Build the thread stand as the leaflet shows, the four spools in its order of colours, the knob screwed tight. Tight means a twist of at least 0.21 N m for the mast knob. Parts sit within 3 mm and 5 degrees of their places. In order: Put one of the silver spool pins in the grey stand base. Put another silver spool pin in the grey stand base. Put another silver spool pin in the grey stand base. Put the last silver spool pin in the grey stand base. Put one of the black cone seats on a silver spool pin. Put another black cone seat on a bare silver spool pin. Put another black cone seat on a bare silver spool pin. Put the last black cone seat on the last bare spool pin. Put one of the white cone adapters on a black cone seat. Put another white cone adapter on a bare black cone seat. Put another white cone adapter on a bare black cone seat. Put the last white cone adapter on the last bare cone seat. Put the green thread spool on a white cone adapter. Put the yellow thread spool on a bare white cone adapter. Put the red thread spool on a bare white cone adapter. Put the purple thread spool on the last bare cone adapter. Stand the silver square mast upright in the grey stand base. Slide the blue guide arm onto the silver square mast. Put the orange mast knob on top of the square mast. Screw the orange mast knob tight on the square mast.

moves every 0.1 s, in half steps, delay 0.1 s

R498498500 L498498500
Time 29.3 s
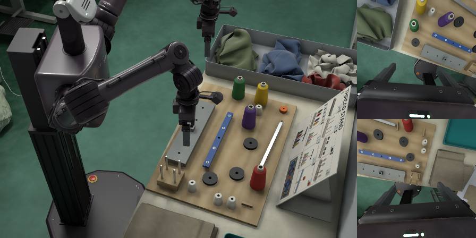C547 R509775496500600500493500400110e444706458 L528781611500600500493500400110e462710648

R498494500 L498494500
R498482500e505482503 L496482499e505484497
R496466499e504466501 L496466499e505466497
R496452501e503456503 L498452502e503456495
R496446501e502454509 L496446501e504456493
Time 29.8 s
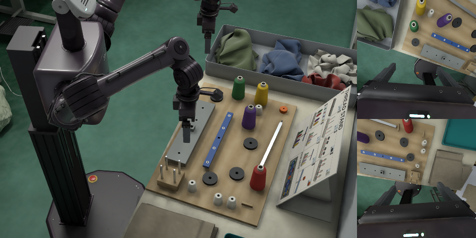C547 R509770496500600500492500400110e444702458 L528775611500600500493500400110e462706648

R498450500e505456507 L498450500e504458493
R498458500e505460503 L498458500e505460495
R498462500e505460503 L498460500e505460495
R498464500e506462501 L498462500e505462497
R498474502e509466498 L498472500e506466501
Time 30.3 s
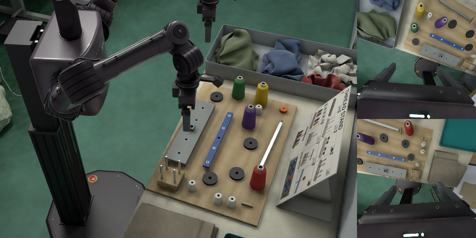C547 R510757496500600500492500400110e444690458 L528763611500600500493500400110e462694647

R496488501
hold
hold
hold
hold
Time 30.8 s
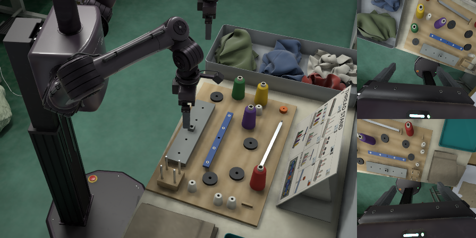C547 R509755496500600500493500400110e444686458 L528761611500600500493500400110e462690648

B500499498
B498495489
B495487472
B491480455
B489475443
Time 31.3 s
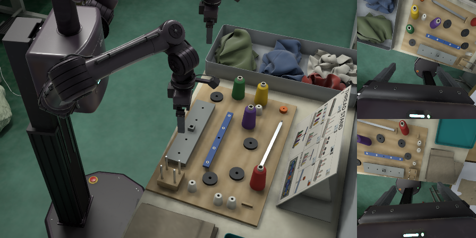C547 R505755488500600499487499401110e439686454 L530761602500600499487499401110e464690643

B488472438
B488473440
B490477450
B493484464
B496493482
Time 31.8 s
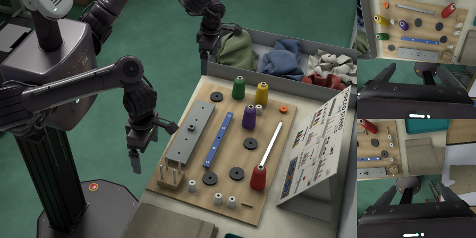C547 R479755452501600501466501406110e408686435 L527760558500600501466501406110e474690614

hold
hold
hold
hold
hold
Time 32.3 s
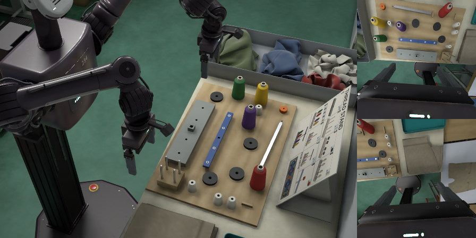C547 R478755452500600500465500406110e404686433 L528761557500600500465500406110e475690610

hold
hold
hold
L491512494500504500460e500496492
L480528479500508500460e500496492
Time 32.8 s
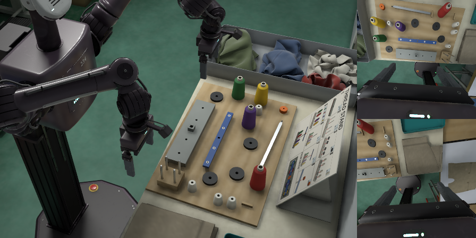C547 R477755451500600500465500407110e403686433 L527761556500600500464500407110e475690610

L467546462500512500460e510504492
L458562450500516500460e521516490
L453572445500518500460
L453572445498518500460
L454572445498518500460
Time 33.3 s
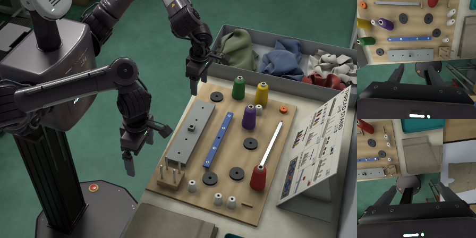C547 R477755451500600500465500407110e403686433 L517777544500600501452501412057e478692608

L454572445498518500500
L453572445498518500500
L453572443498518500500e539536451
L453572443500518500500e536536444
L453572445500518500500e530532437
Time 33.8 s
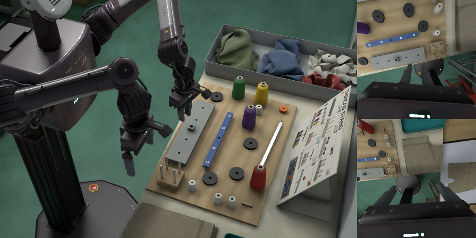C547 R477755451500600500465500407110e403686433 L505797528500600500437500422024e487699598

L454572445498518500500e524530434
L454570447498518500500e521532433
L457566452498518500500e515534432
L462558457498516500500
L474540470500510500500
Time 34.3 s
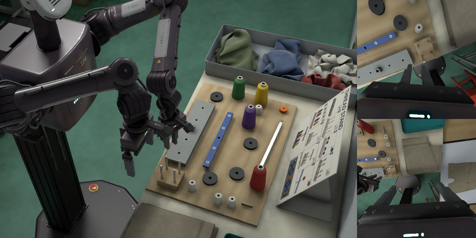C547 R477755451500600500465500406110e403686433 L493817513500600500425500434024e493708580

L483522482500506500500e509526477
L491510494
hold
hold
hold
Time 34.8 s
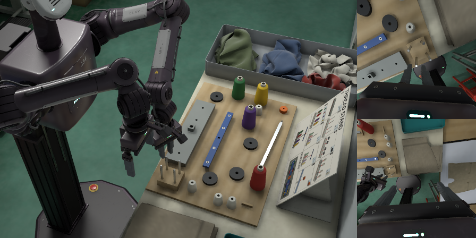C547 R477755451500600500465500406110e403686433 L490822510500600500422500437024e495713573

hold
hold
hold
L499498504
L499496504
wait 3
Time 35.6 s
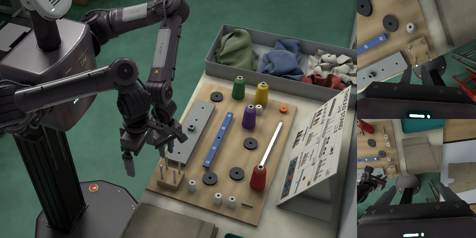C547 R477755451500600500465500407110e403686433 L490821510500600500422500437024e495713574

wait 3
L497518503
L497540503
L497556503e516552491
L498560502498500500476e517556496
L498548502e510542492
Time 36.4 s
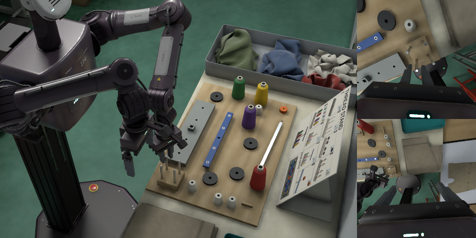C547 R477755451500600500465500407110e403686433 L490831510500600500422500437024e497719572

L500530502
L498512502
hold
hold
hold
hold
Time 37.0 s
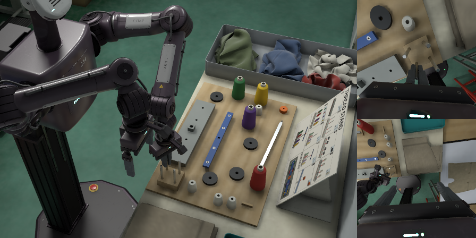C547 R477755451500600500465500407110e403686433 L490837510500600500422500437007e498725571

hold
L500484502
L499466504
L502450511
L509442524
L523458554
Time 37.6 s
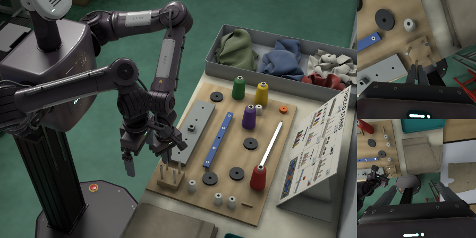C547 R477755451500600500465500407110e403686433 L490830510500600499422499437007e498721574

L535480573e498480565
L539496578e496488565
L533498566e496494558
L521500545
L511498527
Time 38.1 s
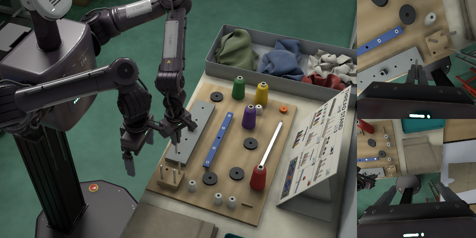C547 R477755451500600500465500406110e403686433 L499825527500600499422499437007e497716591

L503498513
hold
hold
hold
hold
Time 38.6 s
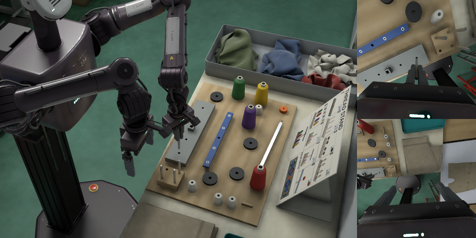C547 R477755451500600500465500407110e403686433 L500825531500600500422500437007e496716595

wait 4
L498498500
hold
hold
hold
L498512502
L498522502
L500524500
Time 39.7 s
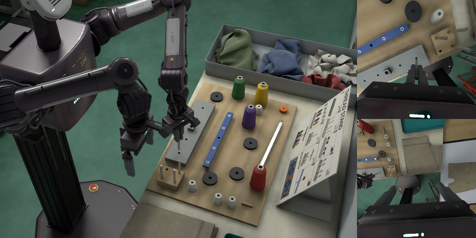C547 R477755451500600500465500407110e403686433 L500827531500600500422500437007e497717594

L500520500e508520493
L498516502e508524502
L498514502e507524504
L498516502
L498518500
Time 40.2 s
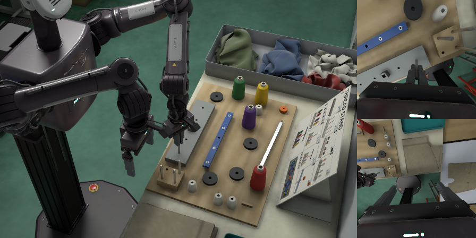C547 R477755451500600500465500406110e403686433 L500832531500600500422500437007e498722594

L500516500
L500514500
hold
L498502500
hold
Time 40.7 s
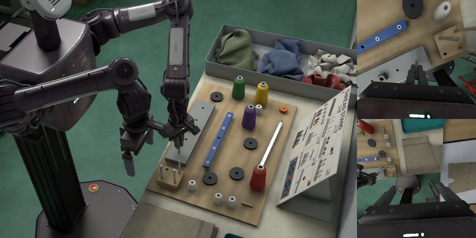C547 R477755451500600500465500407110e403686433 L500835531500600500422500437007e499725593

hold
L498502500498500500517
hold
hold
hold
hold
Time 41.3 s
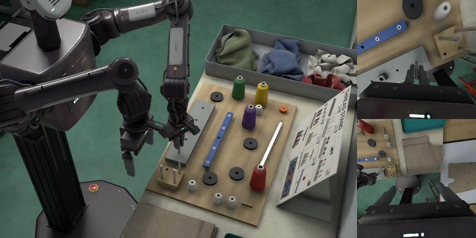C547 R477755451500600500465500407110e403686433 L500836530500600499422500437018e499725593

hold
L497498503
hold
hold
hold
L500480500
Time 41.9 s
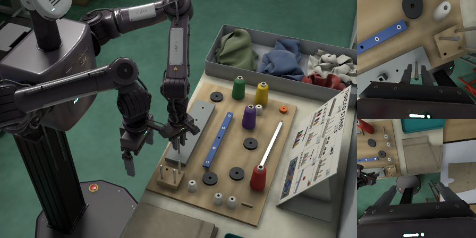C547 R477755451500600500465500407110e403686433 L500836531500600499422500437024e499725593

L498460500
L497440497
L492428490e488462499
L479442463e492468470
L466468431e501488437
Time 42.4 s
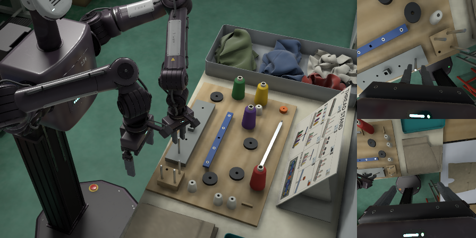C547 R477755451500600500465500407110e403686433 L500824529500600499423500437024e497719595

L459492414e504502415
L456504409e499508402
L457506415
L462504428500500500500
L472504451
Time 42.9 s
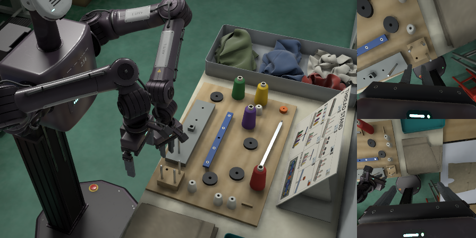C547 R477755451500600500464500407110e403686433 L490821507500600500423500437024e497718574

L484502472
L492500488
hold
hold
hold
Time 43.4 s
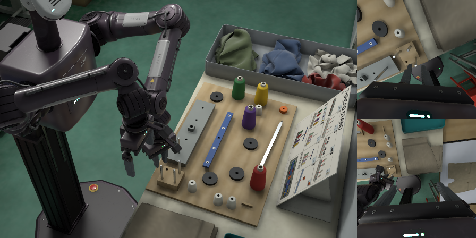C547 R477755451500600500465500407110e403686433 L486822499500600500423500437024e496720566

hold
hold
hold
L501498504
hold
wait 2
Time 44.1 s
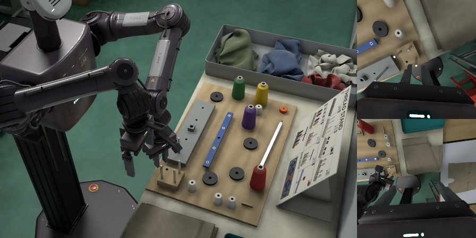C547 R477755451500600500465500407110e403686433 L486822499500600500423500437024e496720566

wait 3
L499518504
L499540504
L497556503
L497560503500500500476e503532484
L498548502e501522486
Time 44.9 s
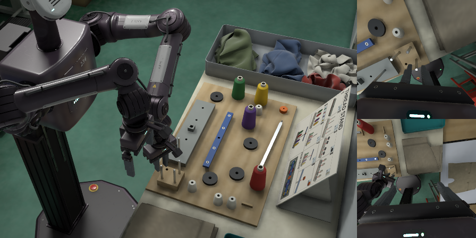C547 R477755451500600500465500407110e403686433 L486831500500600500423500437024e497726563

L500528502
L499512504
hold
hold
hold
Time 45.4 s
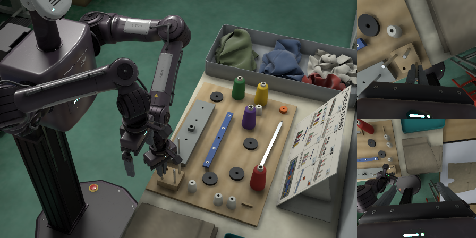C547 R477755451500600500465500407110e403686433 L486837500500600500423500437007e497728562

hold
hold
L500484502
L500464502
L500440502
L499424506
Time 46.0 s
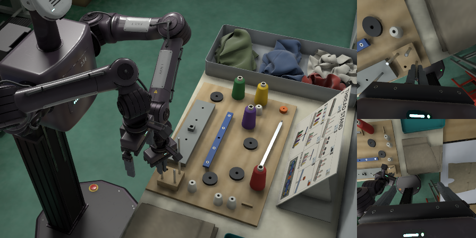C547 R477755451500600500465500407110e403686433 L486832500500600500423500437007e497726563

L503418515e494452527
L510424529e494452540
L518434549
L528446569
L533460583
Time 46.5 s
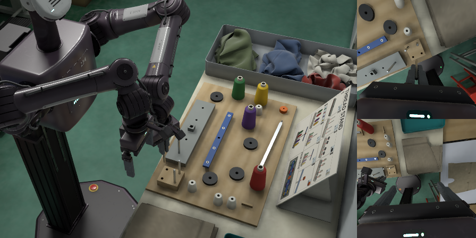C547 R477755451500600500465500407110e403686433 L489812507500600500423500437007e495715574

L538472590e496484587
L538480592e490488586
L538484592e485494587
L538492592e484502585
L538502590e484510576
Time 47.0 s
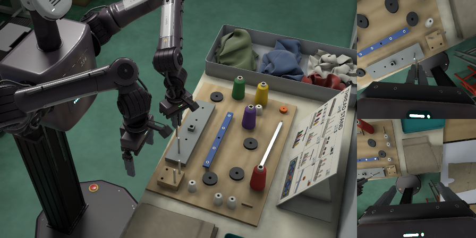C547 R477755451500600500465500407110e403686433 L500805532500600499423499437007e493711600

L532530579e489522559
L525556563e498532538
L515572536e510534512
L503572513
L498554502
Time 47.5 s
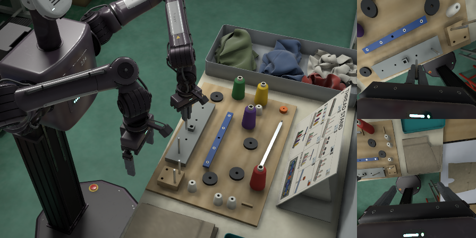C547 R477755452500600500465500407110e403686433 L507818548499600500423499437007e491717614

L498532498
L498512500
L496502501
hold
hold
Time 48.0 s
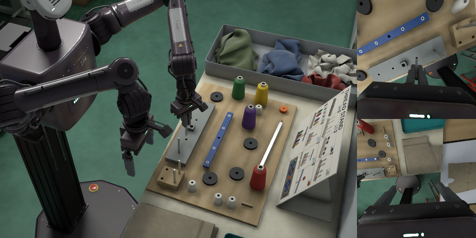C547 R477755451500600500465500407110e403686433 L507825548500600500423500437007e493721613

hold
hold
L498498500
L497498497
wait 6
L498510502
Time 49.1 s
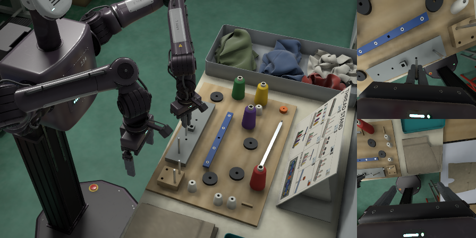C547 R477755451500600500465500407110e403686433 L507825548500600500423500437007e494721612

L497522503
L497524503e507524497
L500518502e506526501
L500516502
L498514502
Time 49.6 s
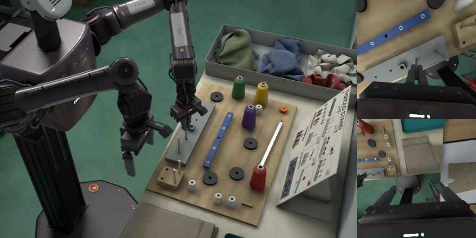C547 R477755451500600500465500407110e403686433 L507830548500600500423500437007e495725612

L498516500
L498518502
L498516502
L498514502
hold
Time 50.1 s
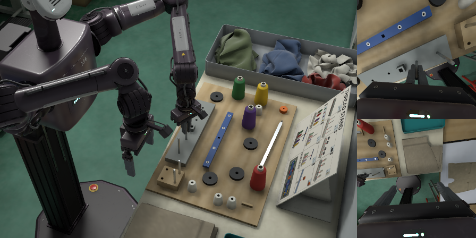C547 R477755451500600500465500407110e403686433 L507835548500600500423500437007e495728612

hold
hold
L498502502500500500517
hold
hold
hold
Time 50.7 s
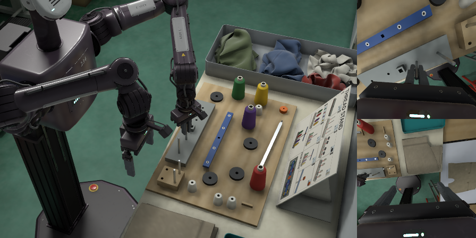C547 R477755451500600500465500407110e403686433 L507835548500600500423500437017e496728612

hold
hold
hold
hold
hold
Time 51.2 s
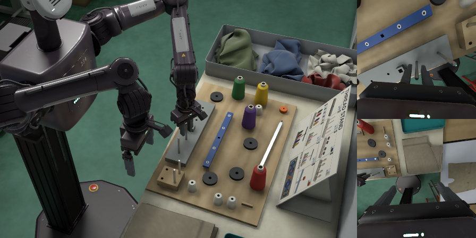C547 R477755451500600500465500407110e403686433 L507836548500600500423500437024e496729611

hold
hold
L498482500
L498462500
L497440497
L496430491
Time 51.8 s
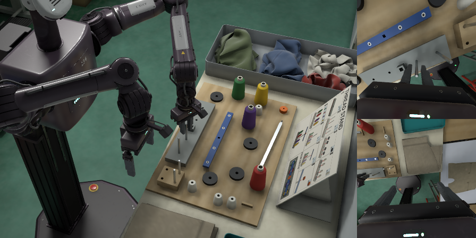C547 R477755451500600500465500407110e403686433 L507832548500600500423500437024e495727612

L494442462e503466468
L490464430e516476434
L488486412e523492413
L486500403e522502407
L484504401e517506403
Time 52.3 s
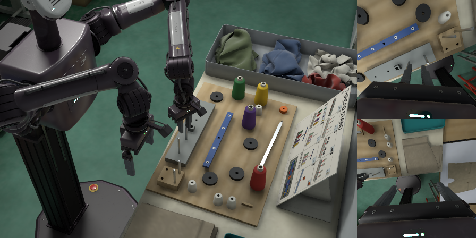C547 R477755451500600500465500407110e403686433 L505820535500600500423500437024e496721602

L484506403e509510400
L486504413
L487504426
L491502447
L494502470
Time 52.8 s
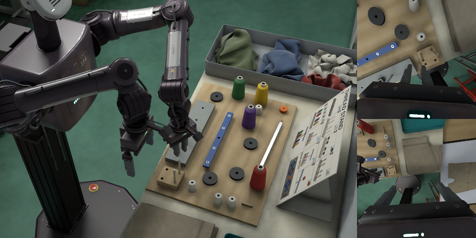C547 R477755451500600500465500407110e403686433 L502821509500600500423500437024e499723578

L497500487
hold
hold
hold
hold
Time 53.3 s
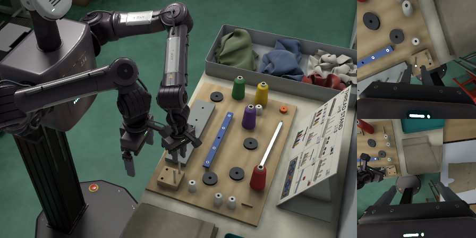C547 R477755451500600500465500406110e403686433 L501822505500600500423500437024e498724574

hold
hold
L499498504
hold
L499498504
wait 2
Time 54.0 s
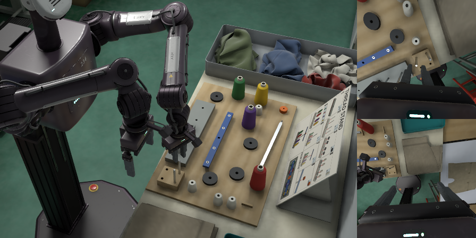C547 R477755451500600500465500407110e403686433 L502821505500600500423500437024e498724574

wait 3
L497518503
L497540503
L497556503e503528484
L500560502500500500476
L500548502
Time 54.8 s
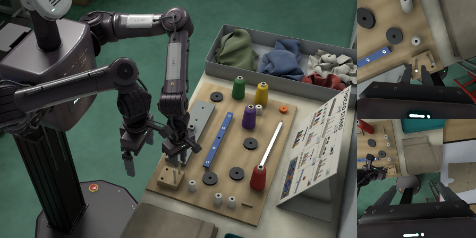C547 R477755451500600500465500407110e403686433 L501831505500600500422500437024e499727572

L498530502
L497512503
hold
hold
hold
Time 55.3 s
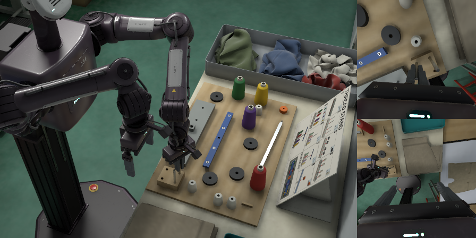C547 R477755451500600500465500407110e403686433 L501837505500600500422500437007e499732571

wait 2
L500480502
L500460502
L499436504
L499422512e493454515
L504420529
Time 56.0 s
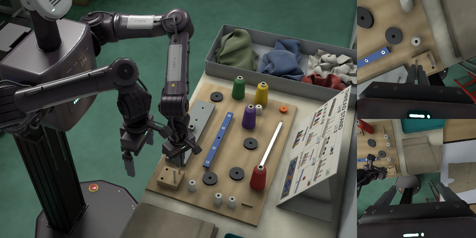C547 R477755451500600500465500407110e403686433 L502829506500600500422500437007e499728573

L508430549
L515444573
L520456590
L522468599e487482589
L521476603e481486590
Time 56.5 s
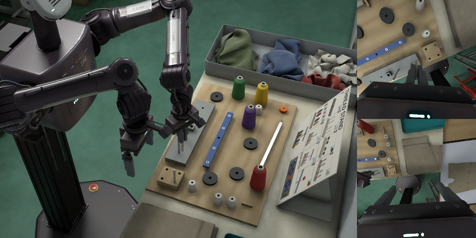C547 R477755451500600500465500407110e403686433 L505811521500600499423500437007e497718591

L519480602e477494589
L519480600
L521478601
L521480601
L521488603
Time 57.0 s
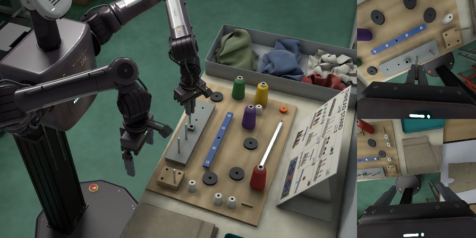C547 R477755451500600500465500407110e403686433 L511805548500600499422499437007e490716617

L521500601502500498500e461516565
L516530585
L513560564
L507578536
L501578513
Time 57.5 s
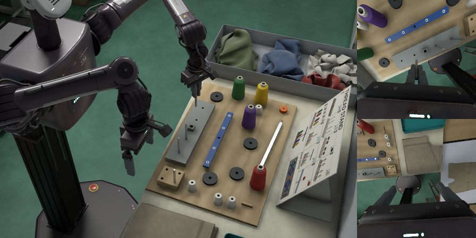C547 R477755452500600500465500407110e403686433 L517811573500600500422500437007e481723634

L498558500
L497534497
L496512499
hold
L498498500
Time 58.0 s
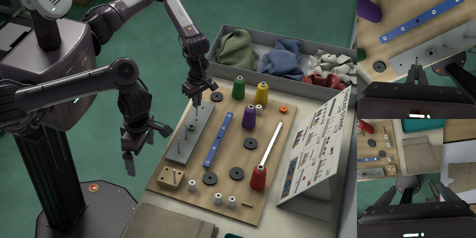C547 R477755451500600500465500407110e403686433 L517825574500600500422500437007e482728634

hold
hold
hold
hold
hold
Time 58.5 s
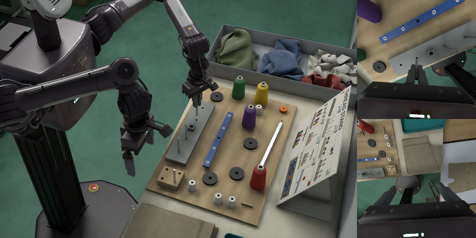C547 R477755451500600500465500407110e403686433 L517825574500600500422500437007e483728634

hold
hold
L497498497
Le503492495
hold
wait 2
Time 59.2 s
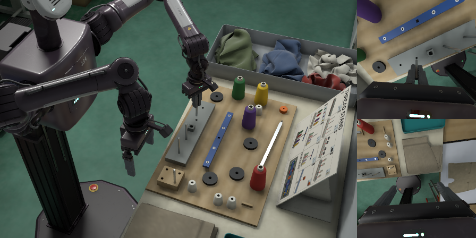C547 R477755451500600500465500407110e403686433 L517825574500600500422500437007e483727633

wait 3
L498510500
L498520500
L498522500e507516497
L496518501e504520501
L496516501
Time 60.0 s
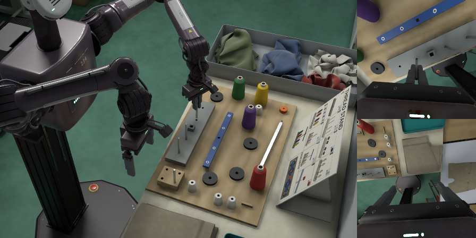C547 R477755451500600500465500407110e403686433 L517829574500600500422500437007e483729633

L498514500
L498516500
L498518500
L498516500e507516495
L498512500e504520499
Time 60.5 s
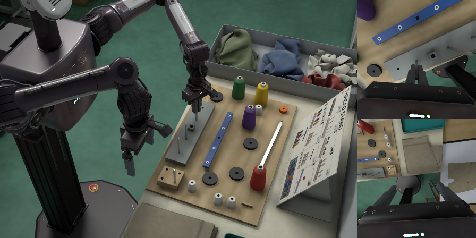C547 R477755451500600500465500407110e403686433 L517834574500600500422500437007e484732632

L498506502
hold
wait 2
L498502500500500500517
hold
hold
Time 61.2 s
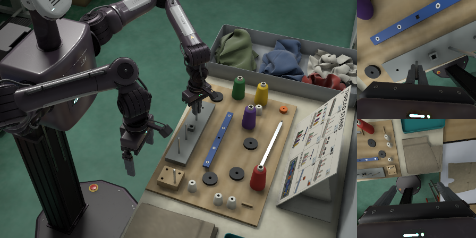C547 R477755451500600500465500407110e403686433 L517835574500600500422500437007e484735633

hold
hold
hold
hold
hold
hold
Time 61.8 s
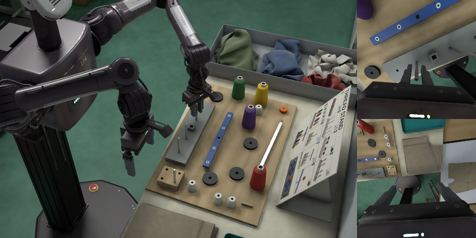C547 R477755451500600500465500407110e404686433 L517836574500600500422500437024e485735633

hold
hold
L498480500
L498458500
L497436495
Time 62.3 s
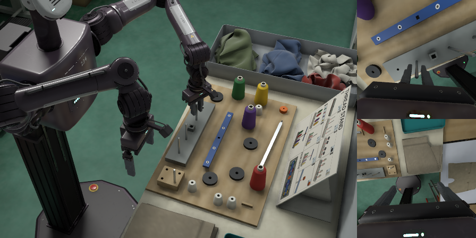C547 R477755451500600500465500407110e403686433 L517833574500600500422500437024e484734633

L493426486
L485442456
L479466424e536470446
L475486405
L475498398
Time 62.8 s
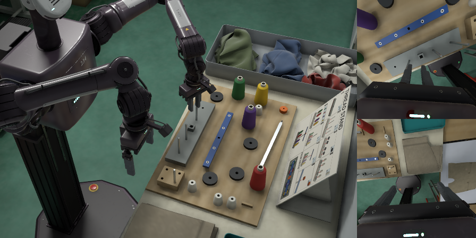C547 R477755452500600500465500407110e403686433 L514819563500600500422500437024e486729629

L473504398
L473502398e537482402
L473500398e530476400
L473500398e523488401
L472502400e517500401
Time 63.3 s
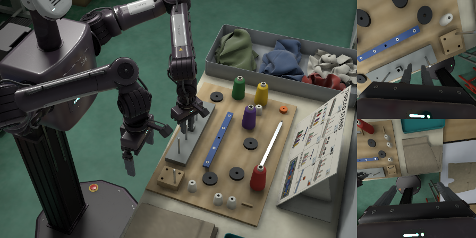C547 R477755451500600500465500406110e403686433 L507820534500600500422500437024e497724605

L472504400e511504400
L474502400
L474502400
L475502409
L478502420
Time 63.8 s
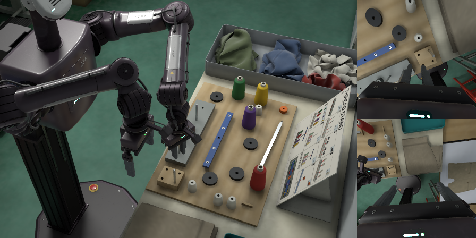C547 R477755451500600500465500407110e403686433 L500821506500600500422500437024e499725578

L485500444
L491500467e491502465
L494500489e494496482
L498498500
hold
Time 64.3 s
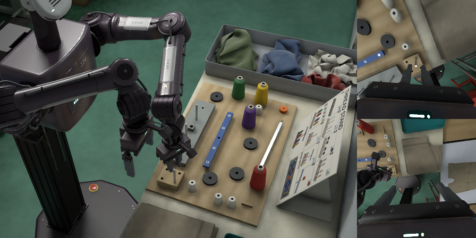C547 R477755451500600500465500407110e403686433 L498822494500600500422500437024e497726564

hold
hold
hold
hold
L501500506
hold
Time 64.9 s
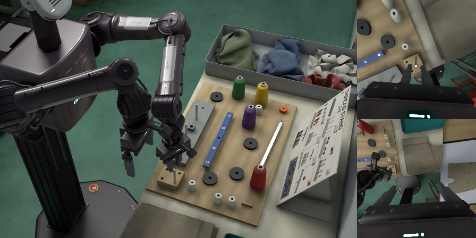C547 R477755451500600500465500407110e403686433 L498821494500600500422500437024e497726564

hold
hold
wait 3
L497516503
L495538503
L495554503
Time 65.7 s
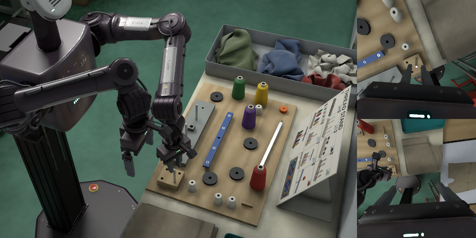C547 R477755451500600500465500407110e403686433 L498824495500600500422500437024e497727564

L499560504500500500476
L499548504
L500530502
L498512502
hold
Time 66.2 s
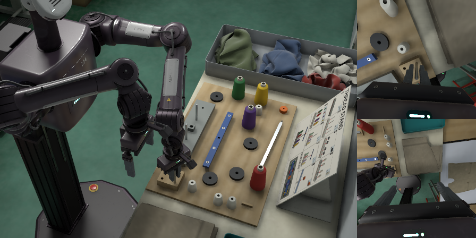C547 R477755451500600500465500407110e403686433 L497837495500600500422500437008e497735562

hold
hold
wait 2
L499480504
L499460506
L501442515e501464516
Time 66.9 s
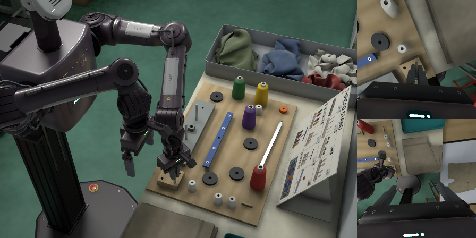C547 R477755451500600500465500407110e403686433 L498834495500600500422500437007e497734562

L505436532e503458533
L517448565e509466563
L522464589e511476584
L526472600e507480593
L525474602e499482590
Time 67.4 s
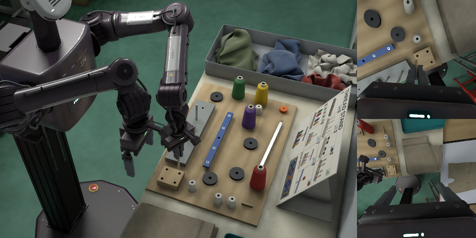C547 R477755451500600500465500406110e403686433 L502821510500600500422500437007e499725577

L524474599e493484591
L524474599e487488591
L524474597e481490590
L524474597e475492587
L524474599e470494582
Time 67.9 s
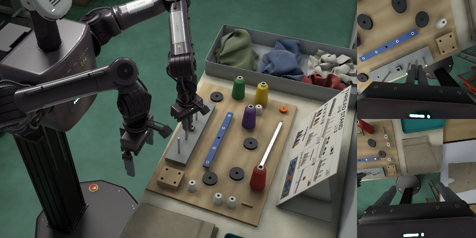C547 R477755451500600500465500407110e403686433 L509814537500600500422500437007e496721604

L526474600
L526474598e463496570
L524476597e458488565
L523474595e456496560
L524474597e459510557
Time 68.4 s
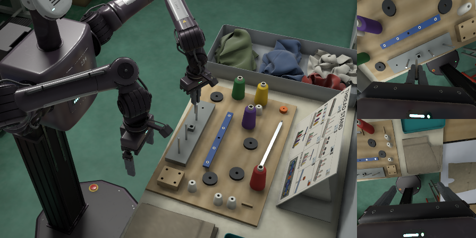C547 R477755451500600500465500406110e403686433 L516807564500600500422500437007e485719626

L524482597e463518549
L525496595
L521528582
L515560563
L507576534
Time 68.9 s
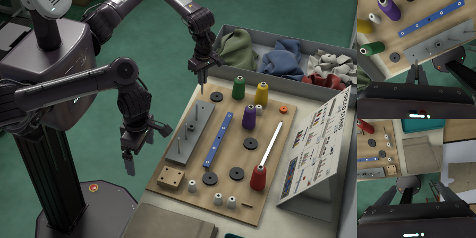C547 R477755452500600500465500407110e403686433 L523809589500600500422499437007e474726641

L502576511
L498556500
L497532497
L496512499
hold
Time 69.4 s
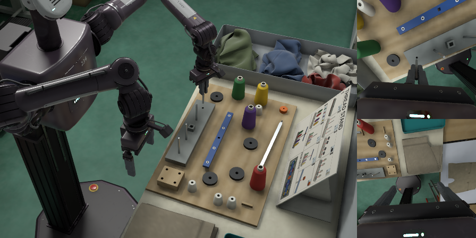C547 R477755451500600500465500407110e403686433 L524825592500600500422500437007e475731642

hold
hold
L498498498
hold
hold
hold
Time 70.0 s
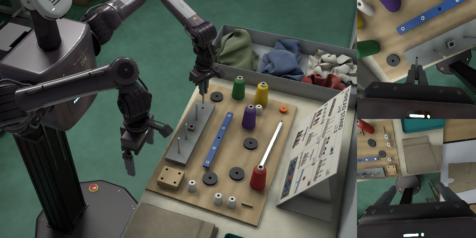C547 R477755452500600500465500407110e403686433 L524825592500600500422500437007e475731642

hold
hold
L497498497
L497498495
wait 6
L496508499
L496520501
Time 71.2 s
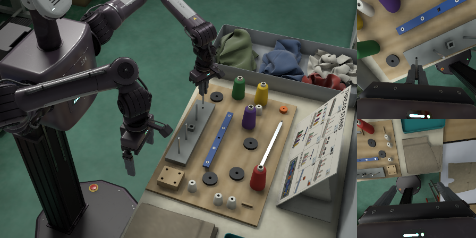C547 R477755452500600500465500407110e403686433 L524825591500600500422500437007e475731641

L496522501
L498518500e507512495
L498516500e507512495
L498514500
L498514500
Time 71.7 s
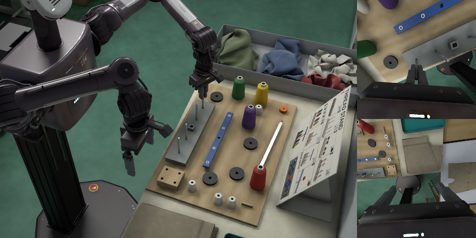C547 R477755452500600500465500407110e403686433 L523831592500600500422500437007e476733641

L496516499
L496516499e507512495
L496514499e507514495
hold
hold
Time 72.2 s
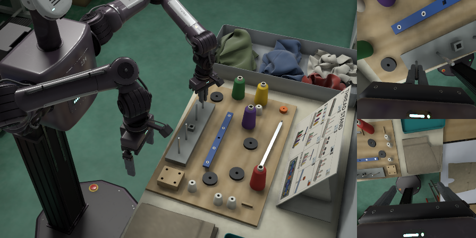C547 R477755452500600500465500407110e403686433 L524835591500600500422500437007e477736641

hold
L498500502500500502517
hold
hold
hold
hold
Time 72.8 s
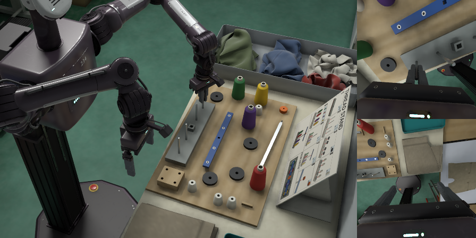C547 R477755451500600500465500407110e403686433 L524835591500600499422499437007e477736641

hold
hold
hold
hold
hold
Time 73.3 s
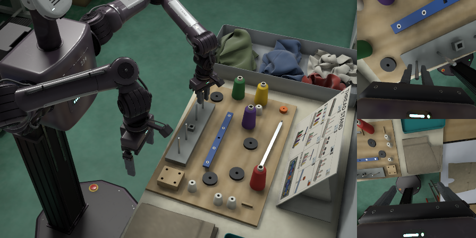C547 R477755452500600500465500407110e403686433 L524836592499600500422499437024e477736641

hold
hold
L496480499
L496460499
L499438496
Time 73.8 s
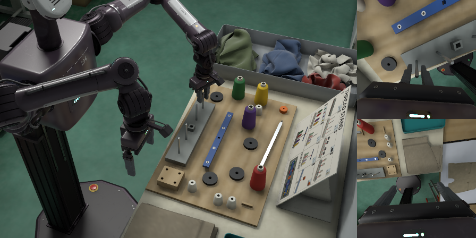C547 R477755452500600500465500407110e403686433 L524833592500600500422499437024e477736641

L500426490500500500540
L512438464500500498540
L522464435498500498540
L530496416497500497540
L532520407497500497540e558486429
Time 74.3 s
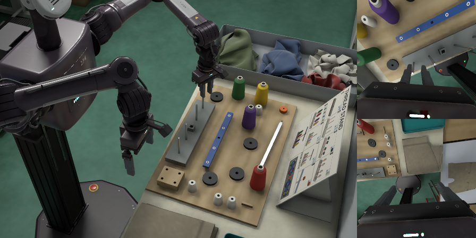C547 R477755452500600500465500407110e403686433 L527819582501600499422500437032e479732638

L533530405497500497529e558492420
L532532407495500497500e552502419
L532532409495500495500
L532530409495500495500
L532530407495500495500
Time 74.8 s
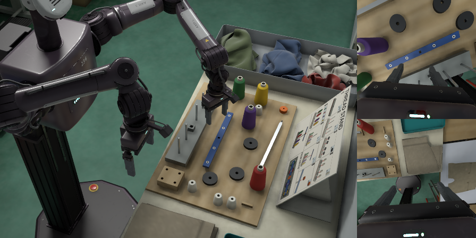C547 R477755451500600500465500406110e403686433 L537828556504600495422500437068e493731618

L534532407495500495500
L534532407495500495500
L534530407
L532530409495500495500
L531530411e504528396
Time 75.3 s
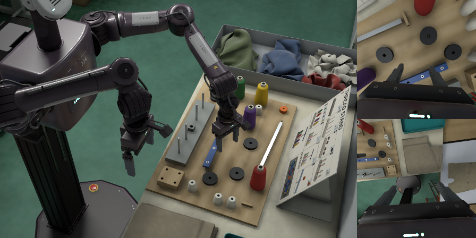C547 R477755451500600500465500407110e403686433 L547837530506599491422500437068e501738594

L530528418495500495500
L528524428
L519518451
L511508470498500498500
L504502489
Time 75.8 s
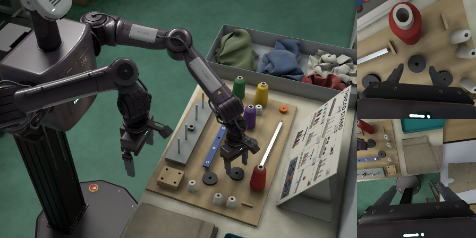C547 R477755451500600500465500407110e403686433 L554844510509599489422500437068e500746570

hold
hold
hold
hold
hold
hold
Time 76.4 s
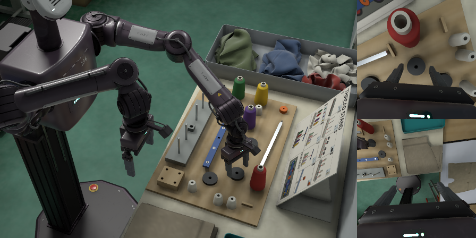C547 R477755451500600500465500407110e403686433 L555845509510599488422500437068e499746568

L497498505
hold
L497498505
hold
hold
hold
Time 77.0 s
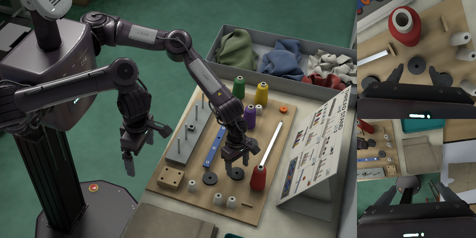C547 R477755451500600500465500407110e403686433 L555845510510599488422500437068e499746568

L496512501
L495526503
L495526503
L497518503500500500460
L497508503500500500460
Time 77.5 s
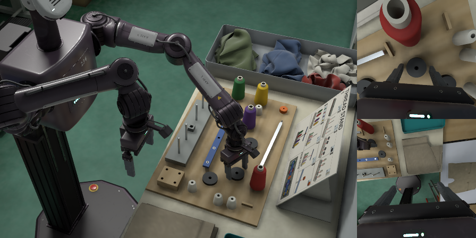C547 R477755451500600500465500407110e403686433 L554849510509599488422500437068e499749567

L497502503498500500460
hold
L497500503500500500460
L498498502500500500490
L498498502500500500490
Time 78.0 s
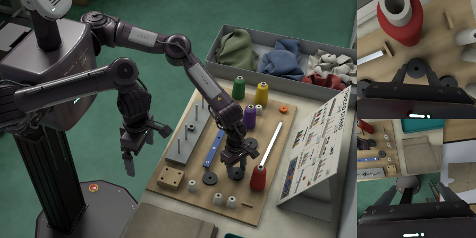C547 R477755451500600500465500407110e403686433 L554850510509599488422500437051e499750567

L498500502500500500490
hold
L495498503
hold
hold
hold
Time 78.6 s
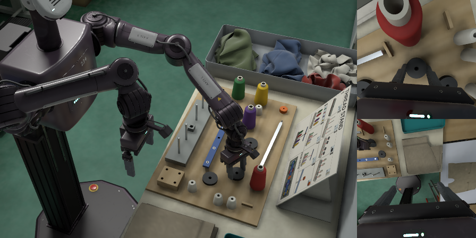C547 R477755451500600500465500407110e403686433 L554850510509599488422500437051e499750567

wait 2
L493482505
L482464506
L456450513500508500500
L428446521500516500500e514450568
L413446526500518500500
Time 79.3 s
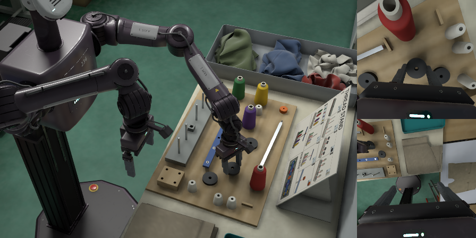C547 R477755451500600500465500407110e403686433 L548842512509599487420500440051e501745574

L406448527502518502500
L407450525502518502500
L407452525500518500500e493466550
L405452525500518500500
L407452525502518502500
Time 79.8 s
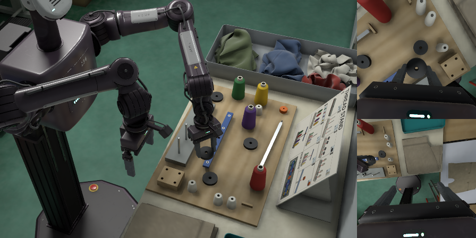C547 R477755451500600500465500407110e403686433 L523829519508599486411501455051e501733594

L413454522500516502500
L424460521500514502500
L445472517502512502500
L465484509
L483492503500502500500
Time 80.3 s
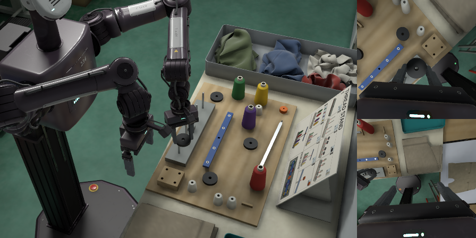C547 R477755451500600500465500407110e403686433 L504818524505599485406500467051e498728604

L493498503500502500500
L498498502
hold
hold
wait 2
L500500500
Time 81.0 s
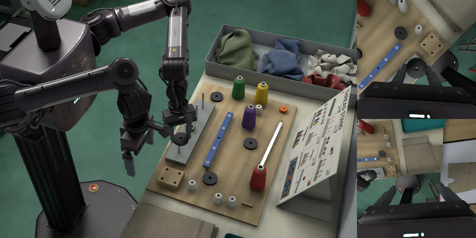C547 R477755451500600500465500406110e403686433 L503818524505599486405500468051e498728604

hold
L498500500
hold
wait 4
L492502517e496494509
L487508532
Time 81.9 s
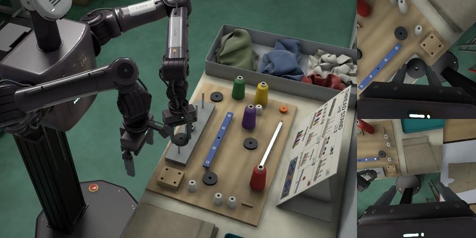C547 R477755451500600500465500407110e403686433 L503818524505599486405500468051e498728604

L487510534
L488514528
L494516517
L497518505
L498526500
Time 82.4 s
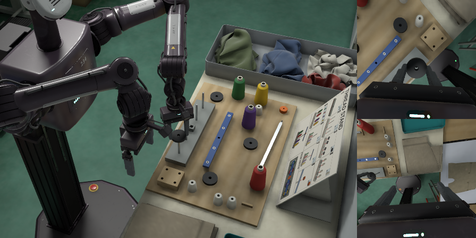C547 R477755452500600500465500407110e403686433 L500822531505599485405500468051e496729610

L498536500
L498554502
L498570502
L498568502e508532481
L500556502
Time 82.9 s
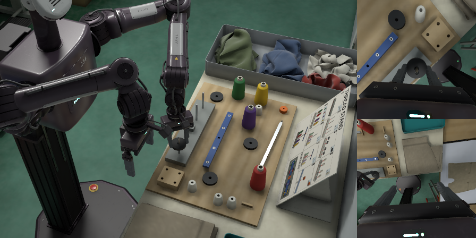C547 R477755451500600500465500407110e403686433 L500837531504599486405500468051e498737607

L500538500
L498522500
L498510502
L498502502
hold
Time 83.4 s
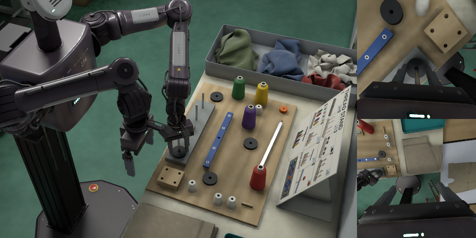C547 R477755451500600500465500407110e403686433 L501844531505599485405500468051e499740606

hold
L498502502500500500517
hold
hold
hold
hold
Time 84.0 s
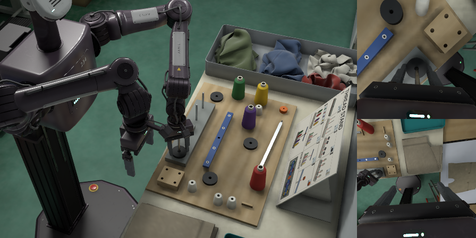C547 R477755451500600500465500407110e403686433 L501845531504599485405499468061e499740606

hold
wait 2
L498482500
L503466497
L521460480504500501500
L541464462508500502500
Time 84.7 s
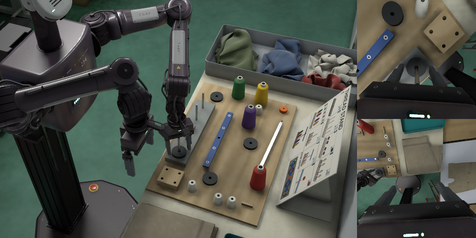C547 R477755451500600500465500407110e403686433 L501841530505599485405500468068e498739607

L556488447510500502500e515486419
L566512439510500502500
L569524437509500504500
L566524439509498504500
L561522446508498502500
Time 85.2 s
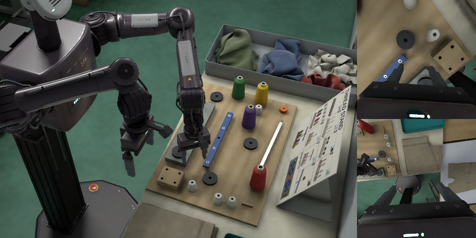C547 R477755451500600500465500406110e403686433 L517840516502600494405499468068e501738586

L553518452506500499500
L538512467506500499500
L520508482
L509502494
hold
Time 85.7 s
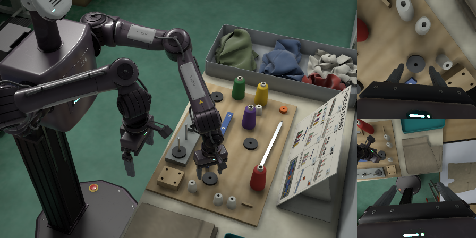C547 R477755451500600500465500407110e403686433 L529845504500600500406500467068e498743565

hold
L497498503500500500500
L498498502
hold
hold
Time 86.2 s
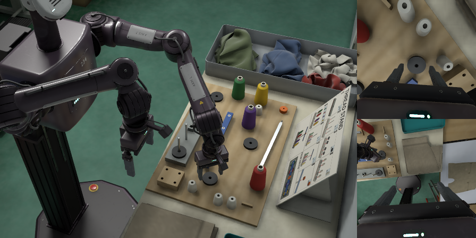C547 R477755451500600500465500407110e403686433 L530845504500600500406500467068e498743564

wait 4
L499498504
hold
hold
L497500503
hold
L497506503
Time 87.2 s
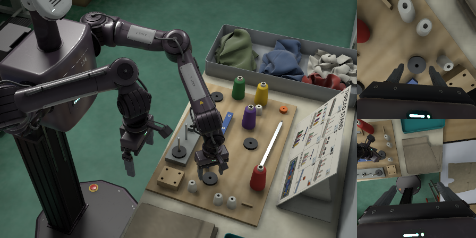C547 R477755451500600500465500407110e403686433 L530845504500600500406500467068e498743564

L497516503
L497522503
L498520502
L498512502500500500460
L497506503500500500460
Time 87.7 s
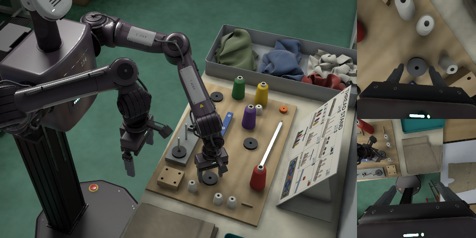C547 R477755451500600500465500407110e403686433 L530849504500600500406500467068e498746563

L497502503500500500460
hold
hold
L500498502500500500460
L500498502498500500490
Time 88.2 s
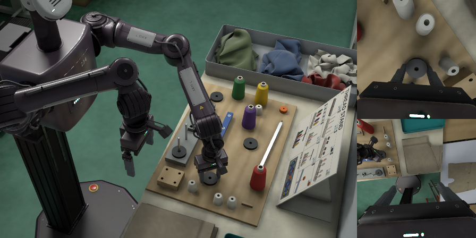C547 R477755451500600500465500407110e403686433 L529850504500600500406500467054e498747563

L497498503498500500490e499496496
L497498503500500500490e498496489
hold
hold
hold
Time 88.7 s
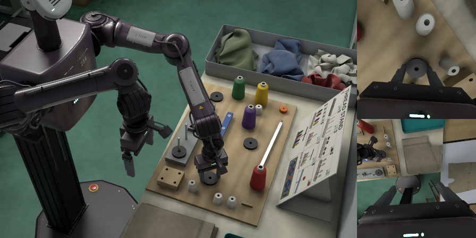C547 R477755451500600500465500406110e403686433 L529850504500600500406500467054e498746563

L497482503
L497464505
L493444515
L484430525
L477428542
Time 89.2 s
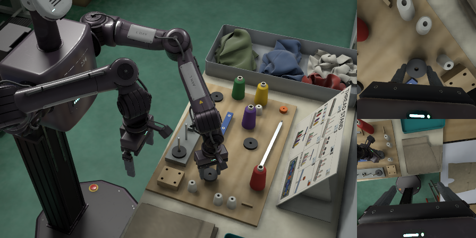C547 R477755451500600500465500406110e403686433 L529844505500600500406500467054e499742566

L467436558
L460446571e504460579
L457454579
L456460583
L456464581
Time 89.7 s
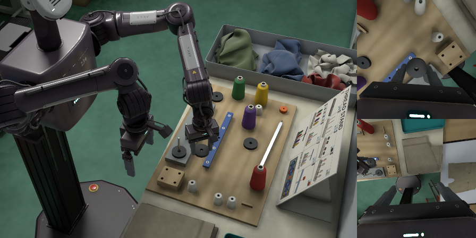C547 R477755451500600500465500406110e403686433 L520827521500600500406500467054e501730588

L458466573e483474570
L464470564e480466555
L474480546e484476537
L482488527
L491494512
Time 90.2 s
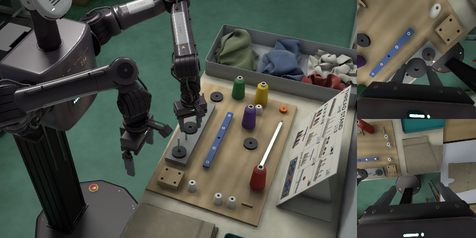C547 R477755451500600500465500406110e403686433 L510819539500600499406500467054e496723607

hold
hold
hold
hold
hold
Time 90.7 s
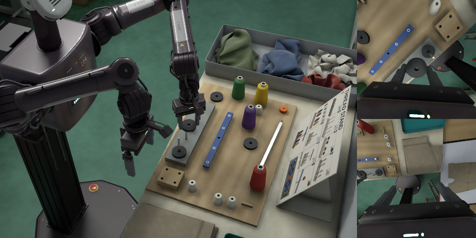C547 R477755451500600500465500407110e403686433 L510818541500600500406500467054e495723608

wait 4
L498498500
hold
hold
hold
L493502515
L488506528
L487510532
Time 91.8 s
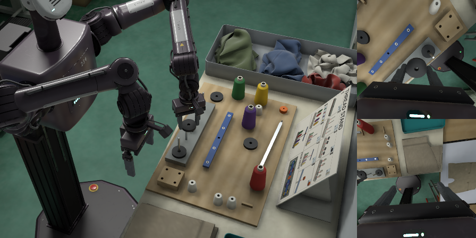C547 R477755451500600500465500407110e403686433 L509818542500600500406500467054e495723609

L487510530
L490512520
L494514511
L497516503
L498518500
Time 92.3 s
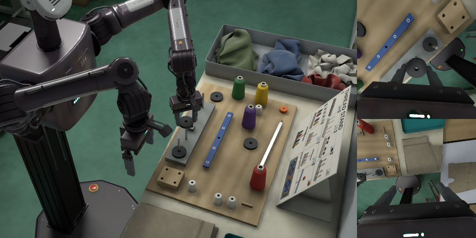C547 R477755451500600500465500407110e403686433 L507822548500600500406500467054e493725615

L498532500
L498546502
L498560502e512522482
L498566500
L500558500
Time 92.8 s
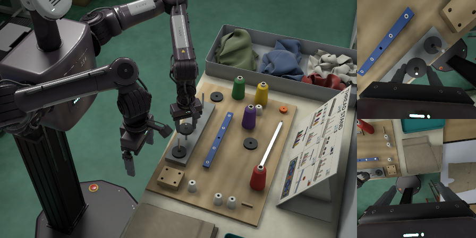C547 R477755451500600500465500407110e403686433 L507833548499600500406500467054e495730613

L498546502
L498530500
L498518502
L498508502
hold
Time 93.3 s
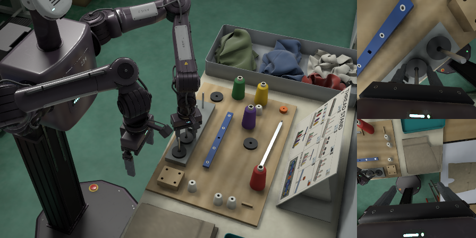C547 R477755451500600500465500406110e403686433 L507845548500600500406500467054e497735610

hold
hold
L498502500500500500514
hold
hold
hold
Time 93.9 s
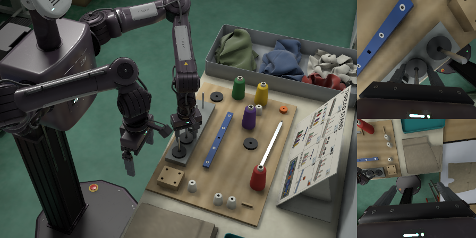C547 R477755451500600500465500406110e403686433 L507845548500600500406500467065e497736610

L498500502
hold
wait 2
L498482502
L498462502
L498438500e492464507
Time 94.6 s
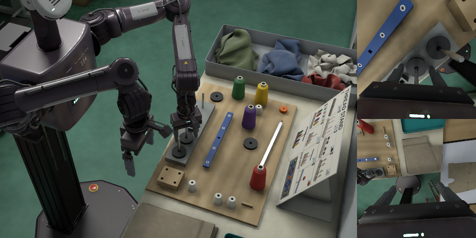C547 R477755451500600500465500407110e403686433 L507842548500600500406500467068e497735610

L498420500e490458510
L504414501
L512420501
L539442500498494500500
L570470499497488497500
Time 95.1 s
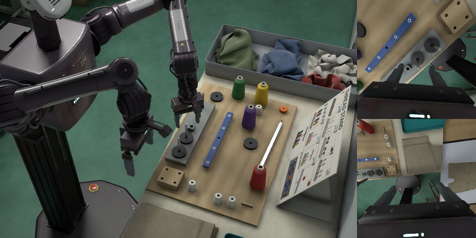C547 R477755451500600500465500407110e403686433 L509822548500600499406500467068e494726615

L588504498495486495500e508502481
L592530499495484495500
L592542499495484497500
L592544499495486497500
L592546499493486494500
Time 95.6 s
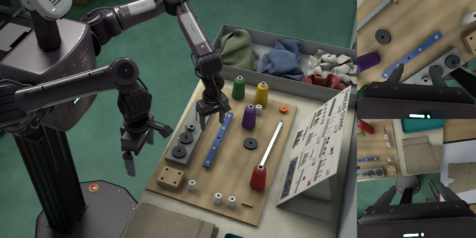C547 R477755451500600500465500407110e403686433 L534827547503600495411500454068e496728611

L592546499493484494500e518532453
L590546499493484494500e518536446
L591544497493486494500e515544438
L584544498495488495500e513546431
L574538497495488495500
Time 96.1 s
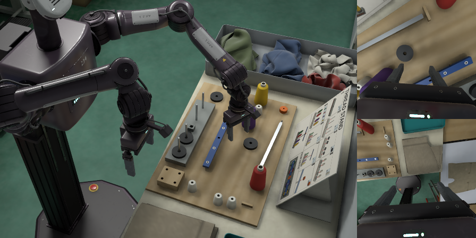C547 R477755451500600500465500407110e403686433 L560839547507599490419500442068e500737598

L551526499
L529514500498494498500
L510504500498496498500
L500500500
hold
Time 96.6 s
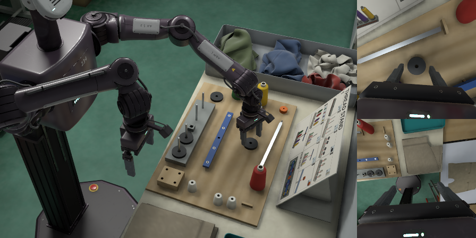C547 R477755451500600500465500407110e403686433 L570845547510599488422500437068e501745587

hold
L498500502
hold
hold
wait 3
L496496501
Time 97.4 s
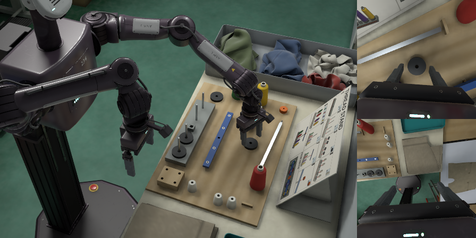C547 R477755451500600500465500407110e403686433 L571845547510599488422500437068e501745587

hold
hold
hold
L494512499
L494526499
L496526501
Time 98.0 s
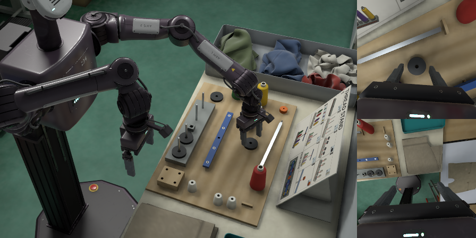C547 R477755451500600500465500407110e403686433 L570846547510599488422500437068e501745587

L496516501500500500460
L496508501500500500460
L496504501500500500460
hold
L496498501500500498460
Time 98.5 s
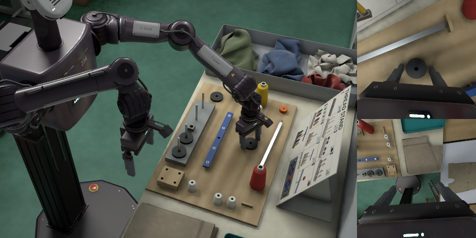C547 R477755451500600500465500407110e403686433 L570850546510599488422500437065e501749585

L498498502500500498460
L498498502500500500490
L496498501500500500490
L496498501500500500490
hold
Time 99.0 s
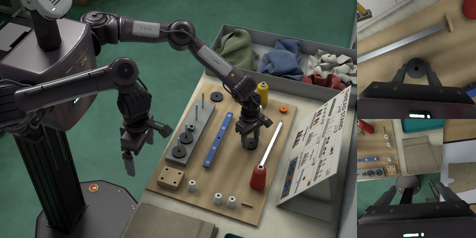C547 R477755451500600500465500407110e403686433 L570850546510599488422500437051e501748586

hold
hold
hold
L493478503
L485458505500502500500
L460446516500510500500
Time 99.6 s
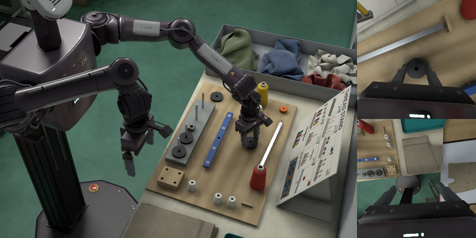C547 R477755451500600500465500407110e403686433 L570848547510599488422500437051e501747587

L429442528500520500500e490442584
Re507502504 L412444536500526502500
L406450537500528502500e474460582
L402456538502528502500e466462581
L405452535500526502500
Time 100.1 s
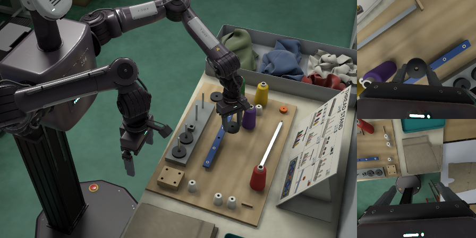C547 R477755452500600500465500406110e403686433 L549833555508599486411501455051e497734610

L404456537502526502500
L404454537500528502500
L409456534500526502500
L420462532500522500500e458508552
L442472522502516500500e472512535
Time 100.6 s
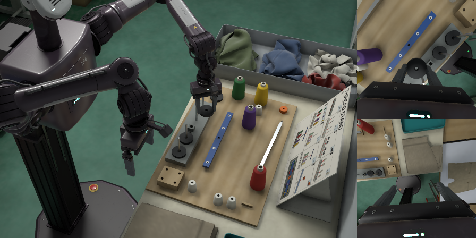C547 R477755452500600500465500406110e403686433 L524821564504599485403501478051e484729632

L464482515502510502500e484506519
L484492507500506502500
hold
hold
hold
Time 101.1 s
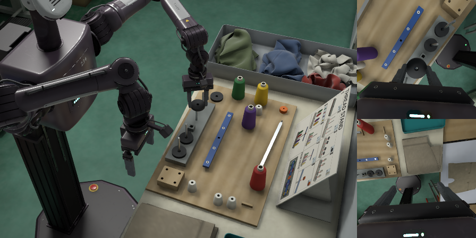C547 R477755451500600500464500407110e404686433 L518818567502599484401500485051e478731639

L496498499
hold
hold
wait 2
L498500500
L498500498
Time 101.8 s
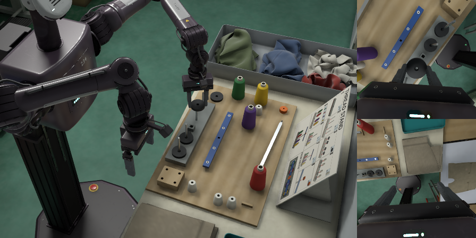C547 R477755451500600500465500407110e403686433 L518818567502599484401500484051e478731639

hold
hold
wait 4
L495502513
L494506527
L493508531
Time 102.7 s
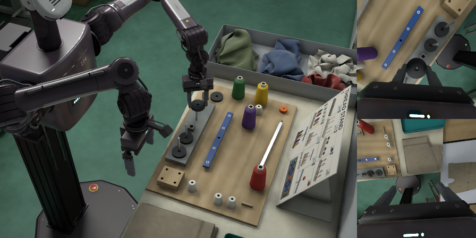C547 R477755451500600500465500407110e403686433 L518819568502599484401500484051e478731639

L494510529
L494512519
L496512507
L498514502
L498518500
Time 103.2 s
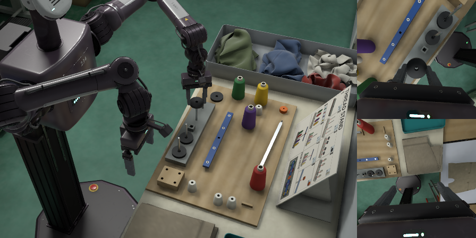C547 R477755452500600500465500407110e403686433 L517822574502599484401500484051e474734643

L496532499
L498548500
L498560500
L498564500
L497556497
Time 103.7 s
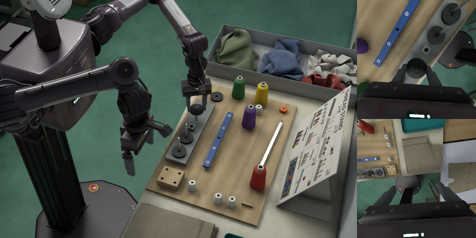C547 R477755452500600500465500407110e403686433 L517833574502599485401500484051e476736641

L496542499e513520488
L496528499e507520495
L498518500e505514497
L498508500
hold
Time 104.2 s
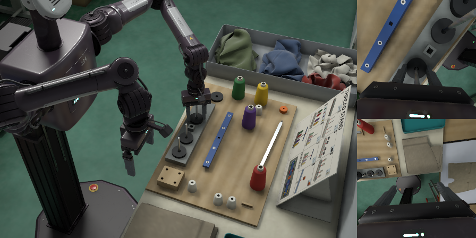C547 R477755452500600500465500406110e403686433 L517845574502599484401500484051e479741640

hold
hold
L498502500500500500517
hold
hold
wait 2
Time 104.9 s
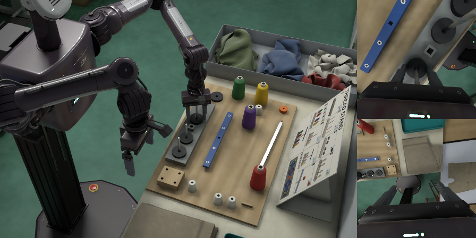C547 R477755451500600500465500407110e404686433 L517845574502599484401500484061e479741639

hold
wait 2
L498482500
L498460500
L498438500
L499424506
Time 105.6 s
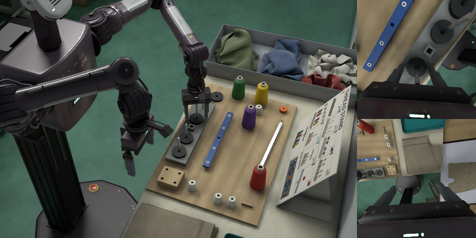C547 R477755451500600500465500407110e403686433 L517841574502599484401500484068e478740641

L508422518
L517430534502500500500
L531448558508500502500
L543466577512500503500
L547482586514500503500
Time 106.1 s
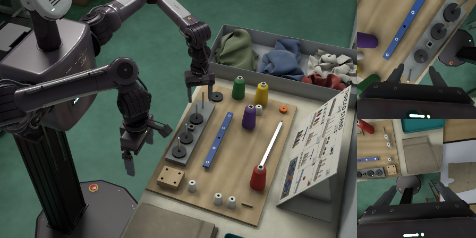C547 R477755452500600500465500407110e403686433 L521823582502599486401500484068e472738645

L549496588512500501500e508490491
L549510588512500501500
L545526585514500501500
L534552569
L524574548504500499500
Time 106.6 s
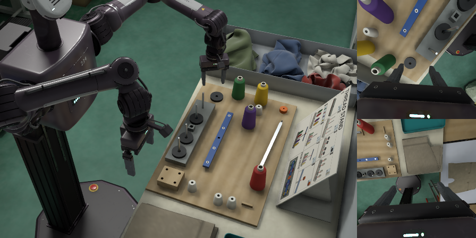C547 R477755452500600500465500406110e403686433 L535823606500600498401500484068e474737644

L511582525
L503576507
L498556500
L497534497
L496514499
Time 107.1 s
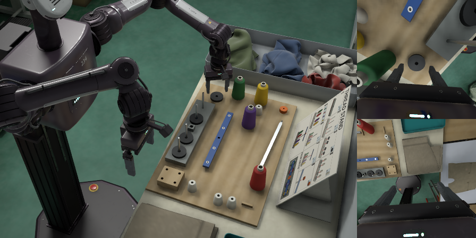C547 R477755452500600500465500407110e403686433 L539843613500600500401500484068e478741640

L496502499
hold
hold
hold
L498510498
L498522498e516498485
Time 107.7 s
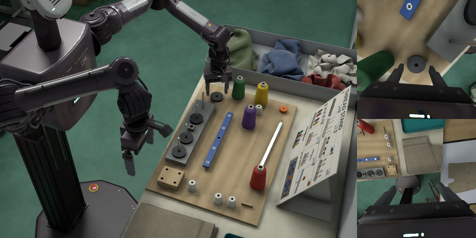C547 R477755452500600500465500407110e403686433 L539845613500600500401500484068e478742640

L497522497e515498487
L498516498500500500460e511504488
L498508500502500500460
L498500500500500500460
hold
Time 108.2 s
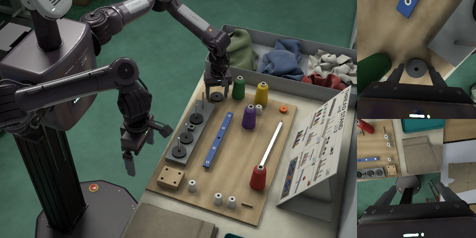C547 R477755452500600500465500407110e403686433 L539850613500600500401500484068e480742638

hold
L497498497500500500460
L498498498500500500490
L498498500500500498490
L498498500500500498490
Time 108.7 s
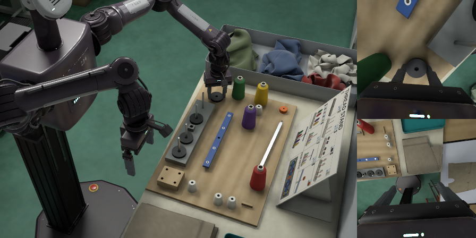C547 R477755452500600500465500406110e403686433 L539850612500600500401500484052e480742638

L496498499
hold
hold
L498482500
L498460500
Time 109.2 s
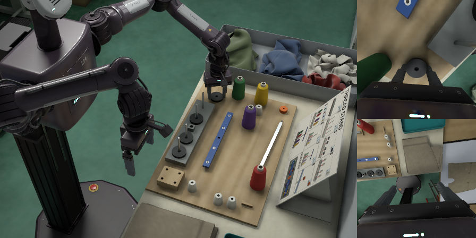C547 R477755452500600500465500407110e403686433 L539850613500600500401500484052e480742638

L498438500
L496422499
L493416492
L491418484502498502500
L483426466502494502500
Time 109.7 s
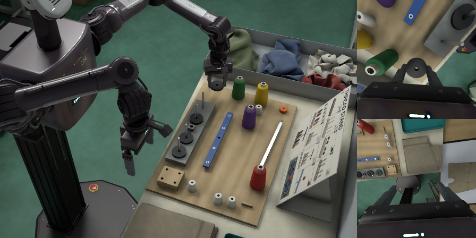C547 R477755452500600500465500407110e403686433 L538832612501600500401501484052e475739642

L475438446500490500500
L466456427500488500500
L461474416500484502500e521484480
L461486414500484502500e526482475
L465490425500488500500e524480474
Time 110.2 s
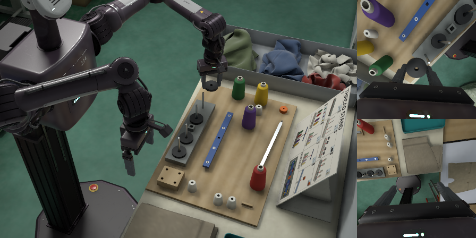C547 R477755452500600500464500407110e403686433 L531819594500600500404500473052e476735642

L474494447498492500500e516484481
L484496470498494500500e511490486
L491498486
L495498495
hold
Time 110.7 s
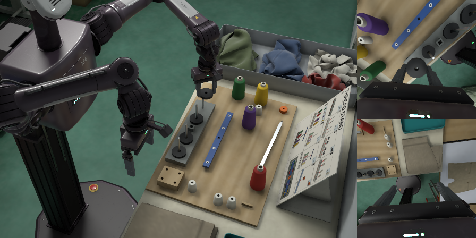C547 R477755452500600500465500407110e403686433 L526818584500600500406500467052e479732638

hold
hold
L493500513
L488504526
L485508532
L487510532
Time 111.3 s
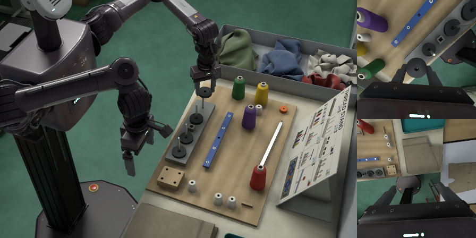C547 R477755451500600500465500407110e403686433 L525819587500600500406500467052e477733640

L491512521
L494512509
L496514501
L496518499
L498532500
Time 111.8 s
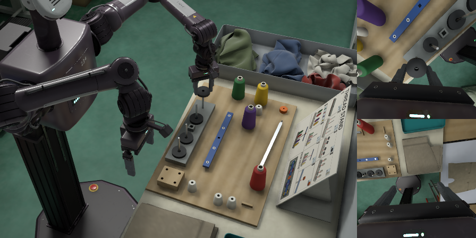C547 R477755452500600500465500407110e403686433 L524823591500600500406500467052e474735643

L498546500
L498560500
L498564500
L498556500
L496544499
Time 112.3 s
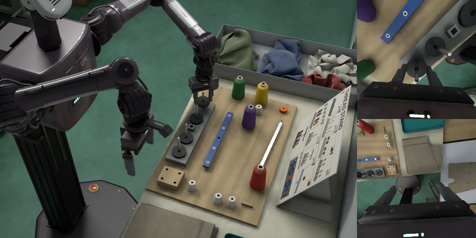C547 R477755452500600500465500406110e403686433 L524838591500600500406500467052e477738641

L498530500
L498518500
hold
L496500499
hold
hold
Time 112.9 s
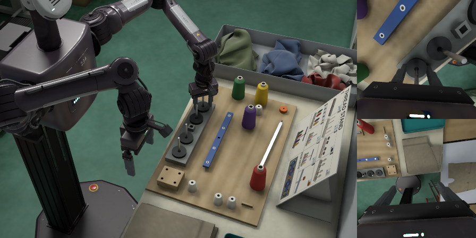C547 R477755452500600500465500407110e403686433 L524844591500600500406500467052e479740639

L498502500500500500516
hold
hold
hold
L498498500
hold
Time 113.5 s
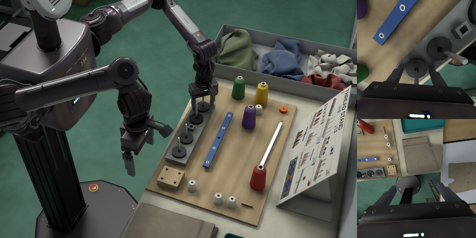C547 R477755451500600500465500407110e404686433 L524845591500600500405500467068e479740639

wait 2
L498480500
L498460500
L496438499
L497422497
L501416486
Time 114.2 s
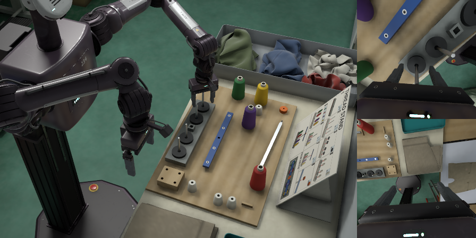C547 R477755452500600500465500407110e403686433 L524837591500600499406500467068e477739641

L504424470500498500480
L510444443498494498500
L516466417497488495500
L519488404495486495500
L520506398493486494500
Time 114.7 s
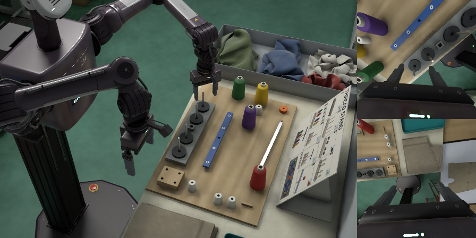C547 R477755452500600500465500407110e404686433 L526820580503600498407502462060e481734637

L518514397491486492500e546494436
L518516397491486492500
L519516400493488494500
L519516400493488494500
L519516400491488492500
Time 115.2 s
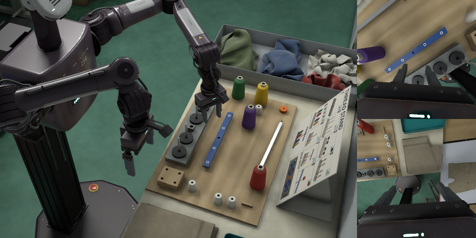C547 R477755452500600500465500406110e403686433 L532824552508599493413504451048e493734619

L520516398491486494500
L519516400491486494500e525510411
L519516400491488494500e521512412
Re506496499 L519514400491488494500
L519516400491488494500
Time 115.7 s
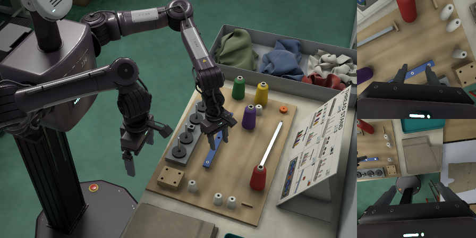C547 R477755451500600500465500407110e403686433 L538829523515598487420504440048e500737598

L519518402493488494500
L521512400491486494500e496520405
L519516400491486494500e489522399
L519516404491488494500e480524402
L517514410491490496500
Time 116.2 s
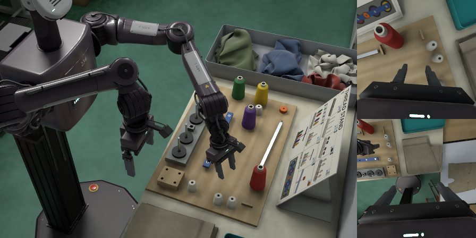C547 R477755451500600500465500407110e403686433 L544834495521596482429502430048e500744573

L517510422493490496500
L512510445495494497500
L507504469497496497500
L502500490
L500498502498500498500
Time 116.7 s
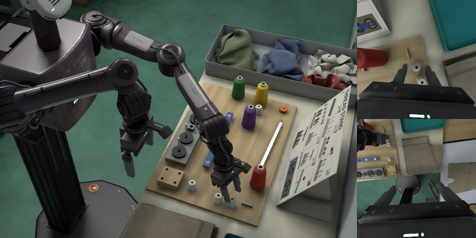C547 R477755451500600500465500407110e403685433 L548837476525594478434500424048e493749552

hold
hold
hold
hold
hold
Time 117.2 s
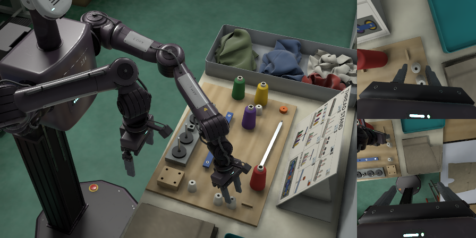C547 R477755451500600500465500406110e403685433 L549837476526594478435500424048e493749552

hold
L496498507
hold
L497498505
hold
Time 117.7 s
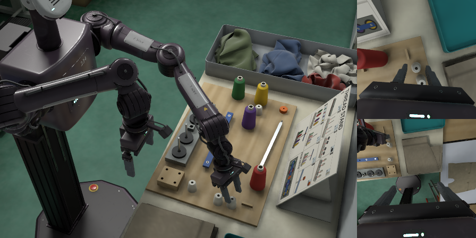C547 R477755451500600500465500407110e403685433 L549837476526594478435500424048e494749553

hold
L495510505
L495526505
L497538505
L497542503500500500460
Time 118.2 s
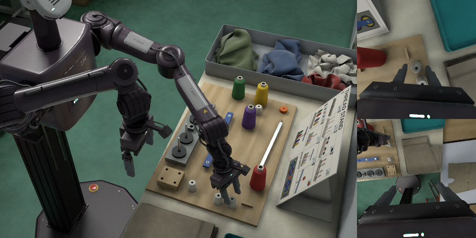C547 R477755451500600500465500407110e403686433 L548841476526594478435500424048e493751553

L497534503500500500460
L497518503500500500460
L497506503
hold
L497498505500500500460
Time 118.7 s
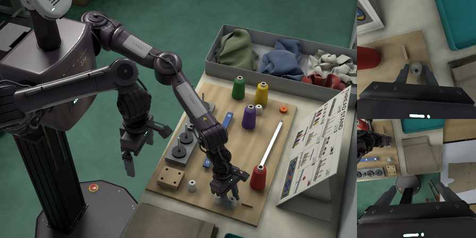C547 R477755451500600500465500407110e403685433 L548848476525594478434500424033e491756550

hold
hold
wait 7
L497480503
L497460505
L493438513
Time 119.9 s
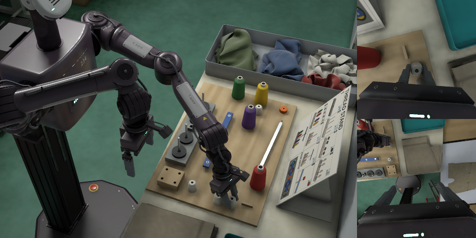C547 R477755451500600500465500407110e403686433 L548846476525594478434500424031e491755550

L485426523e525452544
L476428544500502500500
L464440562500504500500
L457454577500506502500
L453468586500506502500
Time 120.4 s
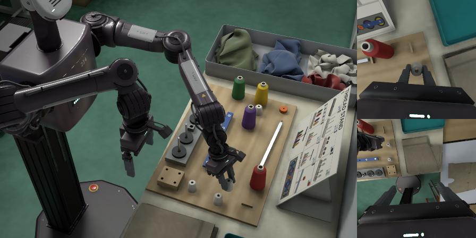C547 R477755451500600500465500406110e403686433 L543829485526594478433501425031e499743567

L450478590500506502500e507482600
L448482591502508500500
L446482591502508500500
L446482591500506502500
L448484591500506502500
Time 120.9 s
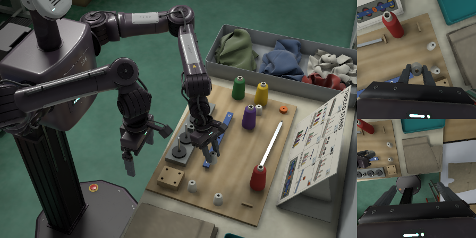C547 R477755451500600500465500407110e403686433 L530822508524594476429500430031e501738596

L448484591502508502500e473490586
L448484591502508500500e465488589
L448484589502506500500
L452484582500506502500
L458486573
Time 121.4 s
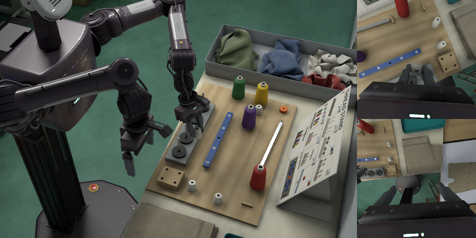C547 R477755451500600500465500407110e403686433 L516818533522594475425500434031e492737622

L471490551502504500500
L482494529
L489498512
hold
hold
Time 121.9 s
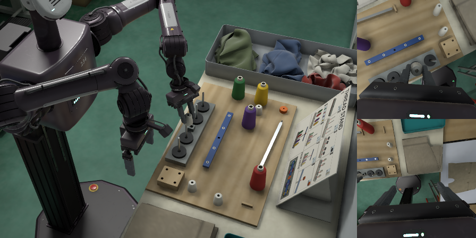C547 R477755451500600500464500407110e404686433 L509815545521594474423500437031e483737635

hold
hold
hold
hold
L500498498
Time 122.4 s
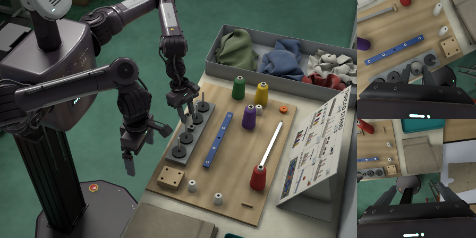C547 R477755451500600500465500407110e403686433 L509815545521594475423500437031e483737634

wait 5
L498500500
hold
hold
hold
L490504508
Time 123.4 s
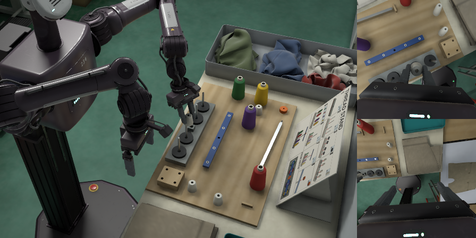C547 R477755451500600500465500407110e403686433 L510815545521594475423500437031e484737634

L484510515
L487514514
L492514509
L495514503
L496518499
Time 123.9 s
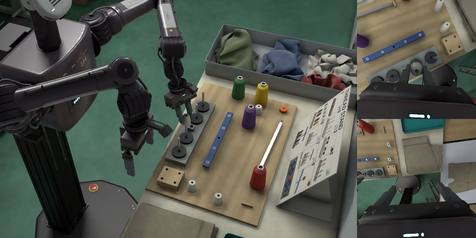C547 R477755452500600500465500407110e403686433 L507819548521594475423500437031e481739637

L498526500
L498536500
L498550500e508512491
L498560500e510516492
L498556500e508516490
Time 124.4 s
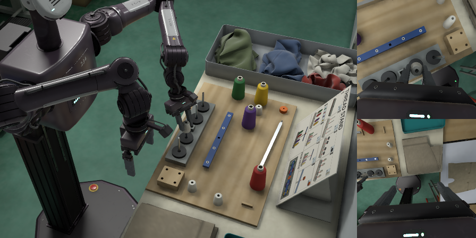C547 R477755451500600500465500406110e403686433 L507830547521594475423500437031e482742636

L498544502
L498528502
L498518502
hold
hold
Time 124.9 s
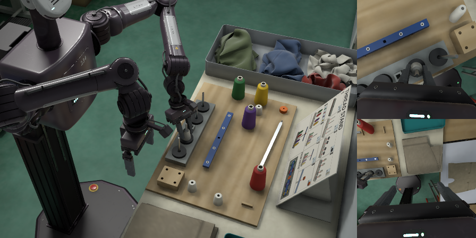C547 R477755451500600500465500407110e403686433 L508839548521594474423500437031e483745634

hold
L498500500500500500517
hold
hold
hold
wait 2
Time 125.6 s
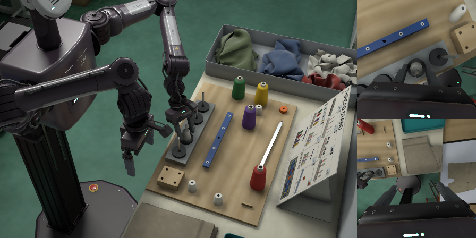C547 R477755451500600500465500407110e404686433 L508839548521594474423500437048e483745634

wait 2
L498482500
L498460500
L498438500
L498424498
L499420487
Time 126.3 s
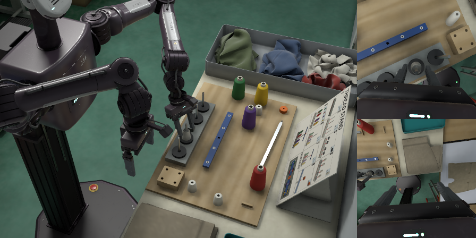C547 R477755451500600500465500407110e404686433 L508831547521594474423500437048e482743636

L500430469502500502500e525470469
L504460442507500508500e555472424
L507494418514500511500e574478385
L508522408516500512500e570488366
L508536408514500511500e553502366
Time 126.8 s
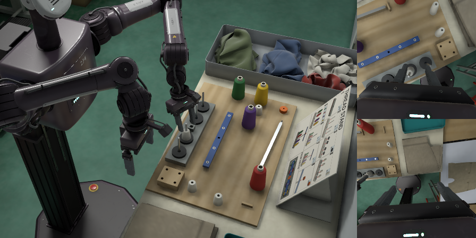C547 R477755452500600500465500407110e404686433 L509818536517596479423500437048e492736622

L507540411512500511500
L504542413512500509500
L506542413512500509500
L506542413510500508500e501512373
L507540420510500508500e490502377
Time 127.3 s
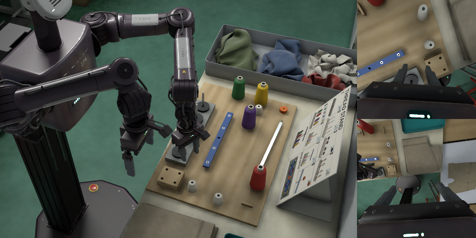C547 R477755451500600500465500406110e403686433 L511829511506600492423500436048e501739586

L507532430509500508500e481506390
L504522452505500505500e482516422
Re506502501 L502512472503502503500
L502506490
hold
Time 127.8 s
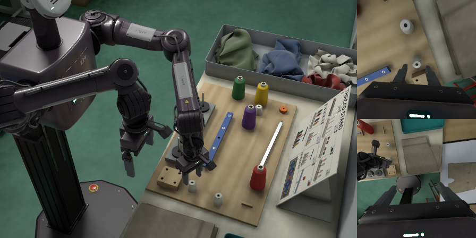C547 R477755451500600500464500407110e403685432 L513838494499600500422500437048e497742561

hold
hold
hold
L497512503
L497524503e498512489
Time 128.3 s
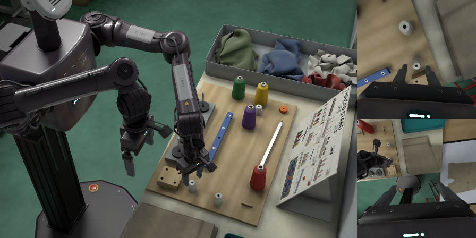C547 R477755451500600500465500406110e403686433 L513838493500600500422500437048e497742561

L497534503e497518487
L499538504500498500460e495522487
L499532504500500500460
L497518503498500498460
L498508502498500498460
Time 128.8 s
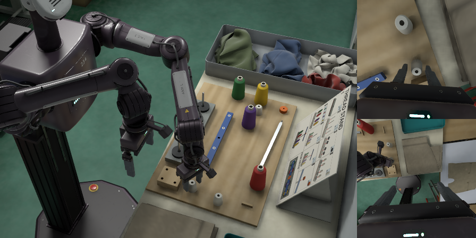C547 R477755451500600500465500407110e403686433 L513847494499600501422500437045e496747559

L500502502500500500468
hold
hold
hold
hold
hold
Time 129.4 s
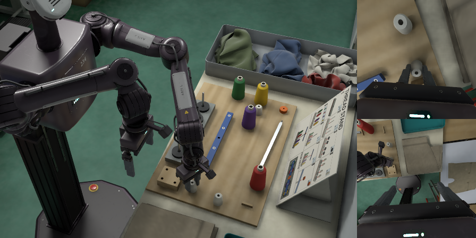C547 R477755451500600500465500407110e403686433 L513847493500600500423500437031e496747559

L497482503
L496462507
L494440517
L489426534e512444537
L484424554e513432556
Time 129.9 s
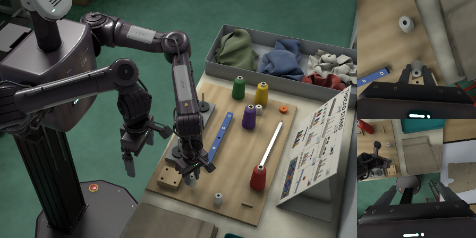C547 R477755451500600500465500407110e403686433 L512838496500600500423500437031e498743562

L478430573e510434570
L476440585e505440581
L475446589e500454584
L474452584e497468583
L478458575e490466567
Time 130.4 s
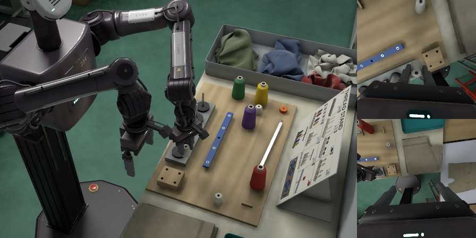C547 R477755451500600500465500406110e403686433 L507821516500600500423500437031e500726583

L484470554e487464542
L489482532e491476525
L493490515
hold
hold
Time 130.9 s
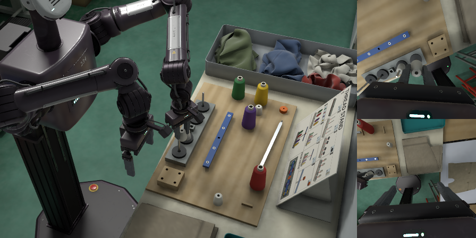C547 R477755451500600500465500407110e403686433 L504815527500600500423500437031e497719595

hold
hold
L489504512
L483510521
L483514521
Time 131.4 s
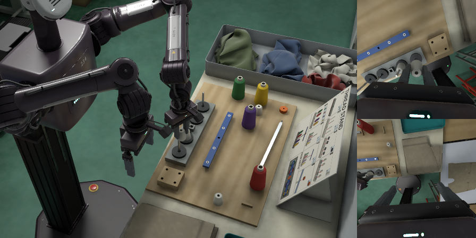C547 R477755451500600500465500407110e403686433 L502816528500600500423500437031e497719596

L488514516
L492514509
L495516503
L498524502
L500534502
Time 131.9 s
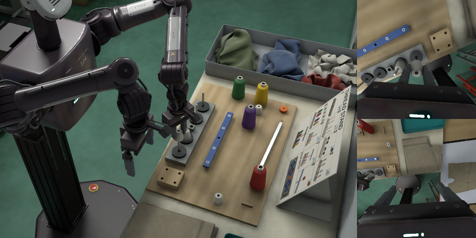C547 R477755451500600500465500407110e403686433 L500821530500600500423500437031e498722598

L500550502
L498562502e510532484
L498560502e508528481
L498546500
L498532502
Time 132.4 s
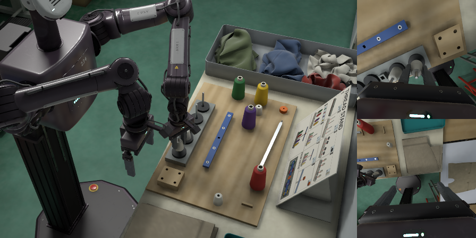C547 R477755451500600500465500407110e403686433 L501835531500600500423500437031e500729595

L498520502
hold
L498502502
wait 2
L498502502500500500517
hold
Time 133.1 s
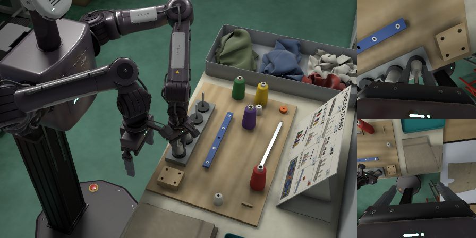C547 R477755451500600500465500407110e403686433 L500839531500600500423500437031e500731594

hold
hold
hold
hold
hold
hold
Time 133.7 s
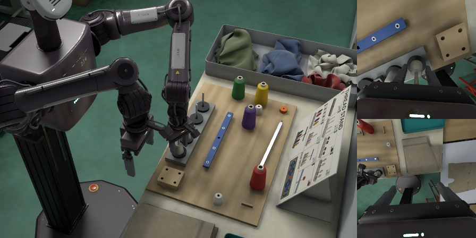C547 R477755451500600500465500407110e403686433 L500839531500600500423500437048e500732594

hold
L500482500
L500462498
L510446484
L521442468498500500500
L539460443495500497500e499480457
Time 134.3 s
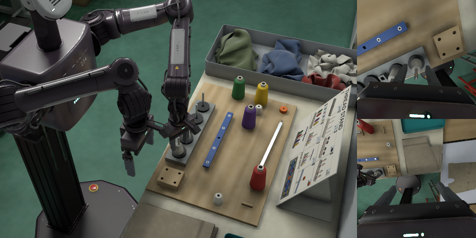C547 R477755451500600500465500407110e403686433 L502832529500600500423500437048e500728595

L553486425493500494500
L556506418493500492500
L557518416493500492500
L556522418493500494500
L556522418493500494500e492528421
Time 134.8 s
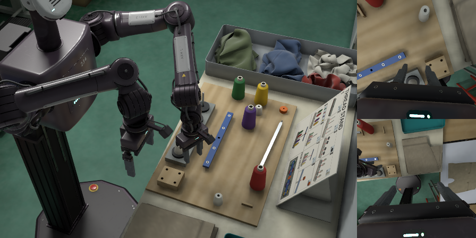C547 R477755451500600500465500407110e403686433 L516829509504600495423500437048e500728579

L556522418491500494500e487530417
L556520420491500492500e480532414
L552520427493500492500
L546518436495500495500
L534512456495500497500
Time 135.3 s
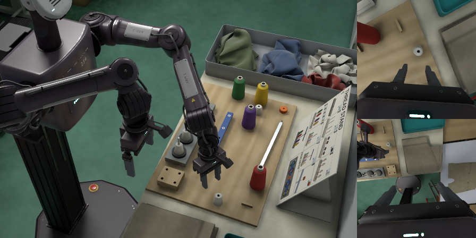C547 R477755451500600500465500407110e403686433 L531835487509599489423500437048e496736558

L518506475
L508502491498500498500
hold
hold
hold
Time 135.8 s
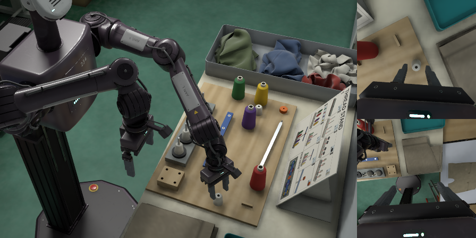C547 R477755451500600500465500406110e403686433 L536837479511599487422500437048e492741549

L497500503
hold
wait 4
L499498506
L498498508
hold
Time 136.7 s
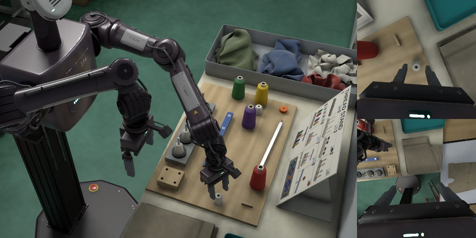C547 R477755451500600500465500407110e403686433 L536838479511599487423500437048e492741549

hold
hold
L497510503
L495524503
L495536505
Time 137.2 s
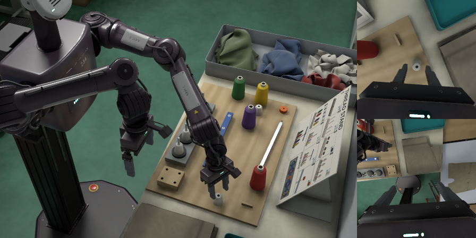C547 R477755451500600500465500407110e403686433 L536838480511599487423500437048e492742549

L497540503498500500460
L497532503498500500460
L497520503500500498460
hold
L497500503500500500500
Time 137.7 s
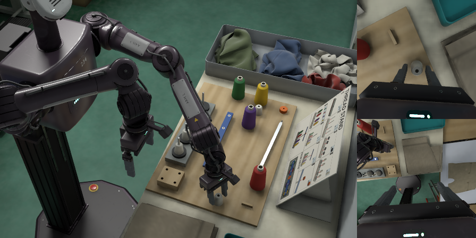C547 R477755451500600500465500407110e403686433 L536848480511598487423500437048e491748548

L497498503500500500464
hold
hold
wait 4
L498480510
L495464522
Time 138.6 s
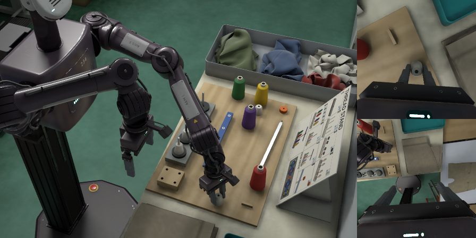C547 R477755451500600500465500407110e403686433 L536848480511598487423500437031e491748548

L489458553500508502500e533454558
L482462584500514502500e538444590
L479464600500516502500e533450605
L476468601500518500500
L476468601502518500500
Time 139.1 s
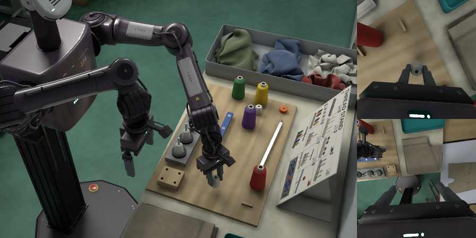C547 R477755451500600500465500406110e403686433 L533838495510598485417500444031e499735568

L478468602502516502500
L478470604502516502500e494466593
L478470604500518500500
L478470602500518500500
L476470601502516502500e475494599
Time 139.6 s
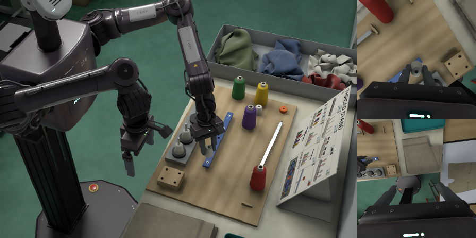C547 R477755451500600500465500407110e403686433 L527830523508598484409500458031e499725596

L478470602502516502500e468502600
L479470600500516500500e460510600
L479468600500518500500e453516596
L479470600500518500500
L480472594500514500500
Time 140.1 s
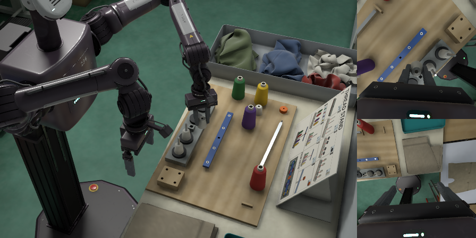C547 R477755451500600500465500406110e403686433 L522821551505598483404500473031e488726626

L480476582502512500500
L486480556502510500500
L491488533502506500500
L495494515
L497498503
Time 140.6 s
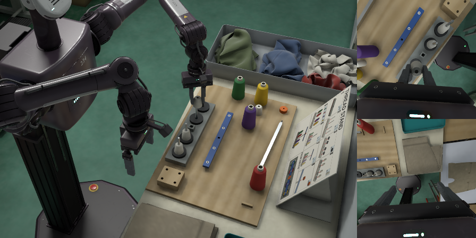C547 R477755452500600500465500407110e404686433 L518816570503598482401500484031e475730641

L498498498500500500500
hold
L498498500
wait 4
L498498498
L499498496
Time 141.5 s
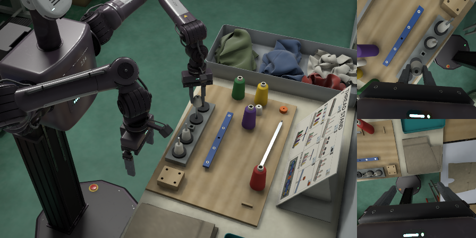C547 R477755452500600500465500407110e404686433 L518816570503598483401500484031e475730642

hold
hold
hold
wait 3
L494504511
L493510523
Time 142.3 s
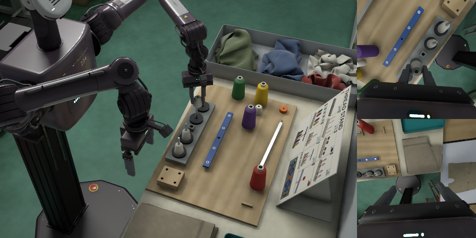C547 R477755451500600500465500407110e404686433 L518816570503598483401500484031e475730641

L493512523
L495514515
L496516507
L498516502
L498520500
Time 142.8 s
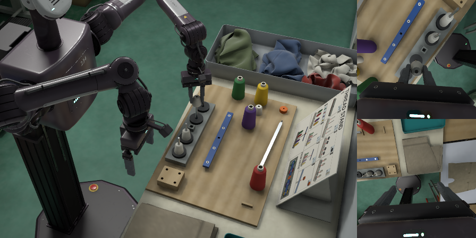C547 R477755452500600500465500407110e404686433 L517820574503598483401500484031e473733644

L497530497
L496548499e512522492
L498562500
L498560500
L498546498
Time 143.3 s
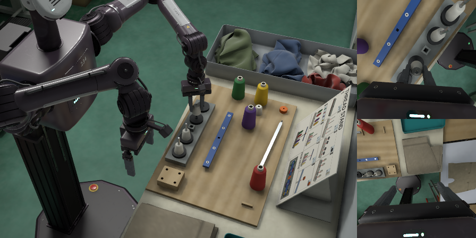C547 R477755452500600500465500407110e403686433 L517833574502598483401500484031e475737643

L498530500
L498518500
L496508499
hold
hold
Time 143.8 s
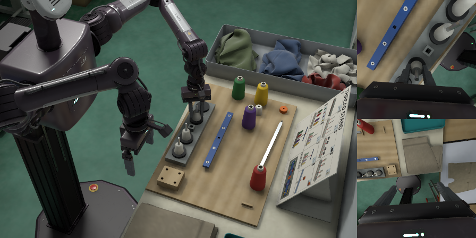C547 R477755452500600500465500406110e403686433 L517839574503598483401500484031e477738641

hold
L498502502500500500517
hold
hold
hold
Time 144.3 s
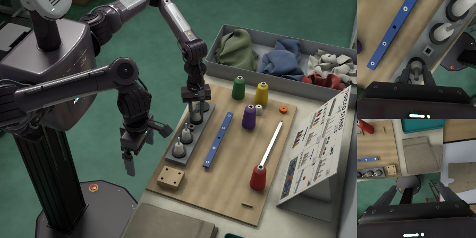C547 R477755451500600500465500407110e404686433 L517839574503598483401500484037e477738641

hold
hold
hold
hold
hold
L498486498
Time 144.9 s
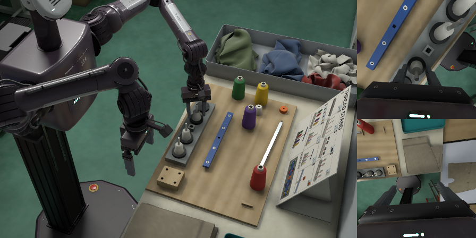C547 R477755452500600500465500407110e403686433 L517840574503598483401500484048e477739641

L498470498
L496448499
L496430499
L498428500
L498440500
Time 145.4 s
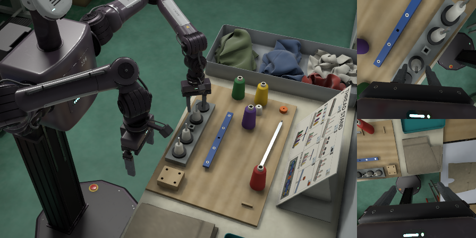C547 R477755452500600500465500407110e403686433 L517829574504598482401501484048e474737644

L498458500
L496474499
L498488500
hold
hold
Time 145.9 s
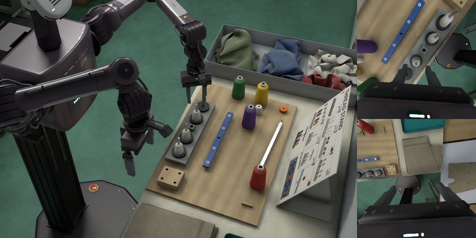C547 R477755451500600500465500407110e404686433 L517819574503598483401500484048e472736645

hold
B501503500
B502510500
B505521499
B507532499
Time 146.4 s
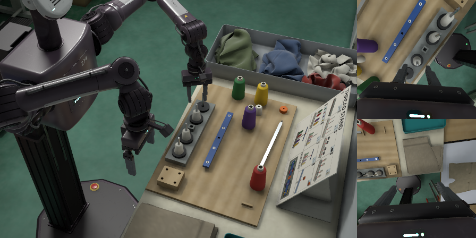C547 R478755453501600501464501407110e405686435 L518819576503599483401501484048e474736646

B509542500
B510549500
B512553500
B512555500
B512555499
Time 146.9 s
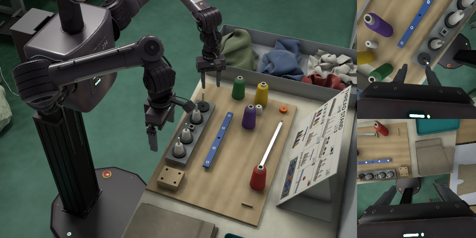C547 R493755476500600500464500407110e418686455 L533819598503598483401500484048e487736666

B512552499
B511548500
B509541500
B507532499
B504521500
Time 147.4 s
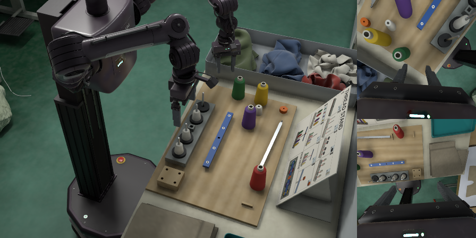C547 R508755498500600500464500407110e433686478 L548820621503598482401500484048e502736689

B502510500
hold
hold
hold
hold
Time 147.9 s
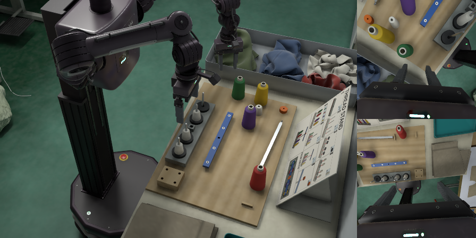C547 R509755500500600500464501407110e435686483 L550819623503598483401501484048e506736694

hold
hold
hold
hold
L507496485502500500500
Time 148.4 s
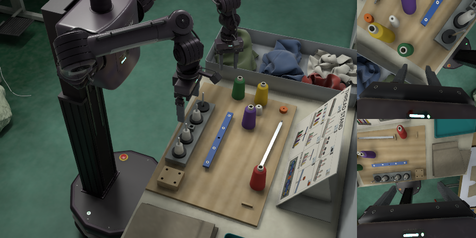C547 R510755501500600500464500407110e436686483 L550819624503598483401500484048e506736694

L522496472504500501500
L543496452508500502500
L559494435510500500500
L565494428510500500500
L565492426510500500500e565476389
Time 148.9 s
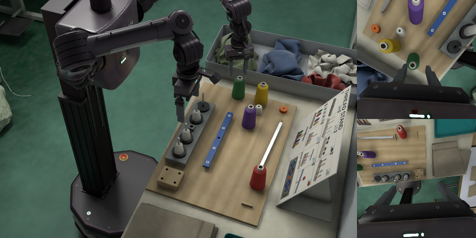C547 R510755501500600500464500407110e436686483 L561819612502599489401500484048e518731681

L563496427512500501500
L562504429512500501500
L555530436510500502500
L546554448508500500500
L529570471504500499500
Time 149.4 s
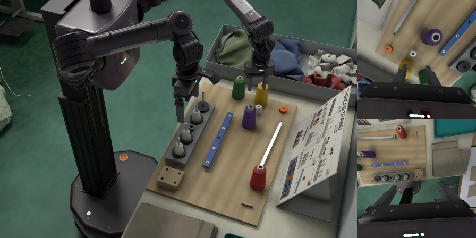C547 R509755501500600500464500407110e436686483 L578823592500600499401499484048e532729650

L510574490
L502556502
L499532504
L498514502
hold
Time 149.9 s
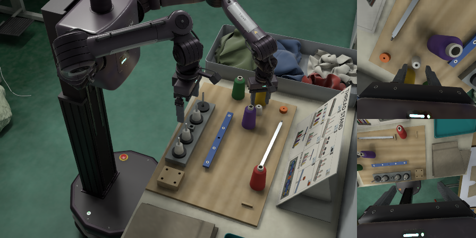C547 R509755501500600500464500407110e435686483 L581837590500600500401500484048e534738640

hold
hold
hold
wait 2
L497498503
hold
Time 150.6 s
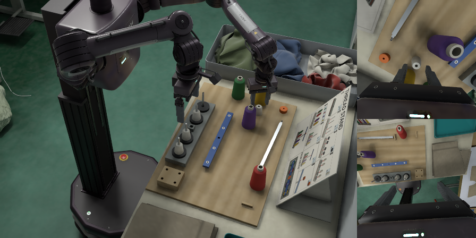C547 R509755501500600500464500407110e436686483 L581838590500600500401500484048e534739640

hold
hold
L498510502e502502490
L497524503
L498536502
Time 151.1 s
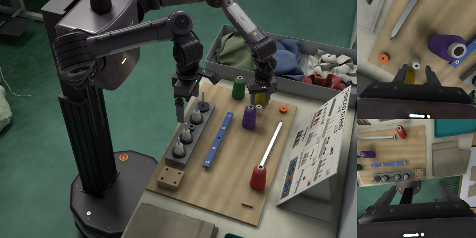C547 R509755501500600500464500407110e436686483 L581839590500600500401500484048e534739640

L498540502500500500460
L496532501500500500460
L498518502500500500460
L498508502
hold
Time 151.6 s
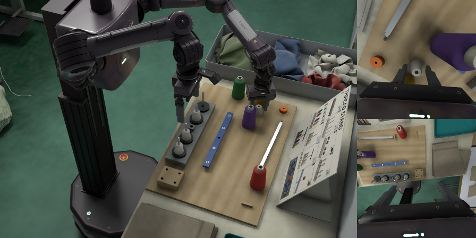C547 R509755501500600500464500407110e436686483 L581848590500600500401500484043e534743638

L498498502500500498465
hold
hold
hold
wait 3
L494478501
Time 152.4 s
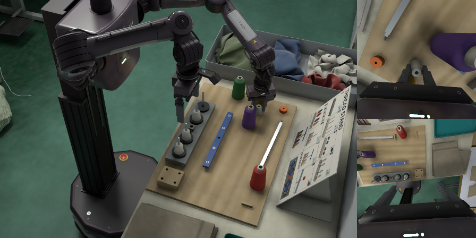C547 R509755501500600500464500407110e436686483 L581848590500600501401500484031e534744638

L484456499
L455444499
L423442496e494466546
L405444496e491464541
L399448495
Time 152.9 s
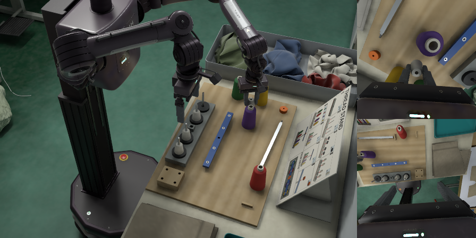C547 R509755501500600500464500407110e435686483 L570835589501600500401501484031e534737646

L397452494
L397450492e491468521
L397452494e491460512
L397452492e489452502
L401456493e490456498
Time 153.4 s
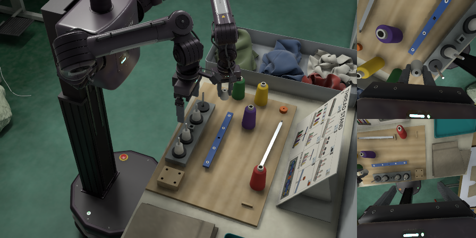C547 R509755501500600500464500407110e436686483 L542822588501600500401501484031e530728655

L411460495e493468496
L433476496
L460492497
L482500500
L494500501500500502500
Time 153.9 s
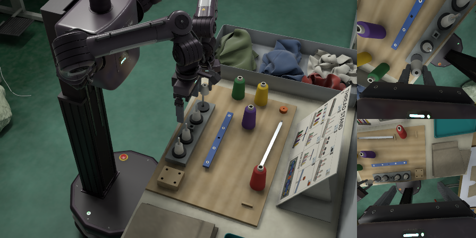C547 R509755501500600500464500407110e436686483 L524815586501600501401501484031e529720655

hold
hold
hold
L495504513
L494510527
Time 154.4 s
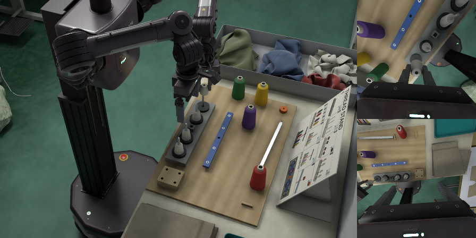C547 R509755501500600500464500407110e436686483 L524815587500600500401500484031e529721655

L494514527
L495514522
L496516511
L497518503
L498522500
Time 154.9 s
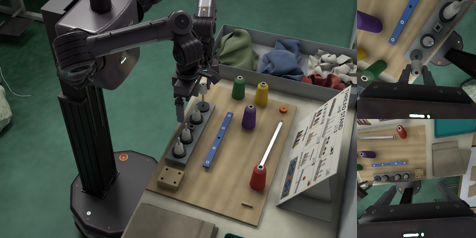C547 R509755501500600500464500407110e436686483 L523820592500600500401500484031e528723660

L498530500
L500550500e510520484
L500564502
L498560502
L498546502
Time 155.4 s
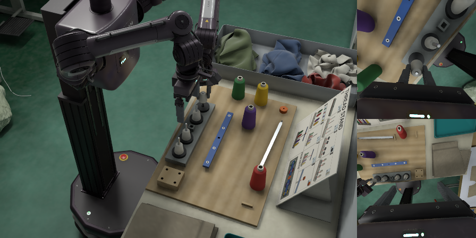C547 R509755501500600500464500407110e436686483 L524833592500600501401500484031e530728657

L498532500
L498520500
L498508502
L498502502
hold
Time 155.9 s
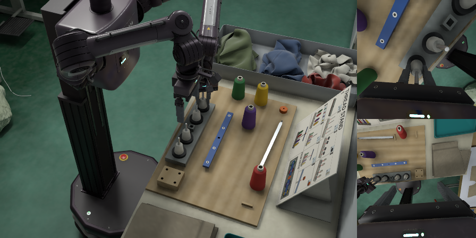C547 R509755501500600500464500407110e436686483 L524839592500600500401500484031e531733655

hold
L498500502500500500517
hold
hold
hold
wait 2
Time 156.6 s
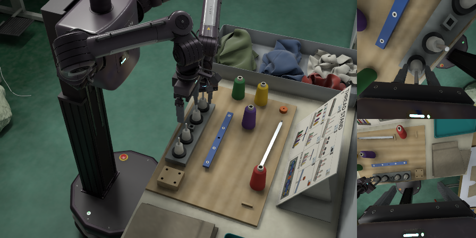C547 R509755501500600500464500407110e436686483 L523839592500600500401500484048e531733655

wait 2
L498478500
L498454500
L500432502e489462512
L505418505500500500516e484454515
L521418515
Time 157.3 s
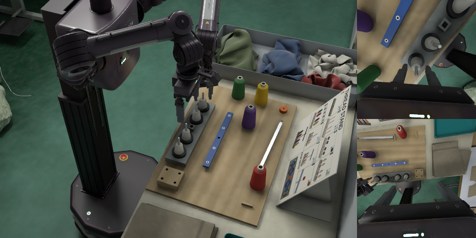C547 R509755501500600500464500407110e436686483 L524830592500600500401500484048e530728657

L542432525
L565460541
L585486553
L594504559
L592514557e492506519
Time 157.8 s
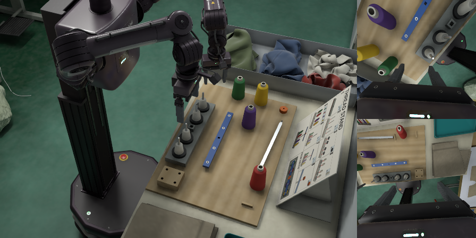C547 R509755501500600500464500407110e436686483 L538816600500600500401500484064e524723669

L585516553e496502509
L576514547
L554510534
L532506521
L514500509
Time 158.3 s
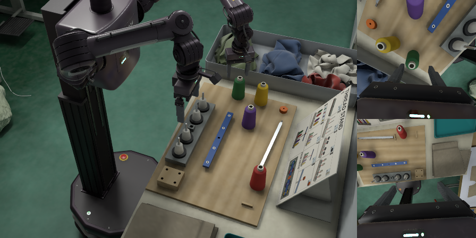C547 R510755501500600500464500407110e436686483 L560820614499600500401499484064e523725672

hold
hold
hold
hold
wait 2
L497500497
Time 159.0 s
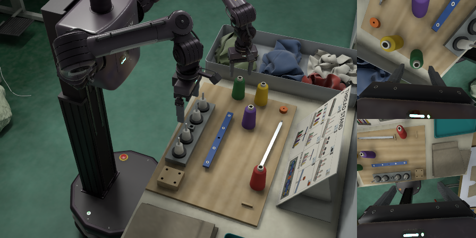C547 R509755501500600500464500407110e436686483 L562820615500600500401500484064e523725672

hold
hold
hold
L498516500
L498536498
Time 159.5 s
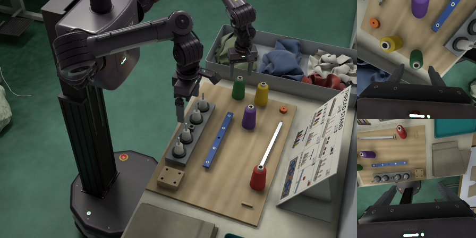C547 R509755501500600500464500407110e436686483 L562821614500600500401500484064e523725672

L498552498
L498558500500498500460
L496546501500498500460
L498528502500500498460
L496512499
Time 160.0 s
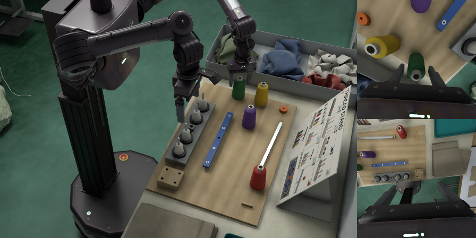C547 R510755501500600500464500407110e436686483 L562834614500600500401500483064e525731669

hold
L498498500500500500460
L498498500500500500490
L498498500500500500490
L498498500498500500490
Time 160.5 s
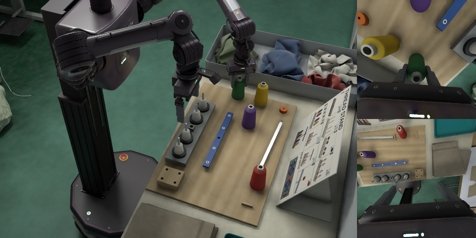C547 R509755501500600500464500407110e436686483 L562835614500600501401500484046e526732669

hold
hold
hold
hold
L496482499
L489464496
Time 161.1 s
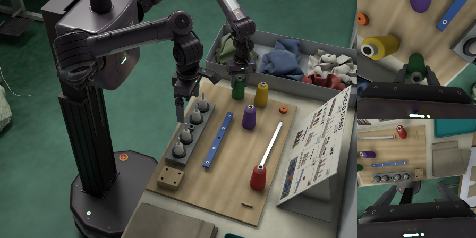C547 R509755501500600500464500407110e436686483 L562835614500600500401500484046e525732670

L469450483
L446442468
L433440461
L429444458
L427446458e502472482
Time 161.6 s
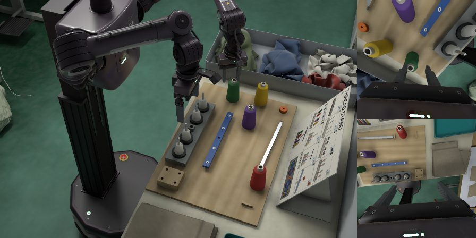C547 R509755501500600500464500407110e436686483 L550821607501600500401501484046e523727672

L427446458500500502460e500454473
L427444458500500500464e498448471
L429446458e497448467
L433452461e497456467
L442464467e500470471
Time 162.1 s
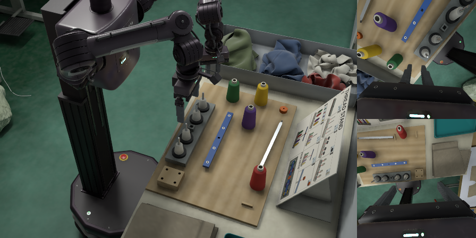C547 R509755501500600500464500407110e436686483 L531806595501600500401501484017e522715666

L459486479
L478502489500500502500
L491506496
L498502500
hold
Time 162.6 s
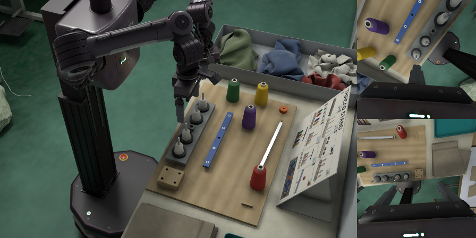C547 R510755501500600500464500407110e436686483 L524804591500600500401500484000e523711662

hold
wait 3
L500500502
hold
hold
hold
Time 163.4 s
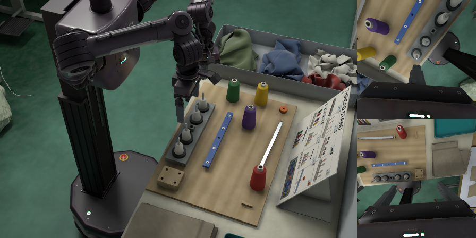C547 R509755501500600500464500407110e436686483 L524804591500600500401500484000e523712662

L512506509500500500540
L530516521500500500540
L554528536500500500540
L572536546500500500540
L581540550500500500540
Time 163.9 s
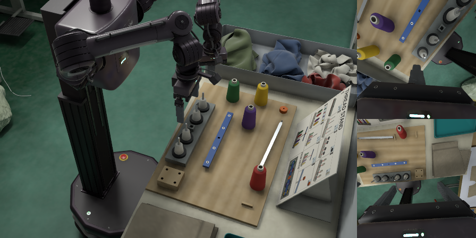C547 R509755501500600500464500407110e436686483 L533809597500600500401500484005e523715665

L581540550500500500540e499518514
L576538547500500498538
L565532541
L547522530
L527512518
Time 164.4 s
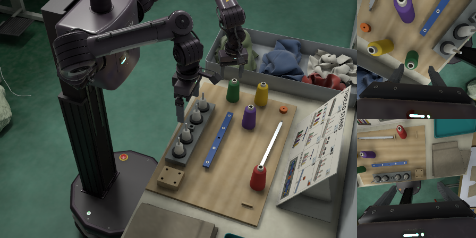C547 R510755501500600500464500407110e436686483 L553819609500600500401500484064e522720670

L510504508
L502500502
hold
hold
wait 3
L496498499
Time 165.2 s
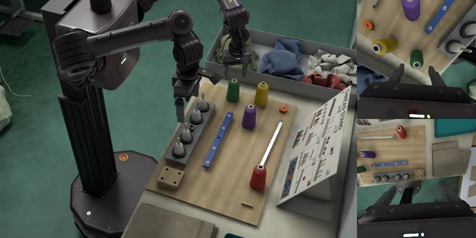C547 R509755501500600500464500407110e436686483 L556820611500600500401500484064e522722671

hold
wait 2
L497516497
L497538497e515532489
L496554499
L498558502500500500460
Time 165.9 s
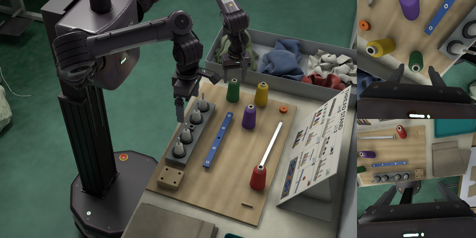C547 R509755501500600500464500407110e436686483 L556828610500600500401500484064e524726670

L498544500500500500460
L498528500500500500460
L498512500
L498502502500500500460
L498500502500500500490
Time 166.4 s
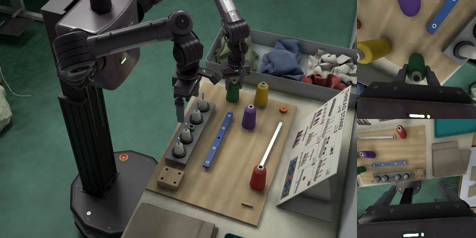C547 R509755501500600500464500407110e436686483 L556835610500600500401500484045e526730668

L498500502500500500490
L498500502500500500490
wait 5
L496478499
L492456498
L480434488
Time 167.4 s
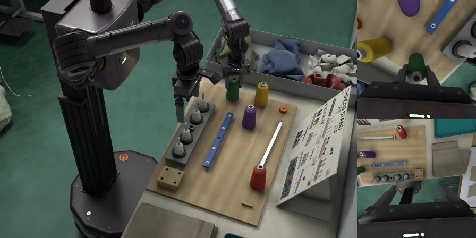C547 R510755501500600500464500407110e436686483 L556832610500600500401500484045e526729669

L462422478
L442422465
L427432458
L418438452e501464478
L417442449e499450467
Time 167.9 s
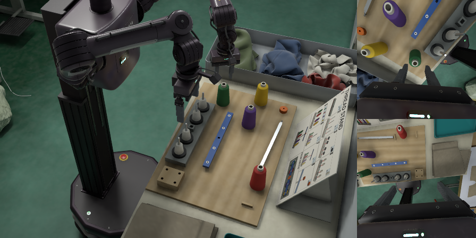C547 R509755501500600500464500407110e436686483 L542813602500600500401500484045e523722670

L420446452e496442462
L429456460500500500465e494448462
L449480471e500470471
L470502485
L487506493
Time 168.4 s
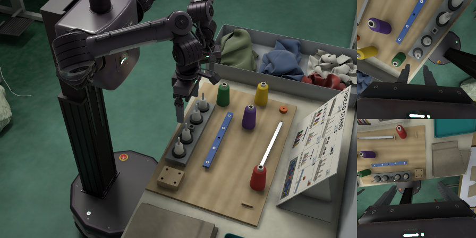C547 R509755501500600500464500407110e436686483 L524803591501600500401501484035e522710662

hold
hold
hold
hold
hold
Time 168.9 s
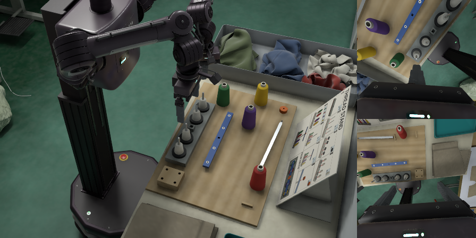C547 R509755501500600500464500407110e436686483 L524804591500600500401500484000e522710661

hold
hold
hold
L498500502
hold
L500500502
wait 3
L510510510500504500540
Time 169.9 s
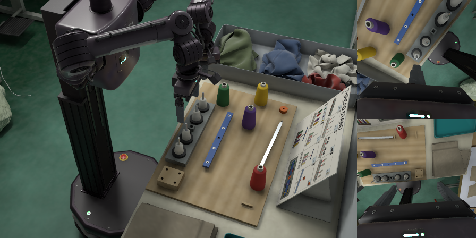C547 R509755501500600500464500407110e436686483 L524804591500600500401500484000e522710661

L528522520500508500540
L550538533500512500540
L566550543500516500540
L570552546500516500540
L563546540500514500540
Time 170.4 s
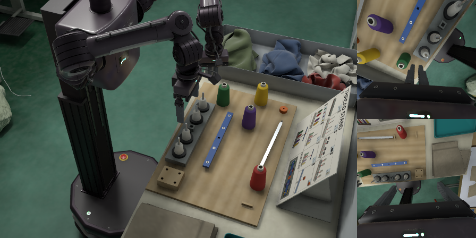C547 R509755501500600500464500407110e436686483 L534812598500600500400500493016e523715665

L545534530500510498533
L525520518500508498500e505522507
L509508508
hold
hold
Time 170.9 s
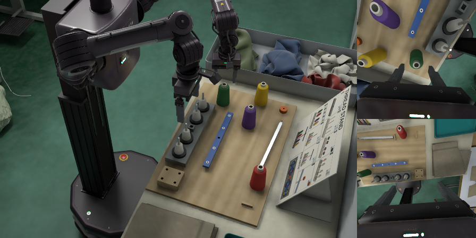C547 R509755501500600500464500407110e436686483 L545820605499600501400499502064e524721668

hold
hold
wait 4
L496510499
L496526499
L498544500
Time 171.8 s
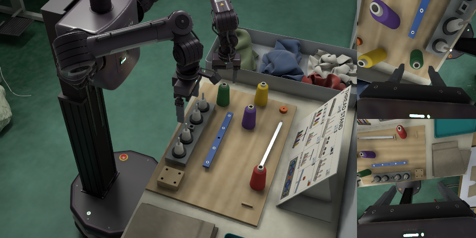C547 R509755501500600500464500407110e436686483 L545821604500600501400500502064e524721668

L498556500e514540493
L498556500e513544495
L498550502498500500460e510530492
L498534502498500500460e508518493
L496520501500500500460
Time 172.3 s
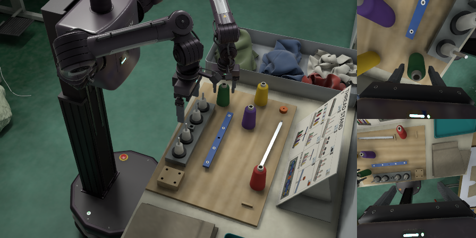C547 R510755501500600500464500407110e436686483 L545835604500600500400500502064e527730666

L498508500500500500460
L498504500500500500460
L498504500500500500490
L498504500500500500490
L498504502500500500490
hold
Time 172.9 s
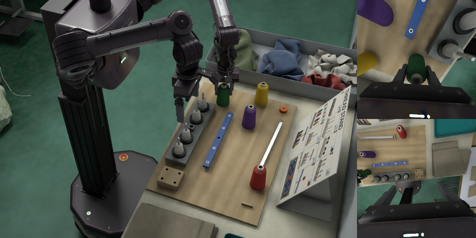C547 R509755501500600500464500407110e436686483 L545837604499600500400499502048e527731666

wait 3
L498486500
L498466500
L498444500
L496436501
L496446501
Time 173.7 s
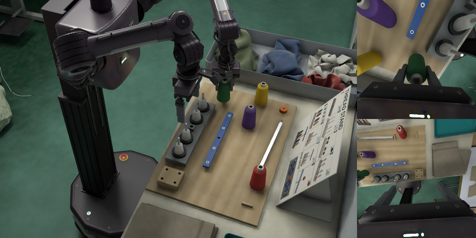C547 R510755501500600500464500407110e436686483 L545829604500600500400500502048e526729668

L498462500
L498480500e497484495
Le499490494
hold
hold
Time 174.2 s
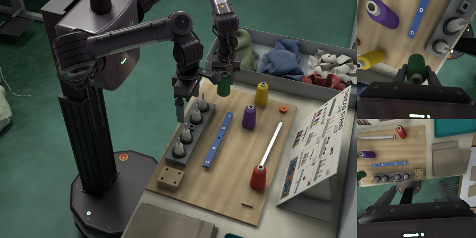C547 R510755501500600500464500407110e436686483 L545823604499600500400499502048e524725669

L498484500
L494466499
L480450490
L461442479
L444450467e500470480
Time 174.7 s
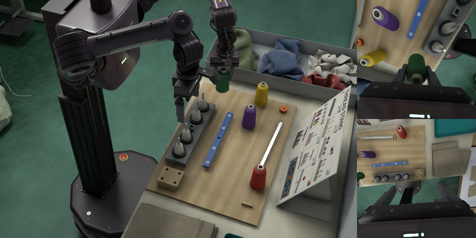C547 R510755501500600500464500407110e436686483 L543815603500600500400500502048e523722670

L429462458e502460470
L429474458e504464464
L438482464e505476466
L454488476
L472492486
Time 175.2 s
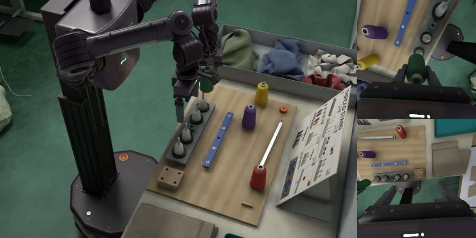C547 R509755501500600500464500407110e436686483 L526806592500600500400500502048e523714663

hold
L496498499
hold
hold
L498510502
L498522502
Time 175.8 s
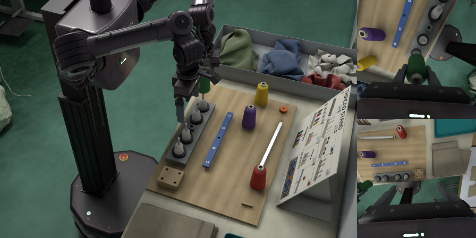C547 R509755501500600500464500407110e436686483 L524806591499600500400499502048e524713661

L498532502
L498538502
L500552500
L500564500
L498562502e514528481
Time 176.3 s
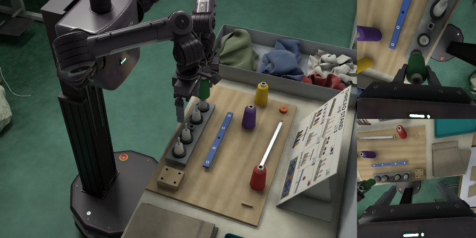C547 R509755501500600500464500407110e436686483 L524818591499600500400499502048e528720658

L498550502e511520486
L498532502
L496520501
L498508500
hold
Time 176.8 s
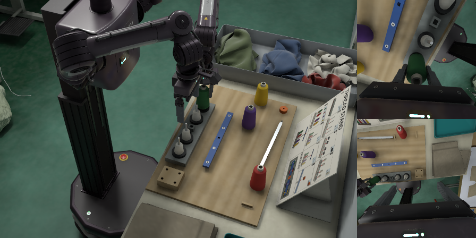C547 R509755501500600500464500407110e436686483 L524829591499600500400499502048e529724656

hold
hold
L498502502500498498516
hold
L498502502500500500500
hold
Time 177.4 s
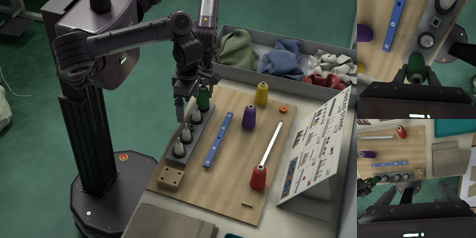C547 R509755501500600500464500407110e436686483 L523829591500600500400500501048e529724656

hold
hold
hold
hold
L500478500
L500456500
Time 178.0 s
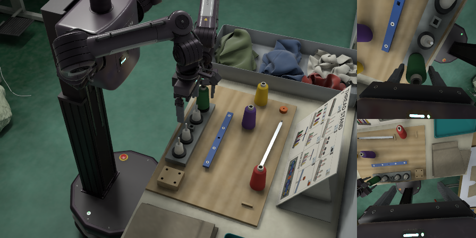C547 R509755501500600500464500407110e436686483 L523829591500600500400500501064e530724656

L498434500
L496424501
L498436502e485468511
L498460502e489476504
L498482500
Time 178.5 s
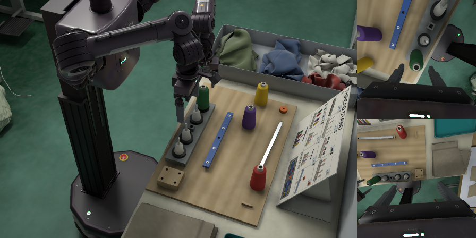C547 R509755501500600500464500407110e436686483 L523813591500600500400500501064e526717660

hold
hold
hold
hold
L498498502
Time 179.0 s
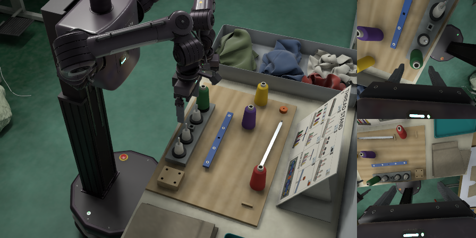C547 R509755501500600500464500407110e436686483 L524811591500600500400500501064e525715660

B500499496
B500497482
B501494464
B501491449
B500489442
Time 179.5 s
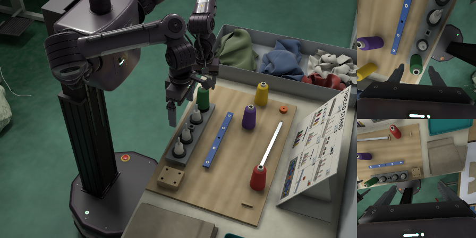C547 R502755494500600500457500410110e430686481 L523811583500600500400500509064e528715653

B500488441
B501490447
B501493460
B500496478
hold
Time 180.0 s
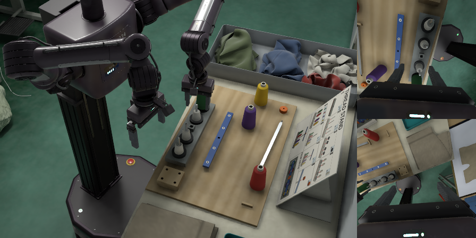C547 R480755474501600500441501419110e406686477 L517811558500600501404500528064e537715625

hold
hold
hold
hold
hold
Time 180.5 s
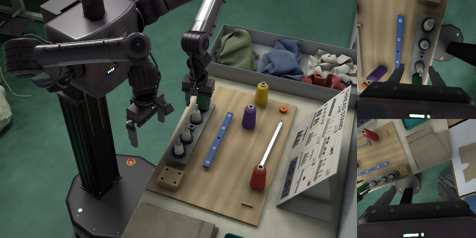C547 R480755475500600500441500419110e405686477 L518811558500600500404500528064e537715624

hold
hold
hold
L512500511498498500504
L530502523498496500500
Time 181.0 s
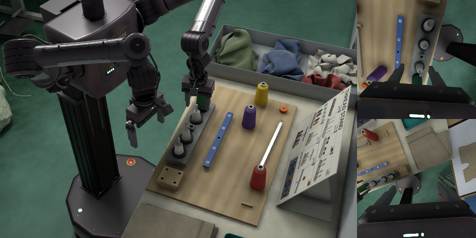C547 R480755475500600500441500419110e404686477 L518811558500600500404500528064e537715624

L553506540496494499500
L571510552494492501500
L579510560494490501500
L581510560494490499500e482526576
L582510558494490499500e478520563
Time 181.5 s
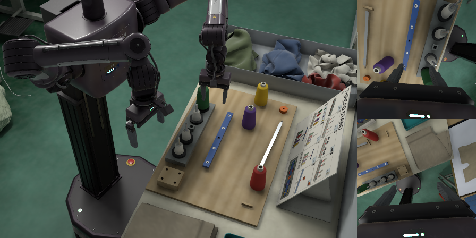C547 R480755475500600500441500419110e404686477 L536813571500600495402501521068e535721642

L580508558494492501500
L580508558494492501500
L580510558494490499500
L580510558496490499500
L580510558496490501500
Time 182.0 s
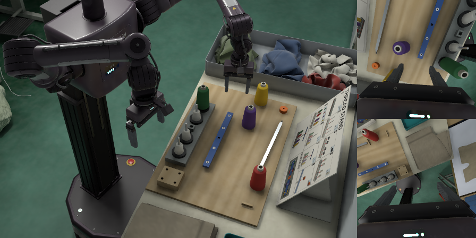C547 R480755475500600500441500419110e404686477 L559816587499599489401501512068e529729658

L580508558494490501500
L580508558494490499500
L573508552494492499500
L562506544496492499500e508510491
L542502532498494500500e508510491
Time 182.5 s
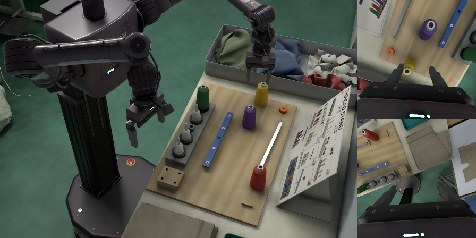C547 R480755475500600500441500419110e405686477 L580819602499599483400500504068e527733662

L524502520498496500500e506502493
L510498508e506500491
hold
hold
hold
hold
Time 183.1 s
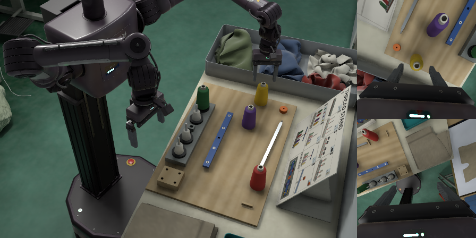C547 R480755475500600500441500419110e404686477 L586820606500598482400500501068e528735662

hold
hold
L497498497
hold
L496498499
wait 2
L496512499
L497528497
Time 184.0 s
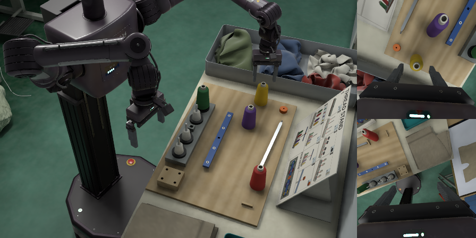C547 R480755475500600500441500419110e404686477 L586820605500598482400500501068e528735662

L496544499
L496554499
L496556499
L498548500500500500460
L498534502500500498460
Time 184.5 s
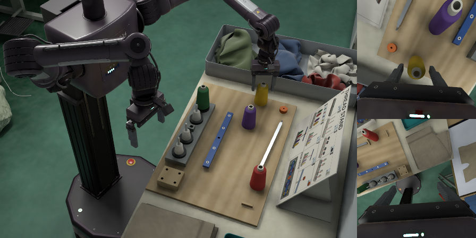C547 R481755475500600500441500419110e404686477 L585834605499598483400500501068e530737659

L496520499500500498460e505514495
L496508499
L498500502500500500460
L498496500500500500460
L498496500500500500490
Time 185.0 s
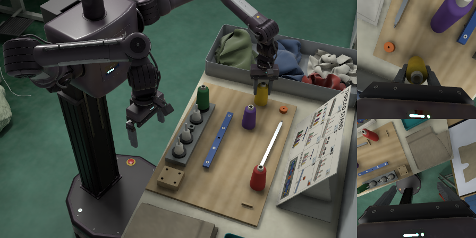C547 R480755475500600500441500419110e404686477 L585838605500599483400500501046e530740659

L498496500500500500490
L496496499500500500490
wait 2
L498478500
L498456500
L494434499
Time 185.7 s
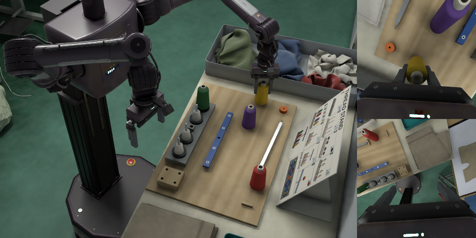C547 R481755475500600500441500419110e404686477 L586835605500599483400500501046e530739659

L491420494
L479418483
L462426469500500500500
L443444451
L427462437
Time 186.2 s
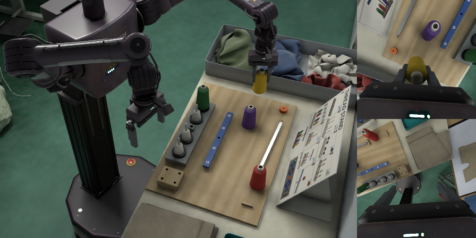C547 R480755475500600500441500419110e404686477 L580816600500598483400500501046e527737663

L421478432
L417488429e509484486
L417492429
L417490429
L417492429
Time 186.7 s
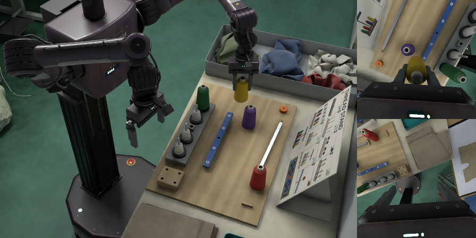C547 R480755475500600500441500419110e405687477 L558811581500599483400500501046e528734661

L417492429
L417492429
L417492429
L417492429e528476426
L417492429e525474420
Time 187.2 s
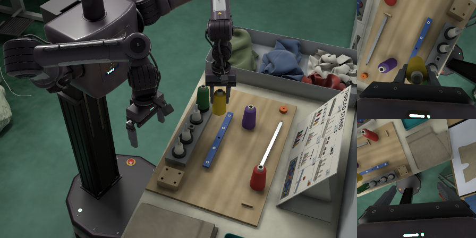C547 R480755475500600500441500419110e405686477 L536810562500599483400500501046e535730648

L417492429e521478410
L417492431e516482405
L419492429e511482402
L419492431e503486398
L424492437e496488403
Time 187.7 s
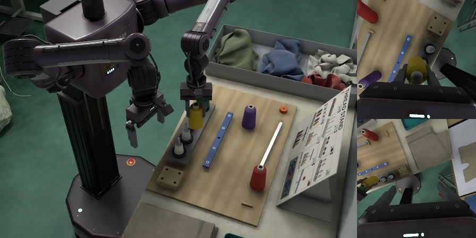C547 R480755475500600500441500419110e405686477 L514808542500599483400500501046e540724623

L434492445e490490414
L451494461
L470496477
L488498491
hold
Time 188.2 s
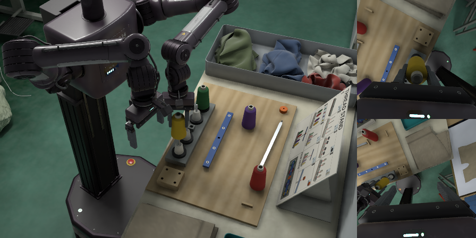C547 R480755474500600500441500419110e404686477 L500807530500599483400500501046e538722603

hold
hold
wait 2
L499498504
hold
L501498504
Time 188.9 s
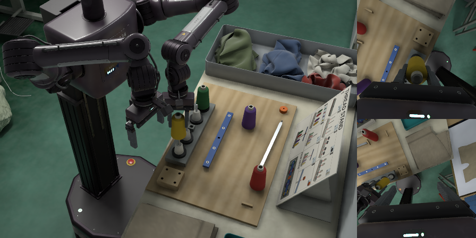C547 R480755474500600500441500419110e404686477 L500807530500598483400500501046e538722603

hold
hold
L498500502
L498506502
L498516502
L498524502
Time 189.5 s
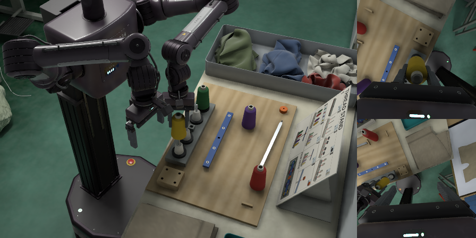C547 R480755474500600500441500419110e404686477 L501808530500598483400500501046e538722603

L500532502
L500544502
L500560502
L499566504e503532486
L498556502
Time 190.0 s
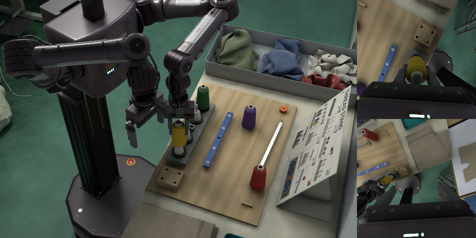C547 R480755474500600500441500419110e404686477 L501819530500599483400500501046e539729600

L498540502
L497526503
L499514504
L500504502
hold
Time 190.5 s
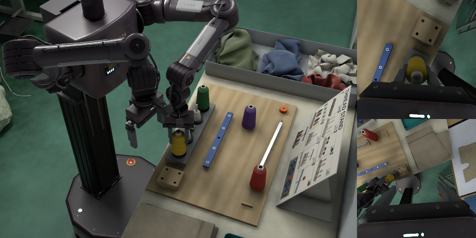C547 R480755474500600500441500419110e404686477 L500830530500598483400500501046e540734598

hold
L500502502500500500522
hold
hold
hold
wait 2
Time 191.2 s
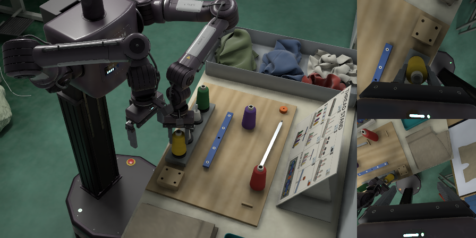C547 R480755475500600500441500419110e405686477 L500830530500599483400500501053e540734598

hold
hold
hold
hold
hold
L500480502
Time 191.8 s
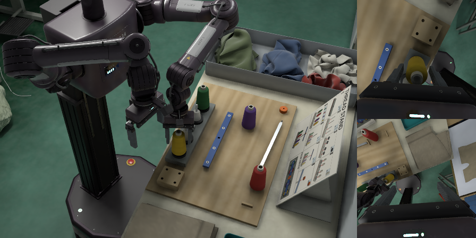C547 R480755475500600500441500419110e404686477 L500830530500599483400500501068e540734598

L500458502
L502436500
L509424496e495458513
L532430486498500500500e496460520
L554444477496500499500
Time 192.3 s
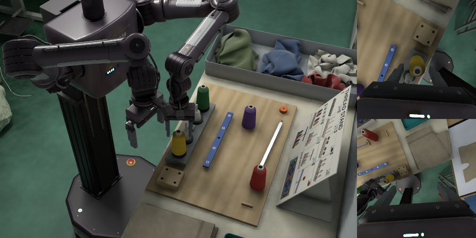C547 R480755475500600500441500419110e404686477 L502817530500598483400500501068e539727601

L575470467494500501500
L590492460494500501500
L595508459494500501500e502510498
L595514459492500498500e501510494
L595516459492500498500e501516486
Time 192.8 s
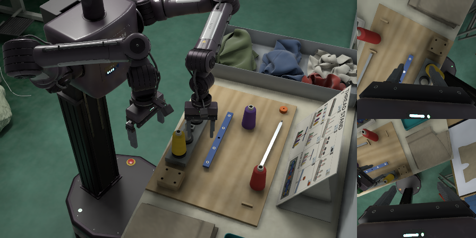C547 R480755474500600500441500419110e405686477 L523811520499598478400499501068e540725605

L593514459492500498500e499514477
L593514459492500498500
L593516459492500498500
L593516459492500500500
L593514459492500500500
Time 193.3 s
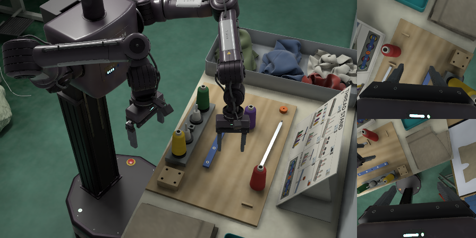C547 R480755475500600500441500419110e404686477 L549815508499596472400500502068e539729600

L586514461494500499500
L573512466494500499500
L550508476
L530502486497500497500
L513500495
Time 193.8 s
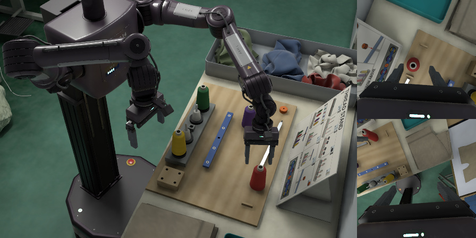C547 R480755474500600500441500419110e404686477 L571819498499594467400499502068e536735586

hold
hold
hold
hold
L497512503
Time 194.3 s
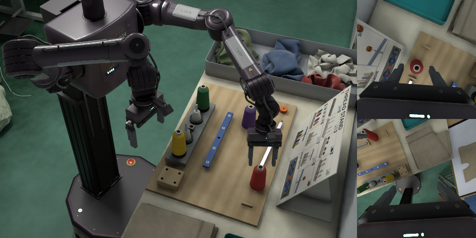C547 R480755475500600500441500419110e404686477 L573820497500594466400500502068e535736585

L495528503
L495546503e495526485
L497556503e494528482
L497558503
L497552503500500500460
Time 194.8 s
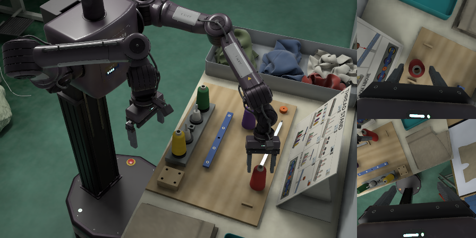C547 R480755474500600500441500419110e404686477 L572831497500594466400500502068e535740584

L497536503500498500460
L497520503498498500460
L497508503498500500460
L497504503500500500460
L497504503502500500490
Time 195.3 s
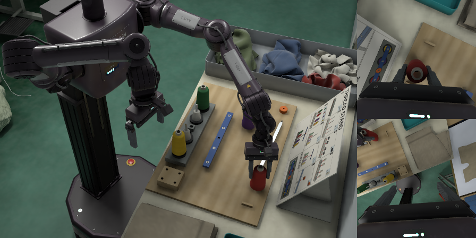C547 R480755475500600500441500419110e404686477 L572838497500594465400500501049e534746582

L497504503502500500490
L497504505500500500490
hold
hold
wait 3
L497486503
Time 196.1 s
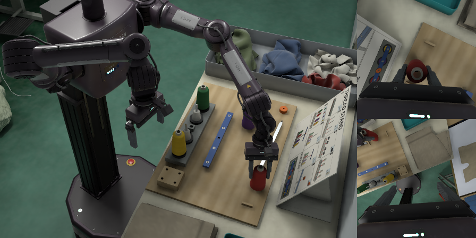C547 R480755474500600500441500419110e404686477 L572838497500594465400500501049e534746582

L497466505
L491442514500504500500
L479432530502508500500
L462444553502518498500
L448462573504528499500e522460570
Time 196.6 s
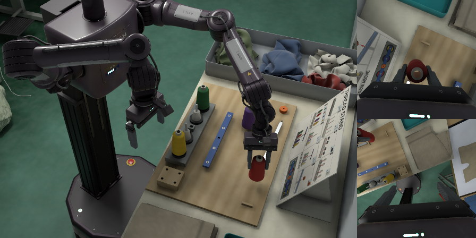C547 R480755474500600500441500419110e404686477 L569826501498594466400501506049e537739588

L440474581504532501500e517464573
L437478585504534501500e511468572
L436480587504534501500
L437478585502534500500
L437478585502534500500
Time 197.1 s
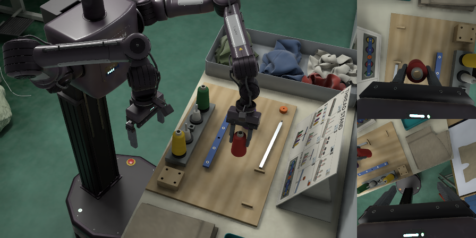C547 R480755475500600500441500419110e404686477 L553819523490595471407501536049e541729611

L436478587502534502500
L436478587502534502500e490482565
L436480587502534502500e487484563
L437478585502534502500e485492568
L437478585499534504500e481498570
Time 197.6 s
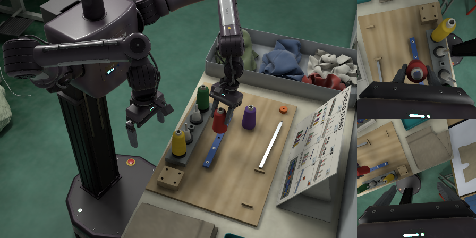C547 R480755475500600500441500419110e404686477 L536813546481595476423500563049e539725632

L437478585499532504500e477502569
L437478583499532504500e476508566
L441480577499532504500e475508560
L448482569497528503500
L463488549500518502500
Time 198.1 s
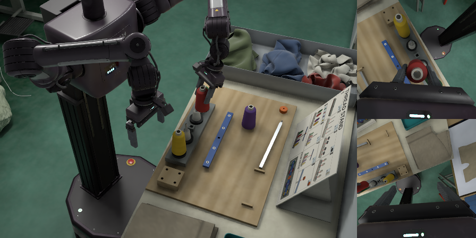C547 R480755475500600500441500419110e404686477 L520808568472594481445500583049e532726652

L477492530500512502500
L489496512
hold
hold
hold
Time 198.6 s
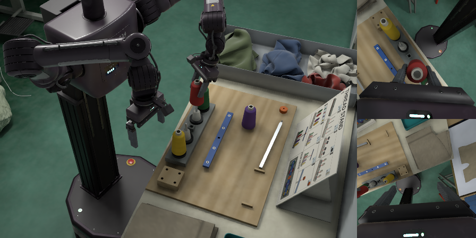C547 R480755475500600500441500419110e405686477 L516806574470594483451500587049e529728659

L496508501
L496520501
L498530502
L500536500
L500552500
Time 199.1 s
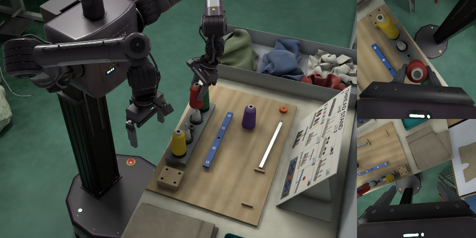C547 R480755475500600500441500419110e405686477 L516812574470594483451500587049e529730658

L498566502
L496562501e512524482
L498548502e509526488
L498532502e506520493
L498520500e505514495
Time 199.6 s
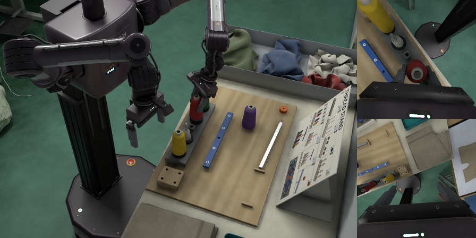C547 R480755475500600500441500419110e405686477 L516827574469594483451500587049e532735655

L498508500
hold
hold
L498502502500500500519
hold
hold
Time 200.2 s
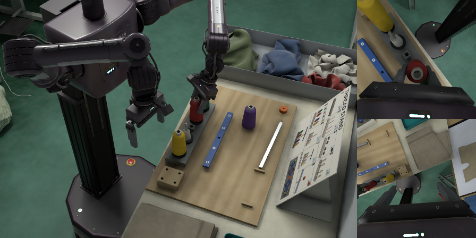C547 R480755475500600500441500419110e405686477 L516829574469594483451500587049e533737655

hold
hold
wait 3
L498498500
hold
L498498498
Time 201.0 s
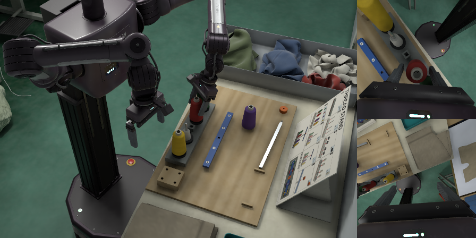C547 R480755475500600500441500419110e405686477 L516829574469594483451500587068e533737655

hold
hold
hold
L498480500
L498460500
L500440500
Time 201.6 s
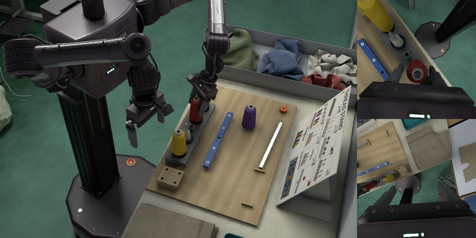C547 R480755475500600500441500419110e405686477 L516828573469594483451500587068e532736655

L508428502
L529432500503498497500
L554448497508496493500
L580476497511494488500
L597500498514490483500e519474459
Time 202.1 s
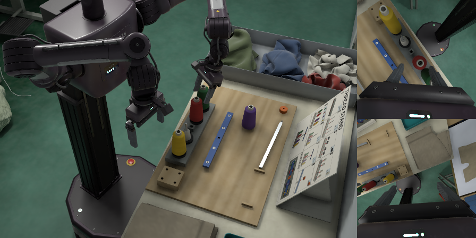C547 R480755475500600500441500419110e405686477 L523811573472595484450500586068e531732656

L600516499514490483500e520478453
L600522499512490482500e520488453
L600526499510490482500e519492451
L598526499510490482500
L590524499510492484500
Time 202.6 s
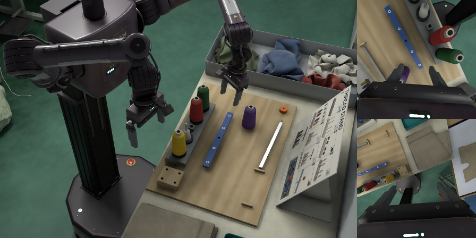C547 R480755475500600500441500419110e404686477 L551815572488599494442498581068e536728645

L578520500509494486500
L555514500506494489500
L533508501504496493500
L512504501
L502500500
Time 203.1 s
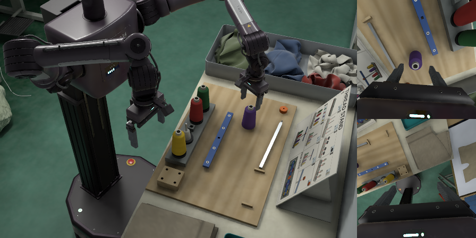C547 R480755475500600500441500419110e404686477 L569820572499600500437499577068e539728635

hold
hold
hold
L496512499
L496528501
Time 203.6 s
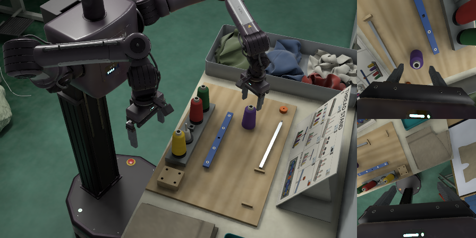C547 R480755475500600500441500419110e404686477 L570820572499600500437499577068e539728635

L498544502
L500554502
L498556502e506516481
L498550500498500498460
L498534500498500498460
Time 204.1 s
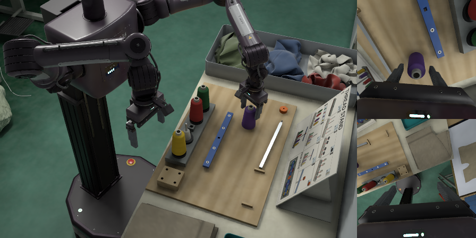C547 R480755475500600500441500419110e404687477 L570834572499600500437499577068e540732633

L496520501500500500460
L498508500500500500460
L498502500500500500460
L498502500500500500490
L498502500500500500490
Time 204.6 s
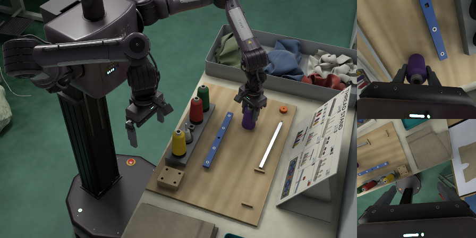C547 R480755475500600500441500419110e404687477 L570838572500600500437500577048e541734631

L498502502500500500490
hold
hold
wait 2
L498484500
L496464499
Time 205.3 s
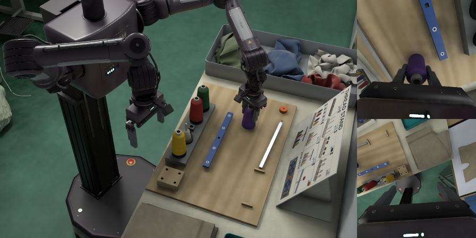C547 R480755475500600500441500419110e405687477 L570838572500600500437499578048e541734631

L488440497
L475424493
L450430483
L430444475
L415460467500500500500e498478489
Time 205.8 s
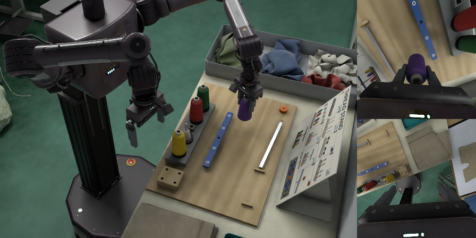C547 R480755475500600500441500419110e404687477 L562822569500600500437500577048e539729635

L408470464
L404474463e502478474
L404476463e500470463
L405476465e500472461
L405476465e499478455
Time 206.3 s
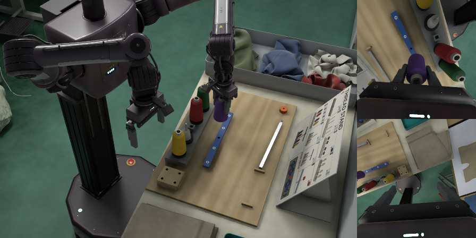C547 R480755475500600500441500419110e404686477 L538814559500600500437500577048e539722630

L404476463e495466446
L405476465e492464441
L415478469e492474443
L424480472
L445486480
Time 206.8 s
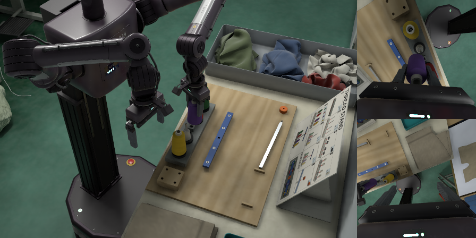C547 R480755475500600500441500419110e405686477 L513808550500600500437500577048e537714617

L467492491
L484496497
hold
L500498502
hold
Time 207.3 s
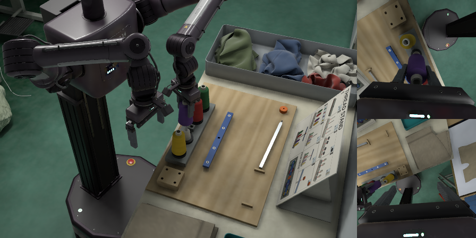C547 R480755475500600500441500419110e405686477 L507807547500600500437500577048e536713610

hold
hold
hold
L499498504
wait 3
L500510502
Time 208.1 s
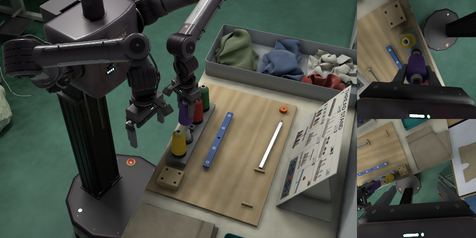C547 R480755475500600500441500419110e404686477 L507807548500600500437500577048e536713611

L500522502
L500532502
L500538502
L500552502
L498564502e507530479
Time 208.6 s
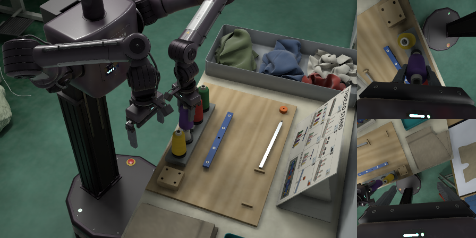C547 R480755474500600500441500419110e404686477 L507813548500600500437500577048e538717609

L497562503e505528478
L500548502
L500532502
L497520503
L498510502
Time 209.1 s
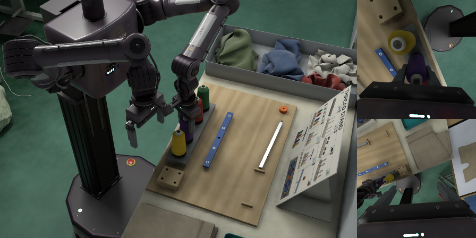C547 R480755474500600500441500419110e404686477 L507828548500600500437500577048e539724604

hold
hold
L500502502
L500502502498500500519
hold
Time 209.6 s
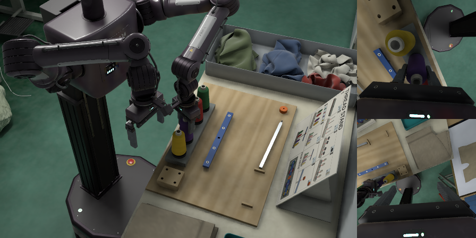C547 R480755475500600500441500419110e405686477 L507829548500600500437500577048e539725604

hold
hold
hold
hold
hold
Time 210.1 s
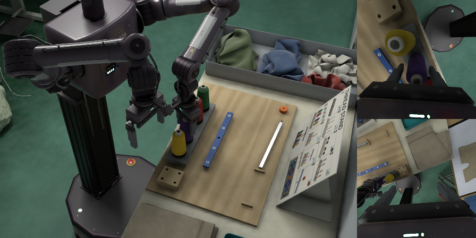C547 R480755474500600500441500419110e405686477 L507830548500600500437500578067e539725604

hold
L498480502
L500458502
L502434502
L506422501500500500463
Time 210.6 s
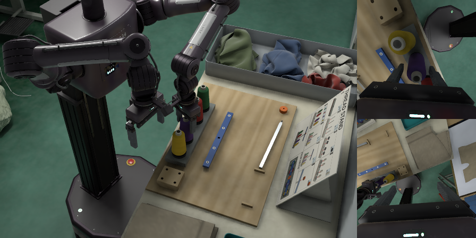C547 R480755474500600500441500419110e404686477 L507825548500600499437501577067e539723606

L524430501498496502500e494464540
L549450500493494505500
L572482499484490509500
L586510498477484511500
L594528500477482513500
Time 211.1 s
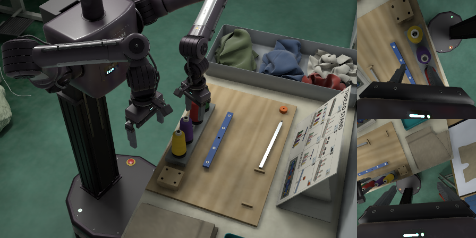C547 R480755474500600500441500419110e404686477 L517810547497600493433503574050e538717620

L594534500477484513500
L595538498479484512500e501536545
L595538498479484512500e500532531
L595536498479486514500
L595538498479486514500
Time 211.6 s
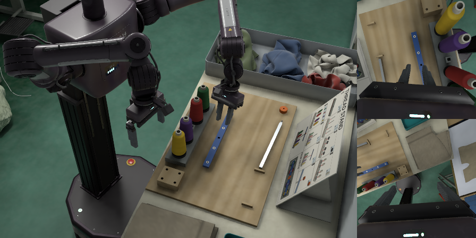C547 R480755475500600500441500419110e404686477 L544820547487595471422508562030e539728636

L595538498481486514500
L595536498480486516500
L595534498480486516500
L593534497480486516500
L587532496482488517500
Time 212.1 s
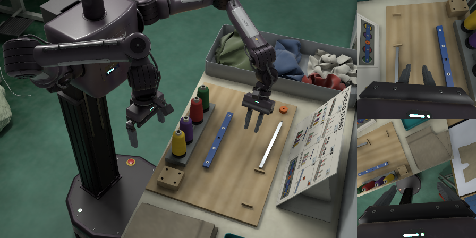C547 R480755475500600500441500419110e404686477 L571831546477585452413505549030e541739634

L576528498484490515500
L554518497488492510500
L531510498493494505500
L513502499
hold
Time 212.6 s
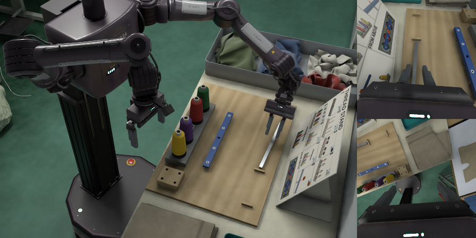C547 R481755475500600500441500419110e404686477 L589838546472575439409500542030e542750621

hold
hold
hold
hold
L496498501
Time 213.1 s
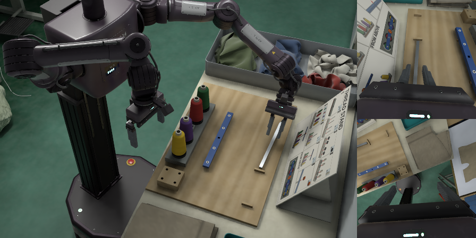C547 R480755475500600500441500419110e404686477 L590838545473574439409500541030e542750621

L494498501
hold
hold
hold
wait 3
L493510492
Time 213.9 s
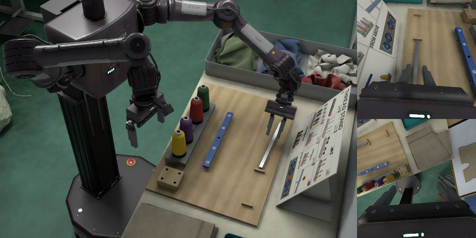C547 R480755475500600500441500419110e404686477 L590838545473575439409500541030e542750621

L493524486
L492540488
L493546494
L494536499
L498520502500500500469
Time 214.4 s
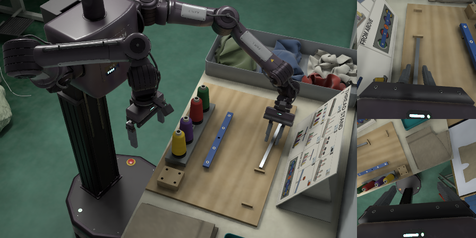C547 R480755475500600500441500419110e404686477 L589846543472574439409500542030e541756617

hold
L496502501
hold
hold
hold
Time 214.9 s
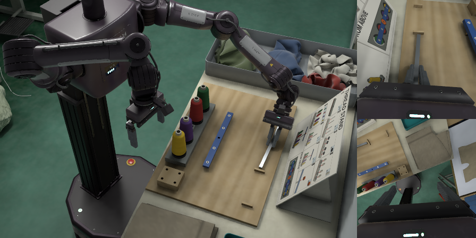C547 R480755475500600500441500419110e404686477 L589849543472574439409500542011e541758615

hold
hold
L494478501
L489456502502498502500
L470442506511490515500
L447442511525482528500e509448516
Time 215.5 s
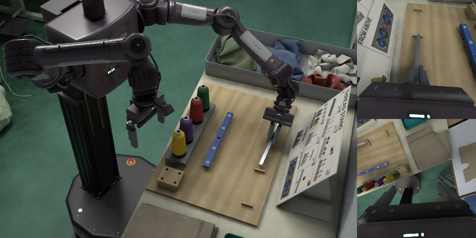C547 R481755475500600500441500419110e404686477 L587844543472575440408497540011e542755618

L425446517539476539500
L410452520547470547500
L404454520554466546500
L402454520556466543500
L401454522559466539500
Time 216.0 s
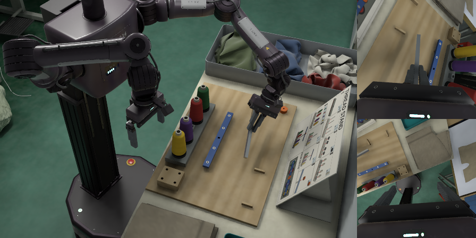C547 R480755475500600500441500419110e404686477 L566830548456581462412453503011e543742622

L401452522560466535500e498476473
L401452522563466530500e498460469
L403452522566466526500e496446460
L403452522567466522500e492442453
L403452522568466519500e487440448
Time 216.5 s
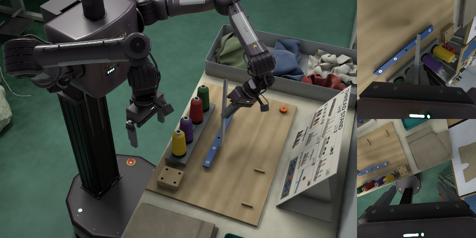C547 R480755475500600500441500419110e404686477 L540818554440580493436446445011e542732619

L405450523571466513500e485444448
L409452523572470509500e483452445
L420460520564474506500e482462443
L437470515553480501500e483472447
L457484511535488501500e489488465
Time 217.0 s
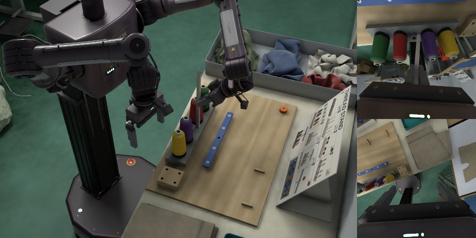C547 R480755475500600500441500419110e404686477 L517806559432570522460489409011e538719608

L474496509516494501500
L487500505
hold
hold
hold
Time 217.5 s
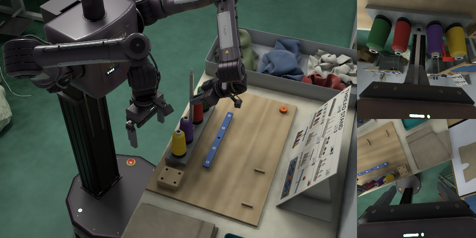C547 R480755475500600500441500419110e404686477 L513805561430567527464500407011e537717604

hold
hold
hold
L497500503
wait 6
L500510502
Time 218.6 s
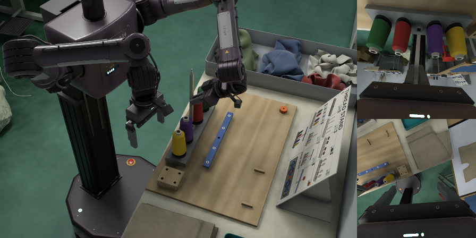C547 R480755475500600500441500419110e404686477 L512805561430567527464500407011e537718605

L500520502
L498522502
L498518502
L498514502
L498512502
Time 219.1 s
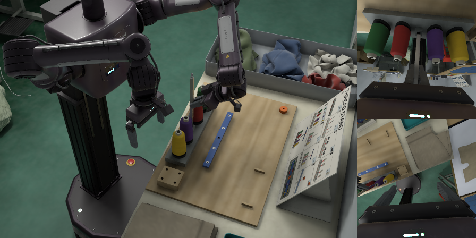C547 R480755475500600500441500419110e404686477 L513810561430567527464500407011e538721604

hold
hold
hold
L498510502
L498524502
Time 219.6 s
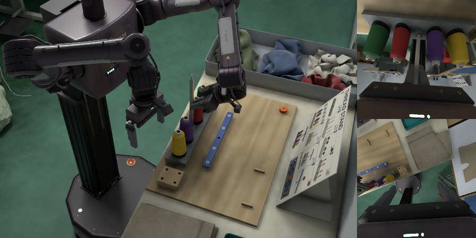C547 R480755475500600500441500419110e404686477 L513812561431567527464500407011e538722603

L498530502
L500528502
L498522502
L497516503
L497508503
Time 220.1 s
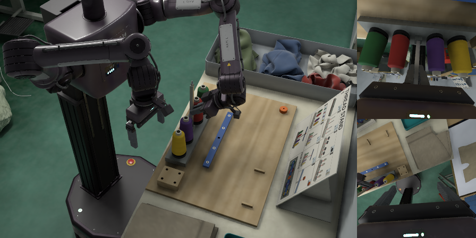C547 R480755475500600500441500419110e404686477 L513819561430567527464500407011e539726602

hold
L498498502
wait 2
L498500502
L498502502
L498502502
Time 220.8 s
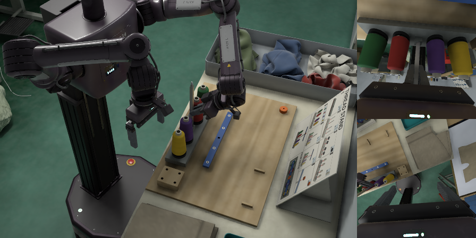C547 R480755475500600500441500419110e404686477 L513820561431567527464500407011e539727602

hold
hold
L498500502500500500519
hold
hold
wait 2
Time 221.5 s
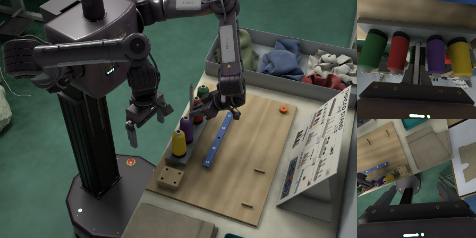C547 R480755475500600500441500419110e404686477 L513821561430567527464500407027e539728601

hold
hold
hold
hold
L511488498
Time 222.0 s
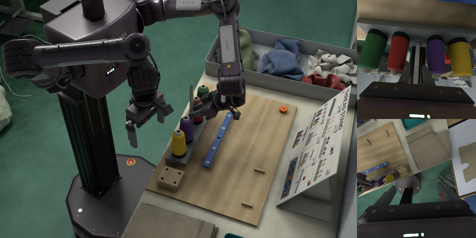C547 R480755475500600500441500419110e404686477 L513821561430567527464500407030e539728601

L524476491498500500512
L536474485491506496500
L542482486481516494500e485468474
L537504488465530491500e490472492
L529528490454544484500e503494517
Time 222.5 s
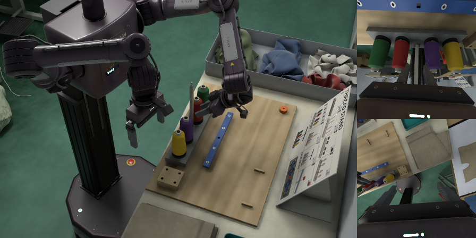C547 R480755475500600500441500419110e404686477 L520816558433570525459494409042e537722598

L524538493451550481500e510512529
L524540493453554482500e513520534
L524540493456556478500e512522531
L526540491460558477500e511524527
L527538489464560476500e509522524
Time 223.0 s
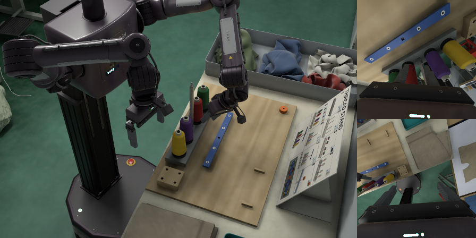C547 R480755475500600500441500419110e404686477 L528826555457589517420471447042e540724606

L524538491467562474500e508524522
L524538491471562473500e505522513
L524536491475560472500e504518511
L522530492481554475500e503512507
L518524494488546479500
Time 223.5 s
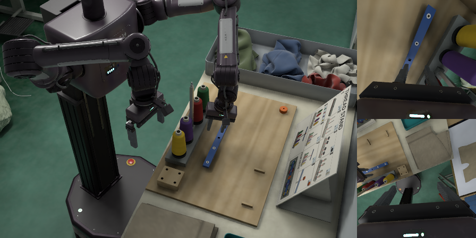C547 R480755475500600500441500419110e404686477 L536837552487599505401486509042e541730612

L511516496493530484500
L506510499496518491500
L502502500497508495500
L500500502498502498500
hold
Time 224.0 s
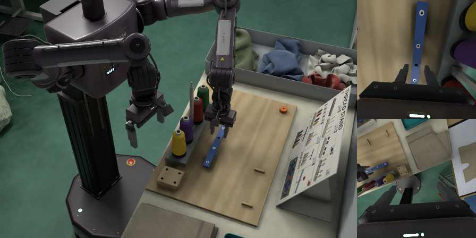C547 R480755475500600500441500419110e404686477 L539841551500600500406500535042e542730613

hold
hold
L498514502e502516498
L500528502e504534499
L500528502e503532495
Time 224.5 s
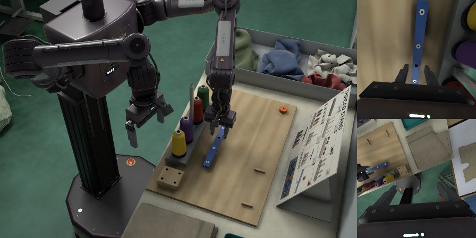C547 R480755475500600500441500419110e404686477 L539844551500600500406500535042e542731613

L500520500500500500460
L498512502500500500460
L498504502500500500460
L498500502500500500461
hold
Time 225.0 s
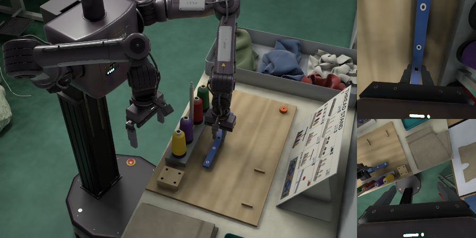C547 R480755475500600500441500419110e404686477 L539848551500600500406500535024e542736612

hold
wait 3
L500480502
L500458502
L498434500
L498420500
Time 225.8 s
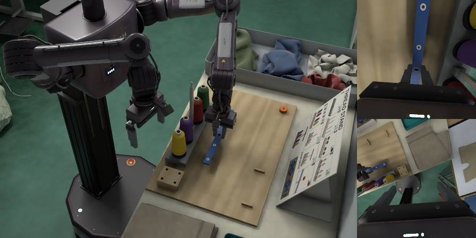C547 R480755475500600500441500419110e404686477 L539842551500600500406500535023e542734614

L498412500
L498412502e491456512
L498412502e489454512
L498414502e489460512
L500414502500500500500e487460512
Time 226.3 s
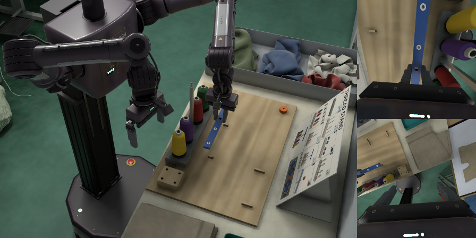C547 R480755475500600500441500419110e404686477 L539818551500600500406500535023e540723619

L498412502e480446506
L491412502e476442505
L482414506e472440508
L467418511e466436513
L451422518e463442519
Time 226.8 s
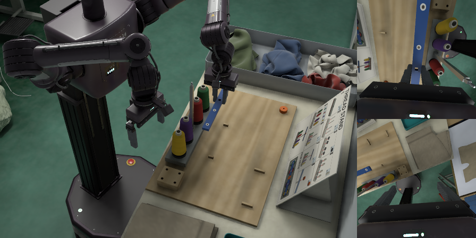C547 R480755475500600500441500419110e404686477 L537795552500600500406500535023e534708624

L433432527e462450527
L420442532e463458529
L418452531e472470527
L426464529
L449486520
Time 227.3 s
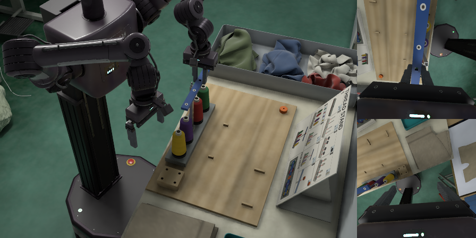C547 R480755475500600500441500419110e404686477 L517778559501600500406501535023e524695632

L471506510
hold
L496502501
hold
hold
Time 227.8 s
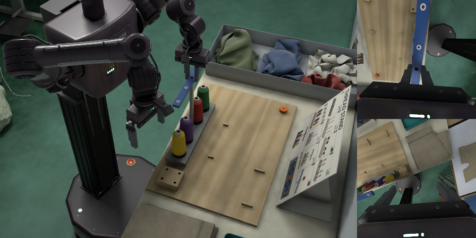C547 R480755474500600500441500419110e405686477 L512779561500600500406500535023e524695634

L497506503
L499514504
L500518502
L500518502
L498520502
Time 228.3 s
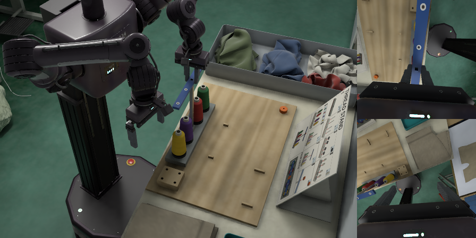C547 R480755475500600500441500419110e405686477 L512782561500600500406500535023e525696634

L498520502
L498518502
L498516502
hold
L498502502
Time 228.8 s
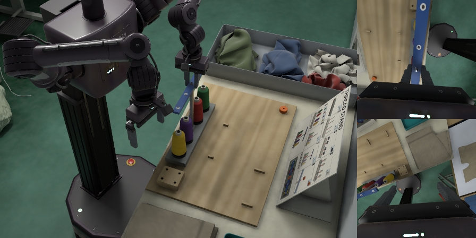C547 R480755475500600500441500419110e405686477 L512787561500600500406500535023e527698633

hold
hold
L498502502500500500518
hold
hold
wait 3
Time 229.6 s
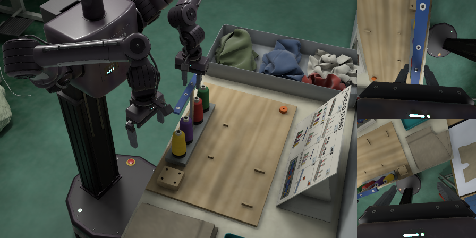C547 R480755475500600500441500419110e405686477 L512787561500600500406500535041e527699632

hold
hold
L500478502e489488502
L502458502500500500504
L513442507
L530440511500498500500
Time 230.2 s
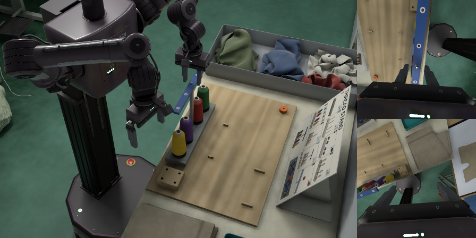C547 R480755475500600500441500419110e405686477 L513781562500600500406500535041e525697634

L555476520500486500500
L576518528500476500500e508520520
L584548530500474500500e515528516
L584560530500476498500
L582564530500478498500
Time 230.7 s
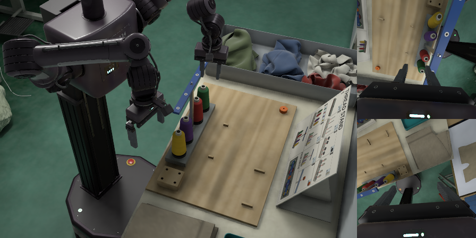C547 R480755475500600500441500419110e405686477 L531783567499600500402499519045e525700641

L580564529500478498500
L578566529500478498500
L580566529500478498500
L582564528500478498500
L580564527500478498500
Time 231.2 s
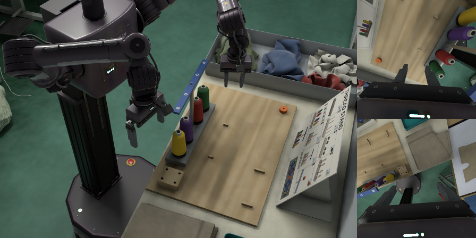C547 R480755475500600500441500419110e404686477 L554800575499600500400499499045e530710643

L580564527498478498500e522548492
L580564529498480498500e524558491
L580564529500480498500e524556485
L580564527500478498500e522546476
L580564527500478498500e521546468
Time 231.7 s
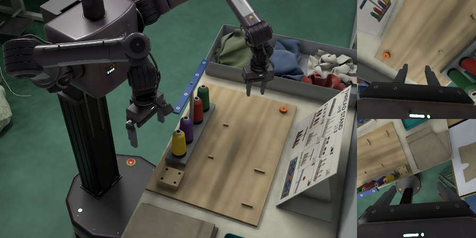C547 R480755475500600500441500419110e404686477 L576818583499600500402499478045e536722641

L580562525500478498500e521548461
L579564525498478498500e520554455
L579564525498478498500e518556445
L573558524500480498500e518556436
L563550520500484498500e509560430
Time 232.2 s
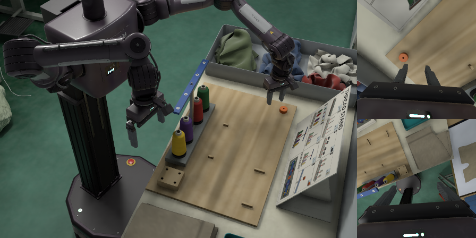C547 R480755475500600500441500419110e404686477 L599836591499600500409499459045e541736631

L544538514498488498500
L527522508498492498500
L512506503
hold
hold
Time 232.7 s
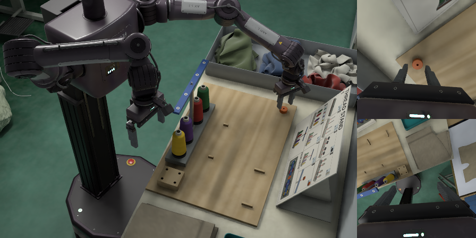C547 R480755475500600500441500419110e404686477 L608844594500600500413500451045e543746620

L496498499
hold
hold
hold
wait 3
L494496499
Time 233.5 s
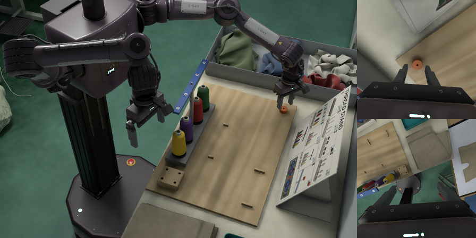C547 R480755475500600500441500419110e404686477 L608844594500600500413500451045e543746620

hold
hold
hold
L494512499
L493526496
L493528496
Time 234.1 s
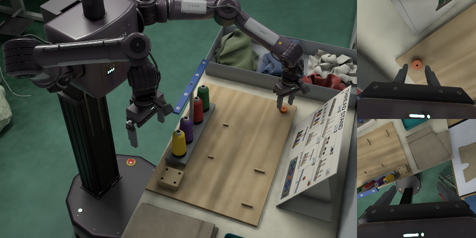C547 R480755475500600500441500419110e404686477 L608845593500600500413500451045e543746619

L496520499500500500460
L496510499500500500460
L496502501500500500460
hold
L496498501500500500464
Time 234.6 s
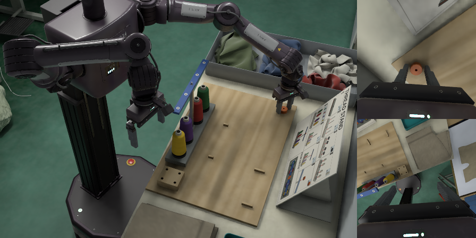C547 R480755475500600500441500419110e404686477 L608850593500600500413500451036e542750617

hold
hold
hold
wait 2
L490480500
L482462496
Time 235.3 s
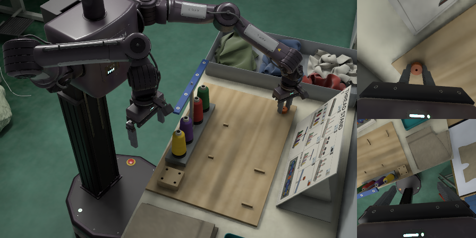C547 R480755475500600500441500419110e404686477 L608850593500600500413500452029e542750616

L461444490
L436436482
L423432477
L418434474e489464551
L416436472e487466540
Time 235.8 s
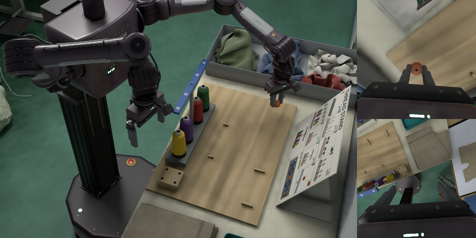C547 R480755475500600500441500419110e404686477 L596836589501600500413500451029e541740633

L416438472e490474528
L418438474e489466522
L418436472e489454514
L416438474e490462508
L418436474e491464502
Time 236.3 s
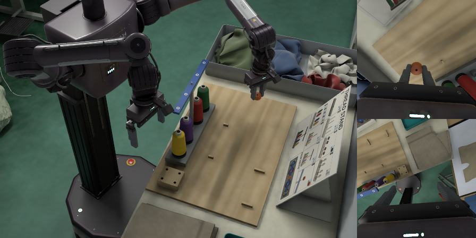C547 R480755475500600500441500419110e404686477 L574819582501600500412500452029e537730643

L418436474e490458498
L418438474e490452492
L418438472e486446487
L418436472e485444484
L416436474e481442482
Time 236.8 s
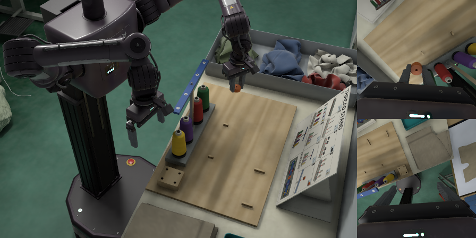C547 R480755475500600500441500419110e405686477 L552802574501600500413500452029e533718644

L416436474e478438477
L418436472e476440477
L418436472e472440476
L418438474e469442475
L418440474e473452474
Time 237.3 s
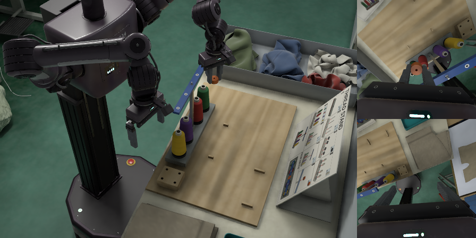C547 R480755475500600500441500419110e405686477 L530785567501600500413501451029e527702641

L422454473e482466472
L431472477
L456498486
L481516494
L494514499
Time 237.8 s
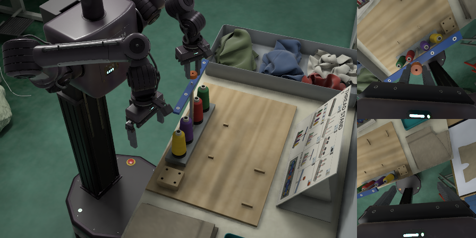C547 R480755474500600500441500419110e405686477 L512776561501600500413501451029e522694635

hold
hold
hold
hold
hold
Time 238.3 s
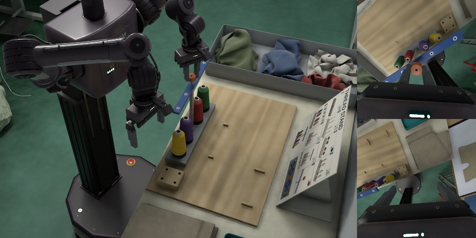C547 R480755475500600500441500419110e405686477 L512778561500600500413500451029e523694635

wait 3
L500500502
hold
L500500500
hold
hold
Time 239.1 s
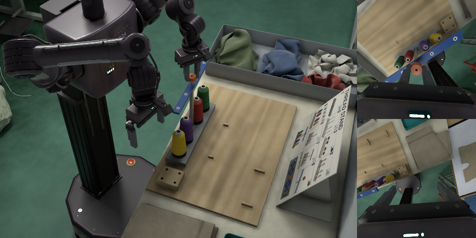C547 R480755475500600500441500419110e405686477 L512778561500600500413500451029e523694635

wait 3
L497506503
L497514503
L498516502
L498516502
L498514502
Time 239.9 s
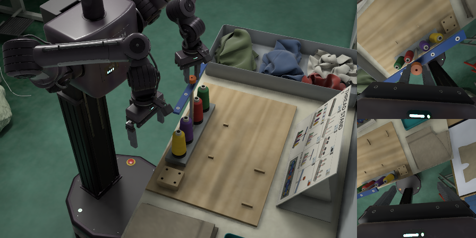C547 R480755475500600500441500419110e405686477 L512780561500600500413500451029e524695634

L498512502
L500506502
L500502502
hold
hold
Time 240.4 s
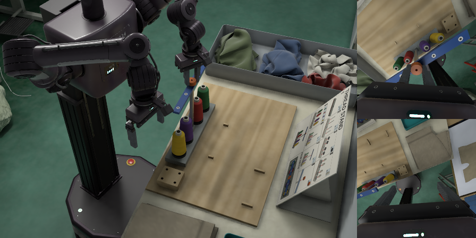C547 R480755475500600500441500419110e405686477 L512783561500600500413500451029e525696634

L500500500500546500500e495492495
L500500500500594500500
L498500502500612500500e490488498
L498500502498612500500
L498500502498614500500e490488498
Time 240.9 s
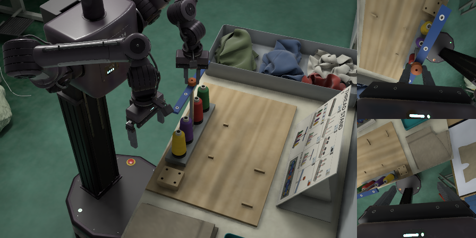C547 R480755475500600500441500419110e405686477 L512783561500600501401500516029e523694633

L498500502498614500500
L498500502498614500500e502502498
L498500502500612500500
L498500500500612500500
L498500502500612500500
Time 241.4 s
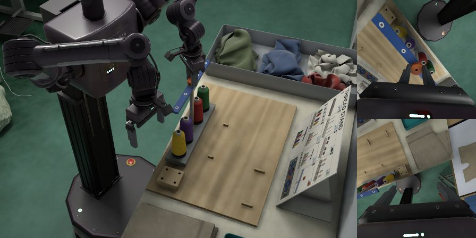C547 R480755475500600500441500419110e405686477 L512783561501600500467500595029e522693633

L498500502500612500500e504506499
L498500502500614502500
L498500502500614502500
L498500502500612500500
L498500502500612500500
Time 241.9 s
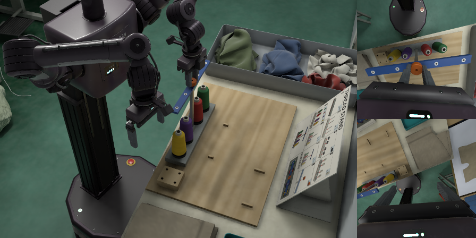C547 R480755475500600500441500419110e405686477 L512783561501600500568500574029e522693634

L498500502500612500500e509508498
L498500502500612500500
L498500502500612500500
L498500502500614500500
L497500503500614500500e503504495
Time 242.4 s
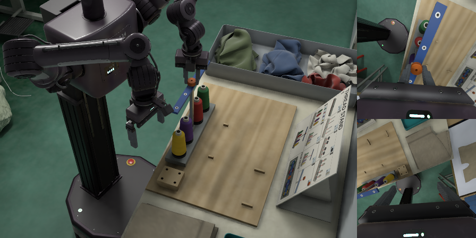C547 R480755475500600500441500419110e405686477 L512783561500600499597500476029e522693634

L497500503500612500500
L500500502500612500500
L500500502502614500500
L498500502500612500500e506504491
L498500502500612500500
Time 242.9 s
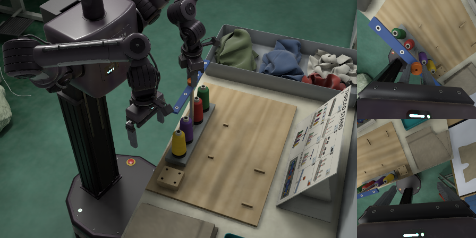C547 R480755475500600500441500419110e405686477 L512783561499600500525500403029e522693634

L500500502500606498500
L500500502500566500500
hold
hold
hold
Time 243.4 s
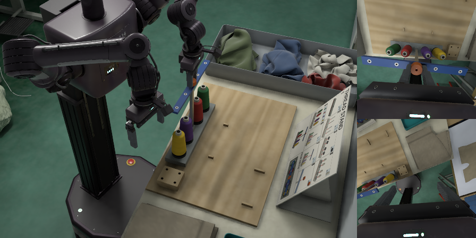C547 R480755475500600500441500419110e405686477 L512783561499600500465500406029e522693634

L498500502500500498514
hold
hold
L500500502500500500500
hold
hold
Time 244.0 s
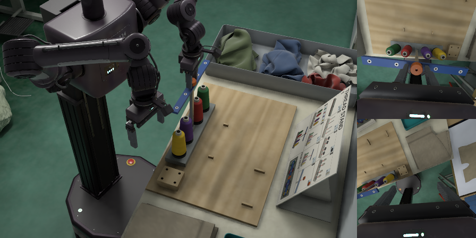C547 R480755475500600500441500419110e405686477 L512783561500600500465500406043e522693633

L498498502500474500500
L498498502500430500500e503504497
L498500502500400500500
L498500502500390500500
L498498502500390500500e509510496
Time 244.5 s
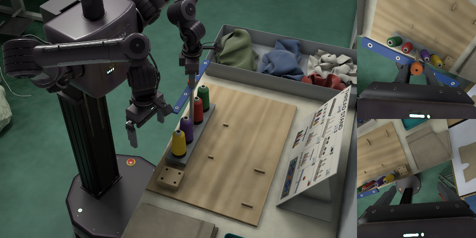C547 R480755475500600500441500419110e405686477 L512783561499600500509500400043e523694634

L500498502500390498500
L498498500500390498500
L498500502500388500500e509510498
L498500502500388500500
L498500502500390500500
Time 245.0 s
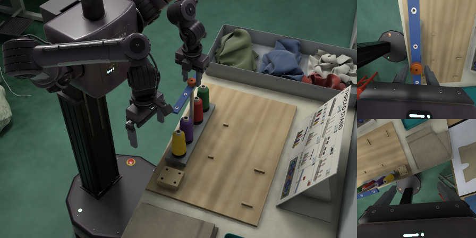C547 R480755475500600500441500419110e405686477 L512783561500600500591500459043e525697633

L498498502500390500500e496494499
L498498502500390500500e490486500
L498498502500390498500
L498500502500388498500e509508498
L500500502500388500500e502504498
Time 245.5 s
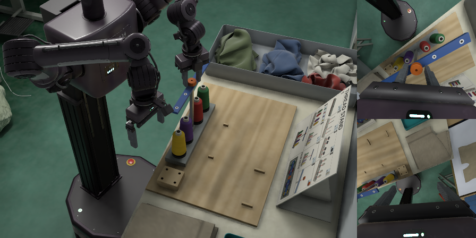C547 R480755475500600500441500419110e405686477 L512783561500600500581500559043e526697633

L500498502500390500500e492490498
L498498502500390500500
L496500501500390500500e505502495
L498500502500388500500
L500500502500388500500e497496495
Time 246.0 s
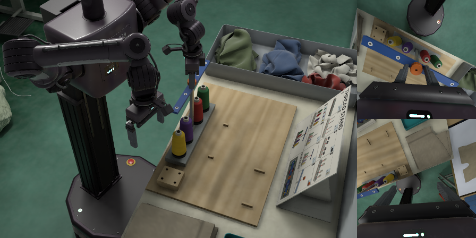C547 R480755475500600500441500419110e405686477 L512783561500600500488500599043e526697633

L500498502500390500500e490490498
L498498502500390500500
L496498501500390500500e507508495
L498498502500388500500
L500500502500388500500e497494495
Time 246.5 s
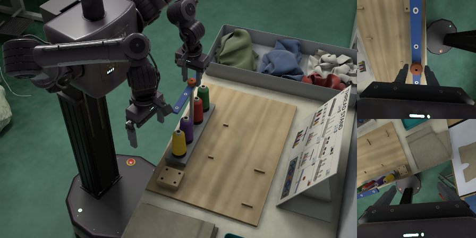C547 R480755475500600500441500419110e405686477 L512783561500600500408500538043e526697633

L500500502500390500500e491488496
L498498502500416500460
L496498501500460500460
L498498500500490500460
hold
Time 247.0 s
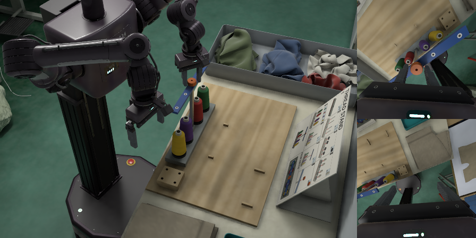C547 R480755475500600500441500419110e405686477 L512783561500600500409500459043e525697633

L498500502500500500461
hold
L498500502500526500500
L500500502500570500500e495492497
L500500502500600500500
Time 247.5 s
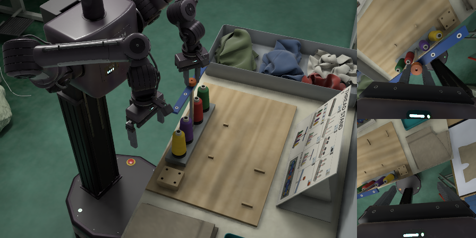C547 R480755475500600500441500419110e405686477 L512783561500600500406500466029e525697633

L498500502500610500500e490488498
L498500502500610500500
L498500502500610500500
L498500502500612500500e492488498
L500500502500612500500
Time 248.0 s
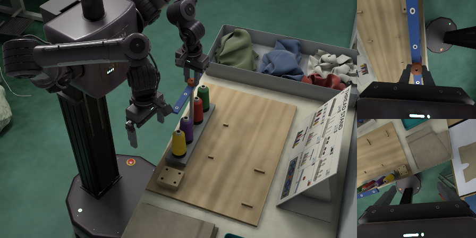C547 R480755475500600500441500419110e405686477 L512783561500600500421500561029e523694633

L498500502500610500500e502502498
L498500502500610500500
L500500502500612500500
L500500502500612500500
L498500502500610500500
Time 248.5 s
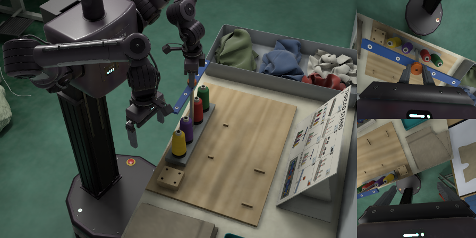C547 R480755475500600500441500419110e405686477 L512783561500600500515500599029e522693633

L498500502500610500500e507506497
L498500502500612500500
L500500502500612500500
L498500502500610500500
L498500502500610500500e509506498
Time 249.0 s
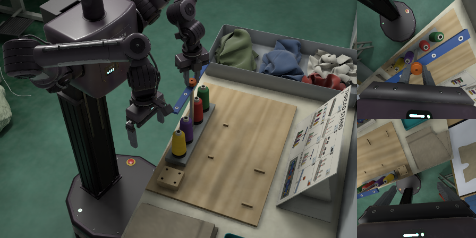C547 R480755475500600500441500419110e405686477 L512783561500600500594500535029e522693634

L498500502500610500500
L500500502500610500500e497494497
L498502502500612500500
L498502502500612500500e507506497
L498502502500612500500
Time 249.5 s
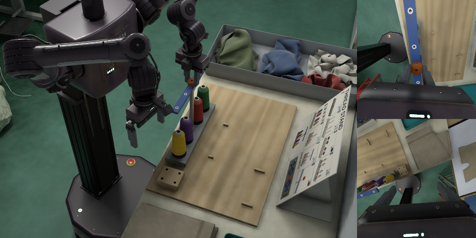C547 R480755475500600500441500419110e405686477 L512783561500600500577500436029e522693634

L500502502500610500500
L500502502500610500500
L498502502500612500500e491488496
L498502502500586500500
L498502502500540500500
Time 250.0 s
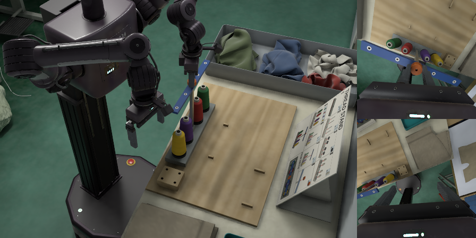C547 R480755475500600500441500419110e405686477 L512783561500600500482500402029e521692634

L498502502500510500500
hold
hold
L498502502500500500515
L498502502500500500513
hold
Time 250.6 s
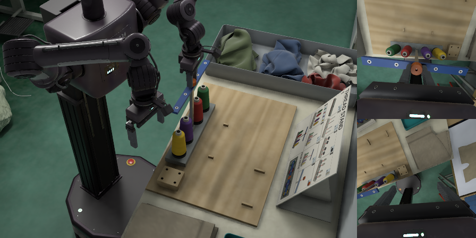C547 R480755475500600500441500419110e405686477 L512783561500600500464500407029e521691633

L500500502
hold
L498498502
L498498502500474500500
L498498502500428500500
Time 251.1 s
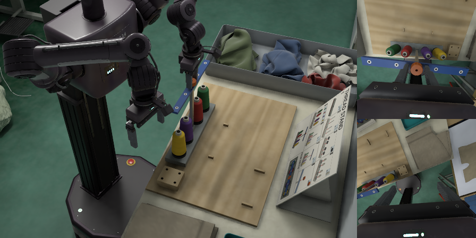C547 R480755475500600500441500419110e405686477 L512783561500600500467500406042e521692633

L498500502500398500500e509508498
L498500502500392500500
L498500502500390500500
L498498502500388500500e511510498
L498498502500390500500
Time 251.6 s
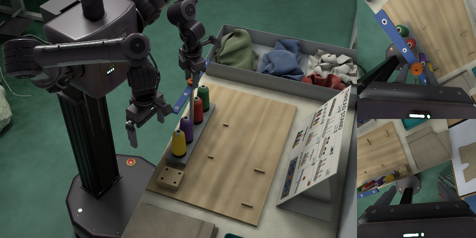C547 R480755475500600500441500419110e405686477 L512783561499600500558500419042e523694633

L500500502500390500500
L500500502500390500500e509510498
L498498502500390498500
L498498502500388498500
L498500502500388500500e509510498
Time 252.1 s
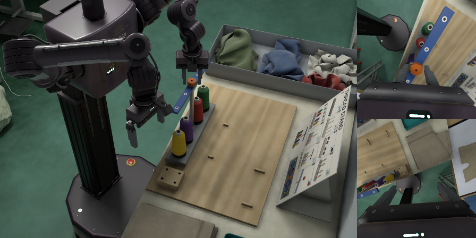C547 R480755475500600500441500419110e405686477 L512783561500600500599500510042e525697633

L498500502500390500500e497496497
L498498502500390500500e492488498
L498498502500390500500
L498500502500390500500e505506495
L500500500500388500500
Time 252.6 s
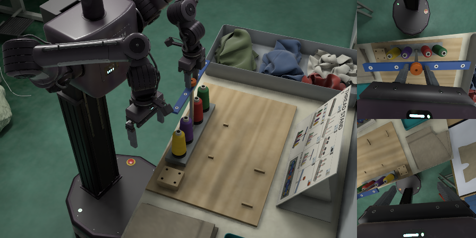C547 R480755475500600500441500419110e405686477 L512783561500600500540500592042e526697633

L500498500500388500500e497494495
L498498502500390500500e493488496
L495498503500390498500
L495500503500390500500e505506495
L500500502500390500500
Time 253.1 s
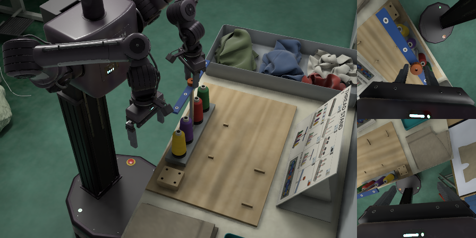C547 R480755475500600500441500419110e405686477 L512783561500600500440500580042e526697633

L500498500500388500500e495492497
L498498502500388500500
L498498502500390500500e501502496
L498500502500390500500
L498500502500414500460
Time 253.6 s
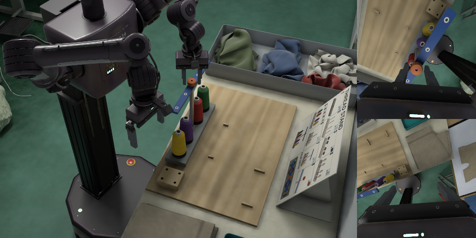C547 R480755475500600500441500419110e405686477 L512783561500600500401500486042e526697633

L498500502500460500460
L500500502500490500460
hold
L498498502
L498498502500500500465
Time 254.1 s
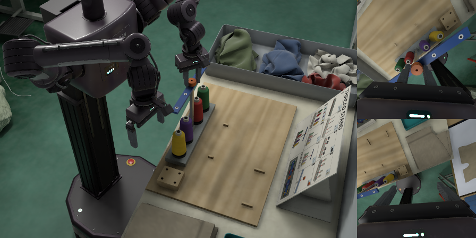C547 R480755475500600500441500419110e405686477 L512784561500600500409500459029e527699633

hold
hold
L498498502500526500500e494492499
L498498502500570500500
L498498502500600500500
L498498502500610500500e492488498
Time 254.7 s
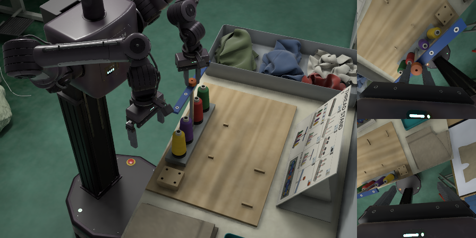C547 R480755475500600500441500419110e405686477 L512784561500600500402500482029e526698633

L498498502500612500500
L498498502500612500500e492488498
L498498502500610500500
L498498502500610500500e490488498
L498498502500612500500
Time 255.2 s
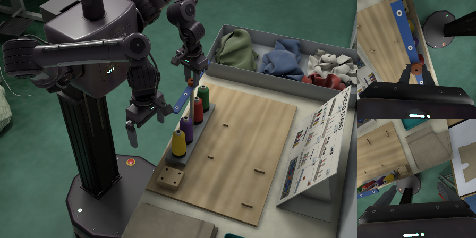C547 R480755475500600500441500419110e405686477 L512784561501600500436500577029e524695633

L498498502500612500500
L498498502500610500500
L498498502500610500500
L498498502500612500500
L498498502500612500500
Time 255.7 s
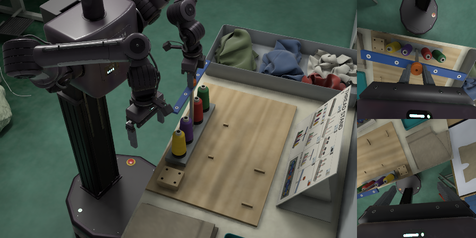C547 R480755475500600500441500419110e405686477 L512784561500600499535500594029e522693634

L498498502500610500500
L498498502500610500500e509510494
L498498502500610500500
L500498502500612500500
L500498502500612500500
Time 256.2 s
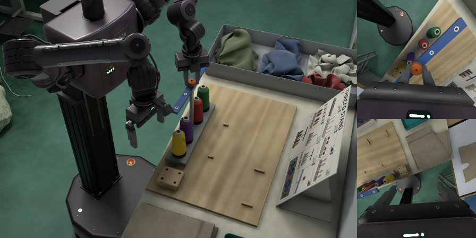C547 R480755475500600500441500419110e405686477 L512784561500600500599500515029e523694634

L498498502500612498500e503502495
L498498502500610498500
L500498502500610500500
L500498502500610500500
L498500502498610500500
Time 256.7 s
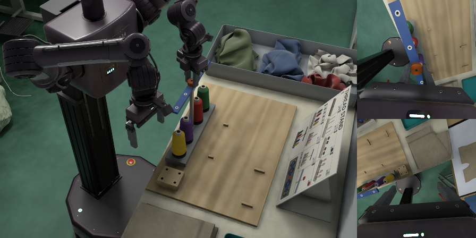C547 R480755475500600500441500419110e405686477 L512784561499600500562501421029e523694633

L498500502498612500500e505504497
L498500502500612500500
L498500502500586500500
L498498502500540500500
L498498502500510500500
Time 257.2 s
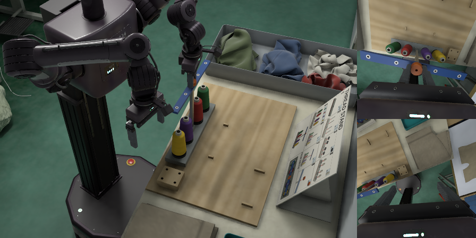C547 R480755475500600500441500419110e405686477 L512784561500600501469500405029e522693633

hold
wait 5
L498498502500500500514
hold
hold
hold
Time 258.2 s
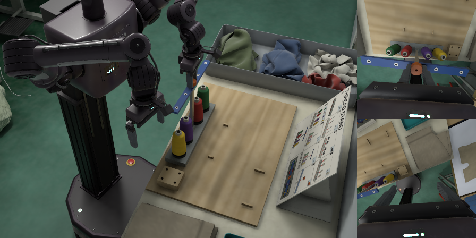C547 R480755475500600500441500419110e405686477 L512784561500600501465501406030e522693633

hold
hold
L498498502498474500500
L498498502498430500500
L497500503500400500500e509508498
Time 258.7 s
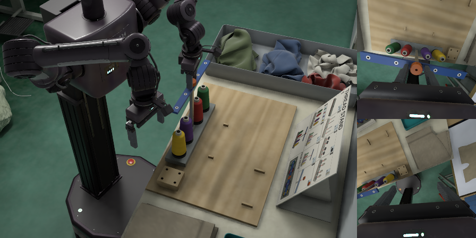C547 R480755475500600500441500419110e405686477 L512783561500600500479500402043e522693633

L498500502500390500500
L498500502500390500500
L500498502500390500500e509510498
L500498502500390500500
L498498502500388500500
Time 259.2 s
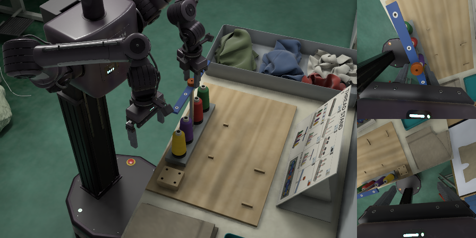C547 R480755475500600500441500419110e405686477 L512784561500600500574500433043e525696633

L498500502500388500500e507508497
L498500502500390500500
L498498502500390500500e495494497
L498498500500390500500e492490498
L498498502500390500500
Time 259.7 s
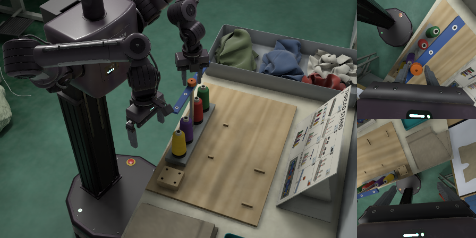C547 R480755475500600500441500419110e405686477 L512784561500600500595500531043e526698633

L498500502500388500500e507506495
L500500502500390500500
L498500502500390498500e495492495
L498498502500388498500e491488496
L498498502500390500500
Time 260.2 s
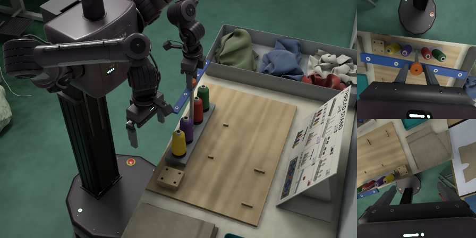C547 R480755475500600500441500419110e405686477 L512784561501600500519500598043e526698633

L498498502500390500500e507508495
L500500502500388500500e501500494
L500498502500388500500e495490497
L498498502500390500500
L496500501500390500500e505504495
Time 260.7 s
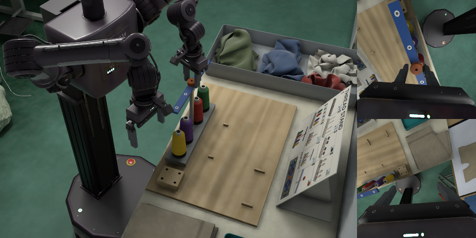C547 R480755475500600500441500419110e405686477 L512783561500600500424500565043e525697633

L498500502500390500500
L498498502500390500500e498498498
L498498502500388500500e492490498
L498498502500414500460
L498500502500460500460
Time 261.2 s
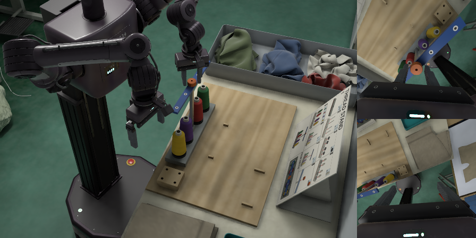C547 R480755475500600500441500419110e405686477 L512783561500600501405500468043e525697633

L500500502500490500460
hold
hold
L498498502500500500471
hold
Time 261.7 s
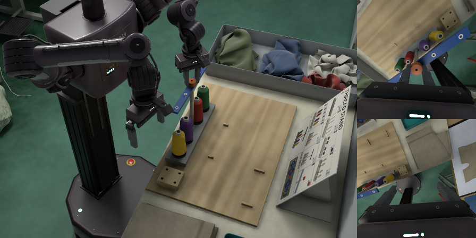C547 R480755475500600500441500419110e405686477 L512784561500600501409500459029e526697633

hold
L498498502500526500500e497494497
L498500502500570500500
L498500502500600500500e492490498
L498500502500610500500
L498500502500612500500e492488498
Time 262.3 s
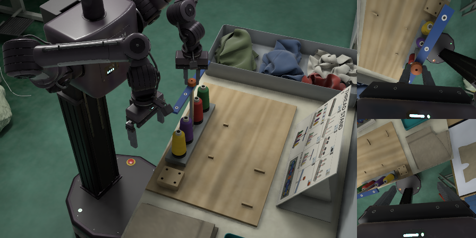C547 R480755475500600500441500419110e405686477 L512784561500600500401500513029e524696633

L498500502500612500500
L498500502500610502500e492490498
L498500502500610502500
L496500501500612500500e503504497
L496500501500612500500
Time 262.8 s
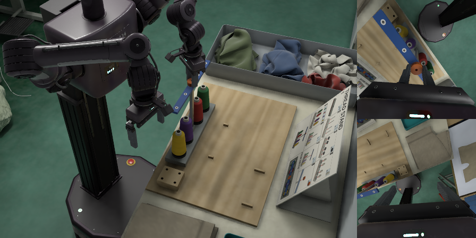C547 R480755475500600500441500419110e405686477 L512784561501600500463500593029e522693633

L498500502500610502500
L498500502500610502500
L497500503500612500500
L497500503500612500500e505506495
L498500502502610500500
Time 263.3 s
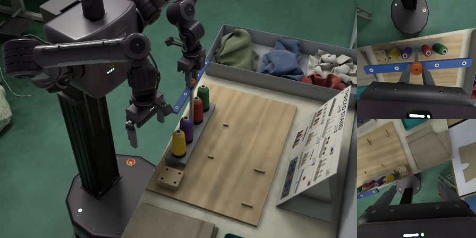C547 R480755475500600500441500419110e405686477 L512784561501600499563500578029e522693634

L498500502502610500500
L498500502502612500500
L497500503500612500500e503504495
L497500503500610500500
L500500502500610500500
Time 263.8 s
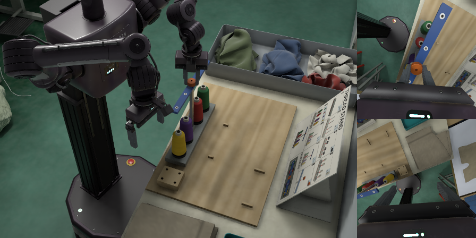C547 R480755475500600500441500419110e405686477 L512784561500600499599500483029e523694634

L500500502500612500500
L498500502500612500500e506506493
L498500502500610500500
L500500502500610500500
L500500502500610500500
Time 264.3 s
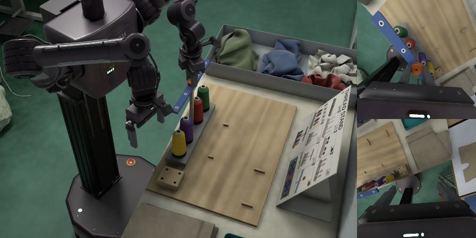C547 R480755475500600500441500419110e405686477 L512784561499600500534500406029e523694634

L498500502500610500500e489486494
L498500502500586500500
L498500502500542500500
hold
hold
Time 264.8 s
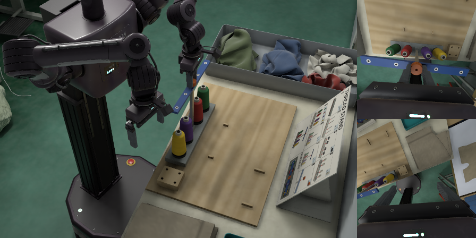C547 R480755475500600500441500419110e405686477 L512784561500600500465500407029e521692633

L498500502500500500515
L498500502500500500513
hold
hold
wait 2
L498498502500492500500
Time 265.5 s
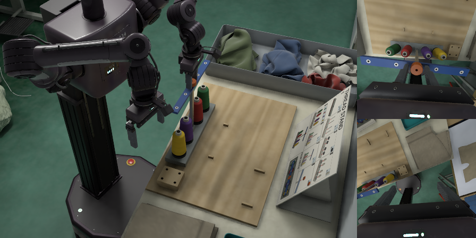C547 R480755475500600500441500419110e405686477 L512784561500600500464500407042e521692633

L498498502500452500500
L498498502500410500500
L500500502500392500500e509510498
L500500502500388500500
L498498502500388498500
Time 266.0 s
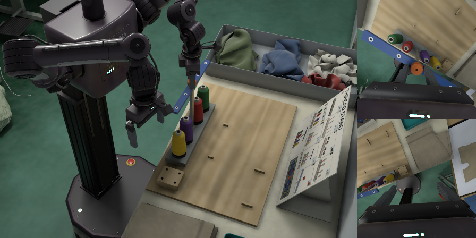C547 R480755475500600500441500419110e405686477 L512784561499600500520500402042e522693633

L498498502500388498500e509510496
L498500502500388500500
L498500502500388500500e509510498
L500500500500388500500
L500498500500388500500
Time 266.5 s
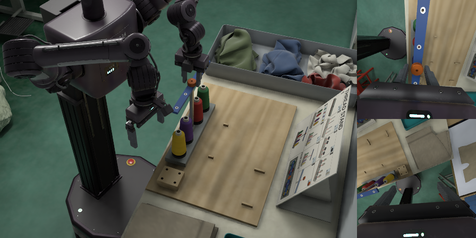C547 R480755475500600500441500419110e405686477 L512784561499600500596501471042e525697633

L498498502500388500500e507508497
L498500502500388498500
L498498502500386498500e497492497
L498498502500388500500e492488498
L498498502500388500500
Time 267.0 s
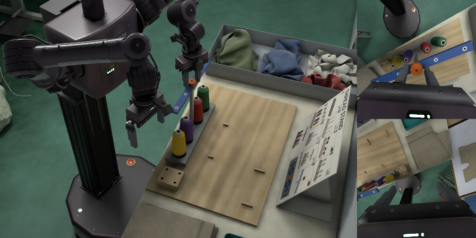C547 R480755475500600500441500419110e405686477 L512784561500600500571500570042e526698633

L498500502500388500500e507508495
L500500502500388500500e505504495
L498500502500388500500e495490497
L498498502500388500500
L498498502500388500500e503502497
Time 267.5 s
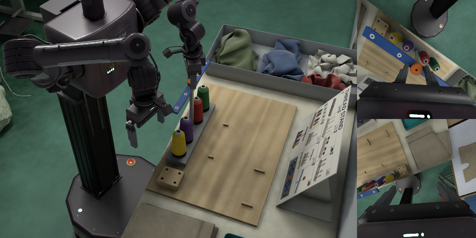C547 R480755475500600500441500419110e405686477 L512784561500600500473500596042e526697633

L498500502500388500500
L498500502500394500460e499500494
L500498502500434500460
L498498502500478500460
L498498502500498500464
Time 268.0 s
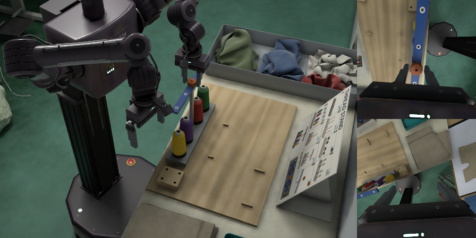C547 R480755475500600500441500419110e405686477 L512784561500600500407500536036e526698633

hold
hold
L498500502500508500500
L498500502500548500500
L498500502500590500500e493490496
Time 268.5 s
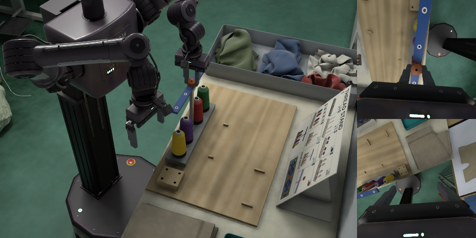C547 R480755475500600500441500419110e405686477 L512784561500600500409500542029e526698633

L498500502500610500500
L498500502500614500500e490488498
L498500502500614500500
L498500502500612500500
L498500502500612500500e492490498
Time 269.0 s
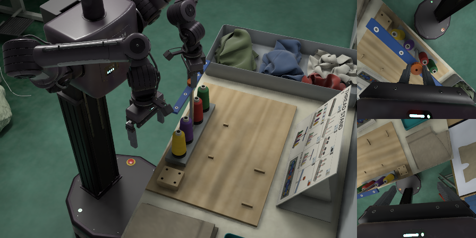C547 R480755475500600500441500419110e405686477 L512784561500600500480500598029e524695633

L498500502500614500500
L498500502500614500500
L498500502500614500500e507506497
L497500503500612500500
L498500502500612500500
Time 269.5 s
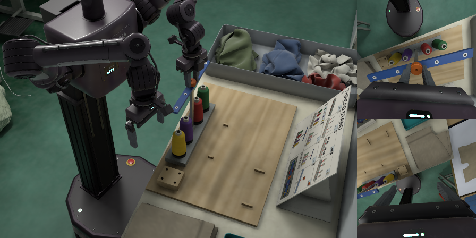C547 R480755475500600500441500419110e405686477 L512784561500600500577500564029e523694633

L498500502500614500500
L498500502500614500500e505504497
L498500502500614500500
L500500502500606502500
L498500502500566502500
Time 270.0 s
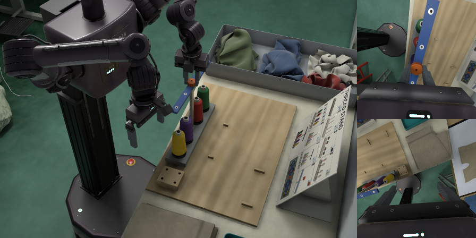C547 R480755475500600500441500419110e405686477 L512784561500600500593500463029e523694633

L497500503500524500500
hold
hold
L498500502500496500500
L498500502500490500500
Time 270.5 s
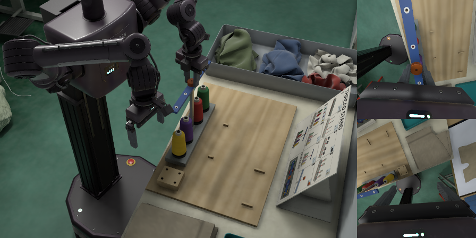C547 R480755474500600500441500419110e405686477 L512784561500600500579500439029e522694634

L498500502500492500500
L500500502500496502517
hold
L498500502
hold
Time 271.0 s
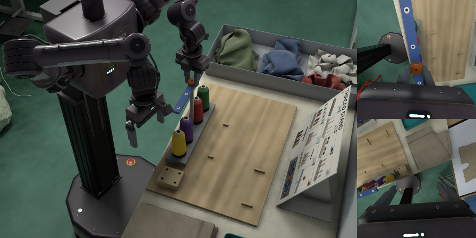C547 R480755475500600500441500419110e405686477 L512784561500600500582500443029e523694634

hold
hold
hold
hold
L498480502
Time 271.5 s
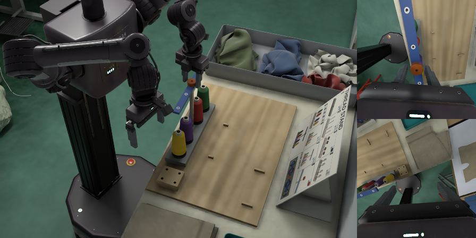C547 R480755475500600500441500419110e405686477 L512784561499600500582500443046e523694634

L502460500e485484505
L529446500e480480506
L558444498
L583460495
L597482494
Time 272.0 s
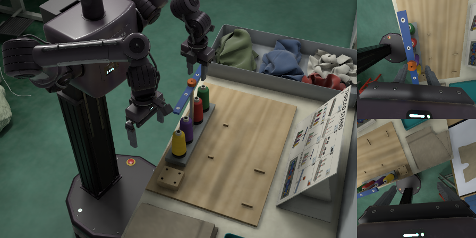C547 R480755475500600500441500419110e405686477 L519774561499600499582500443046e519691636

L597492494
L585494494
L560494497
L535496501
L514496501
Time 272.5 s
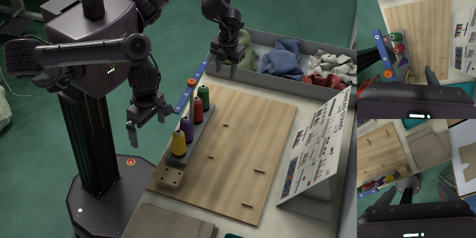C547 R481755475500600500441500419110e404686477 L542771559499600500582501443046e521691631

hold
L498500502500500498500
hold
hold
hold
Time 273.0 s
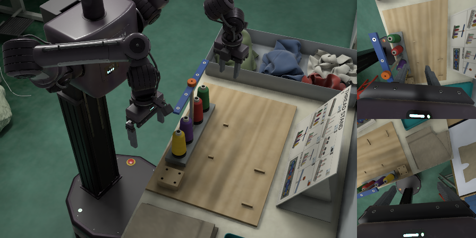C547 R480755475500600500441500419110e404686477 L545770559500600500582500443046e521691630

hold
hold
hold
hold
hold
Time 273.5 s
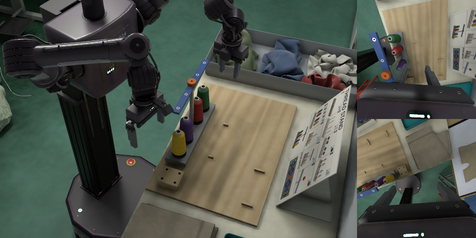C547 R480755475500600500441500419110e404686477 L544770559500600500582500443046e521691630

hold
hold
hold
hold
hold
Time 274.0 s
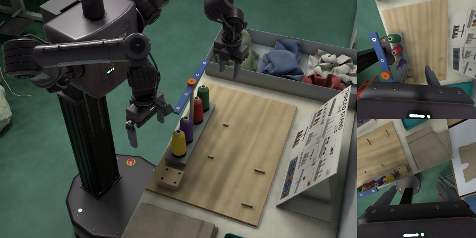C547 R480755475500600500441500419110e404686477 L544770559500600500582500443046e521691630

done
